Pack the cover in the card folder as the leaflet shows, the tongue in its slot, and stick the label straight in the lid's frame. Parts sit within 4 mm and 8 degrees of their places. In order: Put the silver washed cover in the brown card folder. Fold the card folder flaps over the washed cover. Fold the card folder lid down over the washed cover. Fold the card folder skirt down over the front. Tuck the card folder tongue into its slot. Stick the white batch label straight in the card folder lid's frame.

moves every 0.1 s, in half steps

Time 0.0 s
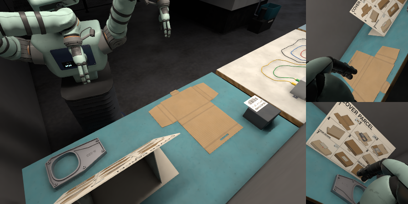C548 R429606381499600497532497405081t513490603i518589604m503589605e360550365 L515594461503600497469504595081t513510603i518411604m503411605e480535423

R497498501 L497496501
Lt500501500i500498500
Lt500507497i500492496m500495498
L496498503t500513493i500486493m500489494
R496496503 Lt499516490i500482488m500483489
Lt499514489i500486490
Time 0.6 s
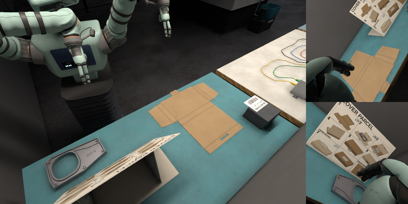C548 R429606381498600497532497405081t513490603i518589604m503589605e360550365 L515594461503600497469504595081t512522597i518399598m503400599e480535423

Li500491492m500491493
Li500495494m500494495
Lt500502498i500494494
Lt501501499i500496495m500498498
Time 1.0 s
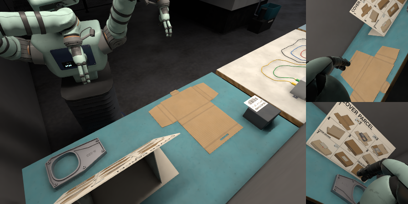C548 R429606381498600497532497405081t513490603i518589604m503589605e360550365 L515594461503600497469504595081t512531590i518391592m503390592e480535423

Li500499498
Rt500499500i500502500
Rt500493497i500508496m500505498
Rt500487493i500511494m500512494
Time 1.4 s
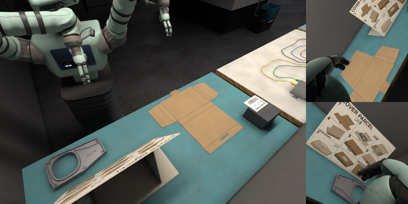C548 R429606381498600497532497405081t512486602i518592603m503592604e360550365 L515594461503600497469504595081t513531589i518390590m503389591e480535423

Rt499484489i500517488m500516489
Rt500486489i500516489m500515489
Ri500511491
Rt500496496i500506495m500505496
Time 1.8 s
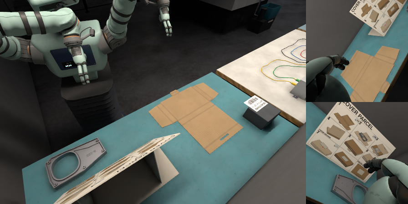C548 R429606381498600497532497405081t512470590i518609592m503609593e360550365 L515594461503600497469504595081t513531589i518390590m503389591e480535423

Rt500498498i500502497m500502498
hold
R497504501e495492509 L497502501
R498518499e493484523 L498516499e505522491
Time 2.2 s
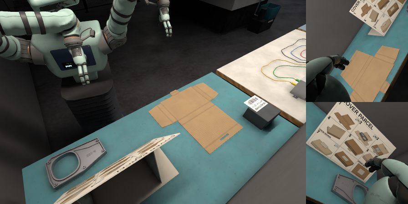C548 R429607381498600497532497405081t512469589i518610590m503610591e360549366 L515595461503600497469504595081t513531589i518390590m503389591e480536423

R498528499e493490526 L498528499e507534490
R497528501e494496524 L497526501e505532494
R496514503e494492524 L496514503e503520499
R495498504e495488518 Le501506503
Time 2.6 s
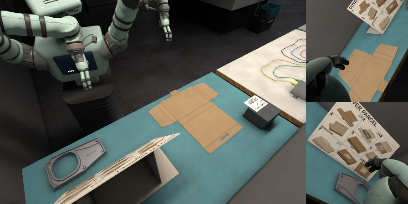C548 R429612381498600497531497405081t512469589i518610589m503610591e359548372 L515600460503600497469504595081t513531589i518390590m503389591e481542422

Re498492508 L495496506
hold
hold
hold
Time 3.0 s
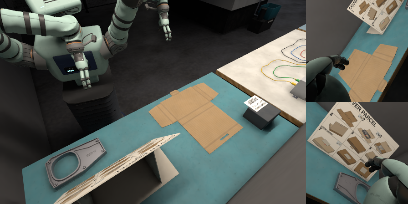C548 R429612381499600497532497405081t512469589i518610589m503610591e358546373 L515600461503600497469504595081t513531589i518390590m503389591e481542423

hold
R499500506506502496500
R500506513514504494500e499506493
R502512521527508491500e495508488
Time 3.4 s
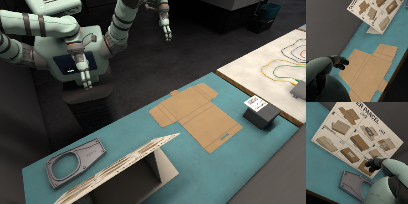C548 R429613384501600504529504404081t512469589i518610589m503610591e358547372 L515600461503600497469504595081t513531589i518390590m503389591e481542423

R507514530539514486500e492516480
R511514539550520481500e489522474
R516508548563526478500e484524469
R521498556575534476500e482528466
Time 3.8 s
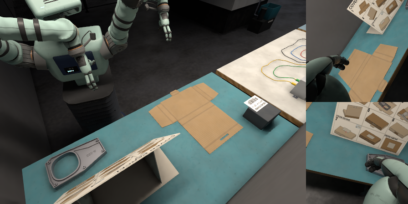C548 R434616396520588543516540410081t512469589i518610589m503610591e356551367 L515600461503600497469504595081t513531589i518390590m503389591e481542423

R526484558587544475500e479534462
R533464553598554476500e475540460
R541442539610564478500e472546459
R548422516620572481500e468550457
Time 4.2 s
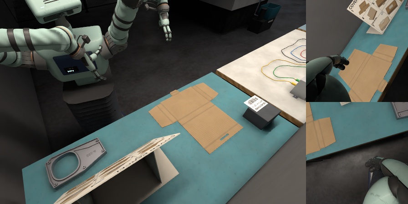C548 R446603408559534574497592461081t512469589i518610589m503610591e351558360 L515600461503600497469504595081t513531589i518390590m503389591e481542423

R549406483629580485500e466554458
R547400443638586490500e460558459
R541408402646588496500e458560463
R529428360650590501500e459564466
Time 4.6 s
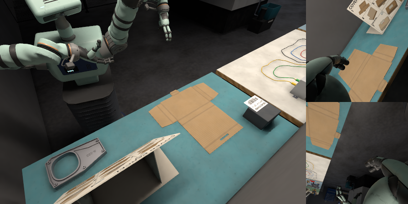C548 R460577388595474519509579561081t512469589i518610589m503610591e344569352 L515600461503600497469504595081t513531589i518390590m503389591e481542423

R512458328652590502500e455564470
R490494310654590503500
R465536305651588503500
R443572313645588502500
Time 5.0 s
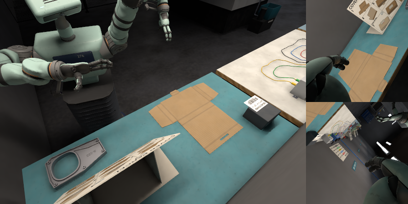C548 R456582340578506438562487577081t512469589i518610589m503610591e334581347 L515600461503600497469504595081t513531589i518390590m503389591e481542423

R423600335638588503500e459558488
R408620363628586505500e462554492
R400630397616582506500e464550495
R395630428605578506500e470544498
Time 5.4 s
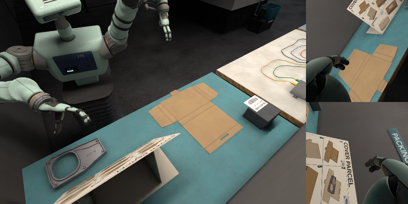C548 R432615312535572440588452494081t512469589i518610589m503610591e325592345 L515600461503600497469504595081t513531589i518390590m503389591e481542423

R397618456589572510500e470536501
R403606479577566512500e477530502
R412588495565558513500e479528502
R426570505552546513500e483522503
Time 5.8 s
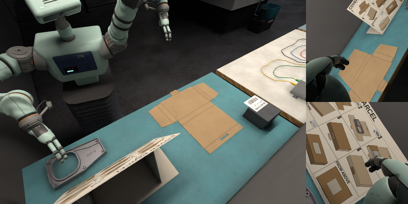C548 R410639311508597478573479435081t512469589i518610589m503610591e319600346 L515600461503600497469504595081t513531589i518390590m503389591e481542423

R442554508539536511500e487516503
R457536509529526510500e495508502
R471520508519516507500e497506501
R487508504507508504500
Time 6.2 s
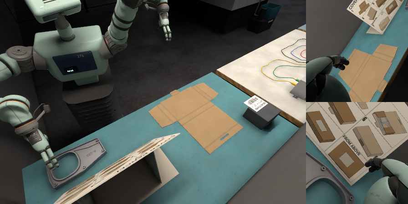C548 R401647314501600496561497421081t512469589i518610589m503610591e316602347 L515600461503600497469504595081t513531589i518390590m503389591e481541423

hold
hold
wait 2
R498496504
R498494504
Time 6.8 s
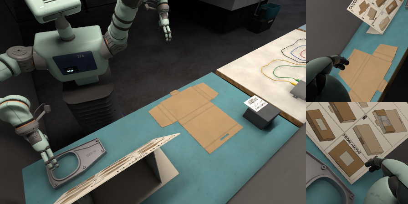C548 R401647314500600496561497421081t512469589i518610589m503610591e316602346 L515600461503600497469504595081t513531589i518390590m503389591e481542423

R498494504
hold
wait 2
L501496503
L505492507505500498500
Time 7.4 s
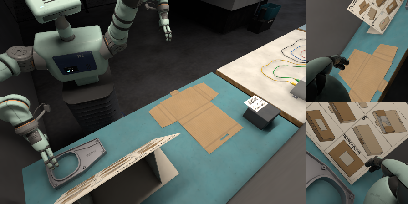C548 R401647314500600496561497421081t512469589i518610589m503610591e316602347 L515600461503600498469503595081t513531589i518390590m503389591e481542423

L513488514516498495500
L521480520528496494500
L532470525538496492500
L542458528547496488500e515542454
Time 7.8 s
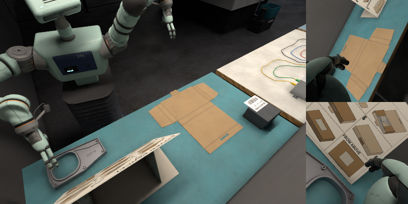C548 R401647314500600496561497421081t512469589i518610589m503610591e316602347 L521595466508597522467482593081t513531589i518390590m503389591e484547417

L550446526556496486500e517554446
L558432519566498485500e523570438
L565422504575500485500e530588437
L575414485582502484500e532604438
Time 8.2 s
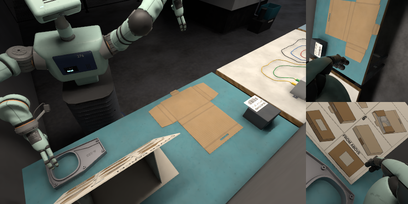C548 R401647314500600496561497421081t512469589i518610589m503610591e316602347 L535580470517572567462442572081t513531589i518390590m503389591e489561405

L585412456590506483500e532620442
Re503502499 L595420425594510483500e532630451
L602440393597516487500
L610472365599524490500
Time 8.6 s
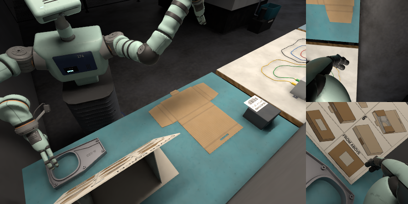C548 R401647314500600496561497421081t512469589i518610589m503610591e316602347 L557564451529509595458412521081t513531589i518390590m503389591e496588395

L607504344587524479500
L572502351536512440500e534620522
L527486368477512405500e538572535
L505484377450520400500e538542540
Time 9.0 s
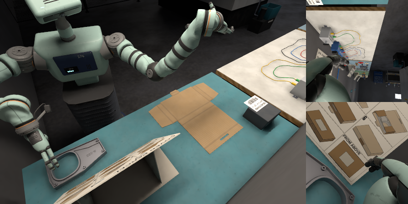C548 R402647314500600496561497421081t512469589i518610589m503610591e316602347 L571563419531480593421441513081t513531589i518390590m503389591e503612398

L506496379451528412500e542534546
L519516384460534430500e545530557
L529544391468538448500e547526562
L533574405475536465500e543522565
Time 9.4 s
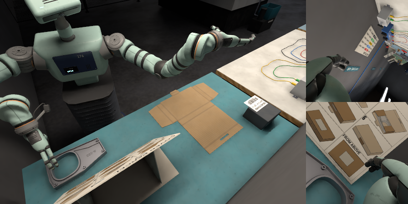C548 R401647314500600496561497421081t512469589i518610589m503610591e316602347 L576570393545488588411491544081t513531589i518390590m503389591e513618410

R499496502 L533596423479532480500e536518561
L532612447482524491500e531512558
L529618470485516499500e524510553
L526614489487510504500e519506546
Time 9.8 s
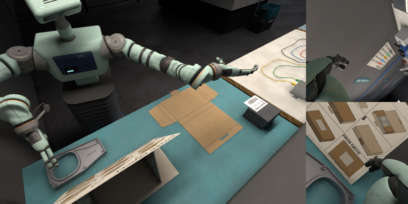C548 R401646314500600496561497421081t512469589i518610589m503610591e316602347 L584595382557494582418502557081t513531589i518390590m503389591e520621423

L523604503488506505500e517504538
L518586514490502506500e511502531
L513564518492500507500e508500524
L507540517e505500512
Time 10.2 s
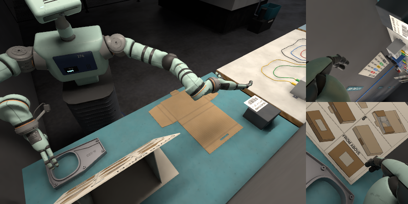C548 R401646314500600496561497421081t512469589i518610589m503610591e316602347 L589614385558501582418502558081t513531589i518390590m503389591e523622431

L502520510496498503500e501502503
hold
hold
hold
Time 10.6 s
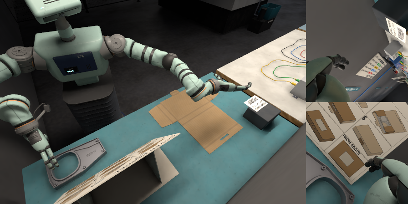C548 R401646314500600496561497421081t512469589i518610589m503610591e316602346 L589615385557502582418502557081t513531589i518390590m503389591e524622432

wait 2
L496496503
L494494504
L494492504
hold
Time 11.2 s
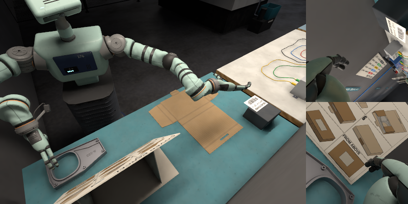C548 R401646314500600496561497421081t512469589i518610589m503610591e316602347 L588615385557502582418502557081t513531589i518390590m503389591e524621432

L496494503
hold
hold
L496496503502500501500
L499492502507502499500
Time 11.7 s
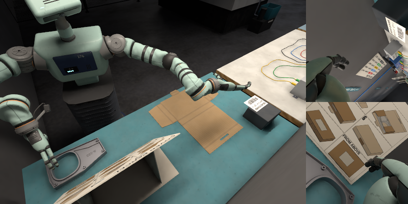C548 R401646314500600496561497421081t512469589i518610589m503610591e316602347 L588615385557501582418501557081t513531589i518390590m503389591e524621432

L504482500519506498500
L508472497533510497500e498506504
L512462495547514495500e499510506
L514452489564516493500e500510509
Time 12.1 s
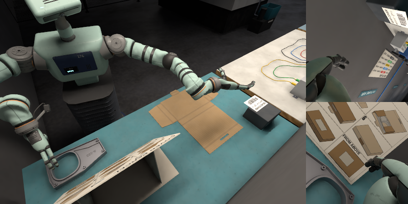C548 R401646314500600496561497421081t512469589i518610589m503610591e316602347 L591608384564477573423485562081t513531589i518390590m503389591e524622433

L515442480580518489500e501510512
L510436471593518485500e502512514
L503432459604518477500e503512520
L494432445614516466500e503514520
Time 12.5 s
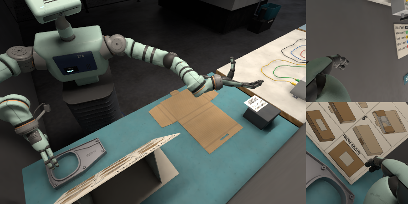C548 R401647314500600496561497421081t512469589i518610589m503610591e316602347 L594593375564428528426453548081t513531589i518390590m503389591e525624438

L481438432623512457500e502512521
L466452422628508447500e502508526
L448468417629508433500e503510529
L432488418629506420500e504510531
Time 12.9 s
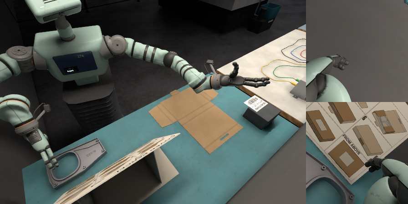C548 R401647314500600496561497421081t512469589i518610589m503610591e316602347 L585584356528420446407463508081t513531589i518390590m503389591e525626443

L420510423624506407500e504508531
L412534435616508397500e502506530
L408554451607512388500e501506530
L411570472598516384500e501506530
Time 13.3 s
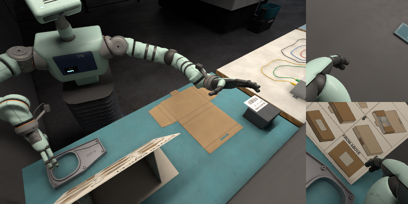C548 R401646314500600496561497421081t512469589i518610589m503610591e316602347 L565594341484488402408537511081t513531589i518390590m503389591e526627451

L417584491586520380500
L427586510574528383500e500506522
L442590526565532387500e500502522
L452584536554536395500e499500520
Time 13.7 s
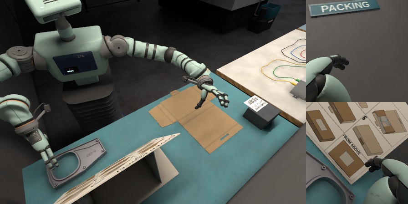C548 R401646314500600496561497421081t512469589i518610589m503610591e316602347 L550616343486554417470577556081t513531589i518390590m503389591e526627458

L465574543546538407500
L474562545538538416500
L482552545530536428500
L489540539525532443500
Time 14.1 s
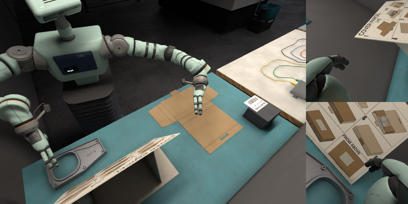C548 R401646314500600496561497421081t512469589i518610589m503610591e316602347 L546631353507576436531560574081t513531589i518390590m503389591e526627462

L493528532519524458500
L494518521512518472500
L495508513506510488500
hold
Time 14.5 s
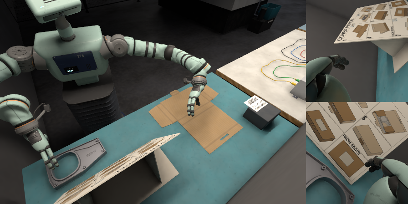C548 R401646314500600496561497421081t512469589i518610589m503610591e316602347 L545635357514579440548547574081t513531589i518390590m503389591e526627463

L497496501501500498500
L497496501
hold
Rt500503503i500496503m500496503 L492496503502498501500t500497503i500505504m500504503
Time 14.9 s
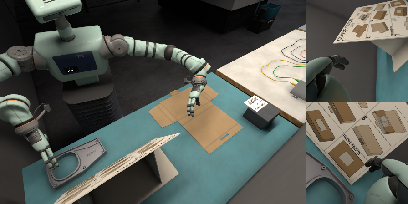C548 R401646314500600496561497421081t512469589i518610589m503610591e316602347 L545635357514579441548547574081t513531589i518390590m503389591e526627463

R497498501t500509508i500490508m500490508 L475498505503492504500t500497502i500503502m500502501
R498498499t500511509i500489509m500488509 L453500508505486507500t500500499i500501501
R499500497t500509506i500489508m500488508 L427502512509478509500t500497502i500501500m500501501
R502502496t500506503i500488507m500487507 L408504513512474511500t500494505i500506504m500503502
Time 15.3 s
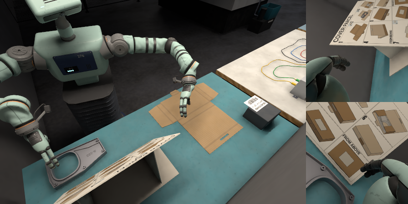C548 R402647313500600496561497421081t512480598i518597600m503597601e316602346 L534636359518583448535544582081t513528591i518393592m503392593e526619470

R503502495t500504502i500487507m500488505 L400508516511472513500t500499502i500502502m500502502e497388519
R504504488t500505503i500488505m500488503 L398510515512472515500t500498502i500502502e496424503
R505506487t500506503i500489502m500489501 L397510512512474515500t500503497i500499499e502486487
R509508487t500507503i500490500m500488500 L406508508511472514500t500500499i500502501m500501501e508528471
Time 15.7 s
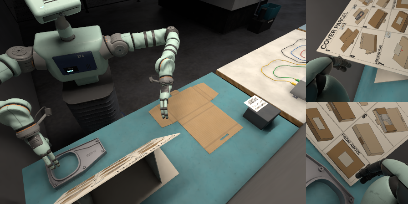C548 R403649311500600496561497421081t512486602i518581605m503581605e318603346 L512639361519590460513538591081t513527593i518396594m503393594e526604472

R510508485t500508503i500489500m500489500e511508497 L409508503511470514500i500499499e510546449
R509506482t500511502i500495500m500495500e515508497 L407506497511472513500t500499501e511556427
R508508484i500496500m500497500 L405508492511474513500t500500501
R508510484500500500500t500508501i500498500 L405510487511474513500
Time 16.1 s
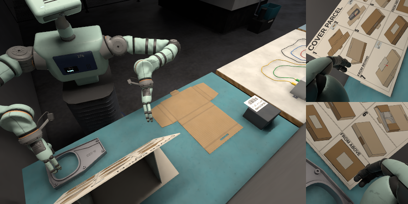C548 R406651307500600496561497421063t512498604i518574605m503573605e322605345 L492642360517594471489531595081t513526594i518395594m503394595e528615457

R509508482t500506500 L409508480511474510500
R511510483t500505500 L411510472511476510500
R510510485t500504500 L411510468511476510500
R510508485t500501500i500499500m500499500 L411510463509478509500
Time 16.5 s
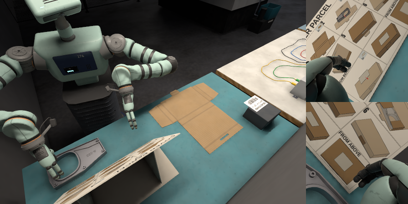C548 R409654303500600497561498421057t512504605i518573605m503573605e325607344 L473646353514597482469521593081t513527594i518395594m503394595e522624429

R507506486t500505500i500496500m500498500 L412510457509478509500
R506504488t500503500i501500500m500499500 L413512455509478509500
R505504489t500502500i500501500m500501500 L414510453509478509500
R506504492m500501500 L416510453508478511500
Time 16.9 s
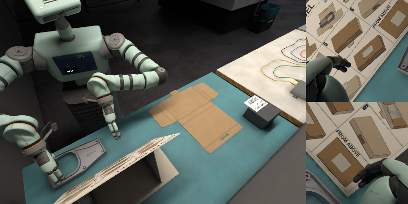C548 R410656299500600497561498421053t513506605i518572605m503572605e328609343 L454649343510599491453512587081t513527594i518395594m503394595e507624404

R505502494 L414510453508478511500e417492421
R504500497 L421508457506480510500e419494434
R503498499 L438506468505484507500e435496455
L458504481504490506500
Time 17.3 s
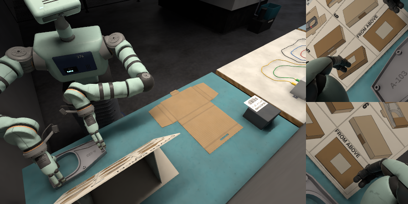C548 R411656298500600497561497421053t513506605i518572605m503572605e330610343 L438652334505600498441504581081t513527594i518395594m503394595e490621390

R501496503 L481500493
L497498501499498502500
hold
hold
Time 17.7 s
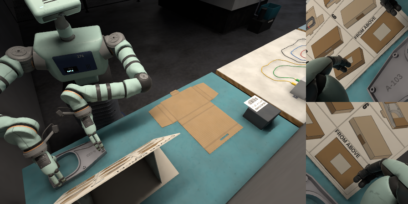C548 R411657298500600496561497421053t513506605i518572605m503572605e330610343 L437652333504600498440504580081t513527594i518395594m503394595e488620388

hold
hold
L503498504
hold
hold
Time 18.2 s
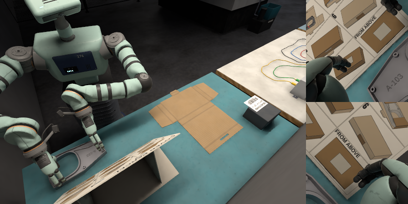C548 R411657298500600496561497421053t513506605i518572605m503572605e330610343 L437652333504600498440504580081t513527594i518395594m503394595e488621389

R499512502t500501500i500499500m500499500 L499512502
R499528502t500505500i500495500m500495500 L500530500
R501544503 L500546500
R501554503t500505500i500495500m500495500 L502556501
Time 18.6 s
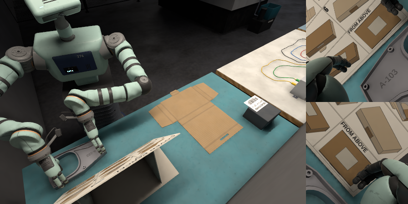C548 R411664298500600497561497421045t513510605i518568605m504568605e330613343 L437660333504600498440504580081t513527594i518395594m503394595e488626390

R501552503t500502500i500498500m500499500 L502554501499500502500
R501540503t501510499i500493499m500496499 L499542502
R500528504t500501500i500499500m500499500 L499528502
R498518504t500508499i500494499m500496499 L501518503
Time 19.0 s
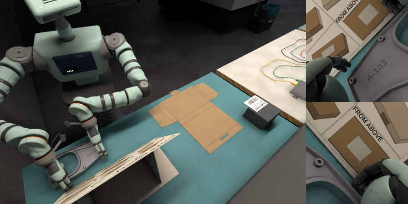C548 R411673298500600497561497421036t513516604i518563605m504565605e330619344 L437669333503600498440503580081t513527594i518395594m503394595e487633392

Rt500497500i500502500m500500501
R501498503t500497500
hold
hold
Rt500503500i500498500m500496499 L498498504t500497502i500502502m500503502
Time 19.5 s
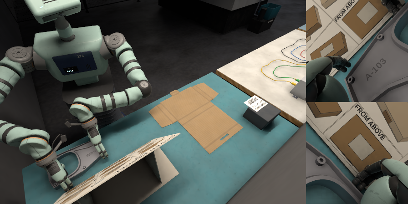C548 R411674298500600496561497421039t513514604i518565605m504565606e330619344 L438670333503600498440503580081t513527594i518395594m503394595e487634392

Rt500505500i500496500m500494499 Lt500495503i500504503m500505503
Li500504503m500505503
Rt500504500i500496500m500495500 L501496503t500497502i500505503m500504503
Rt500504500i500497500m500496500 Li500504503m500504503
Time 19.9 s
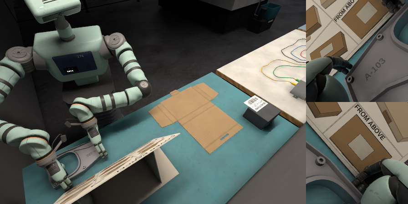C548 R411674298500600496561497421029t513518604i518561605m504559605e330619344 L437670333503600498440503580081t513522597i518399597m503400598e487634392

Ri500496500m500496500 Lt500499501i500504503m500504503
R499498502t500504500m500495500 Lt500498501i500504503m500504503
Rt500504500i500497500 Lt500497502i500505503m500504503
Rt500504500i500497500m500495500 Lt500496502i500505503m500505503
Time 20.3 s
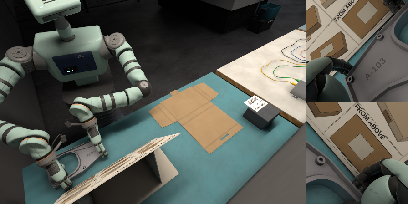C548 R411674298500600496561497421020t513523604i517557605m504554605e330620344 L437670333503600498440503580081t513519598i517405601m503405602e487634392

Rt500504500i500497500m500495500 Lt500497502i500506503m500505503
Rt500504500i500497500m499500500 Lt500497502i500501500m500506502
Rt500499500i500497501m500501500 Lt500497502m500506501
Ri500497501 Lt500496502i500499499m500505500
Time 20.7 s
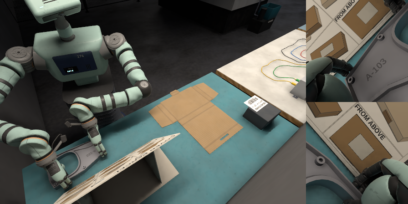C548 R411674298500600496561497421016t513524605i517553605m503553606e330620344 L438670333503600498440503580081t513516601i517406602m503411605e487634392

Ri500495500 Lt500494503m500501500
Rt500508498i500496498m500497499 Lt500493502i500503501m500503501
Rt501519494i500490495m500493497 Lt501482503i500511503m500507501
Rt503528489i499484493m500490496 Lt501471504i500518505m500513501
Rt503529488i499482492 Lt501471503i500518504m500514501
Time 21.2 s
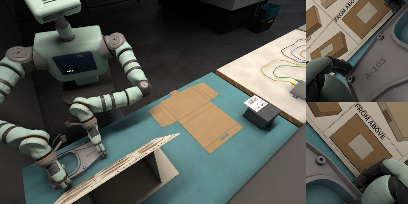C548 R411674298500600496561497421012t513526604i517551605m503551605e330620344 L437670333503600498440503580081t512510603i517408602m503412605e487634392

R501494503t503527488m501490496 Lm500515501
R501486503t503527488 L499488502i500518504
R501474503 L499476502
R501460503m500490495 L499462502e497488492
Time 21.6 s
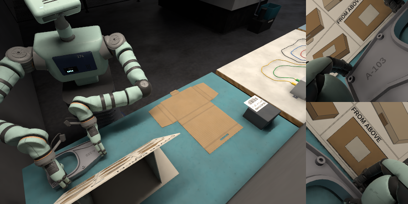C548 R411671298500600496561497421012t513527604i518551605m504551605e330618344 L437667333503600498440503580081t512510603i517408602m503411605e487632392

R502450505 L501450503
R504448509500502500500 L505448507500502500500
R508452515500504500500 L510450512500504500500
R514462530500506500500 L522460523500506500500
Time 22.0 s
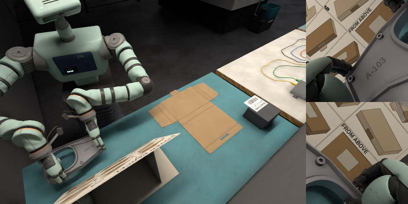C548 R412661300500600496559497420012t513527604i518551605m503551605e330613343 L439658334503600498441504581081t513510603i517408602m503411605e490627391

R520472544500510500500 L535470532500510500500
R529482558500516500500 L549482541500516500500
R535492567502520501500 L557488547501518498500e559518555
R539494574502520501500 L561492552503520499500t501474502
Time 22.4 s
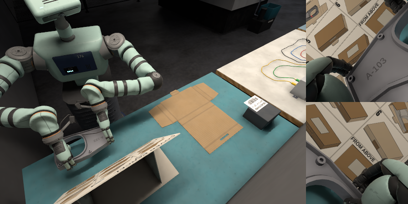C548 R419659312500600496549497413012t513527604i518551605m503551605e334610343 L450655343503600497452504588081t512510603i518408602m503411605e501627399

R538494576500520500500 L560494553502520501500
R539494576500520500500 L560494553500520500500
R538496571502520501500 L555494551501520498500
R529496558502516501500 L543494540501516498500
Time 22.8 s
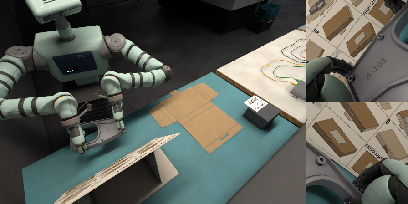C548 R427659328499600496535497406012t513527604i517551605m503551605e345607343 L462654354503600497466504594081t512510603i517407602m503411605e514630416

R519494541500510500500 L530496529502510501500e523508543
R509496522e521488502 L513496514502504501500
R501496507502502501500e511492501 L503496504
hold
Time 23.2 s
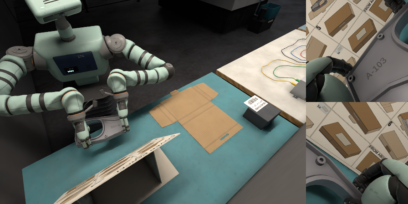C548 R429658332499600497532497405012t513527604i518551605m503551605e350605343 L466654357502600497469504595081t512510603i518407602m503411605e518630422

hold
Lt502475503i499520505m500517501
B500506503
L496496503 B500515507
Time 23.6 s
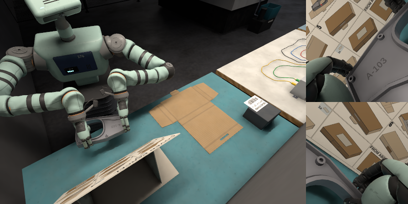C548 R430658333499600497532497405012t513527604i518551605m503551605e352605343 L467654357503600497469504595081t513511603i517408602m504412605e519630423

B501526512
B501536517
R511494505 B501545521
B501552525
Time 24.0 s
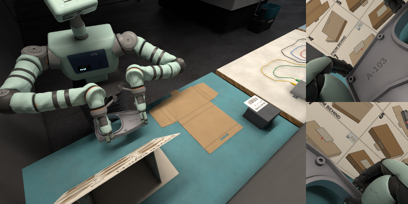C548 R454658340499600497538498407012t513527604i518551605m503551605e372605346 L489654367503600497463503593081t513511603i517408602m503412606e535631434

B500558528
B500563530
B500566531
B500566531
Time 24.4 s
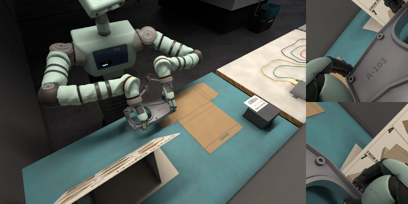C548 R491658356499600497546497411012t513527604i518551605m503551605e407604353 L523654386503600497455504589081t513511603i517408602m503412606e562630455

B501565531
L497494501t500474503i500518504m500515501 B501562530
B500558527
B500551524
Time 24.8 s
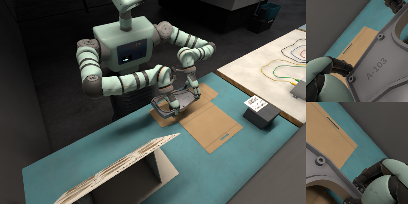C548 R526658373499600497554498416012t513527604i518551605m503551605e442604364 L555654406503600498447503585081t513511603i517408602m503412606e587630480

B501543521
B501534517
B501524511
B500513506
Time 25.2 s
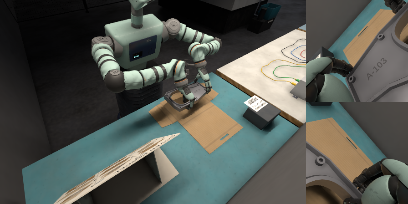C548 R542658384499600496557498418012t513527604i518551605m503551605e462605371 L570654417503600498443504582081t513511603i517408602m503412606e600630494

R492496498
hold
hold
hold
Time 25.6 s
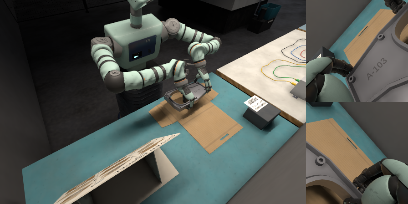C548 R541658383500600497557497418012t513527604i518551605m503551605e463605372 L569654417503600498443504582081t513511603i517408602m503412606e601630495

hold
hold
hold
Rt502528487i499483493
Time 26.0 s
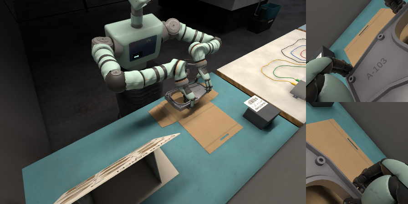C548 R542658384499600497557497418012t513527604i517551605m503551605e463605372 L570654418503600498443504582081t513511603i517408602m503412606e601630496

hold
hold
R497504501 L497504501
R497516501 L497516501
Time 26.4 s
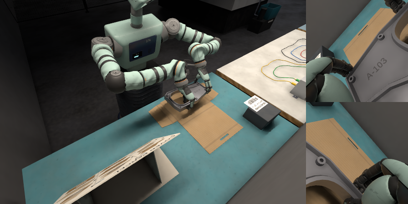C548 R542660384500600496557497418012t512527604i516551605m503551605e463605372 L570655417503600498443503582081t513511603i517408602m503412606e601631495

R496530503 L498530504
R496538503 L498538504
R496540500 L497540501
R496538500 L497538501
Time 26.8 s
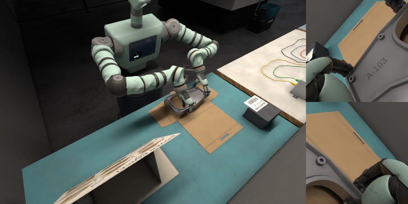C548 R542669384499600497557498418012t512527604i516551605m503551605e464611372 L570664417503600498443503582081t513511603i518408602m504412606e599637498

R496530500 L497530501t500476503
R496518500 L499520502500500500500
R497510501 L499510502
R497504501 L497504501
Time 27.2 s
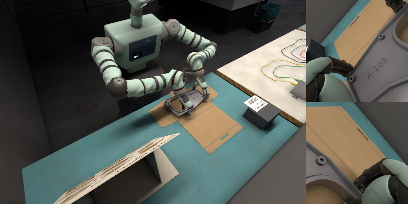C548 R542673384500600497557497418012t512527604i516552605m503551605e464614372 L570669417503600498444503582081t513511603i518408602m504412606e598640499

hold
hold
L497496501500500500500
hold
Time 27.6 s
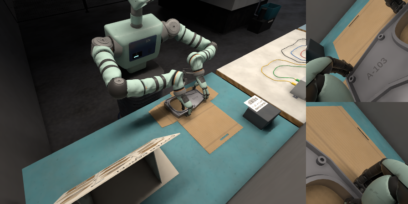C548 R542673384499600497557498418012t512527604i516552605m503552605e464615372 L570669417502600499444502583081t513511603i518408602m504412606e598640499

hold
hold
L497496501500500500500
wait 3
Rt502526489i501484494 Lt500477503
R497500501t501513496i501492498m501495498 Lt500490503i500508503m500507501
Rt500499500i499500500m500500501 Lt500501500i500499500m500499500
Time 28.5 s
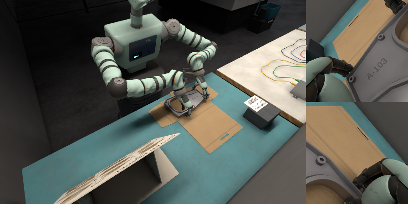C548 R541673384500600497557497418013t513526604i518552605m503552605e464614372 L570669417502600499444502583081t513513602i517408602m503412606e598640499

Ri499501500m500501500 Li500499499
Rt500499500i499502500m500502500 Lt500499500i500499499m500498499
Rt500499499m500502499 Lt500499500i500498498m500498498
Rt500497500i499503500m500503500 Lt500501500i500497498m500496498
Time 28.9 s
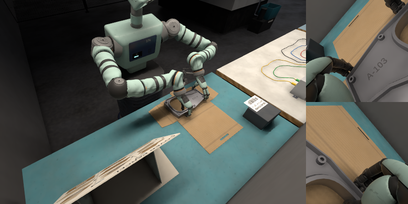C548 R541674384499600497557498418018t513524604i516554605m503554605e464615372 L570669417502600499444502583081t513514602i518406601m503409604e598640499

Rt500490500i500509500m500508500 Lt500509495i500491494m500492495
Rt500486500i501514500m500513500 Lt499508495i500493496m500494496
Rt500484500i501517500m500515500 Lt500504497i500497498
Rt500487500i501513500m500513500 Li500502502
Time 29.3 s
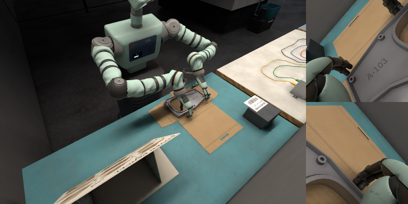C548 R541674384499600497557498418048t512509604i517571606m503569605e464615372 L570669417502600499444502583081t513521598i518399597m503403600e598640499

Ri501507500 Lt500498501i500503503m500499500
Lt500498501i500503502
hold
hold
R497488501 L497492501498500499500
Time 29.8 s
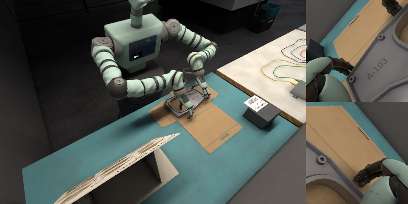C548 R541674384499600497557498418059t512503604i518575606m503574605e464615372 L570669417502600499444502583081t513519599i518403599m503402600e598640499

R497476501 L499482502497500496500
R496464500 L500468504499502497500
R491454500498494499500 L500456504498506499500
R484460501499486497500 L503460508497514501500
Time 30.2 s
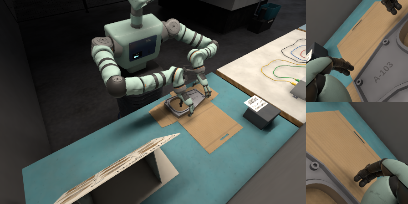C548 R541667384500600496559497419059t512503604i518575606m503574605e462611371 L570663418503600497445504584081t513519599i518403599m503402600e600636499

R473476500500476496500 L507476513496524500500
R466486501498470495500 L510486516496530500500
R462490499498468495500 L511490517495532502500
R462490496499466493500 L511492517493534501500
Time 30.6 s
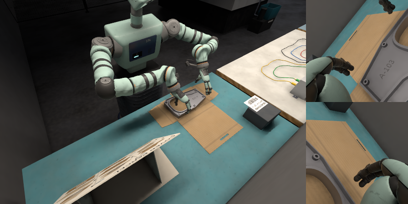C548 R535664383505600495574493433059t512503604i518575606m503574605e451611367 L572659421501600493464507593081t513519599i518403599m503402600e601634509

R461492498499466493500 L511494517493534501500
R461492498499466493500 L511494517493534501500
R462494499498466495500 L511492517493534501500
R463492497498466495500 L513492518494534499500e494498538
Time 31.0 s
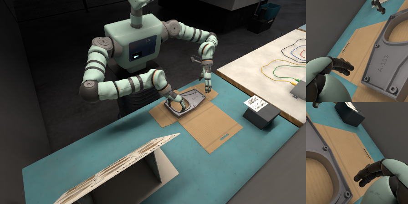C548 R528662381511599496589488455059t512503604i518575606m503574605e436612365 L575658424498599488490512599081t513519599i518403599m503402600e600633520

R463494497498466495500 L514492516494534499500
R462494499501466494500 L512494515493534501500
R461494498501466494500 L511494517493534501500
R461496498498466495500 L513496518494534499500
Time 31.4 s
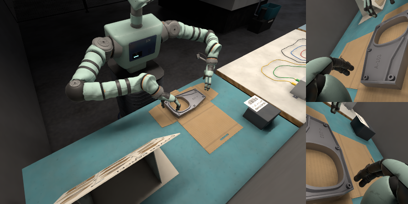C548 R520662380516599499597484480059t512503604i518575606m503574605e422611366 L578657428494598483515518597081t513519599i518403599m503402600e599632528

R462500499498466495500 L513498518496534500500
R463502497499466493500 L511502517496534500500
R463504497499466493500 L511504517494534499500
R462504499498466495500 L513504518493534501500
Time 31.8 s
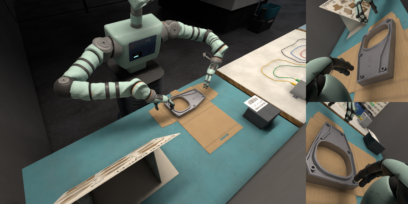C548 R513662379521598502598479506059t512503604i518575606m503574605e411609368 L581658432490598481540522589081t513519599i518403599m503402600e598633530

R462504499498466495500 L513504518493534501500
R463504497498466495500 L513506518494534499500
R463504497498466495500 L511504517496534500500
R470504498498470495500 L511502514496530500500
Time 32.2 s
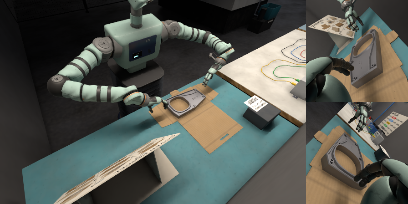C548 R506664379524597506592475530059t512503604i518575606m503574605e404610370 L584659436484596479561526575081t513519599i518403599m503402600e597636530

R478502500500478496500 L508502511496522500500
R487500500499486497500 L504500506498512499500
L498498504500504500500
hold
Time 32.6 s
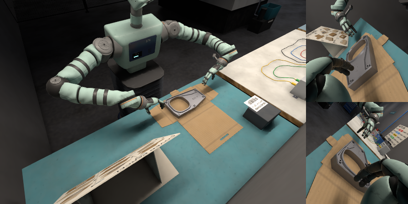C548 R504664378526596509587473540059t512503604i518575606m503574605e402612371 L585660437481596479569528567081t513519599i518403599m503402600e597637528

L499498502
Li500499500
R498510504503500495500e500508500 L500508504496500503500t500495502i500505503m500506503
R498528508507498486500 L503526511490498511500t500490505i500511506m500512505
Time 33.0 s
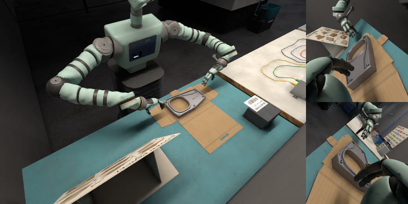C548 R504666379529595510586470540059t512503604i518575606m503574605e402612371 L585662438479595477568531566081t513517600i518405601m503405602e597638529

R498532508507498486500 L502534510490498511500t500490505i500512506m500512504
R499528506505500491500 L496528503493500505500t500491503i500512503m500510502
R505518507 L490518497496500503500t500489502i500511502m500510501
R511508510 L486508493t500491501i500510500m500505500
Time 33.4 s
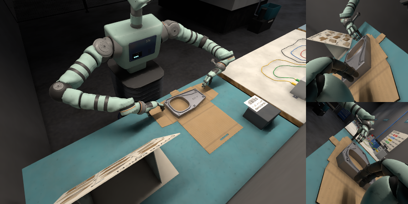C548 R505672381534593513584463540059t512503604i518575606m503574605e401619372 L584667438475593472566537565072t512505604i517420606m503419605e593644531

R512502511 L484502492t500496500i500504500m500505500
R512500511 L484502492t500495500i500503500m500505500
R514498512 L485500490t501494500
R514498512501500498500t501504501 L485500490t501495501i500499500m499500500
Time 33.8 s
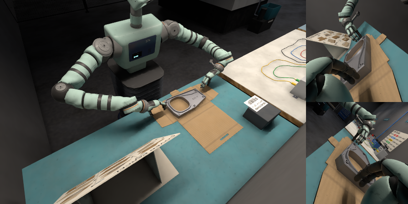C548 R508672383534593513584464540063t512499604i518575606m503574605e404619371 L581667436476593473566537565065t512502604i517424606m503424605e594645529

R512500508 L488500494t501490501i500504500m500502500
Rt502507501 Lt501481501i500509500m500505500
Rt502510501 Lt502471500i500514499m501508499
Rt503512501 Lt503470499i500512499m500507499
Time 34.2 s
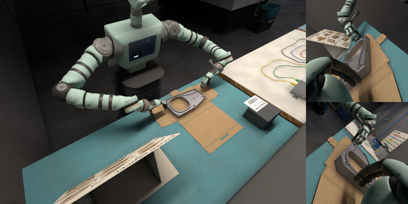C548 R509672383534593513585464540066t511496604i518575606m503574605e405619371 L581668436476593473566536566057t511502604i517435605m504430605e594645529

Rt503514501 Lt502493501i500492500m500496500
R496502512t503516501 L487500503t503493500
R488502523t503517501 L480500512t503492501
R489498526t505518500 L480496517t505489500
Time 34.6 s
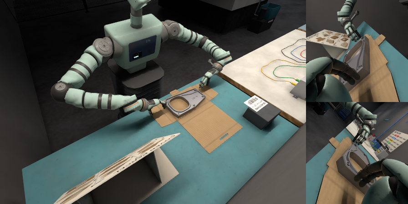C548 R507672385534593513584464540064t508498604i518575606m503574605e404619371 L579668437476593473567536565065t508503604i517426606m503425605e593645531

R497492519t508518500 L484492510t507488501
R503488511t508519500 L488486501t507486501
R506482510t508520500 L490482497t507484500
R506480510t507522500 L490482497t507481500
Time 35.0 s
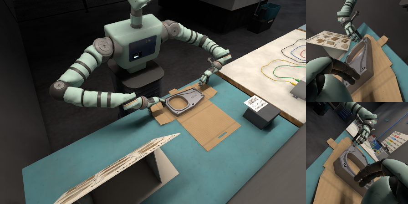C548 R507669386534593513584464540065t511497604i518575606m503574605e403617371 L579665438476593473567536565068t510505604i517425606m503425605e593644532

R506480510t507523499 L490482497t507479500
R506478510t507525499 L488478496t507478499e500504491
R506476510t508526498 L488476496t507476499
R508472511t508527498 L485472494t508475498
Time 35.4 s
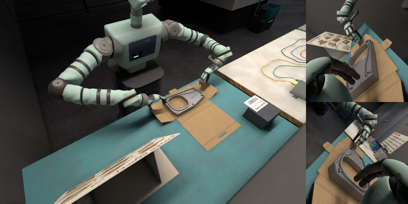C548 R508665386533593512584465540063t511499604i518575606m503574605e403615371 L578661438477594473567535565065t511503604i517425606m503425605e594642531

R513470514t508527498 L482470491t508475498
R520472517t508526497 L475470487t508475497
R525474522t508526497e525488490 L469474482t508476497
R530480524t508525497 L465480480t508478497
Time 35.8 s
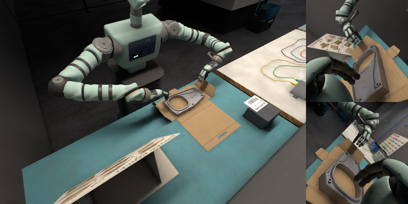C548 R511658389533593512584464540052t513510604i518575606m503574605e406610370 L574654435477594473567535565052t513489603i517425606m503425605e596639529

R532484525 L465486480t507484498
R523492521t506511499 L474492485t504494500
R509492509t497488503 L489492495t496512503
Rt494481503 L495494502t494517503
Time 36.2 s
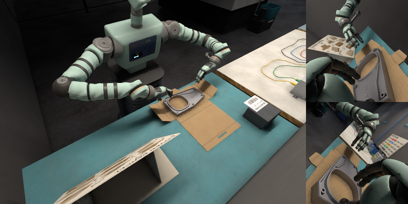C548 R516657392534593513584463540044t517518604i518575606m503574605e411610368 L570653432475593473566537565047t517485604i517425606m503425605e597639526

Rt494482502 Lt495514501
Lt497508500
R499498502
hold
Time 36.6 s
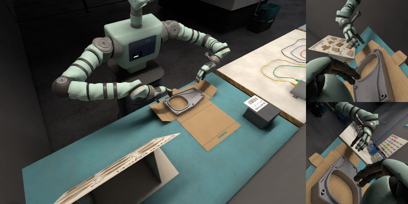C548 R516657392535593514584463539058t513504605i518575606m503574605e410610368 L570652432475593472566537565058t513496605i517425606m503425605e597640526

L498498499
hold
L499498502
L499498502
hold
R494500499499500502500 L503500504
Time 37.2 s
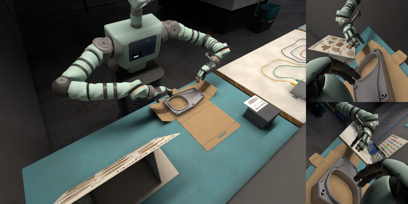C548 R516657392535593514584463539058t513504605i518575606m503574605e410610368 L570653432475593472566537565059t513496605i517425606m503425605e597640526

R478508486497500505500 L523510516504502497500
R459520475495502509500 L544520532508502493500
R444530465495502511500 L560528540509500491500
R441536461495500511500 L565536540506500492500
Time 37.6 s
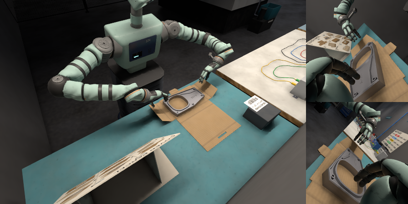C548 R507661387529595511586469540058t513504605i518575606m503574605e404610370 L579657438478595477568532566059t513496605i517425606m503425605e597638530

R462540474501500498500 L542540528498502499500
R485540490506500488500 L514540512491500509500
R496534498504500488500 L501536503493500510500
R497526501501502494500 L497526501495500504500
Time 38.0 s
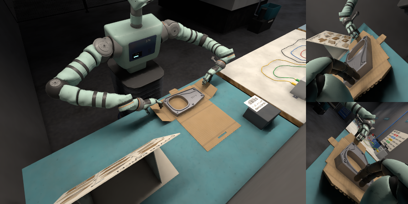C548 R503670383534593512585464539058t513504605i518575606m503574605e399616373 L585666441474593473567537565059t513496605i517425606m503425605e593643533

R501514503 L496514500
R503504504 L494504499
R507502508 L488502496
R512502511 L486502493t501499500
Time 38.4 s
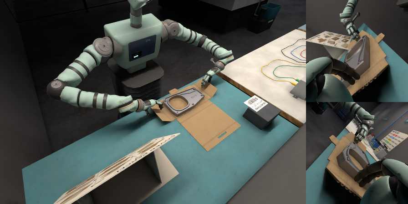C548 R503672384534593512585464538060t512502605i518575606m503574605e400618373 L583668441475593473567537564060t511497604i517425606m503425605e592645533

R517502511t501501500e518500491 L483502489t502499500
R519500512t502502500e518498491 L481500488t502498500
R518500514t502503500 L481498488
R516498513t502504500 L485496490t502497500
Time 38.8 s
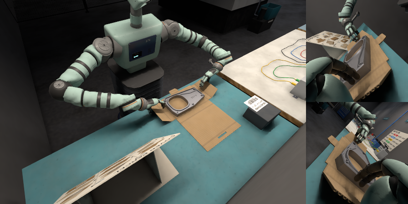C548 R507672386534593512585464538060t512502604i518575606m503574605e403617371 L580668438475593473567537565060t512497604i517425606m503425605e593645531

L488496496
R502498505
Lt500501500
Lt499501500
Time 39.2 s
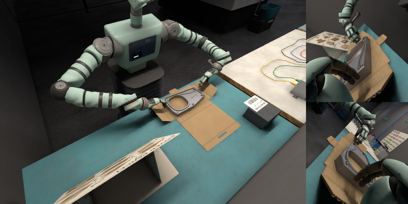C548 R508672387534593512585464538057t513505604i518575606m503574605e404617371 L579668438474593473567538564058t513496604i517425606m503425605e592646531

Rt500501500
hold
hold
R501498503
Rt499500500
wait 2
R502492505507498486500 L494492499490500511500
R506486510513498471500t500499500 L488488496479500523500
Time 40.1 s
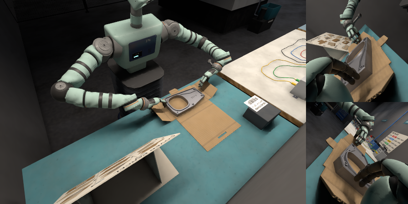C548 R509671387538591515583459538058t512504604i518575606m503574605e403619372 L579667438471591470565542563059t513496604i517425606m503425605e592647532

R511488513514500464500 L481488493475500527500
R519492516514502469500 L475490487476500524500
R522494518508502480500 L473494486484500514500
R525494517t501501500 L474494485
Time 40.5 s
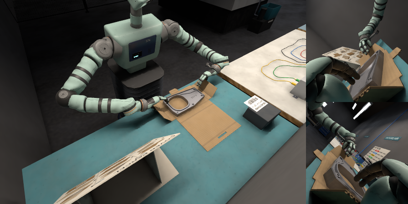C548 R514669391556580522572440533060t512502604i518575606m503574605e401633376 L574665435457579456557561555060t512497604i517425606m503425605e586656531

R523492516500500500500 L478490486500500500500t501498501
R518484514498500504500t501502501 L483484489504500497500
R518482514498500504500 L481482488504500497500
R521482515498500504500t501506501 L478484486502500496500t501494501
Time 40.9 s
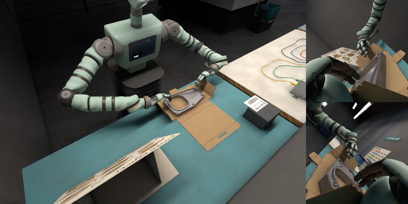C548 R518667393555581522573441534065t512497604i518575606m503574605e405630373 L570663432458580457558560556066t512503604i517425606m503425605e587655529

R520484517497500505500t502510501e533460479 L476484485505500496500t502490501
R520484517497500505500t502514501e538454479 L475488487505500496500t502486501
R521488515497500505500t503517501e539458482 L478490486505500496500t503484501
R521490515498500508500t504519501e540460484 L478492486505500496500t504482501
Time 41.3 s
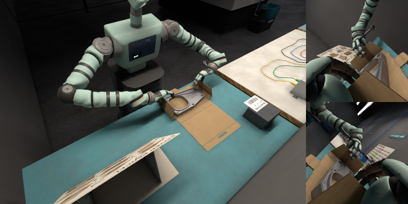C548 R521664396550584519577446535067t511495604i518575606m503574605e412619369 L566660430463584461561554558067t510505604i517425606m503425605e590652526

R521480515498500508500t504519501e539454486 L478482486505500496500t504482501
R521470515497500505500t504517500e535448489 L480470487505500496500t504483500
R522462518497494505500e536454491 L475462483505494496500t504485500
R526462524496488507500 L468462479505488496500
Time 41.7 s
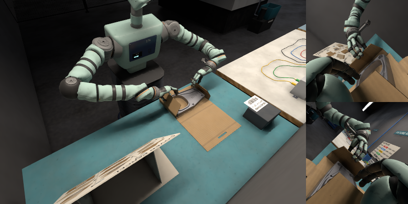C548 R526659398544588518579452538053t514509604i518575606m503574605e420607366 L562655426467588464562548562054t513492604i517425606m503425605e594647523

R528480528496484507500 L466480478505484496500t502493500
R530500529496484507500t501504500 L467502476507482495500t502496500
R527514523496488507500t501501501 L472514479507478495500t501499500
R520520517496494507500t500499501 L481520484505474496500t500501501
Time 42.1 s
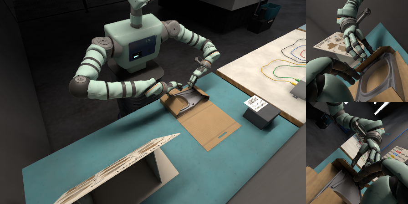C548 R532658404537591520577458548050t515512604i518575606m503574605e431607365 L556654421476591466555542573050t515488604i517425606m503425605e596645518

R513522514495498504500t499497501 L490522488505474496500t500503501
R506522510496500503500t499497500 L497522487504474497500t499504500e489522495
R499514511t499495500 L513514471501478498500t499506500
R495504511499500502500t500494500 L529506452501484498500t498506500
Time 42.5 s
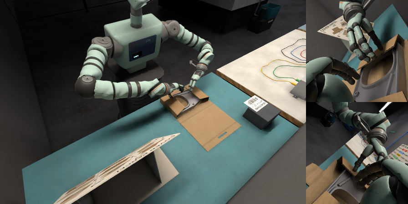C548 R534662406534592518578462550052t512510605i518575606m503574605e435606365 L557659416484592464541539583053t515491605i517425606m503425605e595648516

R492502512499500502500t501493500 L537502445503486499500t497506500
R490502511499500502500t501493499 L536500447501486498500
Rt501493499 L521500468t497504499
Lt496502499
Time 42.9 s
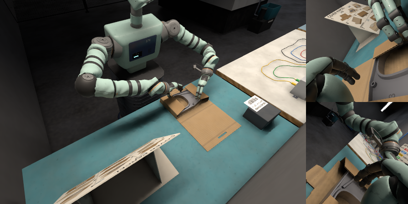C548 R532663408532593518578463550056t512506604i518575606m503574605e436604365 L564659406488593465534537587059t515497605i517425606m503425605e595647508

Rt502494500
hold
Lt497501500
R499498502t502493500i500503500m500503500 L500500500
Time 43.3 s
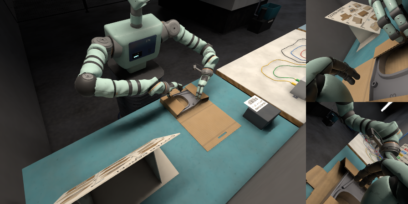C548 R532663408532593518578463550059t513503605i518575606m503575605e436604365 L564659406488593464533537586059t513497604i517425606m503425605e595648508

R509494505t502487499i500508500m500509500 L500500500500500500500
R520492510500502500500t502481496i500510500m500514500 Lt497500500
R527498518496500503500t501477492i500515496m500517498
R530508524495496504500t500476487i500517492m500515495e558480510
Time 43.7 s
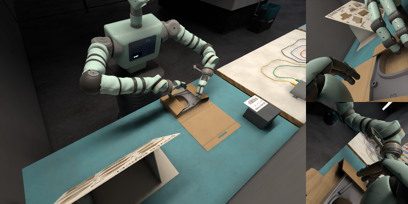C548 R537662410531594516579466551081t514482600i518589604m503591604e442601366 L564659406488593465533537587059t512497604i517425606m503425605e595647508

R529518526495496509500t501477482i500515491m500517490e557486511
R527522523492496512500t498481478i500517488m500515489
R518522518489498517500t498487480i500513490 Lt498500500
R511522513485500521500t497491483i500509491m501507494
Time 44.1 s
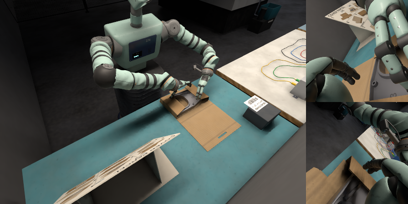C548 R542668414519598510581479555081t511469587i518607593m503608593e455596369 L564659406488593465533537587059t512497604i517425606m503425605e595647508

R508524506483500525500
R504528505483500525500t501491486i500502498
R501520503488500514500t509490486
R498512499495500504500t511490487 Lt501500500
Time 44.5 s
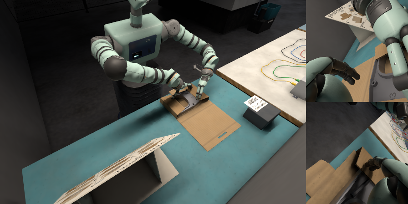C548 R542672414505600500583496556081t505469587i518610590m505612589e465591374 L564659406488593465533537587059t511497604i517425606m503425605e595648508

R496512500t512490487m499499502 Lt502500500
R496512500t511490487 L497494501
R497512501t511490487m498497503 L499484502
Rt512490487m498497504 L500470500
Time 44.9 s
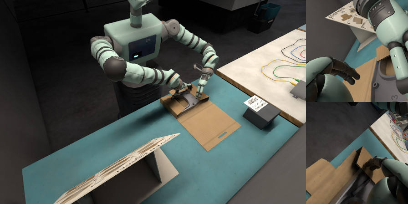C548 R542672414506600500582495557081t508469587i518611589m504613589e465591374 L564657406488593464533537587059t512497604i517425606m503425605e595647508

Rt510491488m498496504 L503456495500498500500
Rt510491488i500498501 L506450488503494499500
Rt511491488m498496505 L515460472509486500500e512474455
Rm497495505 L522476453513480500500e505478437
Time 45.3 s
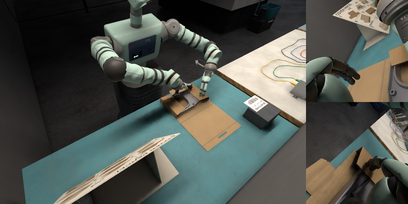C548 R542672414506600500582495557081t510469587i518610590m504613589e465592374 L566649401491594468527533590059t512497604i517425606m503425605e598641502

Rt512491488 L528488436515474501500
Rt512491489m497494505 L534492430518470500500
Rt512491489 L537496429519468498500
L537496429519468498500
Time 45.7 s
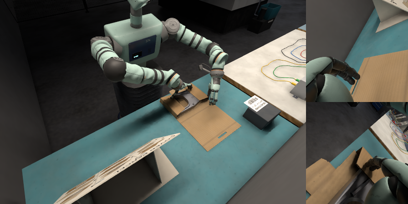C548 R542672414506600500582495557081t515468588i518610590m504613590e465592374 L574648386496598481506520598059t512497604i517425606m503425605e597635486

Rt508491489m497493505 L535496428519468498500
L536498426518468500500
Rm497492505 L536498426518468500500
Rt506492490 L535498428519468498500
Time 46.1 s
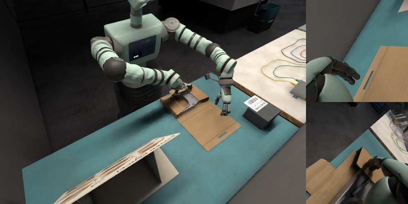C548 R542672414506600500582495557081t516468588i518610590m504612590e465592374 L582649370498600495482504598059t512497604i517425606m503425605e591627467

Rt505492490 L537498427517468497500
Ri500500501 L537504429517470497500
Rm497491506 L529522443514476498500
Rt504492491 L521540459511482497500
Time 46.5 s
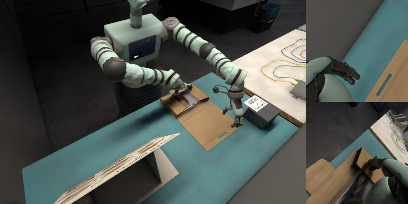C548 R542672414506600501582495557081t515468588i518610590m504612590e465592374 L589652356497600508463492593059t512497604i517425606m503425605e576617448

Ri500500499 L510548480505490496500
Rm496490506 L502546496499496497500
Rt503492491 L501530503
Rm497489506
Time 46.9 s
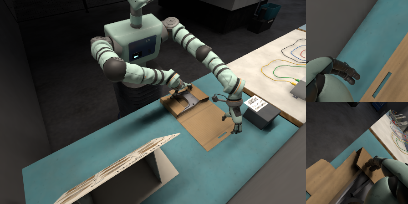C548 R542672414506600501582495557081t515468588i518610589m503612590e465592374 L590660354498600509460491591059t512497604i517425606m503425605e571618444

Rt503492492
Rt503493492
Rt502493492m497489506
Rm497488507
Rt502493493 L502498505
hold
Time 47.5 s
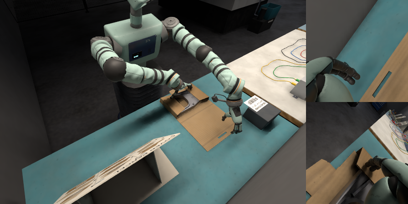C548 R542672414506600501582495557081t514468588i518610589m503612590e465592374 L590660354498600509460491591059t512497604i517425606m503425605e571618444

hold
Rm497487507
hold
Rm498487507
Rt503493494 L501510503
Rm498486507 L504532500502498501500
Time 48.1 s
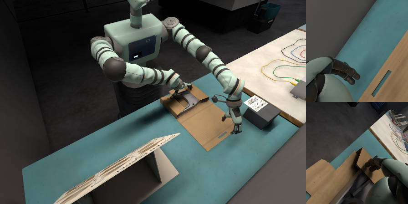C548 R542672414506600501582495557081t514468588i518610589m503612590e465592374 L591662354498600509460491591059t512497604i517425606m503425605e571619444

R498514499 L504542500504498502500
R499514497t502494494 L499538502504500500500
L497526505504500500500
R497514496m497486507 L498514508
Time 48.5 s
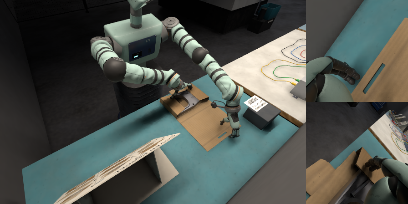C548 R542672414506600501582494557081t515468588i518610589m504612590e465592374 L591670354497599512460488591059t512497604i517425606m503425605e565619441

L495504509
R499514497m497485507 L494500512
R500514496t501494495 L492500516
Rm496485507 L492500516
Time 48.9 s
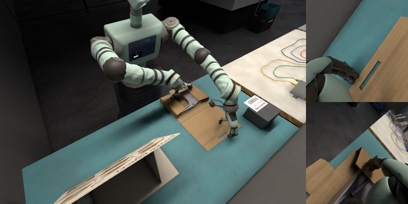C548 R542672414506600501582494557081t516468588i518610589m505611590e465592374 L590670356498599512459489591062t512497604i517422605m503423605e570623444

L493500514i501504500
Rt501494495 Lm500503500
Li501506500
Rm495485508 Li501507500m500507500
Rt500495496 Li501508501
Rm494485508 L497500505i501509501m500508501
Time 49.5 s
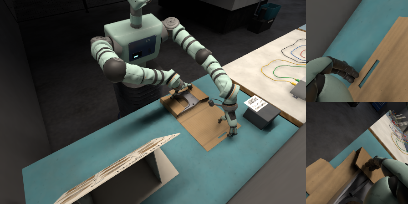C548 R542672414506600501582494557081t516468588i518610589m505611590e465592374 L589670357498599511459489591063t512497604i518421605m503421605e572624446

L495494509i501510501m500509501
Rm494484507 L494486508
L494478508503502504500i501512501m501511500
Rm493484507 L495470509506502505500i501513500m501512499
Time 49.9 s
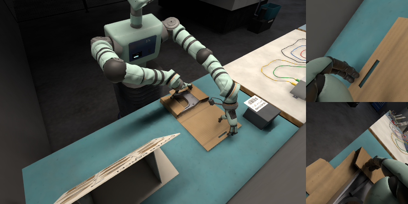C548 R543672414507600501582494557081t516468588i518610589m505611591e464592374 L589667357497599512460488591061t512497604i518427606m503419606e573623447

R497514496 L494462508509500505500i500502500m501514499
L491458509512500504500i499495500m501516499
Rt500495496 L490452511512500506500i499494500m501519498
Rt500496497 L491448513512500506500m502521498
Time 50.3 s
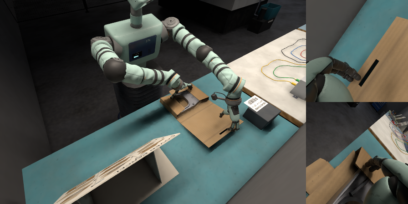C548 R543672414507600501582494557081t517468588i518610589m504611591e464592374 L588658358494598519460481590062t512497604i518427606m502416606e571617444

Rt499496497 L487446516511500505500i500498500m502523497
Rt497496497 L484448523509500505500m502524497
Rt495497496 L481450528m502525497
Rt500496496 L478452534502502501500m502527496
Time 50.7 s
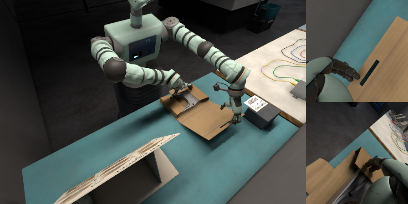C548 R543672414506600501582495557081t517468589i518610589m503610591e465592374 L586647361492597522460476589063t512497604i518425605m503416605e572612445

Rt498497496 L475454541500502500500m502529496e540502532
Rt495497497 L485466526498500499500m502530495e524496519
Rm496486507 L512482486496500500500m500503500
Rt494497497m497487507 L527514456494500499500m499486504
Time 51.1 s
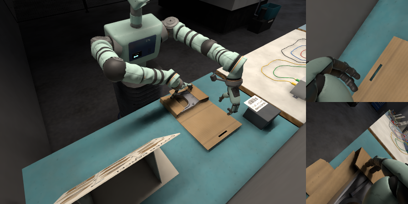C548 R542671414507600500582494557081t515468589i518610589m501609591e464592374 L584639365494598519460480590050t512497604i518425605m505443601e577612448

Rt494497497 L533554449493500496500m499483504
Rm498488507 L526558462m499489502
Rt496497497m498488507 L514530482496500498500
Rt494498497m498488507 Lm500498500
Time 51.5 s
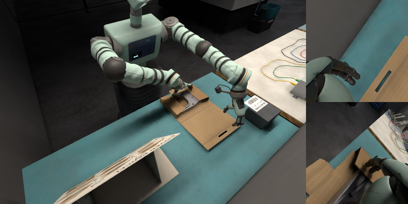C548 R542671414506600501582494556081t515468589i518610589m502609592e465592374 L589648356495599516460484590058t513497604i518425605m503426606e569611442

Rt496498497m498489506 L502500501
Rt493498497m499489506
Rt494498497
Rt492498497
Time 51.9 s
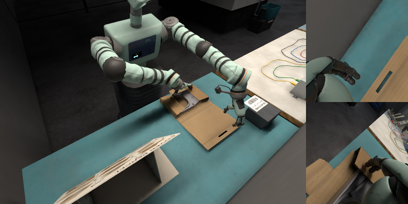C548 R542671414507600501583494556081t514468589i518610589m502609592e465592374 L589648356496599515460484590059t513497604i518425605m504425605e569611442

Rm499490505
Rt492498498 L502500501
hold
Rm499490505
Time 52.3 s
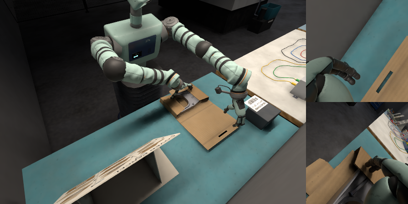C548 R542671414507600501583494556081t513468588i518610589m503610591e465592374 L589648356496599515460485590059t513497604i518425605m504425605e569611442

Rm499491505
Rt493499498
L500506500
Rt492499498 L505540496495500497500
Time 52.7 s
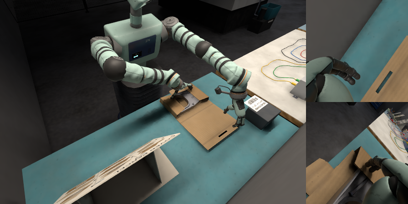C548 R542671414506600501583494556081t513468589i518610589m503610591e465591374 L589650356496599514460485590059t513497604i518425605m504425605e568611442

L507572490491500495500
L507578490493500496500
Rt495499497m500492505 L505568494
Rt493500497 L504550497500500500500
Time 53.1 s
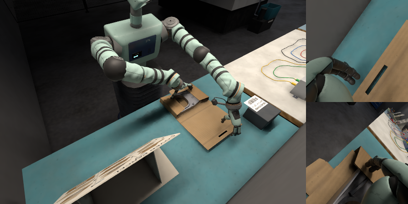C548 R542671414506600500583495555081t513468589i518610589m503610591e465591374 L591666354498599511459489591059t513497604i518425605m504425605e567619442

L502536501504500502500
Rt492499498 L499520506505500503500
Rt495499498 L495504511505500503500
Rt495499499m499492505 L494496512505500503500
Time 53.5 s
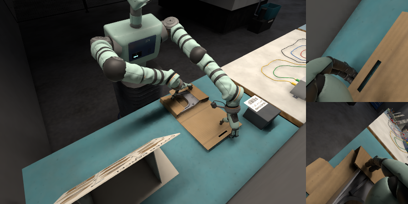C548 R542672414506600501583494555081t510469588i518610589m504610591e465591374 L590670355496599514460485590059t513497604i518425605m504425605e562617439

Rt496499499 L494496512505500503500
Rt497499499m499492505 L497494510505500503500
Rt498499499 L498492508505500503500e468472484
L496480507e496486495
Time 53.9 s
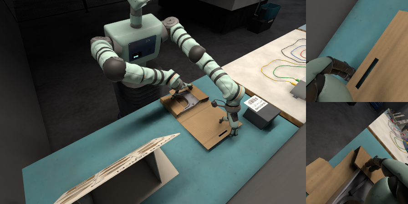C548 R542672413506600501583494556081t511469588i518610589m504610591e465592374 L589668356494598518460481590060t513497604i518423605m504425605e559615437

Rt498499499 L496466507i500502500
Rm498492505 L495448513i500503500
L491430522i500503500
Rt498499499 L486416536498498499500i500503500
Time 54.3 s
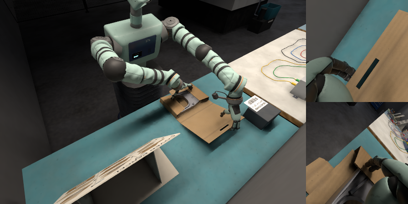C548 R542672413507600501583494556081t511469588i518610589m504610591e465592374 L588656359495598518460482590060t513497604i518423605m504425605e570616443

Rt499499500m498493505 L483414547496496498500i500504500
L476418560496494500500
L471426570494494499500
Rt499499499 L466436579492494498500i499505501
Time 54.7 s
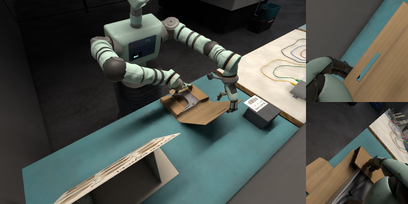C548 R542671413506600500583495556081t511468589i518610589m504611591e465592374 L582638372497599511455489589059t513497604i518424605m504425605e584617455

Rt498499499 L463446585490494497500e552488560
Rt499499499 L462460582491496495500e546486560
Rt499500499 L464474574493496496500
L477488544
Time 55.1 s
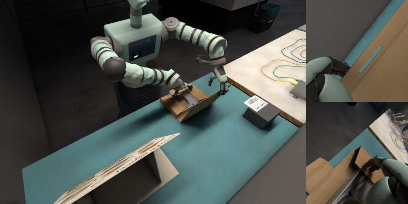C548 R542672414506600500583495556081t511469589i518610589m503611591e465592374 L575631388501600503452498588058t513497604i517427606m504425605e594616469

Rt500499499 L491496513501500503500i500501500
hold
Rt501499499 Li501500500
hold
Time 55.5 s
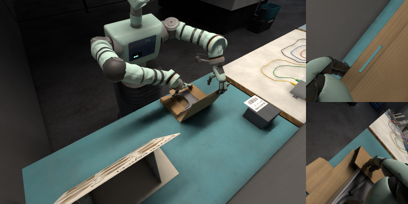C548 R543672413506600500582494556081t512469588i518610589m504611591e464592374 L574631389500600504452497588058t513497604i518427605m504425605e595615470

Li500499500
hold
Rt501499499
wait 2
Rt501499500 Lt500495500m500505500
Rt502499500 Li500499500
Lt500495500m500505500
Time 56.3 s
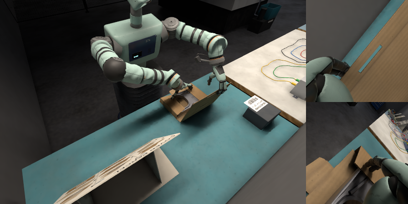C548 R543672413506600500582495556081t512468589i518610589m504611591e464592374 L574631389500600504452497588054t513493604i517425605m504428605e595615470

Rt501500499 Lt500495500m500500499
Rt500500499m498493504 Lt500495500m500499500
Rt501500499 Lt500496500
L500496500t500496500
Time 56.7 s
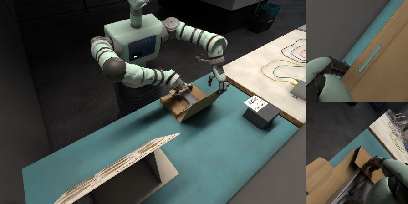C548 R543672413506600500582494556081t512469588i518610589m504611590e464592374 L574631389500600504452497588050t513488604i517424605m504427605e595615470

Rt502499500 Lt500496500
Rt503499500
Rt502500500 L499498502t500497500
Lt500497500
Rm498494505 Lt500497500
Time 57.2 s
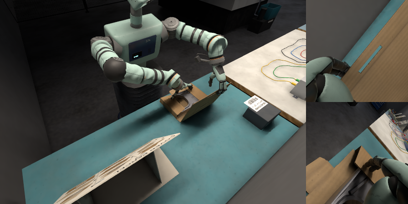C548 R543672413506600500582495557081t513469588i518610589m504611590e465592374 L574631389500600504452496588045t513483605i517424605m504427605e595615470

Lt500497500
Lt500497500
Rt502500500 Lt500497500
Lt500497500
Rt503500500m498493505 Lt500497500
hold
Lt499497500
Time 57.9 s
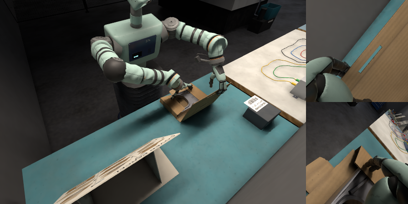C548 R543672413506600500582494557081t513469588i518610589m504611590e464592374 L574631389500600504452496588039t513478605i517424605m504427605e595615470

Lt499497500
Rt503499501m498493506 Lt500497500
hold
Lt500498500
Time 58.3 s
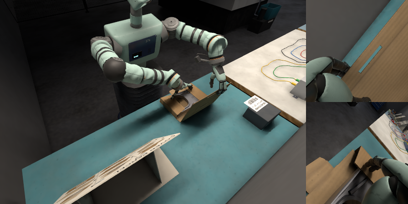C548 R543671413506600500582495557081t513468589i518610589m503611591e464592374 L574631389500600504452497588036t513474605i517424605m504427605e595615470

Rt502500500 Lt500498500
Rt504500499 Lt500497500
Rm498493504 Lt500497500
Rt502500499 Lt500497500
Lt500497500
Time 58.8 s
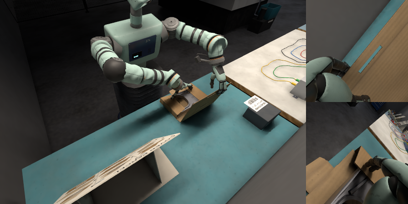C548 R543672413507600500582494557081t513468588i518610589m504611591e464592374 L574631389500600504452496588033t513471605i517424605m504427605e595615470

Rt501500500 Lt500497500
Lt500497500
Lt500497500
Lt500497500
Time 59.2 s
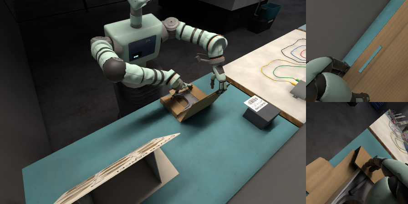C548 R543672413506600500582494557081t513468588i518610589m503611591e464592374 L574631389500600504452497588029t513468605i517424605m504427605e595615470

Lt500496500
hold
Lt500495497i500505500m500503499
Lt501486493i500512500m500506499
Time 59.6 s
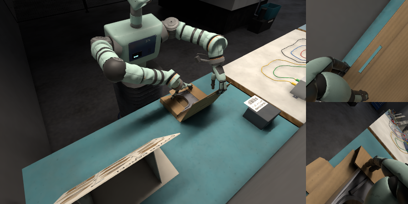C548 R543672413506600500582494557081t513468588i518610589m503611591e464592374 L574631389500600504452496588024t513463604i517425605m504428605e595615470

Rt502500501 Lt503479488i500518499m500510499
Lt503481489i500516499m500509499
Lt502487493i500514498m500508499
Li500513497m500506499
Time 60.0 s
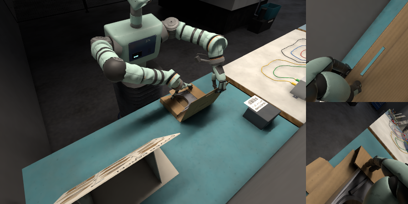C548 R543672413506600500582495557081t513468589i518610589m503611591e464592374 L574631389500600504452497588000t515447596i518437605m504437604e595615470

Lt500491496i499514496m500506498
Lt500489495m500506498
Lt501488495
Rt501501500 Lt501487494i500514497m500507499
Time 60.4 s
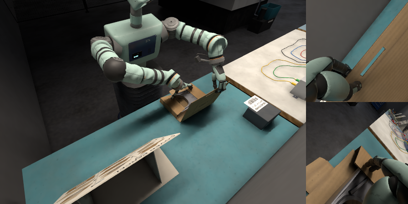C548 R543672413506600500582495557081t513468589i518610589m503611591e465592374 L574631389500600504452497588000t515446598i517437605m503438604e595615470

Lt501487492i500515496m500508498
R498514499t502501500 L502500501t501487492i500516496
R499514497 L503500499 B499500500
R503514495 L505500496 B497500500
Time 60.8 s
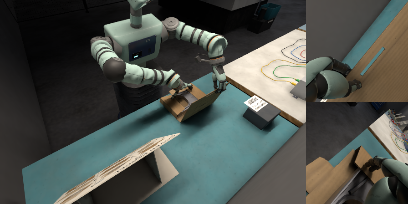C548 R543672413506600501582494557081t513469588i518610589m504611591e464592374 L574631388500600504452497588000t515445599i517437605m503437605e595615470

R504514493t502500501m497493505 L505498494 B495500500
R505514491t502500501 L506498492 B493500500
R506514488 L508498488 B492500500
R508514484t502501501 L511498488 B491500500
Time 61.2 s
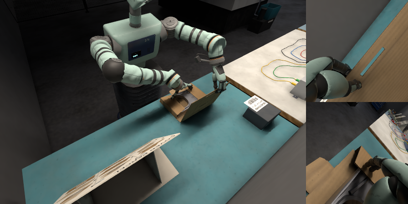C548 R543672413506600500582495557081t513468588i518610589m503611591e462594376 L574631389500600504452497588000t515445599i517437605m503437605e592615470

R509514482 L513498484 B490501500
R510514480 L514498482t502486491 B489501499
R513514480t501501501 L516498481 B487500499
R515514476 L515498479 B486500500
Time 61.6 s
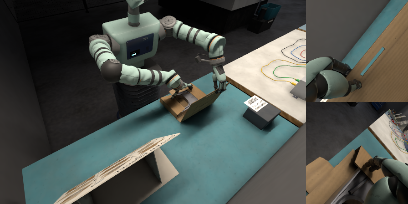C548 R543672413506600501582494557081t513468588i518610589m504611591e459598379 L574631388500600504452496588000t515445599i517436605m503437605e588615472

R513514475 L514498478 B486500500
R515514474m497492504 L516500477 B485500500
R516514472e513518505 L517500475 B484500500
R516514472 L517498475 B484501499
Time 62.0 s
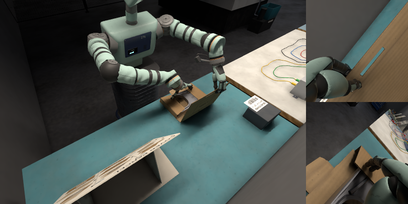C548 R543672413506600501582495557081t513468588i518610589m504611590e457601385 L574631389500600504452496588000t515445599i517436605m503437605e582615474

R516514472m497492505 L520498474 B484501499
R516514472 L520498474 B484500500
R515514472 L518498473 B484500500
R515514472 L518498473t501485490 B484500500
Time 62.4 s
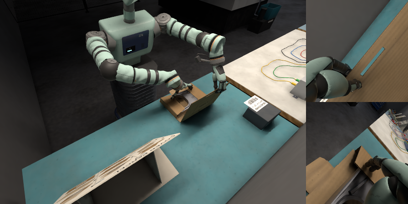C548 R542672413506600501582495557081t513469588i518610589m503611590e454605391 L574631388500600504452496588000t515445599i517436605m503437605e575614476

R516514472 L517498475498498499500 B484500500
R515514474t501501502 L516498477 B485501499
R513514475 L515498479 B485501499
R512514477 L515498479 B486500500
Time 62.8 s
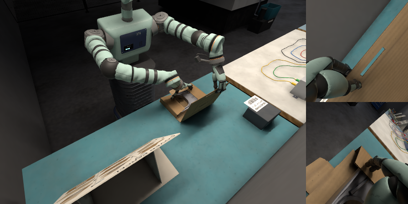C548 R542672414506600501582495556081t512469589i518610589m503611590e453608398 L574631389500600504452497588000t514445599i517436605m503437605e568612477

R511514479 L515498480 B488500500
R510514480 L512500481 B489500500
R510514480m499492505 L513500484 B490500500
R508514484m499492506 L511498488 B491500500
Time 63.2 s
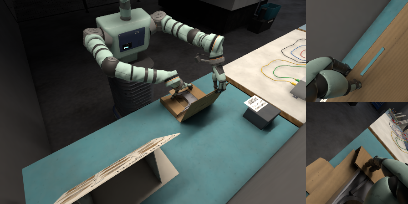C548 R542672414506600500582495556081t512469589i518610589m503611590e452610404 L574631389500600504452497588000t514445599i517436605m503437605e562609478

R506514488 L508498488 B492500499
R504514488t502500501 L506498492 B494500500
R502516492 L504498493t502484489 B496500500
R500516496 B497500500
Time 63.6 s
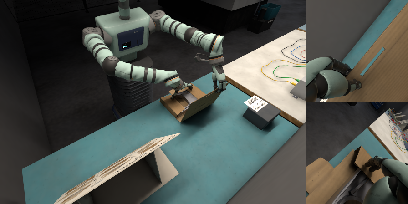C548 R542671414506600500583495556081t512469589i518610589m503611591e452611407 L574631389500600504452497588000t514445599i517436605m503437605e558608478

Rt501501501 L501498498
R496516498m499491505
hold
Rt503501501
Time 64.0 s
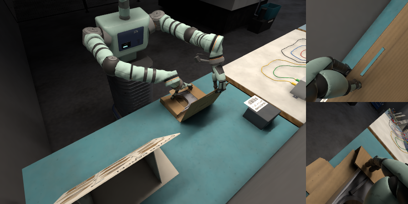C548 R542671414506600500583495556081t512469589i518610589m503611591e452611407 L574631389500600503452497588000t514445599i517436605m503437605e557608478

hold
Rt502500500
hold
Rm499491504 Lt502483488
Rt502501501
hold
R499498502500500500500m499491505 L498498504
R498506504489500495500 L484498523495500497500
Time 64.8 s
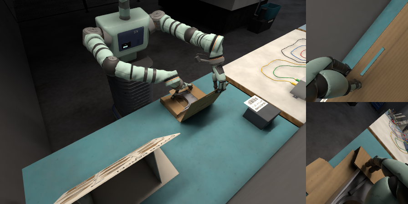C548 R543671413507600499582494557081t514469589i518610589m503608592e452611407 L574631389501600503452498588000t514445599i517436605m503437605e557608478

R496516507477500488500t502501501 L465496550488500494500
R494518508470500484500m499495503 L460498560486500493500
R495518506469500482500 L465504556486500493500
R495516504469502482500m502496503e496464498 L468508549486500493500
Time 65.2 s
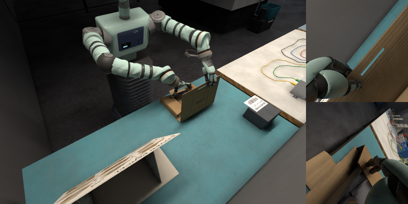C548 R543671413521595478582495557081t511469588i517610589m501608592e448606405 L566631401508599490452512587000t514445599i517436605m503436605e569617491

R496514503471502483500i500500501m503497504e504456505 L468510544484500492500
R495514502472498481500t505501502m503497503 L468510544482500491500t502482487m501509498
R493514505472498481500m503498502 L467508546482500491500
R494514508472498481500t506501502i502498502 L466508548482500491500
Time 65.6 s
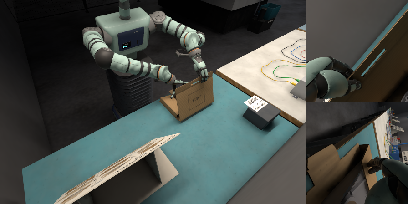C548 R543670413534584458581496559081t509469589i515612588m502607593e447599405 L559633410516596476453529584000t514446599i517436605m503436605e574624501

R495514506472498481500m504499501 L466508548482500491500
R495512504471500478500t508501502i504497503m504500500 L467506546484500492500
R496512503471500478500t509500502i505496503m503501500 L467504546486502493500t502481486
R496512503470498480500t510500501i506496503m502502498 L467510546486502493500
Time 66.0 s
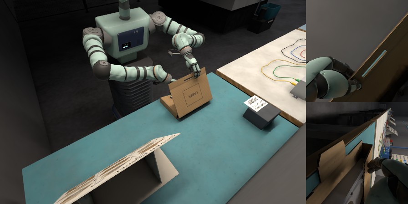C548 R543669413546567442580497560081t509469589i513612588m504608593e441613402 L553635420523590463456543579000t514447599i517436605m503436605e577630510

R496510503470498480500t512500501m500503498e485564503 L467516546486500493500
R497510501480500485500t511500501i507495504e489546503 L469520543488500494500t503480485
R497510501492500494500t511500500e496526503 L471522539490500493500
Rt512500500i508495505m500501499e497514501 L479516528494500495500
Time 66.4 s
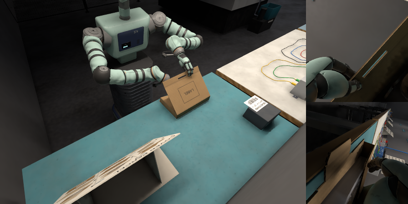C548 R543668414552555435580497560081t510469589i514612588m503610592e439621402 L547640429528585455459553574000t514447600i517436605m503436605e577637517

Ri508494505
Rt513500500i509494505 L496498503t503479484i500516497
hold
Rt513500500i510493505 Lt502481486i500514497m500508498
Rt514500500 L504488500504502505500t501492495i500506499m500503499
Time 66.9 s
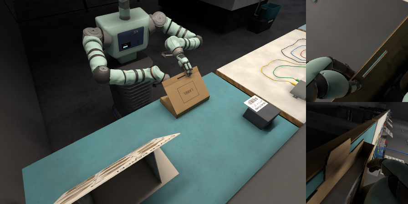C548 R543667414552555435579497561081t511469589i514611588m503611591e439620402 L547640430527585455459553574000t514447600i517435605m503436605e577638518

Ri511493505 L514478503510504507500t500501500i500501500m501500500
Rt514500499i511492505 L513484505518506509500t500501500i500499500m500499500
Ri512492506 L507500508526508511500t499501500i500499500m500499500
Ri512491506 L502514510529510513500t499501499i500498500m500498500
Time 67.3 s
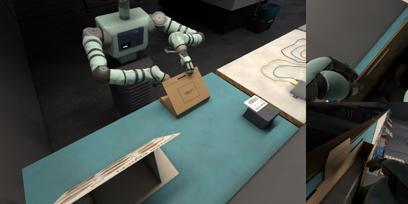C548 R543667414552555435579497561081t512469589i515611589m503611591e439621402 L548639431519592466460538583005t515450601i517432605m504433605e579632518

Rt514500500 L502522510529512513500t499506500i500497500m500496500
Ri512491506 L502526510529514513500t498524502i500491500m500490500
Ri513491506 L502528510528516512500t498540501i500484499m500483499
R494508499t514500500 L503530508524520510500t499536502i501479497m500483499
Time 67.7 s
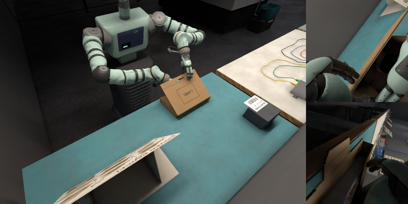C548 R543667414552555435579497561081t512469589i516611589m503611591e439621402 L548646434508599485468517593047t513478603i517418605m504420605e580629519

R492500503i513490506 L504530506523522507500t499526501i501483496m500490500
R486496511 L503518504515514506500t500512501i501490496m500498500
R477494522t512500499 L499504502505506503500i500502501
R469496538t509500499 Li500507503
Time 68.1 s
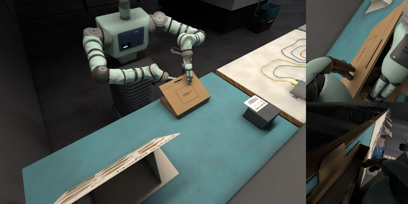C548 R541665417552555435580497560081t520469589i521605593m503611591e438620401 L549650435503600493476508597073t513496604i518408603m504414605e581629521

R461498550t507500499i508497502 Li500509503
R456496560t503500499i508499500 L501504503504512500500i500508502m500502501
R455488567t492500500i496505497e496514503 L505510503507528499500i500506501
R468488549505508494500t489500501i492507496e497524505 L507516504504534500500i500506501
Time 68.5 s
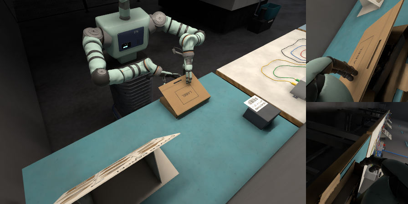C548 R532664429551555435580496560081t520469589i526605593m503611591e437623402 L549651435503600496490505599068t513496604i518415605m503415606e581630522

R487488520513520484500t490500501e495542509 L509520505502536501500
R498488504517524480500t495500500i494503498 L510524503502536501500i500504501
R501490498517524480500 L509528500500536500500
R500490500517526480500 L506532501501532498500m500500499
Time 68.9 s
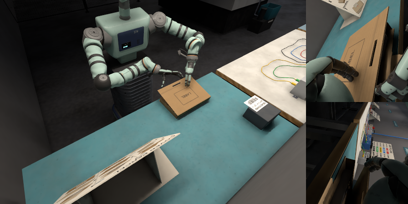C548 R531663430547557433588477543081t513469589i518610590m503611591e436633404 L551657435501600495517504598069t516498604i517418605m503415606e580634525

R500490500517526480500 L506532501501528498500t498497500i500505500m500503499
R500488500517524480500 L504528500507520499500t496497500m501505500
R500488500517524480500 L499520497513508496500m501506500
R500490500517526480500e506544528 L496514498t498499500i500504500m500506500
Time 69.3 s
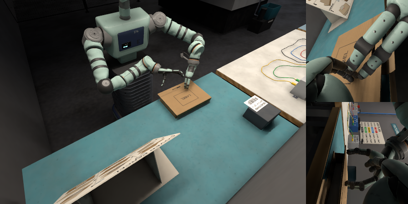C548 R531661430543560433589460521081t513469589i518610590m503611591e436645410 L552662435502600500528500596062t513496604i517423605m504419604e579636524

R498490499517526480500 L496516503i500503500m500506501
R500488500517526480500 L498518504m500506501
R502488501517524480500 Li501503500m501507501
R503490499517524480500 L500516504504500500500m501508501
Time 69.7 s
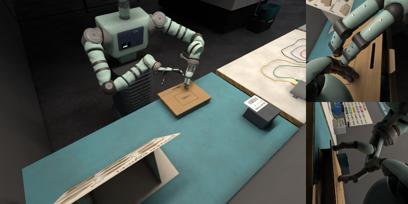C548 R530660430540563433583445498081t513469589i518610590m503611591e437655417 L552662435502600498528501596062t513496604i517423605m503420604e579637524

R503490499517526480500 L500516504m501508501
R502488501516526481500 Li501503501m501509502
R502486501515526480500e516528540 Li501503501m500510502
R502488501515526479500e516524540 Li501504501
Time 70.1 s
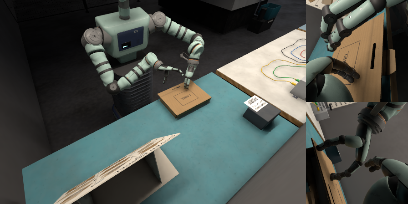C548 R530658430536566434571435474081t513469589i518610590m503611591e440663427 L552662435502600497528502596061t513496604i518424605m503421605e579637525

R502490501517524480500 Lm500511501
R500490500517524480500 Lm500512501
R500488500517526480500
R503488499516526481500 Lm501513501
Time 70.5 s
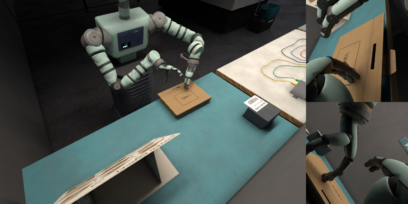C548 R530657431534570437554431452081t513469589i518610590m503611591e444668437 L552662435502600497528502596060t513496604i518425606m503422605e579637525

R502488501516524481500
R501490503515520483500e518506531 Li501503500m501514500
R501492503511516488500e516500517
Lm500515500
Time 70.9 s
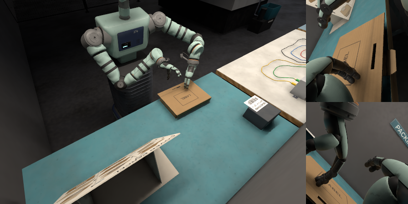C548 R530656432533572440539431439081t513469589i518610590m503611591e448670445 L552662435502600497528502596059t513496604i518425605m504424605e579637525

R500498500501504498500 Lm500515500
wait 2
Lm500505501
Lm500502501
Li500505500m500500501
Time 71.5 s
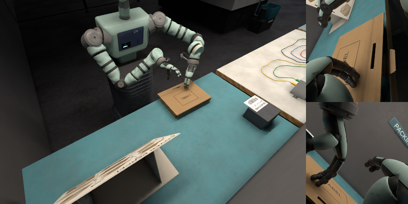C548 R530656432533572439538431438081t513469589i518610590m503611591e448670445 L552662435502600497528502596055t513496604i518424605m504433605e579637525

R501496498 Lm500499501
Lm500497501
R498498499 Lm500496502
Li500506501m500494502
Lm500493502
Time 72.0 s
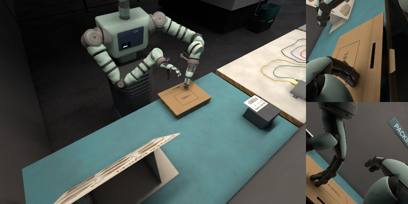C548 R530656432533572439538431438081t513469589i518610590m503611591e448670445 L552662435502600498528502596056t513496604i518423605m504432605e579637525

R500498500t500504504i500496504m500495504 L501516503504504500500i500507501m500492502
Rt500509508i500490508m500490508 L504520502500514500500m500491502
R501500498t500511508i500487509m500488509 L505524503497520501500i500508501m500489502
R501502498t500509506i500486509m500488508 L505526503494516504500m499488502
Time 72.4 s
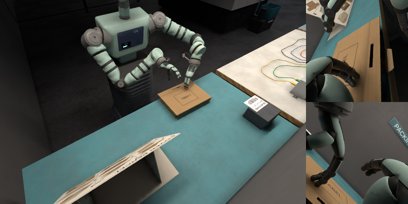C548 R530656432533572439538431438081t513478597i518599598m503600599e448670445 L553663435500600492537507593056t514496604i518424605m504431604e578639526

R501502498i500488507m500487507 L504528502490508506500i500508500m499487502
R501502498t500504502i500495503m500495503e502496492 L502530501488506505500m500486502
R503502499t500505502i500495502m500495502e504494488 L502530501488508505500t497501501m500485502
R504504497t500506503m500497501e503494490 L504532500487508507500t496501501m500485502
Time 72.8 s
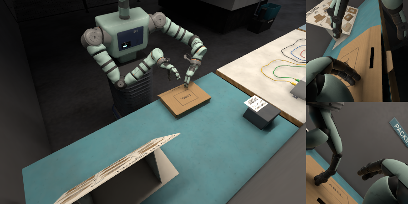C548 R531657432533572439538431438081t513485600i518590604m503591604e448669444 L553664436494598480541520589057t516496605i517428605m503425605e577644531

R503504495500502500500t500504502i500499500m500499500e502494492 L504534500485508508500m500487501
R502504496t500505501i500494502m500496501 L505534498485508508500t495501500i501502501
R504506497t500501501i500500501m500499501 L505532498485512508500t494500500m500505500
R504508497500502500500t500505502i500499500m500497501 L504532497484518510500t493500499i500502501m500509499
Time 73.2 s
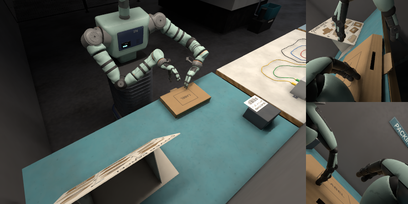C548 R531659432532572439537431438081t513489602i518587605m503588605e449669443 L554665436484593467545537581062t516497605i518426606m503418606e574650536

R505510496t500502501i500502499m500501500 L503530495486520509500t492500499m500509499
R505510496500502500500t500501501i500501500 L502528492490520506500
R504508497 L502526492495522502500t490498500m500505500
R501506498502502501500 L502522492498522499500m500506500
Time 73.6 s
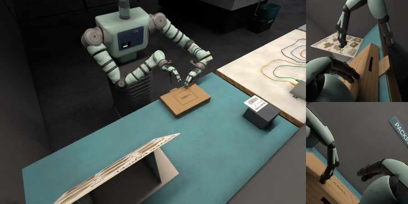C548 R532661432531572438536430438081t513490603i518589604m503589605e449669444 L555667436472588461554548569062t516497605i517424605m503421605e571655536

R501506498 L502520492501520498500t489498499
L501520494505518496500m501507501
R501502498 L501518494505516494500t487499499
Lt485499499m503508501
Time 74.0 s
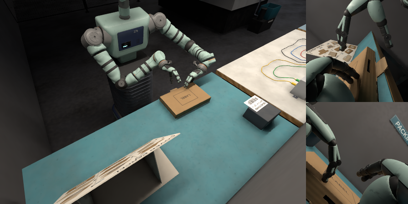C548 R532662432531572438536431437081t513490603i518588605m503589605e449669444 L555667436468588464561548563061t519496605i517424605m501421604e571653531

Lt483499499m503509501
Lt482499498i502507500m503510501
Lt481499498m503511501
Lt480499498
Lt479498498m504512501
Lt478498497i501507500m504512501
R500500496 Lt477498497m504513501
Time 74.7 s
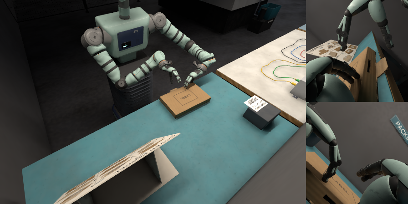C548 R532662432531572438536431437081t513490603i518588605m503589605e449669444 L555667435468588464560548564061t517497604i518425605m503422605e571654531

Lt476497497
Lm503514500
Lt476497496m503515500
Lm503516500
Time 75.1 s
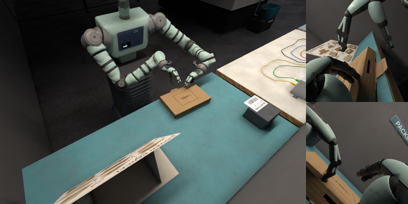C548 R532662431531572438536431437081t513490603i518588605m503589605e449669444 L555667435468587464560548564061t514497604i518425605m503421605e571654531

Rt500505501i500498500m500498500 Lm503517500
R496508503498500499500t500511501i500493501m500493500 Lt478496496i501506501
R490518506496498495500t500515501i500488501m500488500 Lm503518499
R486528506494498495500t499512500i500487500m500488500 Lt478496496m503519499
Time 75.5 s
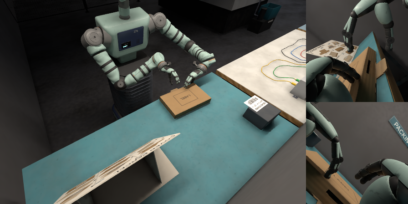C548 R531665432533570437535429439064t513503605i518578606m503580605e447670444 L555667435468587463560549564061t513497604i517425605m504421605e571654532

R485536508493498496500t499511500i500489500m500488500
R485538508491498495500t500512500i500490500m500488500e477508488 Lm502520498
R486536506491496495500t500513500i500488500m500488500 Lm502521498
R490530502493498496500t500512500i500489500m500488500
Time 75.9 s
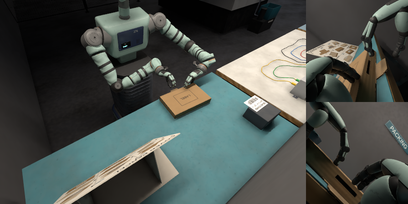C548 R528673434537565433534424445035t513517605i518564606m503565605e442672442 L555667435467587463559549564061t512497604i517425605m504422605e571654531

R496524495495498497500t500503500i500494500m500494500 Lt480496497m501521498
R500518491496500498500t501509498i500493499m500496499 Lm501522497
R504512488498500499500t500502500i500496500m500497500 Li502505500
R507506486499500497500t500505499i500496499m500498500 Lt481495497m501523497
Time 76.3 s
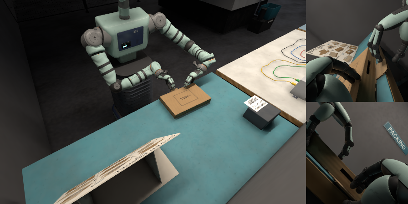C548 R529676432538562431533422447021t513523604i518556605m503559605e440672441 L555667435468587464560549564061t512497604i518426605m504423605e571654531

R508500484t501514496i500490497m500495499
R508498488t500499500i500499500m500497500 Lt482495497m501523497
R507498490t500502500i500498500m500498500
Rt499492502i500505502m500500501 Lt483495498m501524497
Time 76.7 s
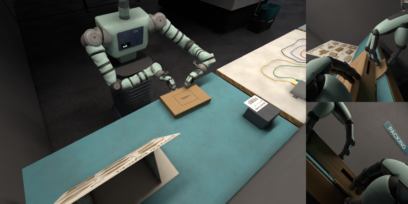C548 R530676429538562431532421447014t513527604i518552605m503555605e441672440 L555667435468587464560549564061t512498604i518426605m504423605e571654531

R502498496t500495501i500503501 Lt483494498
Rt500496501 Lt484494498
Li501504501m500525497
Rt500502500i500498500m500498500 Lt485494498m500525496
Rt500506500i500495500m500495500 Li501503500
R501496498501500503500i500494500m500494500 Lt486494498m501526496
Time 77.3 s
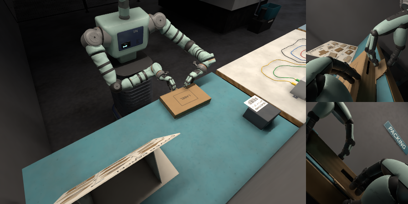C548 R530676429538562431532421447016t513525605i518553606m503554606e441671440 L555667435468587464560549563061t512498604i518426606m503423605e571654531

R502494496510498507500t500505500i500494500m500494500
R502494496520498513500t500501500i500494500m500494500 Lt487493498
R503494495528500516500t500499500i500494500m500494500e510498507 Li500503500m501527495
R505494494531500518500t500499500i500494500m500494500
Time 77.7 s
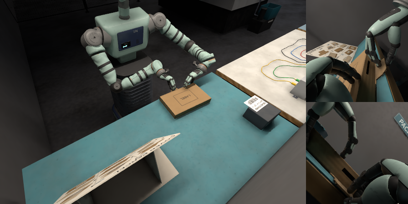C548 R530676429533573440539432438007t513527605i518546606m503547606e442671440 L555667435468587464561549563061t513498604i518426605m503423605e571654531

R505494494531500518500t501511497i499494497m500497498 Lt488493499i500502500
R504494493531500518500t502518495i499492496m500496497 Lt488492499m501527495
R504496493531502518500t501512497i500497498m500498498e523494512 Li500502501m501528495
R505498491531502518500i500496498m500496498e528486503 Lt489492499
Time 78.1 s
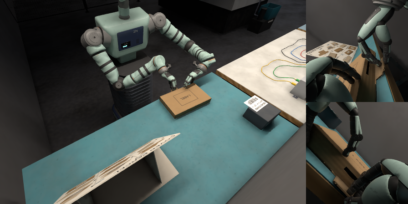C548 R530675430521589460546455424003t513529605i518543605m503546605e446671444 L555667435468587464561549563061t512498604i518426605m503423605e571654531

R505498491531500518500t501510496i499495497e528484499
R504498493529500517500t501512496i499494497e526482498 Lt490491499i500502500
R503494495517500511500t501513496i499493498m501496499e519484494 Lm501529494
R503492495t501513496i500492497
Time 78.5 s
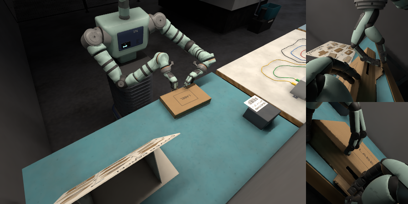C548 R530674430511597478550475417001t513530604i517543604m503544604e451667443 L555667435468587464561548563060t512498604i518426606m503423605e571654531

R503490495t501514495i500491496e505490487 Lt490491499i500501500
R503488495498500499500t501515495i499490496m500497499e502488483 Lt491491499m501530494
R503488495495500497500t501516494i499490495e500492487
R503490495493500496500t501517494i499489495e498496490
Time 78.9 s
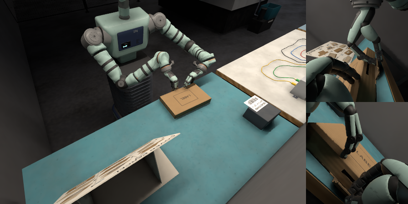C548 R531672429511596476550474418000t513531604i518542605m504543604e452665440 L555667435468587464561548563060t513497604i518426605m503423605e571654531

R502494496t501518493i499488494m500496498 Lt491491499
Rt501519492i497488494
Rt502520492i497487494 Lt492490500
Rt502521491i498486493m501496498 Lm502530494
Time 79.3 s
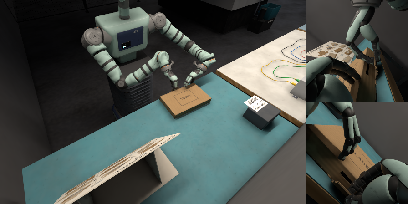C548 R531672428512596474550471418000t513532604i519542605m503542604e452665440 L555667435468588464561548562060t513497605i518426605m503423605e571654531

Rt502518493i498488494
R499494502495500497500t500508497i498495497m500498499
R497488505488500492500t500499500i501500500m499500500
R493482510481500488500i503501500m499501500 Li500501500
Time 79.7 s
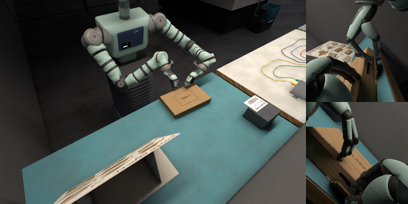C548 R531670429516593468548464420001t513530604i518543605m503543605e451665439 L555667435468588464561548563060t514497605i518426605m504423605e571653531

R490480515476498485500t500498500i501501500m500502500 Lt491490499i499500500
R490490520471500483500t500498500i500503500m500504500
R489500521469500482500t500497500i500507500m500507500e482502486
R487506520469500482500t500498500i500507500e481502484 Lm500530494
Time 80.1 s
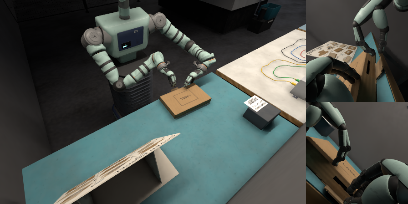C548 R529668432528581448542441431008t513528604i519547605m503548605e447667437 L555667435468588464561548563059t514496605i517425605m504423605e571653531

R486514518471500483500i499505501e483504489 Li501500500
R490522515471500483500m500502501e484506492
R493524510469500482500e488502494 Lt492491499
R495522506469500482500e492502494
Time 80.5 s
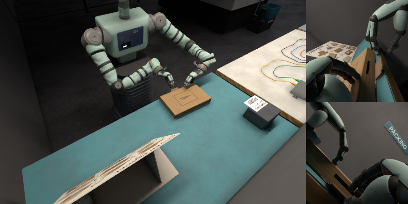C548 R527672434538562431533421447011t513527604i518551606m503551605e444667435 L555667435468588464561548562059t513496605i518425605m504423605e571654531

R498522504469500482500e496500498
R502520501469500482500e502500501
R500514500471500483500 Lt492491499
R500510500472500484500 Li499500500
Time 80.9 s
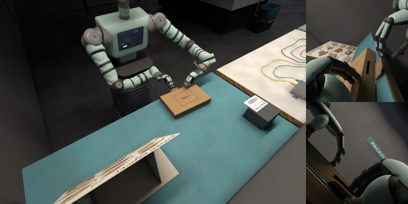C548 R528675434545538419521408468011t513527604i518551606m503551606e444668435 L555667435468587464561548562059t513496604i518425605m504423605e571654531

R501508498476500485500
R501504498487500491500 Lm501530493
R501500498495500497500
hold
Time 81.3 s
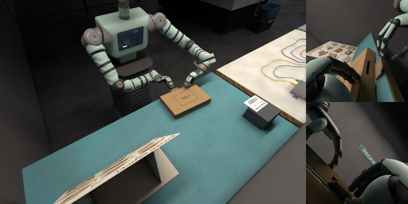C548 R528675433547528416515404477011t513527604i518551606m503551606e444668437 L555667435468587464561548562060t513497604i517425605m504424605e571654531

hold
R504494493511500505500t500499500i500502500m500501500
R507488486520500513500t500493500i500507500m500507500 Li501500500
R510482480526500515500t500488500i500513500m500512500
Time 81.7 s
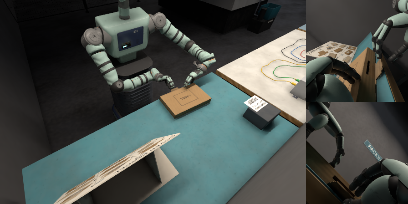C548 R529674432545539419521408467019t513524604i518555606m503555606e444667435 L555667435468587464561548562060t513497604i518425605m504424605e571654531

R511480479529500517500t500484500i500516500m500516500e506486483 Lm500530494
R513478480531502518500t500482500i500517500m500517500e507484486
R513476480531502518500t500481500i500517500m500517500e509488491 Lt493490499
R513478480531500518500t500484500i500518499m500518499e508490493
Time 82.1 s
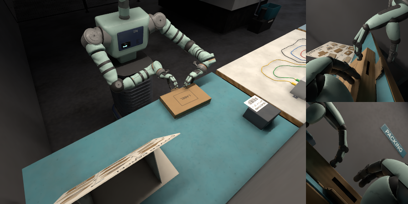C548 R531671428537562431532422447062t513502605i518577606m503577606e445664432 L555667435468587464562548562059t513496604i518425605m503424605e571654531

R514480478531500518500t500486499i500514499m500515500e511492497
R514478478531502518500t500491499e515490501
R513480480529502517500t500495499i500503499
R512486481520500510500
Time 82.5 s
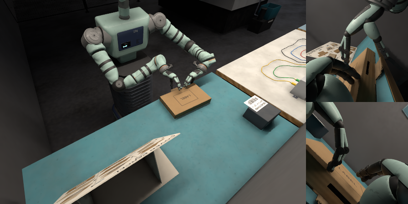C548 R533667425528580447541440431081t513491604i518587605m503589606e448662432 L555667435468587464562549562059t513496604i518425605m503424605e571654531

R510494480509500505500
R510498480507500504500 Lt493491500
R510498480511500505500
R509498482514500507500 Li499500500
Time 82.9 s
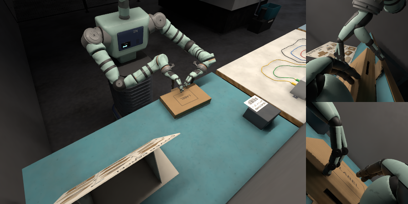C548 R535667421524585453543447427081t512486602i518586605m503589606e450660432 L555667435468587464562548562059t513496605i518425605m503424605e571654531

R511502483515500510500 Lm502529494
R511504483513500509500t501506502 Lt493492499
R509504482509500505500t501508503
R506502483t501510503 Li500501500
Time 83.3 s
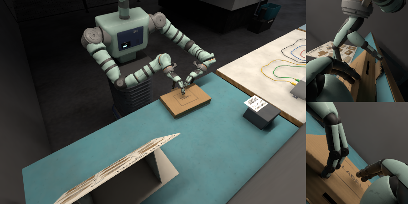C548 R536668419520590462546457422081t512482600i518586605m503589606e452659432 L555667435468588464561548562059t513496604i517425605m503424605e571654531

R505504487496500498500t501513504
R506504488t501516505
R505504489495500497500t501508502e499492488 Lt493493500
Rt500499500e498494490
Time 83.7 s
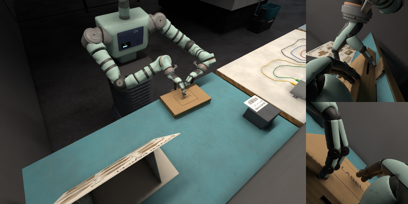C548 R537668417521589459546454424080t513495604i518587605m503589606e452658430 L555667435468587464561548562059t514496605i517425605m504424605e571654531

R499496502496500498500t500495499 Li501500501
R494490512491500495500 Lm501529495
R488484523483500489500
R482482531478500486500 Li500501500
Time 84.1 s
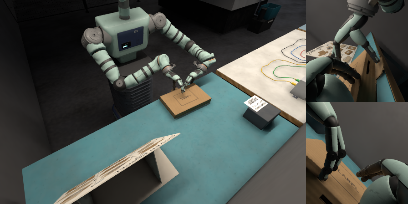C548 R536666420526583451543445428081t513490603i518587605m503589606e451659430 L555666435468588464561548563059t514496605i518425606m504424605e571654531

R480486535475500487500
R488494523484500492500 Lt492494499i500501499
R496498507
hold
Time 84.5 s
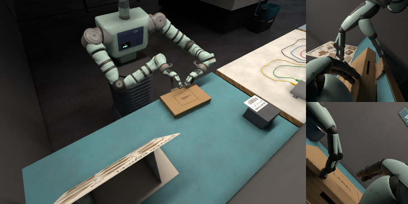C548 R534664424530577444540436434081t513490603i518587605m503589606e449662432 L555666435468587463561549563059t514496604i518425605m504424605e571654531

Li499500500m500529494
R500500500t500507501i500498500m501498499
R498502504498500499500t500509501i500496500m501496499
R496506507496500498500i500497500m500496500 Li500501500
R492512512494502495500t499506500i500500499m500495500e493506501
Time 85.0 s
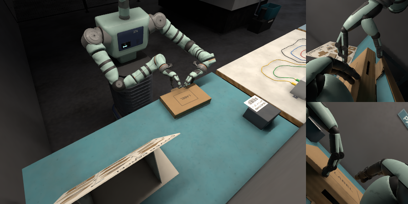C548 R533665425531575442539434435071t513499604i517580607m504585605e449662432 L555666435468587463561549562059t513496604i517425605m503424605e571654531

R488520519490502493500t499505500m500495500 Lm501529495
R485526526488500494500t500505500i500503498m500495500
R483528529486500493500t500506500i500508498m500495500 Lt492494500
R485524526486500493500t500505500m500495500
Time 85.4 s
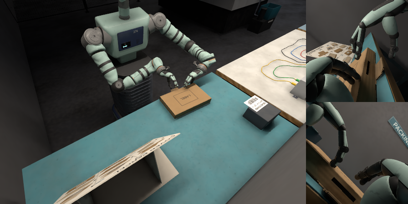C548 R530670431535567435534426442063t513505604i517583606m504578605e446666434 L555666435468587463561549562059t513496605i517425605m503424605e571654531

R489520521488500494500t500505500m500495500
R492516516492500494500t500505500m500495500 Lt492494499
R495510509t500504500m500495500 Lm501528495
R498504504498500499500t500504500m500495500 Li500500501
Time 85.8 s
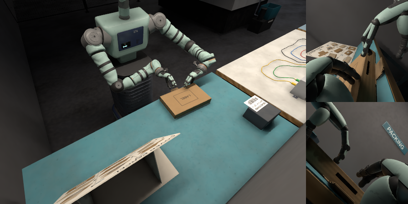C548 R528673433537562431532422446057t513510604i517587605m504572605e444668436 L555666435468587463561549562059t513496605i517425605m503424605e571654531

Rt500504500m500495500
Rm500495500
Rt500503500m500495500
Rt500503500m500495500 Lt492495499i501500499
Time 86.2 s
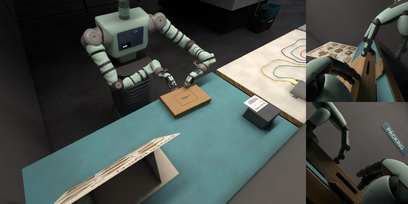C548 R528673433537562431532422447050t513514604i517587605m504566605e444668436 L555666435468587463561549562059t513496604i517425606m503424605e571654531

Rm500495500
Rt500502500m500495500
Rt500502500m500495500
Rt500503500m500495500
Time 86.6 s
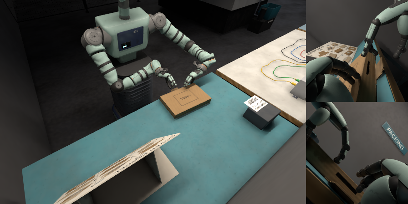C548 R528673433537562431532422447044t513516604i517587605m504560605e444668436 L555666435468587463561549562059t513496604i518425605m504424605e571654531

Rm500495500
Rt500503500m500495500 Lt492495500
Rt500503500m500495500
Rt500503500m500495500
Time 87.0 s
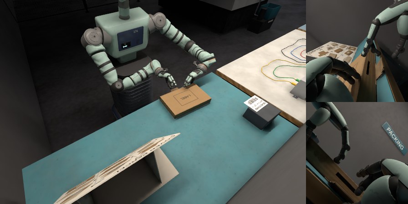C548 R528673433537562431532422447038t513520605i517587605m504553605e444668436 L555666435468587463561549562059t513496605i518425605m503425605e571654531

Rt500503500m500495500
Rt500503500m500495500
Rt500503500m500495500
Rt500503500m500495500
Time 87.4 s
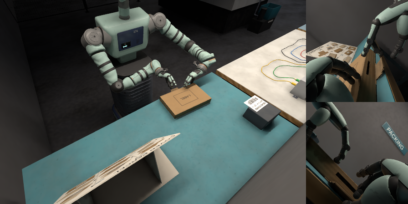C548 R528673433537562431532422447031t513523605i517587605m504547605e444668436 L555666435468587463561548562059t513496605i518425605m503425605e571654531

Rt500503500m500495500
Rt500503500m500495500
Rt500503500
Rt500503500 Li499500500
Rt500503500
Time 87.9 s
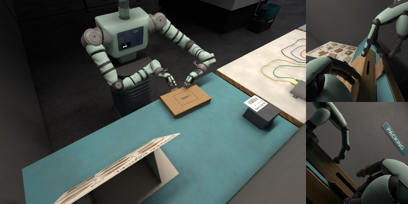C548 R528673433537562431532422447024t513527605i517587605m504542605e444668436 L555666435468587463561548562059t513496605i518425605m503425605e571654531

Rt500504500
hold
Rt499504500
Rt499504500
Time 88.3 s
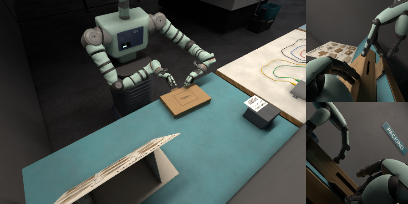C548 R528673433537562431532422447020t513532605i517587605m504542605e444668436 L555666435468587463561548562059t513496605i517425605m503425605e571654531

Rt500504500
Rt500504500
Rt501504498i500497501m500498499
Rt500500499i501500500m499500500
Rt500502500i500496500
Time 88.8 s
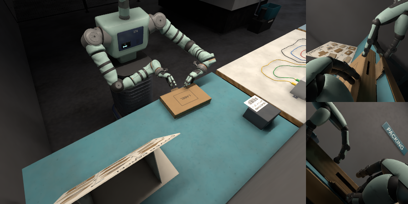C548 R528673433537562431532422447015t513536604i518585605m503542605e444668436 L555666435468587463561548562059t513496605i517425605m503425605e571654531

Ri500497500
Ri500498500
Ri500502499m501500500
hold
Ri500505498
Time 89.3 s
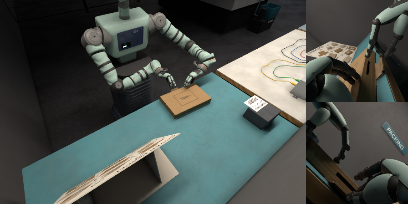C548 R528673433537562431532422447012t513537605i517579607m504542606e444668436 L555666435468587463561549562059t513496605i517425605m503425605e571654531

Rt501512495i500499500m500495497
Rt500501500i500505499m500499500
Ri500504498
Rm500501500 Lt493496499
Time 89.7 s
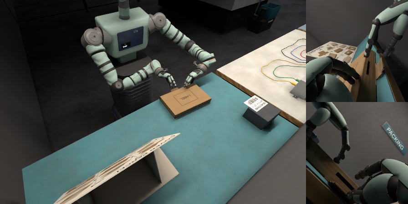C548 R528673433537562431532422447010t514539604i517581606m504541606e444668436 L555666435468587463561549562059t513496605i517425605m503425605e571654531

Ri500500499
Rt499498500i500497499
Ri500496500
Ri500496500
Ri500495500
hold
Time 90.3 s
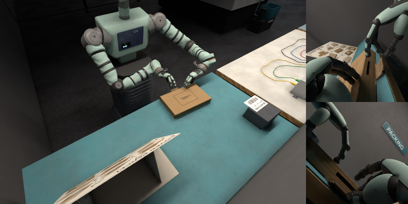C548 R528673433537562431532422447008t514538604i517576605m503541605e444668436 L555666435468587463561549562059t513496604i517425605m504425605e571654531

Ri500495500
Ri500495500
Ri500495500
Ri501495500
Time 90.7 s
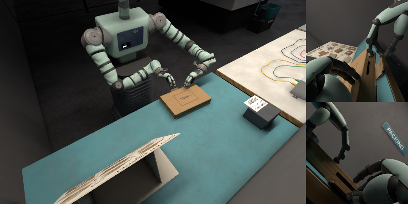C548 R528673433537562431532422447005t514538604i517570605m503541605e444668436 L555666435468587463561549562059t513496604i517425605m504425605e571654531

Ri501495500
Ri500495500
Ri500495500
Ri500495500
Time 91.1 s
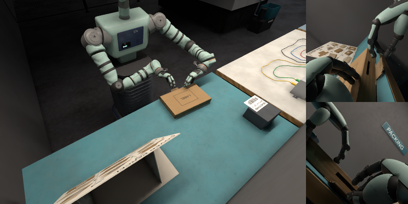C548 R528673433537562431532422447002t514538604i518564605m503541605e444668436 L555666435468587463561549562059t513497604i517425605m504425605e571654531

Ri500495500
Ri500495500
Ri500495500
Ri500495500
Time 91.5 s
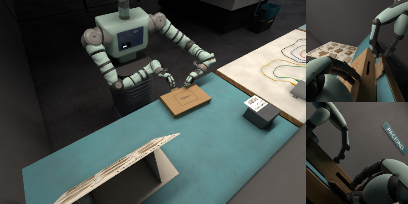C548 R528673433537562431532422447000t514538604i518558605m503541605e444668436 L555666435468587463561549562059t513497604i517425605m503425605e571654531

Ri500495500 Lt493495500
Ri500495500
Ri500495500
Ri500495500
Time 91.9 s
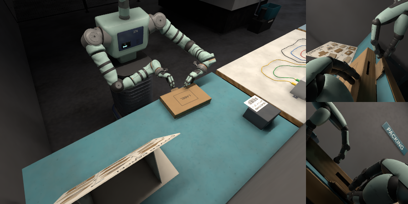C548 R528673433537562431532422447000t514538604i518551605m503541605e444668436 L555666435468587463561549562059t513496605i517425605m503425605e571654531

Ri500494500
Ri500494500
Ri500494499
Rt499503499i500496499m500499500 Lm500528495
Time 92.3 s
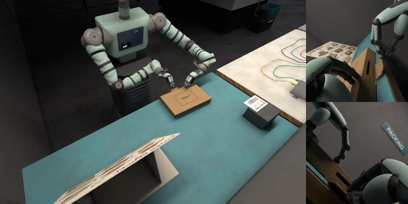C548 R528673433537562431532422447000t513536604i518545606m503542605e444668436 L555666435468587463561549562059t513496605i517425605m503425605e571654531

Rt501513495i499491496m500496498
Rt502522489i498486493m501493496
Rt502518491i499488494m501495497
Rt501506497i500494497m500501499
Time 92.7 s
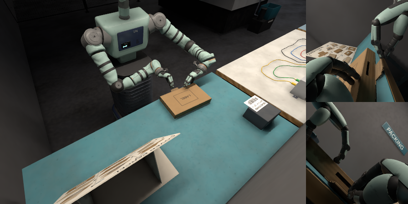C548 R528673433537562431532422447000t513540603i517546605m504540604e444668436 L555666435468587463562549562059t513496605i517425605m502425605e571654531

Rt500495500i501499499m500506501 Lm502528495
Rt500491501i500502500m499508501
hold
hold
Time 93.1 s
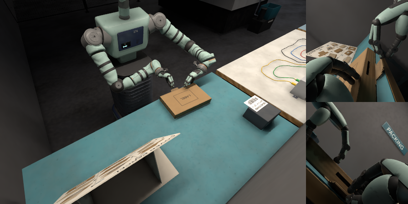C548 R528673433537562431532422447003t513532604i518547605m503547605e444668436 L555666435468587463562549562059t513496605i517425605m503425605e571654531

R501500498
R505502496497500501500 Lt494495500
R506502492
R507500490507500504500e505492494
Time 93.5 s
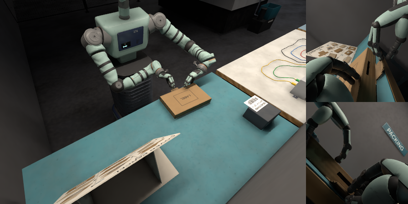C548 R529674432537562431532422447004t513531604i518547605m503548605e444668436 L555666435468587463561548562059t513496605i517425605m503425605e571654531

R505496489520500510500e506494496
R506494488524500515500e506496501
R507494486524500515500e507498504
R508492484525500513500e510496503
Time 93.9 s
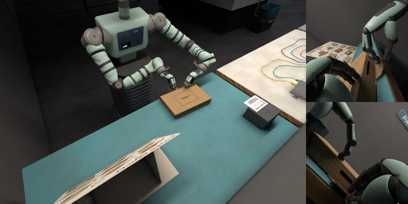C548 R530674430530577443539436434004t513531604i518547605m503548605e446666436 L555666435468587463561548562059t513496605i517425605m503425605e571653531

R510492485521500511500e511494501 Lt494495499
R510494485513500509500
R507496486507500504500t500501500
R505498489
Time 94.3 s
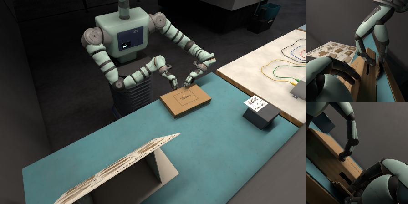C548 R532673428526583450542444429006t513529605i518547605m503548605e447665436 L555666435468587463561549562059t513496604i517425605m503425605e571654531

R503502490496500498500
R503506490491500495500t500503500
R504510493488500494500t500504500
R503508495491500495500t500505499
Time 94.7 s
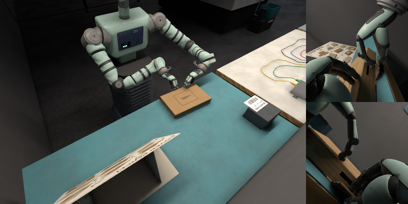C548 R532674427528579445540438433006t512528605i518547605m503546604e447665434 L555666435468587463561549562059t513496604i517425605m503425605e571654531

Rt500506499m500503502
R503498495498500499500
R501492498495500497500t501507498
R498486504489502495500m500503502
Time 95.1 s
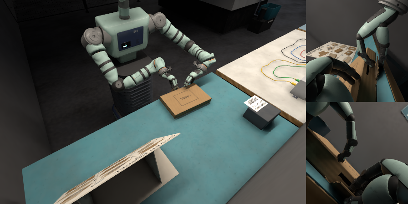C548 R532673427530576443539436434006t512529605i518547605m503548605e447665434 L555666435468587463561549562059t513496604i517425605m503425605e571654531

R493486510487500491500 Lt494495500
R488492519480500487500t501506498m501500500
R486500522473500486500m500499499e496504500
R488508523472500485500t500504499e496504500
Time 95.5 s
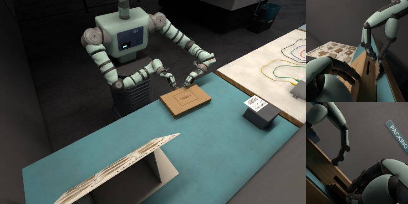C548 R530671431536563431532422446000t513535603i518547605m504548606e445666435 L555666435468587463561549562059t513496604i517425605m503425605e571654531

R488516519472500484500t500501499e494508504
R492520512474500485500t499497501 Lm501527496
R498522504478500486500t499496501
R500514500488500494500
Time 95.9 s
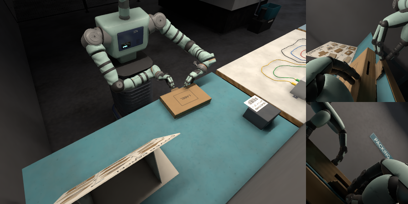C548 R529675432542545421523411462002t513533604i518547605m503547605e445667436 L555666435468587463561549562059t513496605i517425605m503425605e571654531

R500504500t500498501
R501500498500500500500
hold
R500500500t500503500i500498500m500497500
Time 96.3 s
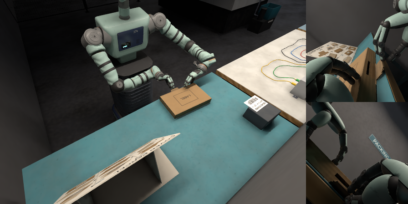C548 R529675432542544421523410462003t513531605i518547605m503547605e444668436 L555666435468587463561549562059t513496605i517425605m503425605e571654531

R500498504495500497500t500506500i500496500m500495500
R498496508489500495500i500495500m500495500
R498498508489500495500t500504498i500498499m500499499 Lt494496500m501527495
R497502505489500495500t501513495i499491497m500495498
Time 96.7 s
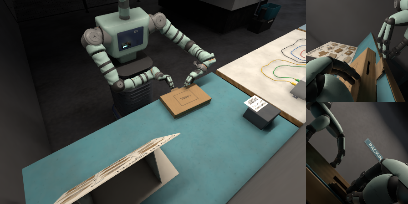C548 R529674434544537418520407469000t512536604i518544605m503543605e445668437 L555666435468587463561549562059t513496605i517425605m504425605e571654531

R499502502t503523489i498485493m501492496
Rt504528485i498481490m501490495
hold
hold
Ri500507501
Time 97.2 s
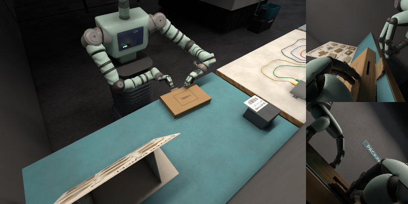C548 R529675434544535417519406470000t511541603i518541604m504541604e445668437 L555666435468587463561548562059t513496605i517425605m504425605e571654531

Ri500507501
Ri500507500
Ri499503500
Ri499499499 Lt494496499
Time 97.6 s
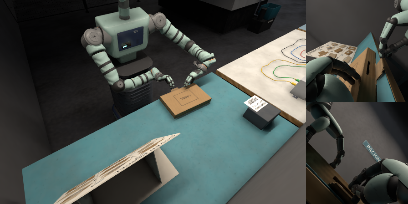C548 R529674434544535417519406470000t514552598i519556606m504537602e445668437 L555666435468587463561548562059t513496605i517425605m504425605e571654531

hold
hold
hold
hold
R501498498495496504500t498481507i499490499m500509503
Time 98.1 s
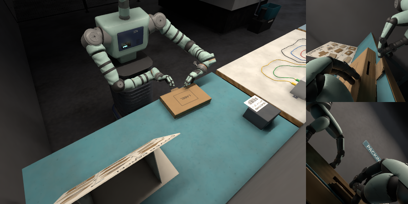C548 R529674434544535417519406471000t515553597i519557606m504536601e445668437 L555666435468587463561549562059t513497604i517425605m504425605e571654531

R502498496492494512500t498479507m500511504
R502496496490492520500t498480506m500510503
R501494498487488525500m500507502e502470461 Lt494495500
R503494499485486526500m499504501 Lm501527496
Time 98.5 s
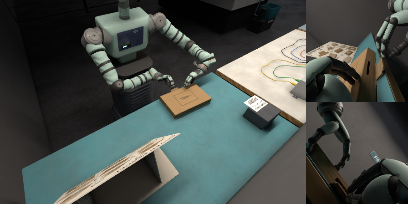C548 R529673433545534418536408482002t513533604i518548606m504547605e445664431 L555666435468587463561549562059t513497604i517425605m504425605e571654531

R504494497484486528500
R504496497485488528500
R504496497486488527500
R504494497489490521500e507464470
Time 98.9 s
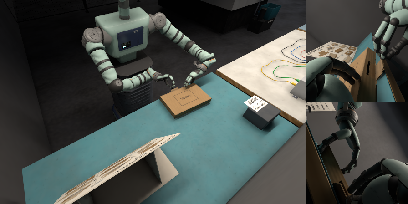C548 R530672433546534418554416496004t513532604i518548606m503548605e445657423 L555666435468587463561549562059t513496604i517425605m504425605e571654531

R502494496492492516500
hold
hold
hold
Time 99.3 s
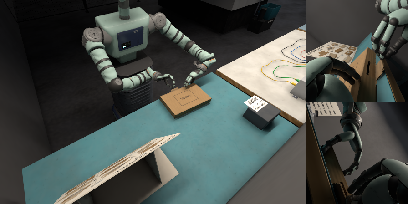C548 R530671433547534418559419500004t513532604i518548606m503548605e446653421 L555666435468587463561549562059t513496604i517425605m504425605e571654531

R504500493
R507502486
R508500484502500501500
R507498486504500502500
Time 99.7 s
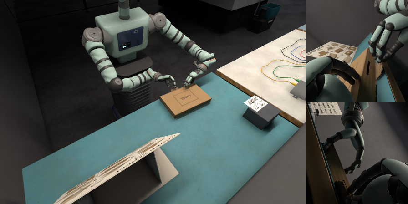C548 R531671430546535419559419499004t513532604i518548606m503548605e446652420 L555666435468587463561549562059t513496604i517425605m504425605e571654531

R507498486505500503500
R507498486505500503500t500499500 Lm501527495
hold
hold
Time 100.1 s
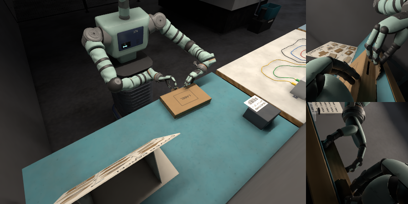C548 R532671428546538420560420497006t513530604i518548606m503548605e446651419 L555666435468587463561549562059t513496604i517425605m504425605e571654531

R502500496t499501500
Ri500499499
hold
Ri500499499
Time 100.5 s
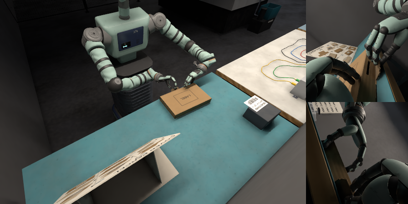C548 R532671428546538420560420497005t513530605i518548605m503548605e446651419 L555666435468587463561549562059t513496604i517425605m504425605e571654531

Rt499502500i500498500
R497500505496500503500
R493504514493498505500t498502500
R491506518490494506500
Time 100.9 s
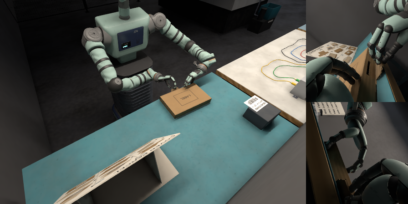C548 R531672430546536419562422501006t513530605i518549606m503548605e446651419 L555666435468587463561549562059t513496604i517425605m504425605e571654531

R490504520488494510500
R494502512492496507500i500497499e505490496 Lt493496500m500526496
R498500504t501500499i500500499
Ri500501500
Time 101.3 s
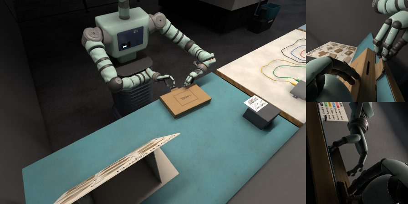C548 R530672432547533418565424506003t512532604i518546605m503548605e447650419 L555666435468587463562549562059t513496605i517425605m503425605e571654531

Rt501499500
R501500498499500502500t500501500m500499500
R500500500497498505500t500504500i500496500m500495500 Lt494496500
R499500502495496511500t500504500
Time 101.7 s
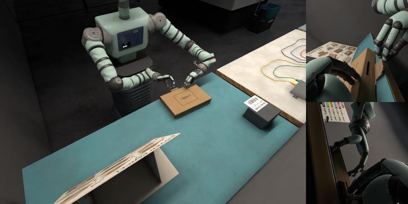C548 R530672433547534418567426508000t512534604i518546605m503545605e447649418 L555666435468587463562548562059t513496605i517425605m503425605e571654531

R499500502491492518500t500504500i500495500m500495500
R499502502488488523500t501504499i500497499m500499499 Lt495496499
R499502502489490521500t502514495i499490496m500495498
R500502500492494516500t503524488i498484492m501492496
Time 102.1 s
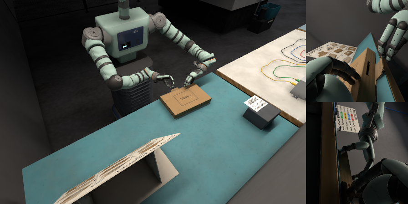C548 R530672433547534419576438519000t512537604i518543605m503542604e448644415 L555666435468587463562549562059t513496604i517425605m503425605e571654531

R500500500495496509500t504527485i498481490m501491495 Lm502526496
hold
Rt504523487
Ri498483491
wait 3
R502498501
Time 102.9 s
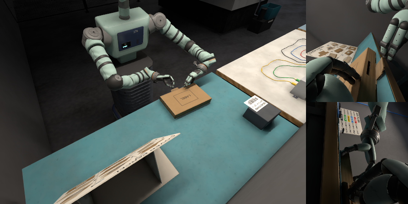C548 R530672433547534419577440520000t511541602i518541605m505541604e448642414 L555666435468587463561549562059t514496604i517425605m504425605e571654531

hold
Lm501525496
hold
hold
R505500491e506488496 Lt494496500
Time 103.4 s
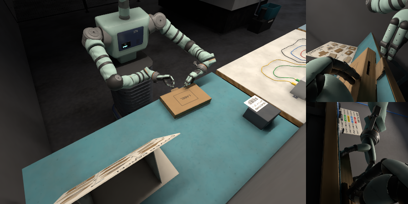C548 R530672433547534419577440520000t511541602i518541605m505541604e448642414 L555666435468587463561549562059t514496604i517425605m504425605e571654531

R508498484502500501500
R509496482505500503500
R508494484510500507500 Lm500525496
R510494480517500511500
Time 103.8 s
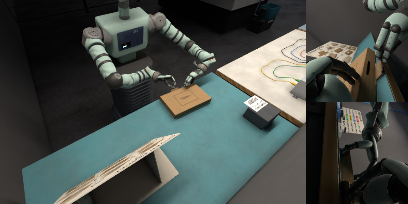C548 R532671431546540421579442517000t511541602i518541605m505541604e449639413 L555666435468587463561548562059t513496605i517425605m503425605e571654531

R511496479520500513500 Lt494496500
R511500483514500507500
Lm502525496
R504502493502500501500t504519490i499486493m500493497
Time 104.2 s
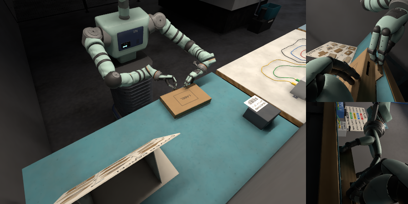C548 R533671429545548424582444513000t511541602i517540604m505541604e448636411 L555666435468587463562548562059t513496605i517425605m503425605e571654531

Rt504514493i499490495m499495498
Rt503509496i499493497m499496499 Lm502525496
hold
Rt504511495i500491496m501496498
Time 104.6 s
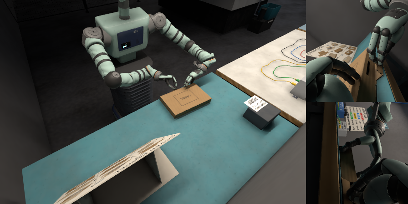C548 R533671428545548424582444513000t511540603i517542605m503541605e448636411 L555666435468587463561548562059t513496605i517425605m503425605e571654531

Rt504512494i500490495 Lt495496499
Rt504513494m501495497
Rt503514494i498490495m500495497
R501502498t503515493i498490495
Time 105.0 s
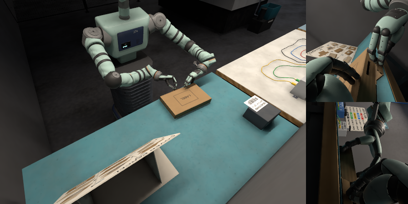C548 R533671428545548424582444513000t510540602i517541604m503542605e448636411 L555666435468587463561549562059t513496604i517425605m504425605e571654531

R502500496505500503500i498489495m500494497
R505498491513500509500t505516492i499488494m501494496
R506496488519500512500t504516492m501493496e499474488
R508496488521500511500t503516492e501470489
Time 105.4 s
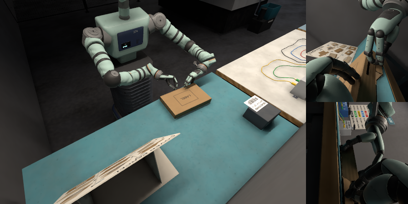C548 R533671427541558430585448507000t512543602i518537603m503542605e447633409 L555666435468587463561549562059t513496604i517425605m503425605e571654531

R509498487520500510500t504516491i498491495
R507502486517500511500t504517490i498490494 Lt495496500
R507504486513502509500t505518489i498489494m501491495
R505506487509502505500t505519489
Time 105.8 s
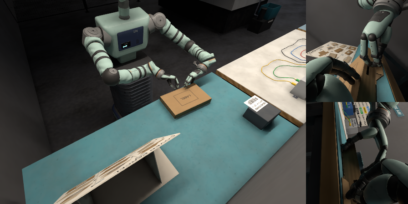C548 R534672426537569437588453501000t511544601i517535602m502542605e447628408 L555666435468587463561549562059t513496604i517425605m503425605e571654531

R503504490504500502500
hold
Rt505517490
hold
Lt495496500
R501508489497500501500
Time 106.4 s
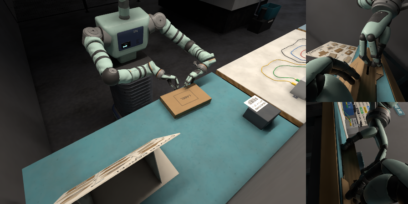C548 R534672426537570438589454501000t511546600i517535602m502540604e447628407 L555666435468587463561549562059t513496604i517425605m503425605e571654531

R502512487494500499500
R502514487495500497500
R500514487496502498500
R498508490494502499500
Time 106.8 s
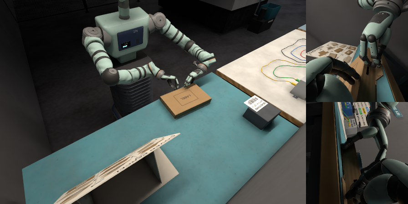C548 R535672426538567436588452502000t511546600i517535602m502540604e447629408 L555666435468587463561548562059t513496605i517425605m503425605e571654531

R496502498488500496500i498490494
R492496507482500491500 Lm502525497
R489494517480500487500i498489494e505520512
R488498523478500486500e506524514
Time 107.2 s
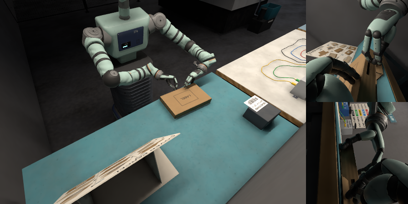C548 R533671427542557429585448508000t511547600i518536602m502540604e447632409 L555666435468587463561549562059t514496605i517425605m504425605e571654531

R488504523477500488500e505530516 Lt494497500
R489510517480500490500e504530513
R493516510486500493500e503524513
R497514505490500493500i498488493e502516510
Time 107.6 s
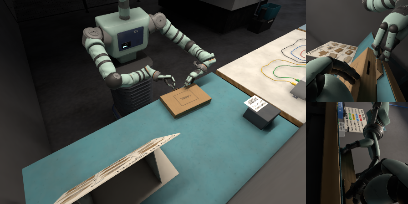C548 R531672431545543422581443516000t511547600i517536603m502540604e448638412 L555666435468587463561549562059t513496605i517425605m504425605e571654531

Lm500524496
R497500501
hold
hold
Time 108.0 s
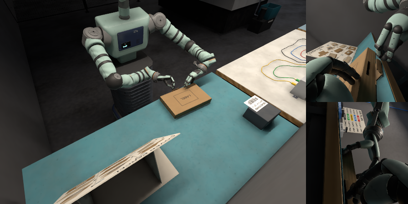C548 R531673431546540421579442517000t511547600i517536603m502540604e448639413 L555666435468587463561549562059t513496605i517425605m503425605e571653531

R511504492496500498500
R520506488
R518500487506500505500 Lt495497499
R511492488519500512500
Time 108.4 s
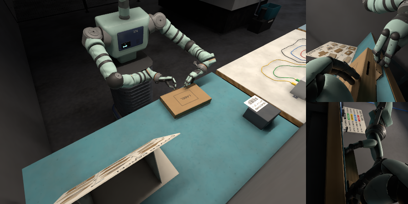C548 R533673429546541421580442516000t511547600i517536603m503538603e449638413 L555666435468587463562548562059t513496605i517425605m503425605e571653531

R506488488526500515500
R505486487528500516500m501496499e497462480 Lm502523497
R506486483528500516500e497460480
R506488483526500515500e495464484
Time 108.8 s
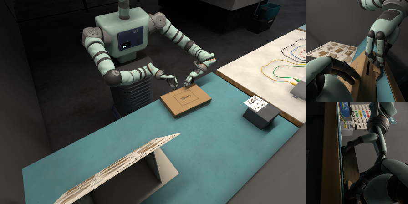C548 R534672428540561431586450506000t511547600i517536602m504535601e448631409 L555666435468587463561549562059t513496604i517425605m503425605e571654531

R505494487516500508500e496478491
R503498490
Lt495497500
hold
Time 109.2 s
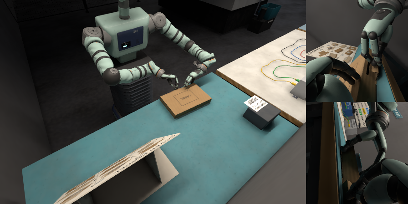C548 R535671427538567436588452503000t511547600i517535602m504534601e448629408 L555666435468587463561549562059t513496604i517425605m503425605e571654531

hold
R502500492
R503498490
R503496490498500499500
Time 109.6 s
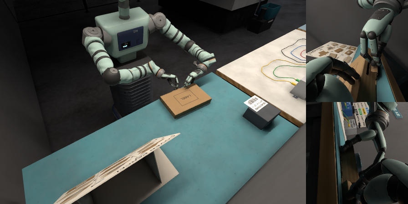C548 R535671427538567436588452503000t511547600i517535602m504534601e448628408 L555666435468587463561549562059t513496604i517425605m503425605e571654531

R503498490496500498500
hold
hold
hold
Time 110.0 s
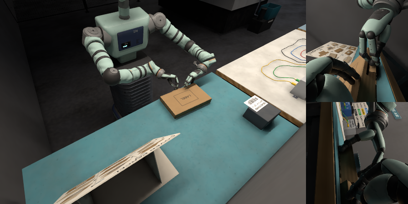C548 R535670427539565435587452503000t511547600i517535602m504534601e448628408 L555666435468587463561549562059t513496604i517425605m503425605e571654531

R503500490498502499500
R504498488496502498500
R504500488491500495500
R503500490486500493500 Lt496497500m502523496
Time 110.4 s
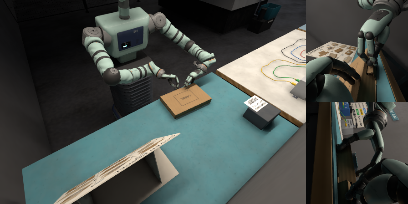C548 R536669426540561432586450505000t511547600i517535602m504535601e448629408 L555666435468587463561549562059t513496604i517425605m503425605e571654531

R502502492480500490500
R502504492478500486500e505514507
R503506490474500485500
R504506493472500484500
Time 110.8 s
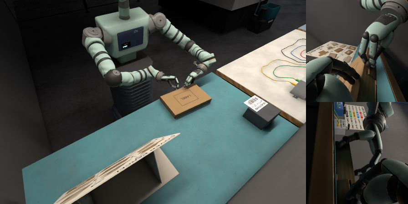C548 R536669424545544422581443515000t511547600i517535602m504535601e449632410 L555666435468587463561548562059t513496605i517425605m504425605e571654531

R503506495474500485500t505514492i499490495
R503508495477500488500t504511494i499493496m501500500 Lm501522497
R502506492486500493500
R502504492t504512493i499492496
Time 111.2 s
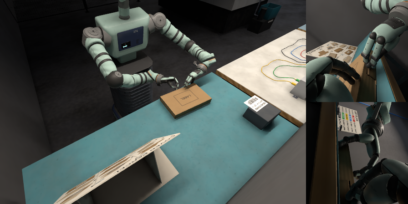C548 R537669424549529418576439523000t512547600i517534601m504535601e450636412 L555666435468587463561548562058t513496605i517425605m503425605e571654531

Rt503513492
Rt503515492i499492496m500499500
R502502492t504515491 L499520502t498496500i500504500m501515499
R498496499t503508495i500497498m500504502 L499514502t500491500i500510500m500512500
R493486505t502493501i500508502m499512504e501494498 L500504504t500488500i500513500m500513500
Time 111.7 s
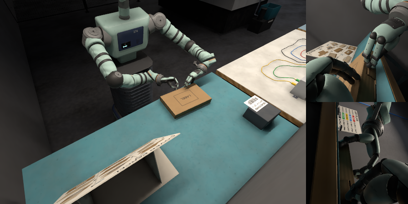C548 R536669424548529418576440523000t512546600i518535602m504534600e450637412 L555666435468588464562548562055t513493605i517427605m503425605e571653531

R486474518t501482504i500515503m500513504e499492497 L501486507t500489500i500513500m500512500
R480466530502500501500t500481505i499514503m499517506e496498498 L507470508505498496500t500491500m500512500
R475464523507500504500i500514504e488494492 L513460505501494498500t499497500i500505500m500507500
R471466508515500506500m499516507e480488483 L521460498497490501500t499497500i500502500m500505500
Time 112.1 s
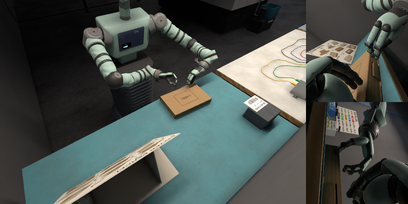C548 R533663428548533419577440521000t512547598i517538601m504536597e448635411 L558661436470589465561546564033t514483605i517439605m503436605e574650532

R468472488525502508500e468478475 L534468486495482502500t499495499i500504500m500502500
R466478474532502512500i501513504m499515507e460470468 L545476478492476503500t501484496i500511498m500505498
R466478469534502513500m499514507e457462466 L550480476490474502500t502478493i500515496m500508497
R466476469533502515500 L553480476487472503500t499504501i500497501m500501501
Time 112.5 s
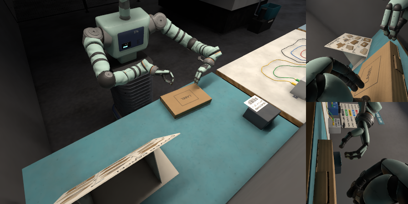C548 R526659424544554428582444508000t511547598i518539601m504536597e440629404 L568656431475586455549551570011t514469602i517449603m503443604e574649532

R466476469533502515500 L553478476487470503500m500498502
R466478469534502513500m499513507 L553480476489470503500
R466478469536500514500e447444477 L551480475487470503500t500506501
R466478469536500514500e447440482 L551482475488472501500
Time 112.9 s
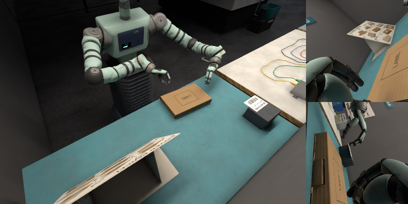C548 R519656418536575444588453494000t511547598i518539601m504537597e428618398 L580652425483581443531559575026t512480605i517441606m503441606e574650531

R465478467533502515500e445442485 L551480475488472501500
R465478467533502515500e445444490 L552478473487470503500
R467478467536502514500 L552480473487470503500
R469478468536502514500 L551480475487470503500
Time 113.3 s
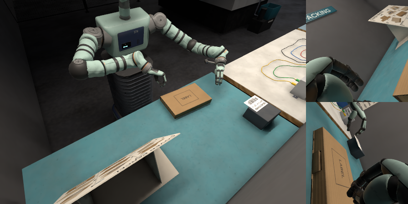C548 R511653412527590466592466482000t511547598i518539601m504537597e416606396 L593648419495575434514566574027t513481605i517441606m503441606e573650527

R467478467535500516500 L551478475487470503500
R469478468533500515500m499511506 L549480474490472502500
R474482476529502510500 L538484479493478501500
R480486483520502508500 L524488488493484501500
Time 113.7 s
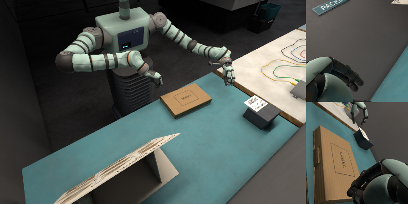C548 R504650407518598489595480475000t512546598i518540601m504537597e407597397 L604644413506570429499571570027t513481605i517441606m503441606e572649522

R489492490 L511492497
R496496498
R497498501500500500500 L497498501
L497498501
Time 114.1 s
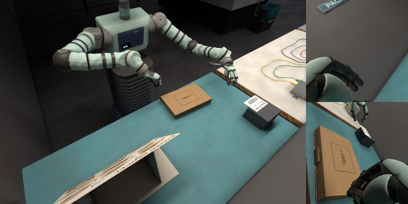C548 R503649406515599493595483473000t512546598i518540601m504537597e405596397 L606643412508569428496572569027t513481605i517441606m503441606e572649522

B501500501
R499498502 B509498505
B522496513
B534494521
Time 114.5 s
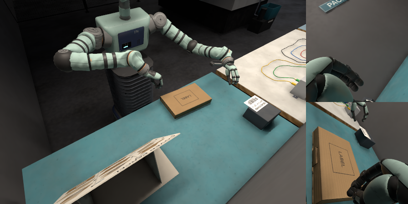C548 R506648404516598492595483475000t512546598i518540601m504537597e410596392 L609642413510569428495573568027t513481605i517441606m503441606e574649520

B542492525
B542492525
B535494521
B522496513
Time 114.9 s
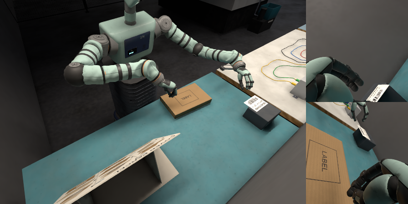C548 R523650390516599495597484482000t511546598i518540601m504537597e426596374 L625645405515570430490572569027t513481605i517441606m503441606e581649513

hold
hold
hold
hold
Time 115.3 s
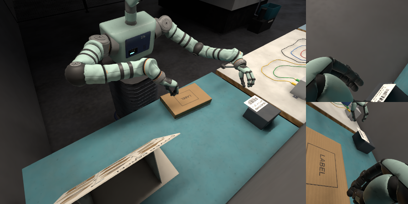C548 R524648391516598494597483483000t511546598i518540601m504537597e428596372 L625642408516569429490573568027t513481605i517441606m503441606e582649513

hold
hold
hold
hold
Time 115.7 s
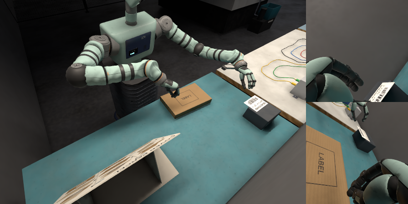C548 R525650390516599495597483483000t511546598i518540601m504537597e428596372 L626644406515569429489572568027t513481605i517441606m503441606e582649512

hold
hold
Rt501479506i501513504 L501506494494500499500
Rt501475506i501519504m499522508 L503516486487500498500
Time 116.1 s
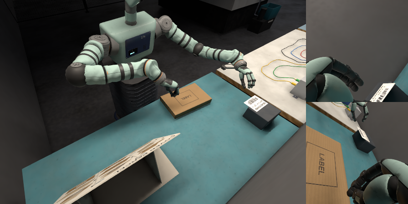C548 R524649390516599494597483483000t511546598i518540601m504537597e428596372 L626644406516568428490574567027t513481605i517441606m503441606e581650511

Rt501468506i501520504m499528508 L505528478480498499500
Ri500527504m498533508 L507536470477498497500
Rt499459508i501529505m499530509 L507534470479498498500
Rt500469504i499522502m500520505 L506528471483496498500
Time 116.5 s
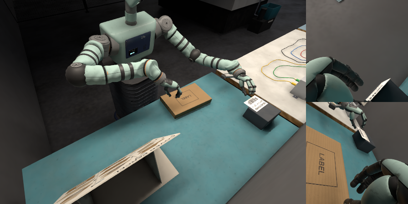C548 R524649390516599494597483483033t512519604i518564605m503564604e428596372 L628651400517556419490583555027t513481605i517441606m503441606e574656502

Ri499511500m501511501 L505518473490496497500
L502508474496498498500
L500502482498500499500
L498500490
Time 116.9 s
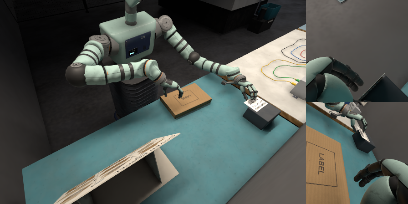C548 R524649390516599494597483483058t513504605i518575606m504574605e428596372 L629654394518551416490586550027t513481605i517441606m503441606e571656494

L498496495
hold
hold
hold
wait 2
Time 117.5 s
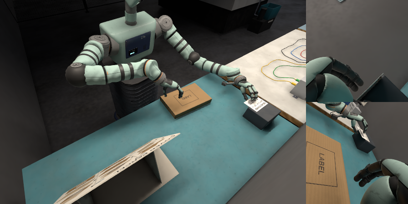C548 R524649390516599494597483483058t513504605i518575606m504575605e428596372 L629654393518551416490586550027t513481605i517441606m503441606e571655493

R496496503 L497494505
hold
hold
hold
Lt500493500i500506500m500506500
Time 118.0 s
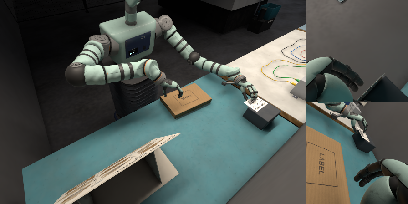C548 R524649390516599494597483483058t513504605i518575606m504575605e428596372 L629654394518551416490586550027t513481605i517441606m503441606e571655493

hold
Lt500494500i500507500m500506500
Lt500495500i500507500m500506500
Lt500495500i500507500m500506500
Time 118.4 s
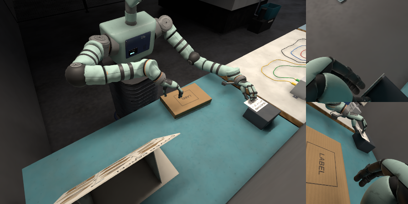C548 R524649390516599494597483483058t513504605i518575606m504575605e428596372 L629654394518551416490586550013t513474605i517449606m503448606e571655493

Lt500495500i500507500m500506500
Lt500495499i500507499m500506499
Lt500495499m500506499
Lt500497500i500503499m500503500
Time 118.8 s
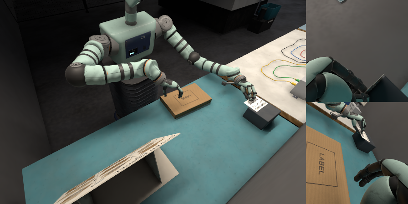C548 R524649390516599494597483483058t513504605i518575606m504575605e428596372 L629654394518551416490586550002t513469605i518455606m503455606e571655493

Lt500496499i500505498m500501499
Lt501492497i500507497m500502498
Lt501489496i499509497m500503498
hold
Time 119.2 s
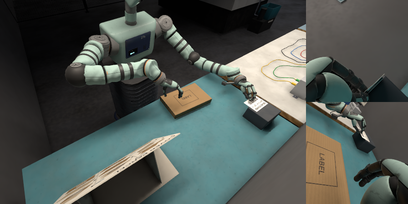C548 R524649390516599494597483483058t513504605i518575606m504575605e428596372 L629654394518551416490586550000t513467604i518456606m503455605e571655493

L496496503t501491497m501504498
L495494506i499509496
L494492508
R498496504 L493488510m500502499
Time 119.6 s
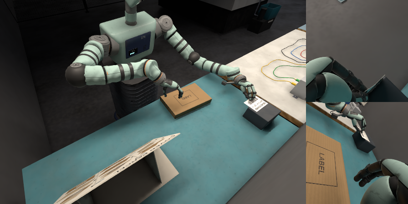C548 R524649390516599495597483483058t513504605i518575606m504575605e428596372 L629654394518551416490586550000t513466604i517456606m504456605e571656494

L491486513
L498496504
R495496504 L498496504
hold
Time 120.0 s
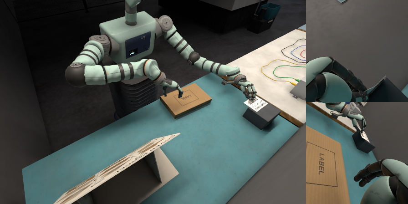C548 R524649390516599494597483483058t513504605i518575606m504575605e428596372 L629653394518551416490586550000t513466604i517456606m504456604e571656494

hold
hold
hold
L497496505
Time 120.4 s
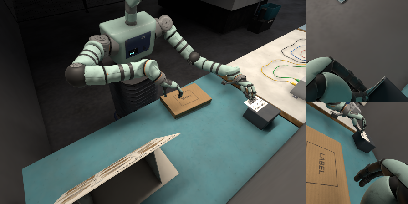C548 R524649390516599494597483483058t513504605i518575605m504575605e428596372 L629653394518551416490586550000t513466604i517456606m504456604e571656494

L497496510
L495496513
L494492517
L497494505
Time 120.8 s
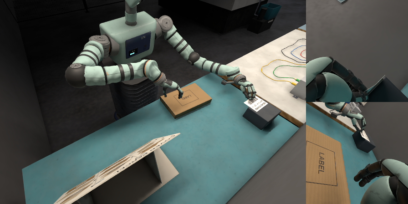C548 R524650390516599495597483483058t513504605i518575606m504575605e428596372 L629653394518551416490586550000t513466604i517455606m504456605e571656495

hold
L497496505
hold
hold
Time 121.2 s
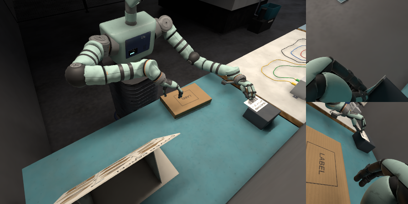C548 R524649390516599494597483483058t513504605i518575606m504575605e428596372 L629653394518551416490586550000t513466604i517455606m504456605e571656494

hold
hold
L500492504504500502500
L502488501510500503500
L503486499516500504500
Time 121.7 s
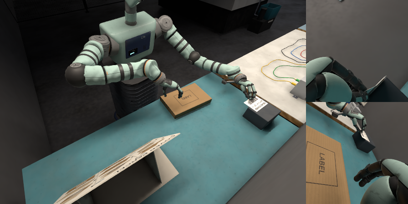C548 R524649390516599494597483483058t513504605i518575606m504575605e428596372 L629653394518554418489584553000t513466604i517456606m504456605e572655495

L504484500519500503500
L505484498521500504500
L504482497521500504500t499493497i500511496
L503484499519500503500
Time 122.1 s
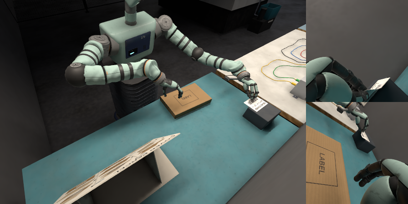C548 R524649390516599494597483483058t513504605i518575606m504575605e428596372 L630651393516566427487575565000t514466604i517456606m504457604e577648496

L503482499513500502500
L502480501508500502500i499509497m500501500
L501480503504500500500
L500478504
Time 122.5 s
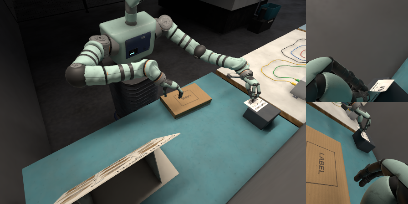C548 R524649390516599495597483483058t513504605i518575606m504575605e428596372 L631649392515571432486570570000t515468604i519457606m504458604e580644495

L497480505
L495496506t498489496i498507497
hold
L497494505
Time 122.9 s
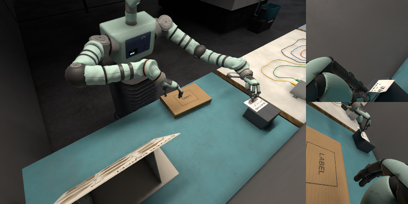C548 R524649390516599494597483483058t513504605i518575606m504575605e428596372 L630649392515571432486570570000t514468604i518459605m504459604e580644496

hold
hold
hold
L499494506t499492498i500504499
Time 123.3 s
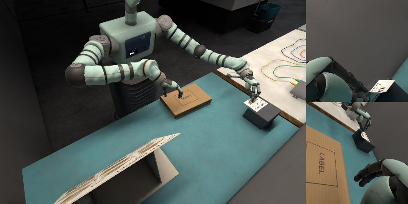C548 R524649390516599494597483483058t513504605i518575606m504575605e428596372 L630649392515571432486570570000t514468604i517459605m504459604e580644495

Lt500498499i500501500
L499492506t500501500i500499500m500499500
Lt500502500i500499500m500498500
Lt499502500i500498501m500497500
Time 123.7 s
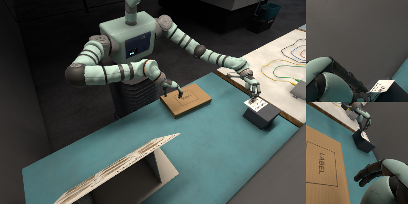C548 R524649390516599494597483483058t513504605i518575606m504575605e428596372 L630649392515571432486570570000t515470605i517459605m504458604e580644496

Lt499502499i500495501m500497500
Lt498506500i499490501m500493501
Lt497513499i500485500m500487501
Lt496515499m500487501
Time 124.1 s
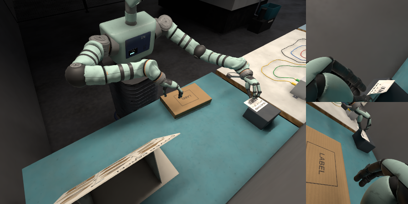C548 R524649390516599494597483483058t513504605i518575606m504575605e428596372 L630649392515571432486570570014t516476605i517450606m504450605e580644496

Lt496514499i501490500
Lt495511499
Lt495508499m500498500
L498496508t498500500i500500499
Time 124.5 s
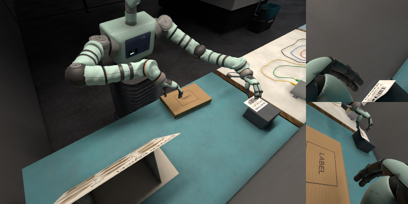C548 R524649390516599494597483483058t513504605i518575606m504575605e428596372 L631649393515571431486570570036t512489603i518440606m504441605e580644496

L499502511496500500500t501493501
L501506516490500497500t502492501
L501510528482500495500t501494501
L504514536478500495500
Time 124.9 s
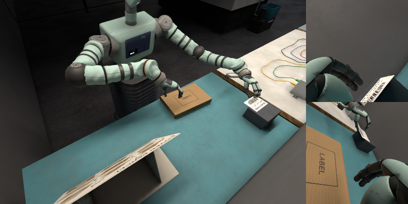C548 R524649390516599495597483483058t513504605i518575606m504575605e428596372 L631650396516566426487575564030t513483604i518441605m504440605e578649499

L506516532478500495500
L508512520480500494500
L512508504486498497500
L511506492492500498500
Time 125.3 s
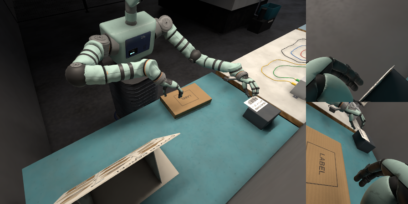C548 R524649390516599494597483483058t513504605i518575606m504575605e428596372 L634654400518554418490584553028t513481605i518441605m504440605e574654498

L507502490494500499500
L504500493
hold
hold
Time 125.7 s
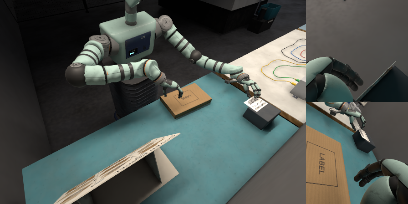C548 R524649390516599494597483483058t513504605i518575606m504575605e428596372 L635655398518552416490586551028t513481605i518441605m504440605e573653494

L498496504t500499499i500499500
Lt500495499i500504500m500504500
Lt500495500
Lm500504500
Lt500497500i500504500m500504500
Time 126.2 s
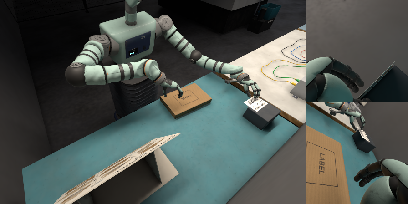C548 R524649390516599494597483483058t513504605i518575606m504575605e428596372 L635655398518552416490586551020t513477604i518444605m504444605e573653494

Lt500496500i500504500m500504500
Li500504500m500505500
Lt500496500i500504500m500505500
Lt500496500i500504500m500505500
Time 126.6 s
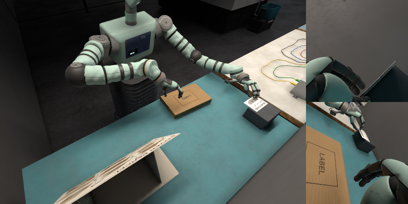C548 R524649390516599494597483483058t513504605i518575606m504575605e428596372 L635655398518552416490586551011t513473604i518449605m504450605e573653494

Lt500496500i500504500m500505500
Lt500496500i500504500m500505500
Lt500496500i500504500m500505500
Lt500495500i500505500m500500499
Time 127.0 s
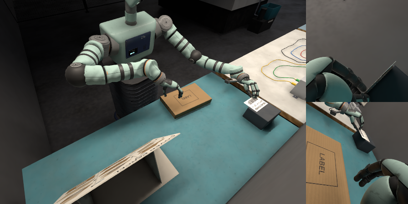C548 R524649390516599494597483483058t513504605i518575606m504575605e428596372 L635654398518552416490586551003t513469605i518454605m504454606e573653494

Lt500495500i500505500m500500499
Lt500495499i500502499m500503499
Lt501490496i499505497m500505499
Lt501485494i499508496m500506498
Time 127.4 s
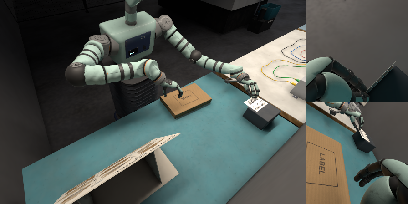C548 R524649390516599494597483483058t513504605i518575606m504575605e428596372 L635654399518552416490586551000t513468605i518455605m504454606e573653494

Lt501487494i499508496
L496498500500500500500t501489495m500506497
L494496499
L492494503
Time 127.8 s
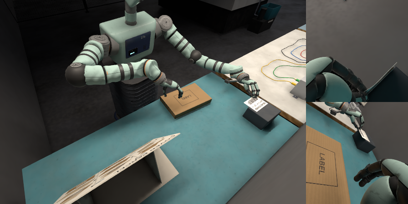C548 R524649390516599494597483483058t513504605i518575606m504575605e428596372 L635654398519551416490586550000t512466604i517456605m503455605e573653494

L490490506t502490496
L489488508
L487486511
L494494504
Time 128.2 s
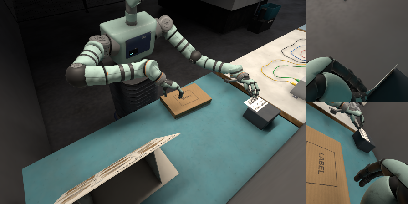C548 R524650390516599495597483483058t513504605i518575606m504575605e428596372 L635653399519552416490586551000t511465603i517456604m503455605e573654496

hold
hold
hold
hold
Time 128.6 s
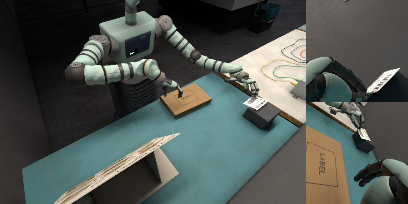C548 R524649390516599494597483483058t513504605i518575606m504575605e428596372 L634653399519551416490586550000t512465603i517456604m503456605e573654495

hold
Rt500504500i500496500m500496500 L495492504498500499500
Rt500505500m500495500 L491486509
Ri500496500m500495500 L485474517500500500500
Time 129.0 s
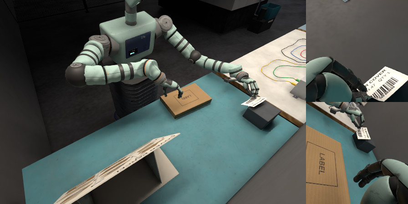C548 R524649390516599494597483483053t513507605i517572605m504572605e428596372 L634652399519551416490586550000t512465603i517456604m503457604e573655496

Rt500504500i500496500m500495500 L478462525
Rt500504500i500496500m500495500 L471456535502500501500
Rt500504500i500495500m500495500 L461454541
Rt500504500i500495500m500495500 L442460542502502501500
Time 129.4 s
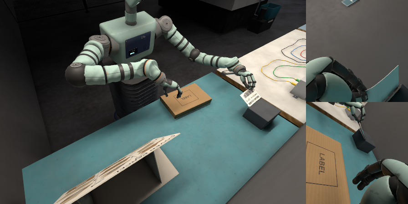C548 R524649390516599494597483483043t513511605i517567606m504566605e428596372 L628644406519552417489585551000t512465603i517456604m503457605e575657509

Rt500504500i500495500m500495500 L426470539
Rt500504500i500495500m500495500 L411484529498504499500
Rt500504500i500494500m500495500 L401496517
Rt500504500i500494500m500495500 L397502508500506500500
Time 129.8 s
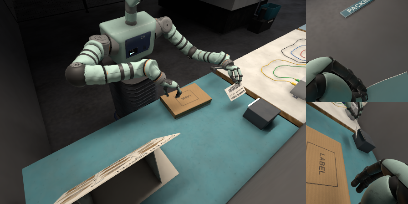C548 R524649390516599494597483483032t513516605i517561606m504560605e428596372 L610641412518552417490585551000t512465603i517456604m503457605e573662523

Rt500505500i500494500m500495500 L395506502500506500500e452548502
Rt500505500i500494500m500495500 L397506503497506501500e439554491
Rt500505500i500494500m500495500 L399504504497506501500
Rt500505500i500494500m500495500 L397506503
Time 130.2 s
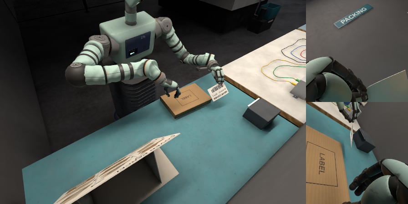C548 R524649390516599494597483483020t513521605i517553606m504553605e428596372 L587642413515552416492586551000t513465603i517456604m503457605e560673523

Rt500505500i500494500m500495500 L396508505500504500500
Rt500505500i500494500m500495500 L398508506500506500500
Rt500505500i500493500m500495500 L402506503500506500500
Rt500506500i500494500m500495500 L408504504498506499500
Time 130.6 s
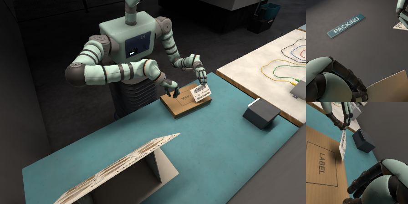C548 R524649390516599494597483483007t513527605i517546606m504547605e428596372 L565645414512551415494586551000t513465603i517456604m503457605e544682521

Rt500506500i500495499m500495500 L417504504
Rt500506500m500496500 L437502504500504500500e470510502
Rt500506500 L463500501e493502505
Rt500504498i500497499m500498499 L484500501e499500502
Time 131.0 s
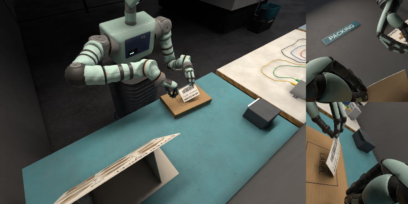C548 R524649390516599494597483483000t513533605i518542606m504542606e428596372 L551646415511551415495586551000t513465603i517456604m503457605e536684522

Rt501513495i499492497m500496498 L495498502
Rt502520491i499486494m500493497
Rt504528485i498480490m501491495
Lt501491497m501505497
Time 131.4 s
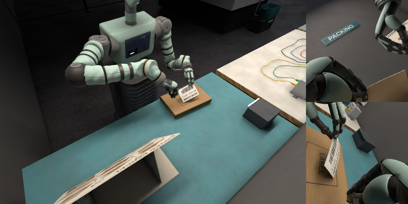C548 R524649390516599494597483483000t511537604i516541605m503539604e428596372 L551646415510551415495586551000t513465603i517456604m503457605e535685522

Rt505523488i500483491m502494496
Rt504516492i499488494m502497497 L499498502
Rt505520490i498486493m501494497
Rt505524486i498482490m499492495
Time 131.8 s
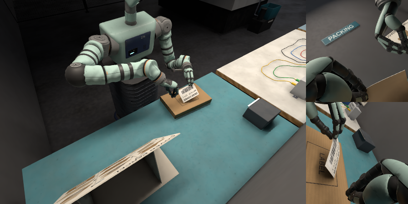C548 R524649390516599494597483483000t512539603i518541605m504540604e428596372 L551646415510551415495586551000t513465604i517456604m504457604e536685522

Rt505523487 L499498502
Rt504518491i498486493m500494496
Rt504523487i498484491m498492495
L498500499
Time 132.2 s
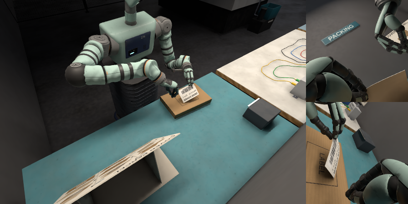C548 R524649390516599494597483483000t512540602i518539604m505540604e428596372 L551646415510551415495586551000t513465604i517456604m504457604e535685522

L495504497e506498501
L492510498e509498509
L494516504e509498518
L495522509
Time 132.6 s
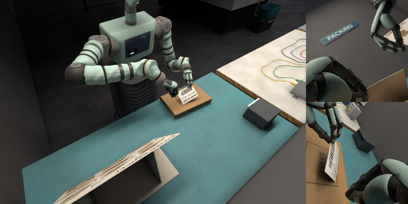C548 R524649390516599494597483483000t512540603i518539604m506540604e428596372 L550649414510551415495586551000t513465604i517456604m504457604e536684524

L499526515
L500528518
L501528516
L500526513
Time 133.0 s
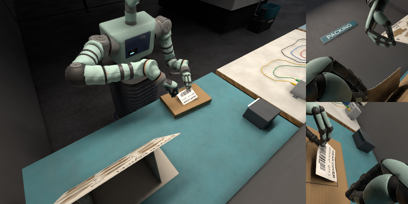C548 R524649390516599494597483483000t512540603i518538604m506540604e428596372 L550655417510551415495586551000t513465604i517457604m504457604e536684531

L499522511
L499518506
L498514504
L498508504
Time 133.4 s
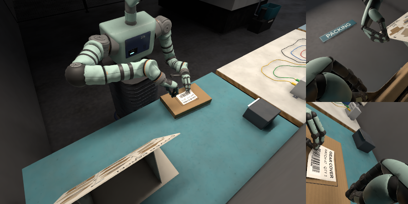C548 R524649390516599494597483483000t512540603i518538604m506540604e428596372 L550660418510551415495586551000t513465604i517457604m504457604e536684534

hold
L499498502
hold
hold
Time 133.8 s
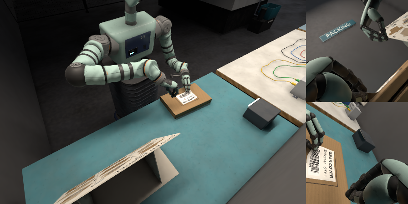C548 R524649390516599494597483483000t512540603i518538604m506540604e428596372 L550661418510551415495586551000t513465604i517457604m504457604e536684535

R509504505500504496500 L499492502500502500500
R520514510497506492500 L497488501
R535526516496510487500 L497490501500502500500
R546534519494516481500 L496496500500504500500
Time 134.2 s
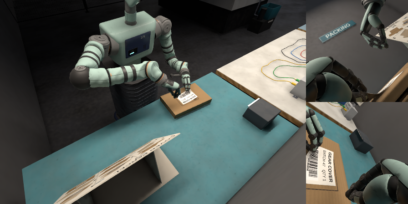C548 R529653392521597492595477479000t512540603i518538604m506540604e432601371 L549659418509551415496586551000t513466604i517457604m504457604e537683534

R552540522493518478500 L496502498
R549538523494518477500 L498506499
R537528519494514481500
R525518513496510487500
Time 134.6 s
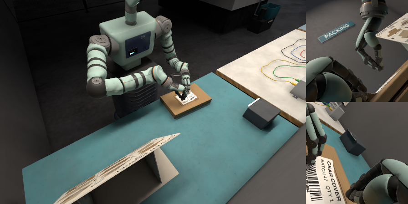C548 R540661395534593485587463469000t512540603i518538604m506540604e442615373 L549661418508551414497586551000t513466604i517457604m504457604e538683535

R512508508 L497498501
R503500504
hold
hold
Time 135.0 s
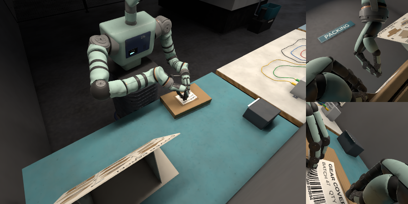C548 R542662396536592483586460467000t512540603i518538604m506540604e444618374 L549661418508551414497586551000t513466604i517457604m504457604e538683535

R497500501 L497494501
R498504504498500499500 L496492500
R498506504
R497506501 L496496500
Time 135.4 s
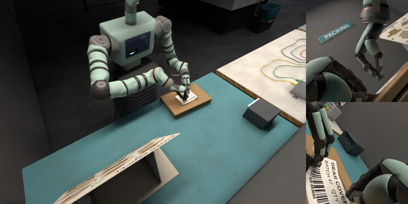C548 R542663397536592483586460467000t512540603i518538604m506540604e444620374 L549660418508551414497586551000t513466604i517457604m504457604e538683534

R497506501 L498498499
R499506502 L498500499
R499508502 L497500501
R497508501
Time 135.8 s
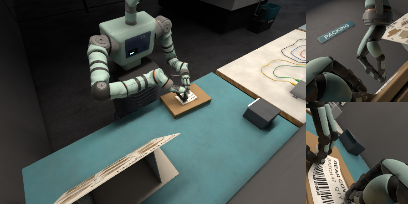C548 R542666396536591483586460467000t512540603i518538604m506540604e444621374 L549660418508551414497586551000t513466604i517457604m504457604e538683534

R497506501
R499504502
hold
hold
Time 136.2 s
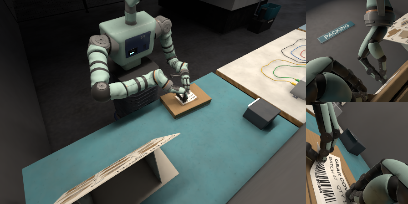C548 R542666396537591482585459467000t512540602i518538604m506540604e444622374 L549660418508551414497586551000t512466604i517457604m504457604e538683534

Lt501495498i500503499m500502499
L499494502t501500500i500500501m500501500
L499492506t500501500i500499500m500499500
L500492513t500501500i500498500m500498500
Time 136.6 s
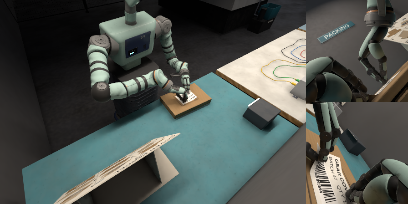C548 R542666396537591482585459467000t512540602i518538604m506540604e444622374 L549660418508551415497586551000t513468604i517456605m504457604e538683535

L502490523502500501500t500501500i500497500m500497500
L504486531504502500500t500501499i500496500m500497500
L517484533513506500500t500503499i500495500m500494500
L529486531525510499500t499504499i500495500m500494501
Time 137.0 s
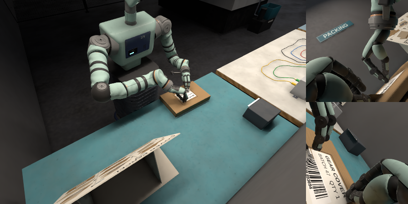C548 R542666397537591483585459467000t512540602i518539604m506541604e444622374 L550659423506556417498583556007t514472604i517452604m504453604e542681539

L538488526532512499500i500496501m500495501
L542488524534514499500t497503500
L545488526535514498500i500498501
L543488526535512498500t496501500e592420509
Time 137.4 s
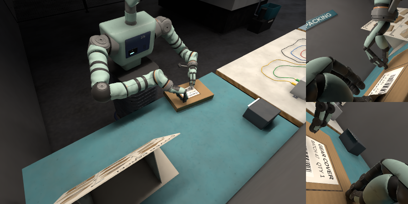C548 R542666397537591483585459467000t512540602i518539604m506541604e444622374 L558658428499574433505567574015t515475604i517448605m504448605e564668542

L536492523530510499500
L527502518523508498500t496500500
L517512511
L505518503504502500500t500499500
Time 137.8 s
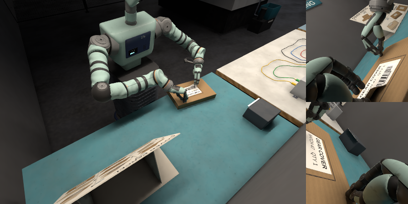C548 R542666397537591482585459468000t512540602i518539604m506541604e444622374 L564659432496584446510554583015t511476604i517448606m504448605e574657543

L498516499
L496512498t502500500
L496510498t502502501
Lt502505502
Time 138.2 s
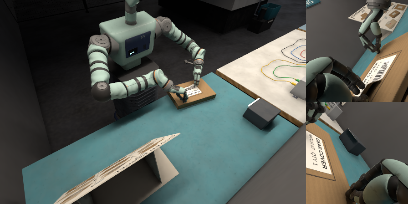C548 R542666397537591482585459468000t512540602i518539604m506541604e444622374 L565661433496584446510554584009t512469603i517448606m504448605e573657544

hold
Lt502508503
Lt502510503
R497504501 L497508496t503511503
R496508498 L496510495t503512503
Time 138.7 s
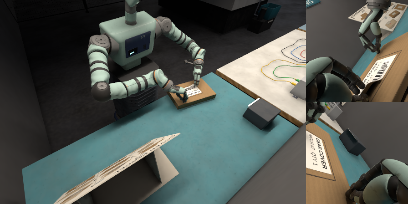C548 R542666397537591482585459468000t512540602i518539604m506541604e444622374 L565661433496584446510554584008t512469603i517448606m504448605e574657544

R496508494502498501500 L493510492500498500500t503513503
R493508487502496501500 L489510486500496500500t503514503
R490508475500494500500e481488493 L483510476500494500500t504515503
R487508464500494500500 L476510468502494501500t504516503
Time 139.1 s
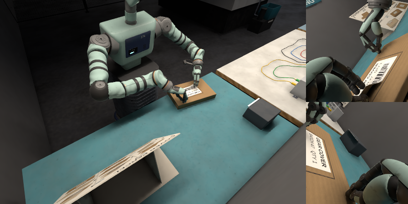C548 R541667395538591483586459470000t512541602i518539604m506541604e442621373 L563661431497584446508554584009t511469603i517448606m504448605e572660541

R486508457502492501500 L474512464502492501500t505516503
R485506454502490501500 L472512463500490500500t505517503
R484506456502490501500 L472512463500490500500
R485500459500490500500t504519490i498484492m498491496 L472512463500490500500t506517503
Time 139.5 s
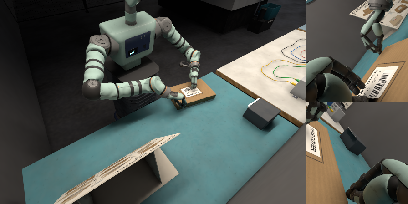C548 R538668386538591487588460476000t512541602i518539604m506541604e435617372 L558661424501584446502554584011t511471603i517448606m504448605e569666532

R487496464500492500500i498486493m498493496 L472514467500490500500t506518503
R490496470500494500500t504520489i498486492m498492496 L475514474500492500500t507518503
R493498478500494500500t504515493i498490495m499494497 L481514479499494502500t507519503
R496498487t504514493i499491495m501495497 L486514484t508519503
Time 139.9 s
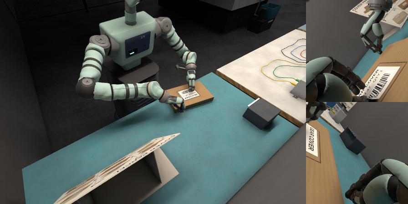C548 R537668380539591489589460481000t511541602i518537604m502540604e431614371 L554661419504584446497554584011t511471603i517448606m504448605e565670526

R497498492t503508497i499495498m502498499 L490514488500498500500t508520503
Rt505522488i497485492m501492496
Rt505522487i498484491m501491495 Lt509520503
Rt503511495i498492496m500495497 Lt509520503
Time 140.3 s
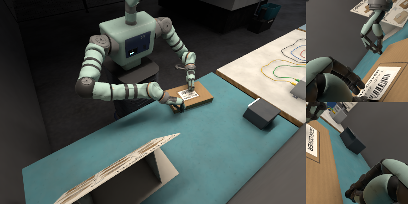C548 R536668379539591489590460481000t511541602i518538604m504541605e431614371 L554661419505584446497554584012t511472604i517448606m504448605e564671524

Rt503509496i499494497m500496498 Lt510521503
Rt505519490i499487493m502493496
R499500497t506522487i499484491m501491495
R500500496i498485492 Lt510522502
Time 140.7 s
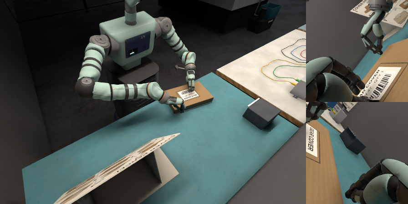C548 R537668379539591489590460481000t511542602i518538604m504541605e431614371 L554660419505584446497554584012t511472604i517448606m504448605e564671524

Rt505521488 Lt511522502
hold
Rt504519489i498487492
Rt504516492i499489494m500493496 Lt511523501
Rt505521488i498486492m500491495
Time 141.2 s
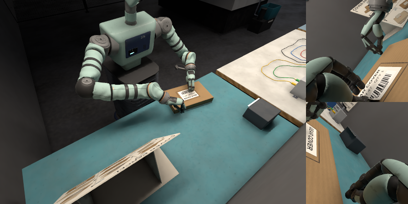C548 R537668379539591489590460481000t511542602i518537604m505541605e431614371 L554661419505584446497554584012t512472604i517448606m504448605e564671524

R496492498t505521487 L496514495t512528500i500495499m500494500
R498482499 L495508497t512533499i500492499m500491500
R498476513500504500500t505520488 L496504500t512534499
R496476538500514500500 L496500503t510534498
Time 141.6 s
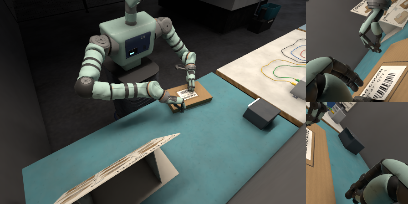C548 R536665380539592488589460480000t511544601i517536603m502541604e431612371 L554660418505584446497554584025t517478604i517441605m504440605e564670524

R498482564500524500500e529518504 L498500504498500499500t508532498
R499490580500530500500e554528510 L500500504
R500498579500528500500e559532512 L500502504t504526497
R498506560498520499500 Lt502523497
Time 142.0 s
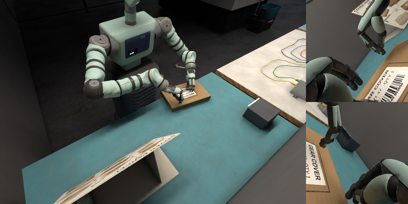C548 R535663395536592482584460463000t511545600i517536603m502540604e440618372 L554658418505584446497554584036t523488605i517440605m504439605e565670524

R498510539498512499500t505517490 Lt499521498
R498516521 Lt498518498
R499516511 Lt497516498
R500512504 Lt496515498
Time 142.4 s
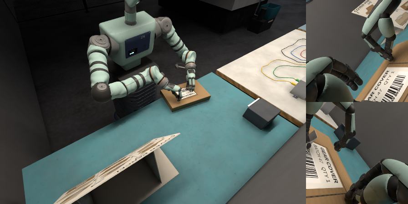C548 R535666400535591479581459458000t511545600i517536603m502540604e444623374 L554658418505584446497554584037t522489604i517440605m504439605e565670524

R499506502 Lt495512499
R499506502501500503500 Lt495510499
Lt495508499
Lt494507499
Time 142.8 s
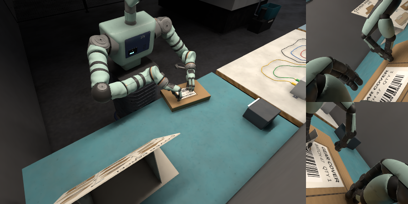C548 R535666400535591479581459458000t511546600i517536603m502541604e444623374 L554659418505584446497554584036t521488603i517440605m504439605e564670524

Lt494505499
Lt493503500
Lt495501500
Lt495501500
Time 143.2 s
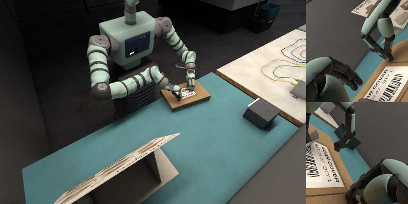C548 R535666400535591479581459458000t511546600i517536603m502541604e444623374 L554659419505584446497554584036t516488602i517440605m504439605e564670524

Lt499499500
Lt502498501
Lt502496501
Lt500495500
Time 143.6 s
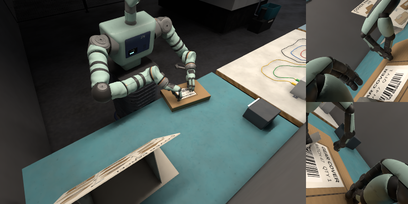C548 R535666400535591478581459458000t511546600i517536603m502541604e444623374 L554659419505584446497554584034t517486602i517440605m504439605e564670525

Lt499495500
L498498499t498494500
L500490500t497493500
L499484502t497493500
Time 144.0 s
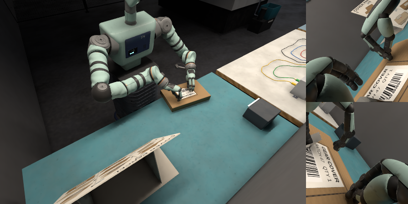C548 R535666400535591479581459458000t511546600i517536603m502541604e444623374 L554659419505584446497554584033t517485603i517440605m504439605e565670525

L500478509t496492500
L500476518t497497501e506496505
L502480526t499502501e507496513
L505482530e509492522
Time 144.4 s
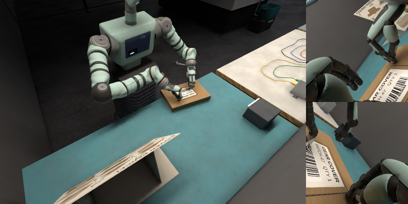C548 R535667400535591479581459458000t511546600i517536603m502541604e444623374 L555655422505584446497555584028t513480604i517440605m504439605e566669526

L508486529
L506490523
L501494512
hold
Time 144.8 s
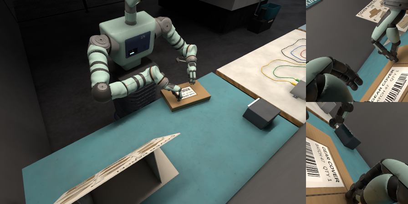C548 R535666400535591479581459458000t511546600i517536603m502541604e444623374 L556653427505584446497555584030t513482604i517440605m504439605e567667531

hold
hold
L511500510
L526504520
L541510530
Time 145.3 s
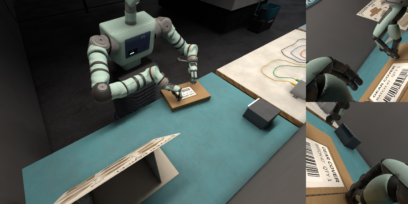C548 R535667400535591479581459458000t511546600i517536603m502541604e444623374 L559653429505584446497554584030t513482604i517440605m504439605e568666534

L551514537
L543518531
L526520520
L512520508
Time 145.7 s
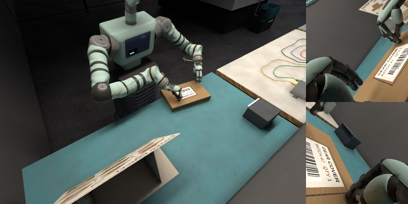C548 R535667400535591478581459458000t511546600i517536603m502541604e444623374 L568658435505584446497555584030t513482604i517440605m504439605e569662545

L501518503
L497514501
L498510499
L499508497t500504501
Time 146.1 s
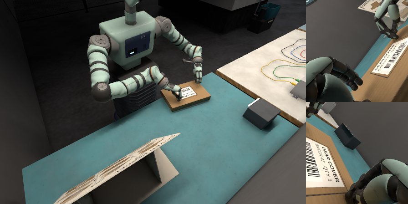C548 R535666400535591478581459458000t511546600i517536603m502541604e444623374 L568660436505584446497555584026t512478603i517440605m504439605e568663546

Lt500505502
Lt500506502
Lt500508502
R502506501
R511504513 Lt501509502
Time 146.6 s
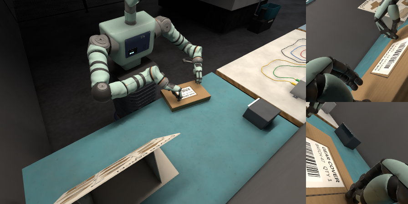C548 R535667401535591478581459458000t511546600i517536603m502541604e444623374 L568660436505584446497554584026t512478604i517440605m504439605e568663546

R524504528 Lt501510502
R535504536 Lt501511501
R545504539 Lt501511501
R554504535 Lt502512501
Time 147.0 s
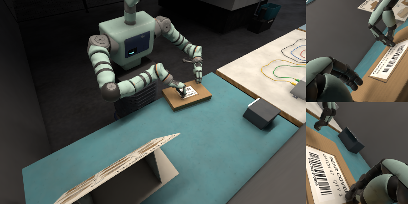C548 R543666407534591478581460458000t511546600i517535602m502540604e453626378 L568660436505584446497554584028t509480604i517440605m504439605e568663546

R561504534
R564504533 Lt506511502
R563502535 Lt508511502
R546502542 Lt509510502
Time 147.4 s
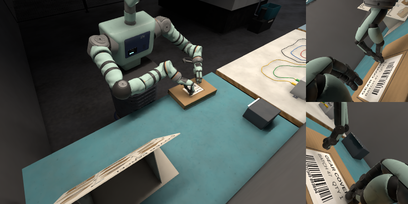C548 R555666412534592478581460458000t511546600i517535602m502540604e465627384 L568659436506584446498554584030t507482604i517440605m504439605e568662546

R526504549 Lt511510501
R504504558 Lt512510501
R486502562 Lt515507501
R472504546 Lt518504501
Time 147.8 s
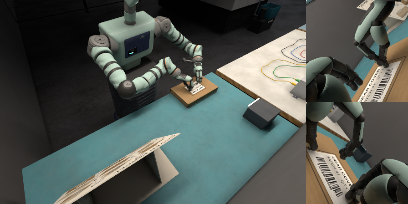C548 R553666422534591478581460458000t511546600i517535603m502541604e469631388 L568659436506585447498553585034t506486604i517440605m504439605e569662546

R467504521 Lt519502502
R467504485 Lt518503501
R470504462 Lt517505501
R470502453
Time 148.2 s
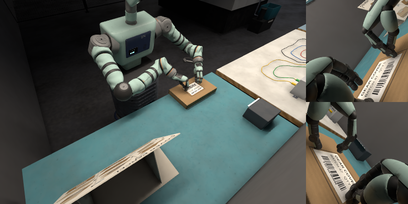C548 R547666419535591479581459458000t511546600i517535603m502540604e464633385 L569660436505584446497554584027t518479604i517440605m504439605e568662546

R470504458
R464504475 Lt507511501
R456504493 Lt503512501
R462504512 Lt501513501
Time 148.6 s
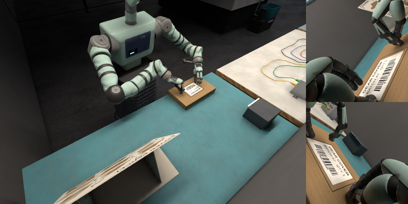C548 R539667415535591479581459458000t511546600i517535603m502541604e456633381 L568660436505584446497554584026t522478604i517440605m504439605e568663546

R474504525 Lt499514502
R487504520 Lt498515502
Lt499516502
Lt498517501
Lt497518501
R497502501 L498506499t495518501
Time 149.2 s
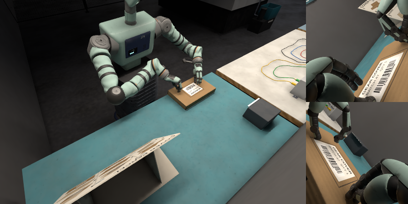C548 R537667418535591479581459458000t511546600i517535603m502541604e456635382 L568660436505584446497555584027t520479604i517440605m504439605e568663546

R497492501 L498494499t494519501e499506493
R498484499 L500480500t492519501e505498489
R494478490 L504476502t491517500
R486480479 L510478507t492510499
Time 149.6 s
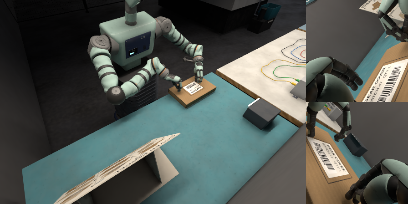C548 R537664417534592479582460458000t511546600i517535603m502540604e455633381 L569657435505584446497554584043t513495606i517440605m504439605e569662545

R477488461e458476476 L532484516t498494499
R470496444e442474473 L558492523t502487499
R472504441e439478475 L570500525t503487499
R479510444e445484481 L570508522t502492500
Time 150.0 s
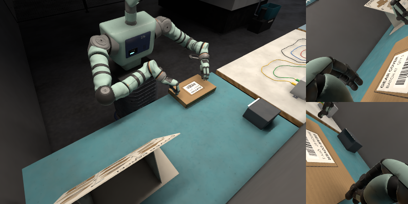C548 R532663407534592479582460458000t511546600i517535603m502540604e444629376 L580656440505584446497554584034t512486604i517440605m504439605e572655551

R486518461 L550516517t501496500
R493524478 L529524510
R497524492 L512526504
R497522501 L500524500
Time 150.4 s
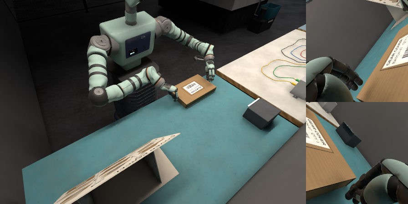C548 R530668401534592479582460458000t511546600i517535603m502540604e439629375 L588661442505584446497555584031t512483604i517440605m504439605e572654553

R498516504 L496516500
R499510502 L496510500
hold
hold
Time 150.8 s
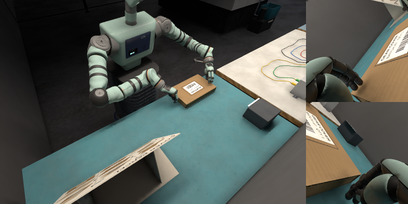C548 R530671401534592479582460458000t511546600i517535603m502540604e439632375 L588664442505584446497555584031t512483604i517440605m504439605e571656553

hold
hold
hold
R496496503 L496498498
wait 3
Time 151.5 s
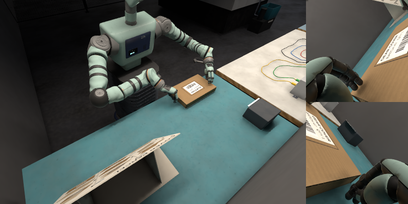C548 R530671401534592479582460458000t511546600i517535603m502540604e439632375 L588664442505584446497554584031t512483604i517440605m504439605e571656553

R509498509
R520498517
R521496515
R514496512e521498504 L496496500
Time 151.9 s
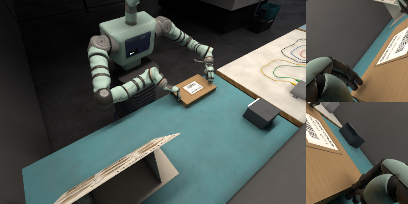C548 R534671404534592479582460458000t511546600i517535603m502540604e443633377 L588664442505584446497554584031t511483604i517440605m504439605e571656553

R503498504 L493496496
R496498495 L491496491
R490496488 L488498485t504497500
R485496481 L484498478
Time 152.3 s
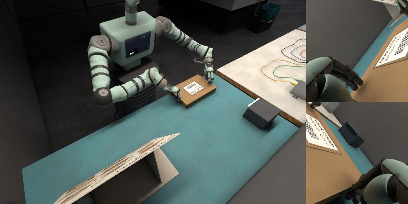C548 R533671403534592479582460458000t511546600i517535602m502540604e443632376 L586664439505584446497554584033t510485604i517440605m504439605e571657551

R481498475 L479496471t505496500
R478498468 L474496467t506496500
R475498465500502500500 L474498464t506495500e497524458
R474496462 L474496459500502500500t506495500e495524453
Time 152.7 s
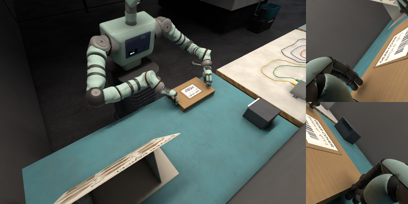C548 R529671395534592479581460458000t511546600i517535602m502540604e435630374 L582664432505584446497554584032t511484604i517440605m504439605e571660545

R474498462 L472498459t506495500e495520453
R476498463 L472498459t506495500
R477498466 L473496461t506495500
R480498469 L475496465t506495500
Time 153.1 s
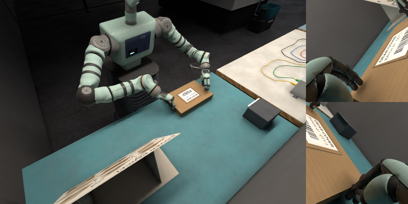C548 R524671387534592479581460458000t511546600i517535602m502540604e427626373 L577664424505584446498554584031t512483605i517440605m504439605e570663536

R483498476e479484496 L479496471
R487498482e486486497 L482496477t506494499
R490498488500502500500e491494500 L488496485t507494499
R494498495 L489496490t507494499
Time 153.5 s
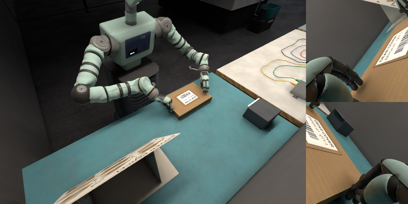C548 R521671383534592479581460457000t511546600i517534602m502540604e423623372 L575664420505584446498554584031t512483605i517440605m504439605e570665531

hold
R499498502
Lt507494499
hold
R499498502 L496496500t507493499
R492498498 L502496505
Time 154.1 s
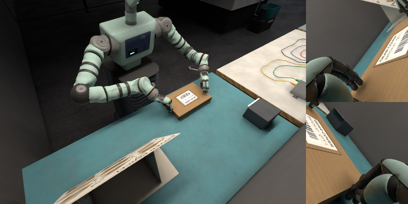C548 R521671383534592479581460457000t511546600i517534602m502540604e422623372 L575664420505584446498554584030t514482604i517440605m504439605e569665530

R485496494 L511496513
R480490490 L517494515
R480480487 L515486514t499499500
R480460487 L504468509500502500500t495504501
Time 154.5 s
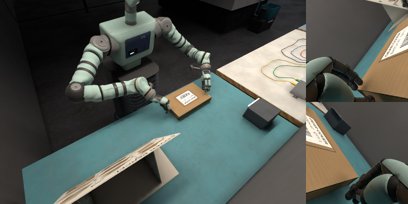C548 R517668380534592479581460457000t511546600i517535602m502540604e418620372 L578662423504584446498554584025t518477604i517440605m504439605e571663533

R481440488 L492454503503504499500t494505501
R479430489 L481464493512508499500
R478430491e477442502 L472484484521514498500
R480436492e476444503 L468496479527516496500
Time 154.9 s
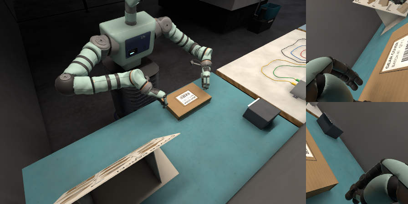C548 R513654378534591478581460457000t511546600i517535602m502540604e412609372 L574657420502590456506544589029t513481605i517440605m504439605e578656528

R482442491 L468500479529518497500
R485456494 L466500478529520497500t500501500
R490472497 L464500477529520497500
R496486500 L464500477529518497500
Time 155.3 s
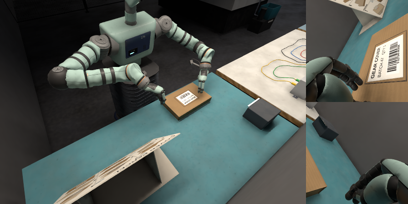C548 R510646376534592479581460457000t511546600i517535602m502540604e408602374 L566658415499597476520523595030t513482605i517440605m504439605e583647516

L466502478527518496500
L470500480524516497500
R499496502 L474502485519514498500
L486510493512508499500
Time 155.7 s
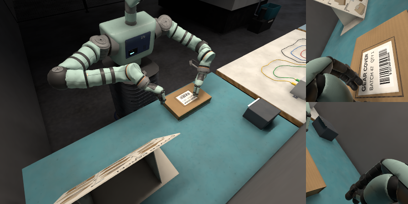C548 R510646376534592479581460457000t511546600i517535602m502540604e408602374 L560660412500600493531507595030t513482605i517440605m504439605e584641504

L496518500
L501516503e491520500
L500512504
L499512502
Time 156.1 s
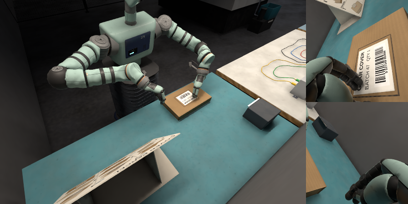C548 R510646377534591478581460457000t511546600i517535602m502540604e408602374 L560662412500600494531506595029t512481604i517440605m504439605e583642503

hold
hold
Lm499500501
Lt501501501
Lm499499501
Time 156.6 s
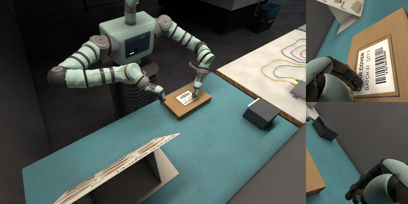C548 R510646376534592479581460457000t511546600i517535602m502540604e408602374 L560662412500600494531505595030t512482604i517440605m503440605e583642502

hold
hold
R502498501 Lt501501500
R504498500
Lt501502500m500498500
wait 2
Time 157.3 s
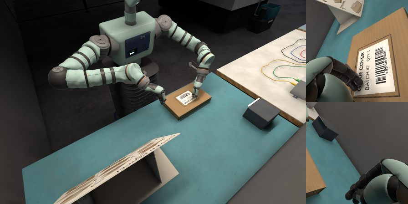C548 R510646376534592479581460457000t511546600i517535602m502540604e408602374 L560662412500600494531505595030t512482604i517440605m503440605e583642502

Rt505511494i499493496m502496497 L501510503505500498500
Rt502488504i501514504m501512502 L504508502509500496500i501500501m501498501
Rt500463506i503536505m500533503 L505498503504500497500t501501501i501500501
Rt500455506i502545503m500538501 L499488502497500501500t500499500
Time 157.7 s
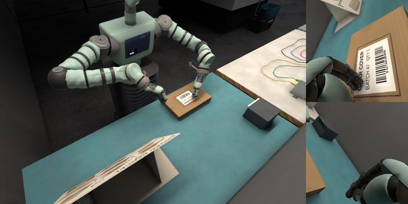C548 R510646376534592479581460457000t510542601i518544605m502551606e408602374 L560662412502600498532502595032t513484605i518439605m504438605e584640501

R501496503i501534501 L474488485
Rt502476498i498518497m501515497 L448492469497498501500m500501500
Rm501506499 L458506476496498500500
L483518494495500502500
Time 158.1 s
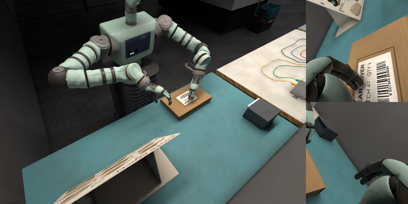C548 R511646376534592479581460457070t512499605i518581605m503582605e408602374 L553662407501600495531504595031t513482604i518439606m504438606e582641496

L497514501502500501500
L501510503510500498500m499500500
L502500501505500498500i499500500
L499490506498500499500
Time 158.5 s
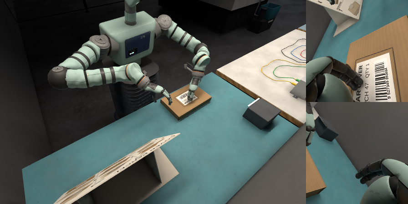C548 R510646376534592479581460457074t513496604i518583605m503583605e408602374 L553662406501600498531502595030t513482604i518440605m503439605e581640495

L488488523
L476490537497500501500
L482506531496500503500
L493518514496500503500
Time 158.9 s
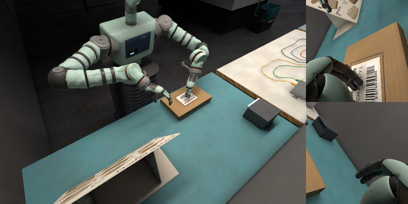C548 R511646376534592479581460457074t513496604i518583605m503583605e408602374 L550662412501600495531505595031t513482604i517439605m503439605e583642500

L499516502503500499500
L501510498511500497500
L501500498505500498500i501499500
L498490499497500501500m501500500e497504496
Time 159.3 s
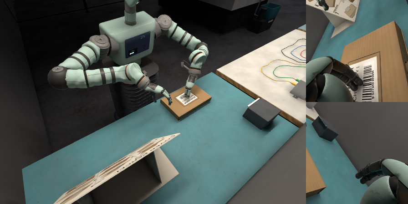C548 R510646376534592479581460457074t513496604i518583605m503583605e408602374 L549662412502600497531502595030t513482604i517441605m503440605e583641499

L476486485m501499500e487506477
L454492472
L464506479497500501500
L487520495
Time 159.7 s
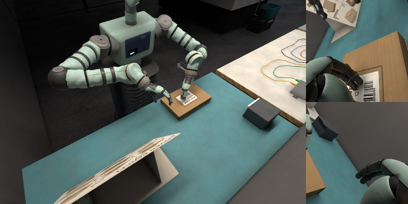C548 R511646376534592479581460457074t513496604i518583605m503583605e408602374 L543662407501600495531504595031t513482604i518439605m504439605e580642494

L499516502503500499500m499500500
L501510503508500497500
L502500501504500500500i500501500
L499490506497500501500
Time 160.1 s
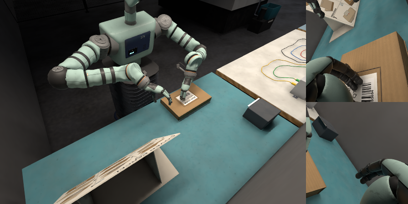C548 R510646376534592479581460457074t513496604i518583605m503583605e408602374 L543662407501600498531502595031t513482604i518439605m503439605e579642492

L488488523
L475492539
L480506530504500497500
L492518512508500497500
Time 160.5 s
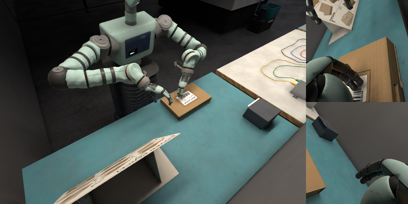C548 R511646376534591479581460457074t513496604i518583605m503583605e408602374 L539662412502600497530503595030t513482604i518440605m503439605e581642496

L499514502
hold
L501500503499500502500i500499501m501499501
L503486504496500503500i500498501
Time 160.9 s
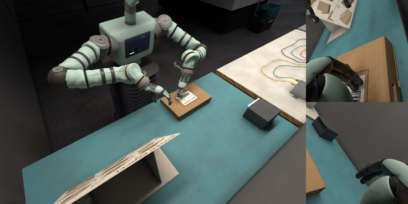C548 R510646376534592479581460457074t513496604i518583605m503583605e408602374 L539662412501600497530502595030t513482604i518440605m503440605e581642495

L512468508i500498501
L519456512498502499500
L511468510
L502488505500500500500i500501500
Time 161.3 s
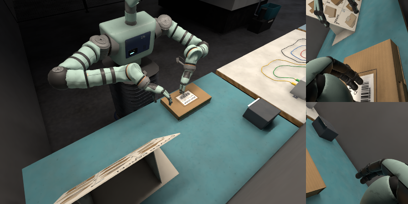C548 R511646376534592479581460457074t513496604i518583605m503583605e408602374 L542656414501600496531504595031t513482604i518438606m504439606e583638497

hold
hold
hold
L499496502
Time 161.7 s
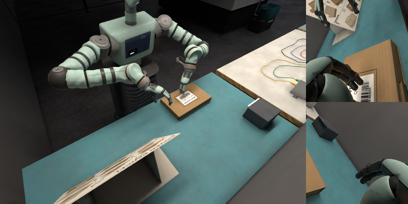C548 R511646376534592479581460457074t513496604i518583605m503583605e408602374 L542656414501600496531504595031t513482604i518439606m504439606e583638497

R498496504 L501496503
R497496505
hold
hold
hold
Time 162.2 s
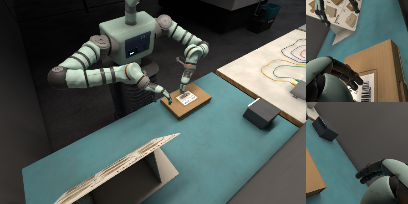C548 R510646377534592479581460457074t513496604i518583605m503583605e408602374 L542656414501600496531504595031t513482604i518439606m504439606e583638497

L511480510t500505500i500495500m500495500e504496505
L524462519t500511500i500489500m500489500e511484513
L540452527t500516500i500484500m500485500
L554450535t500517500i500483499m500484499
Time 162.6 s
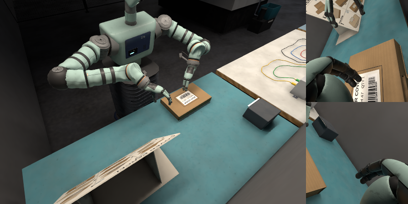C548 R510646376534592479581460457074t513496604i518583605m503583605e408602374 L547649417501600496531504595051t513492605i518429606m504429606e586634500

L568460544i500489499
L574468549m500494500
L573472551e515484559
L568474546e509488552
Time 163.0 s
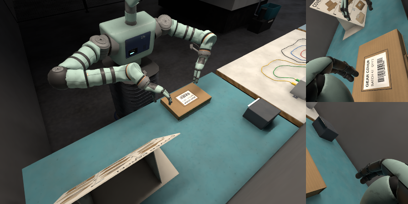C548 R510646377534592479581460457074t513496604i518583605m503583605e408602374 L563642427501600495531504595073t513504604i518418605m504417605e590629513

L550480535
L531488523
L514492512
L503496504
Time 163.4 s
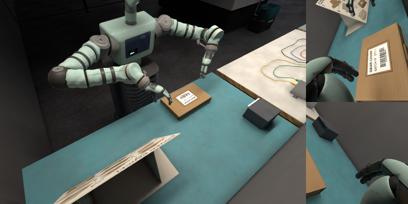C548 R510646377534592479581460457074t513496604i518583605m503583605e408602374 L571639432501600496531504595074t513504604i518418605m504417605e591626520

hold
hold
hold
hold
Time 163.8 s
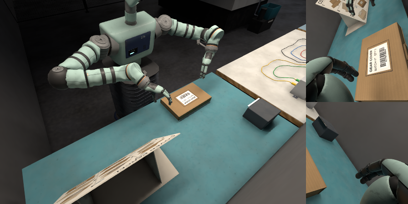C548 R510646377534592479581460457074t513496604i518583605m503583605e408602374 L571639432501600496531504595074t513504604i518418605m504417605e591626520

hold
L497498501
hold
hold
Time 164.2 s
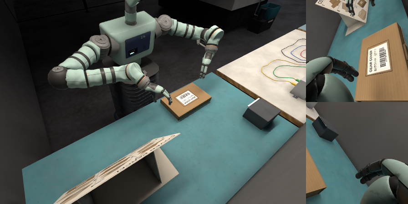C548 R510646377534592479581460457074t513496604i518583605m503583605e408602374 L571639432501600496531504595074t513504604i518418605m504417605e591626519

hold
hold
hold
hold
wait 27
done
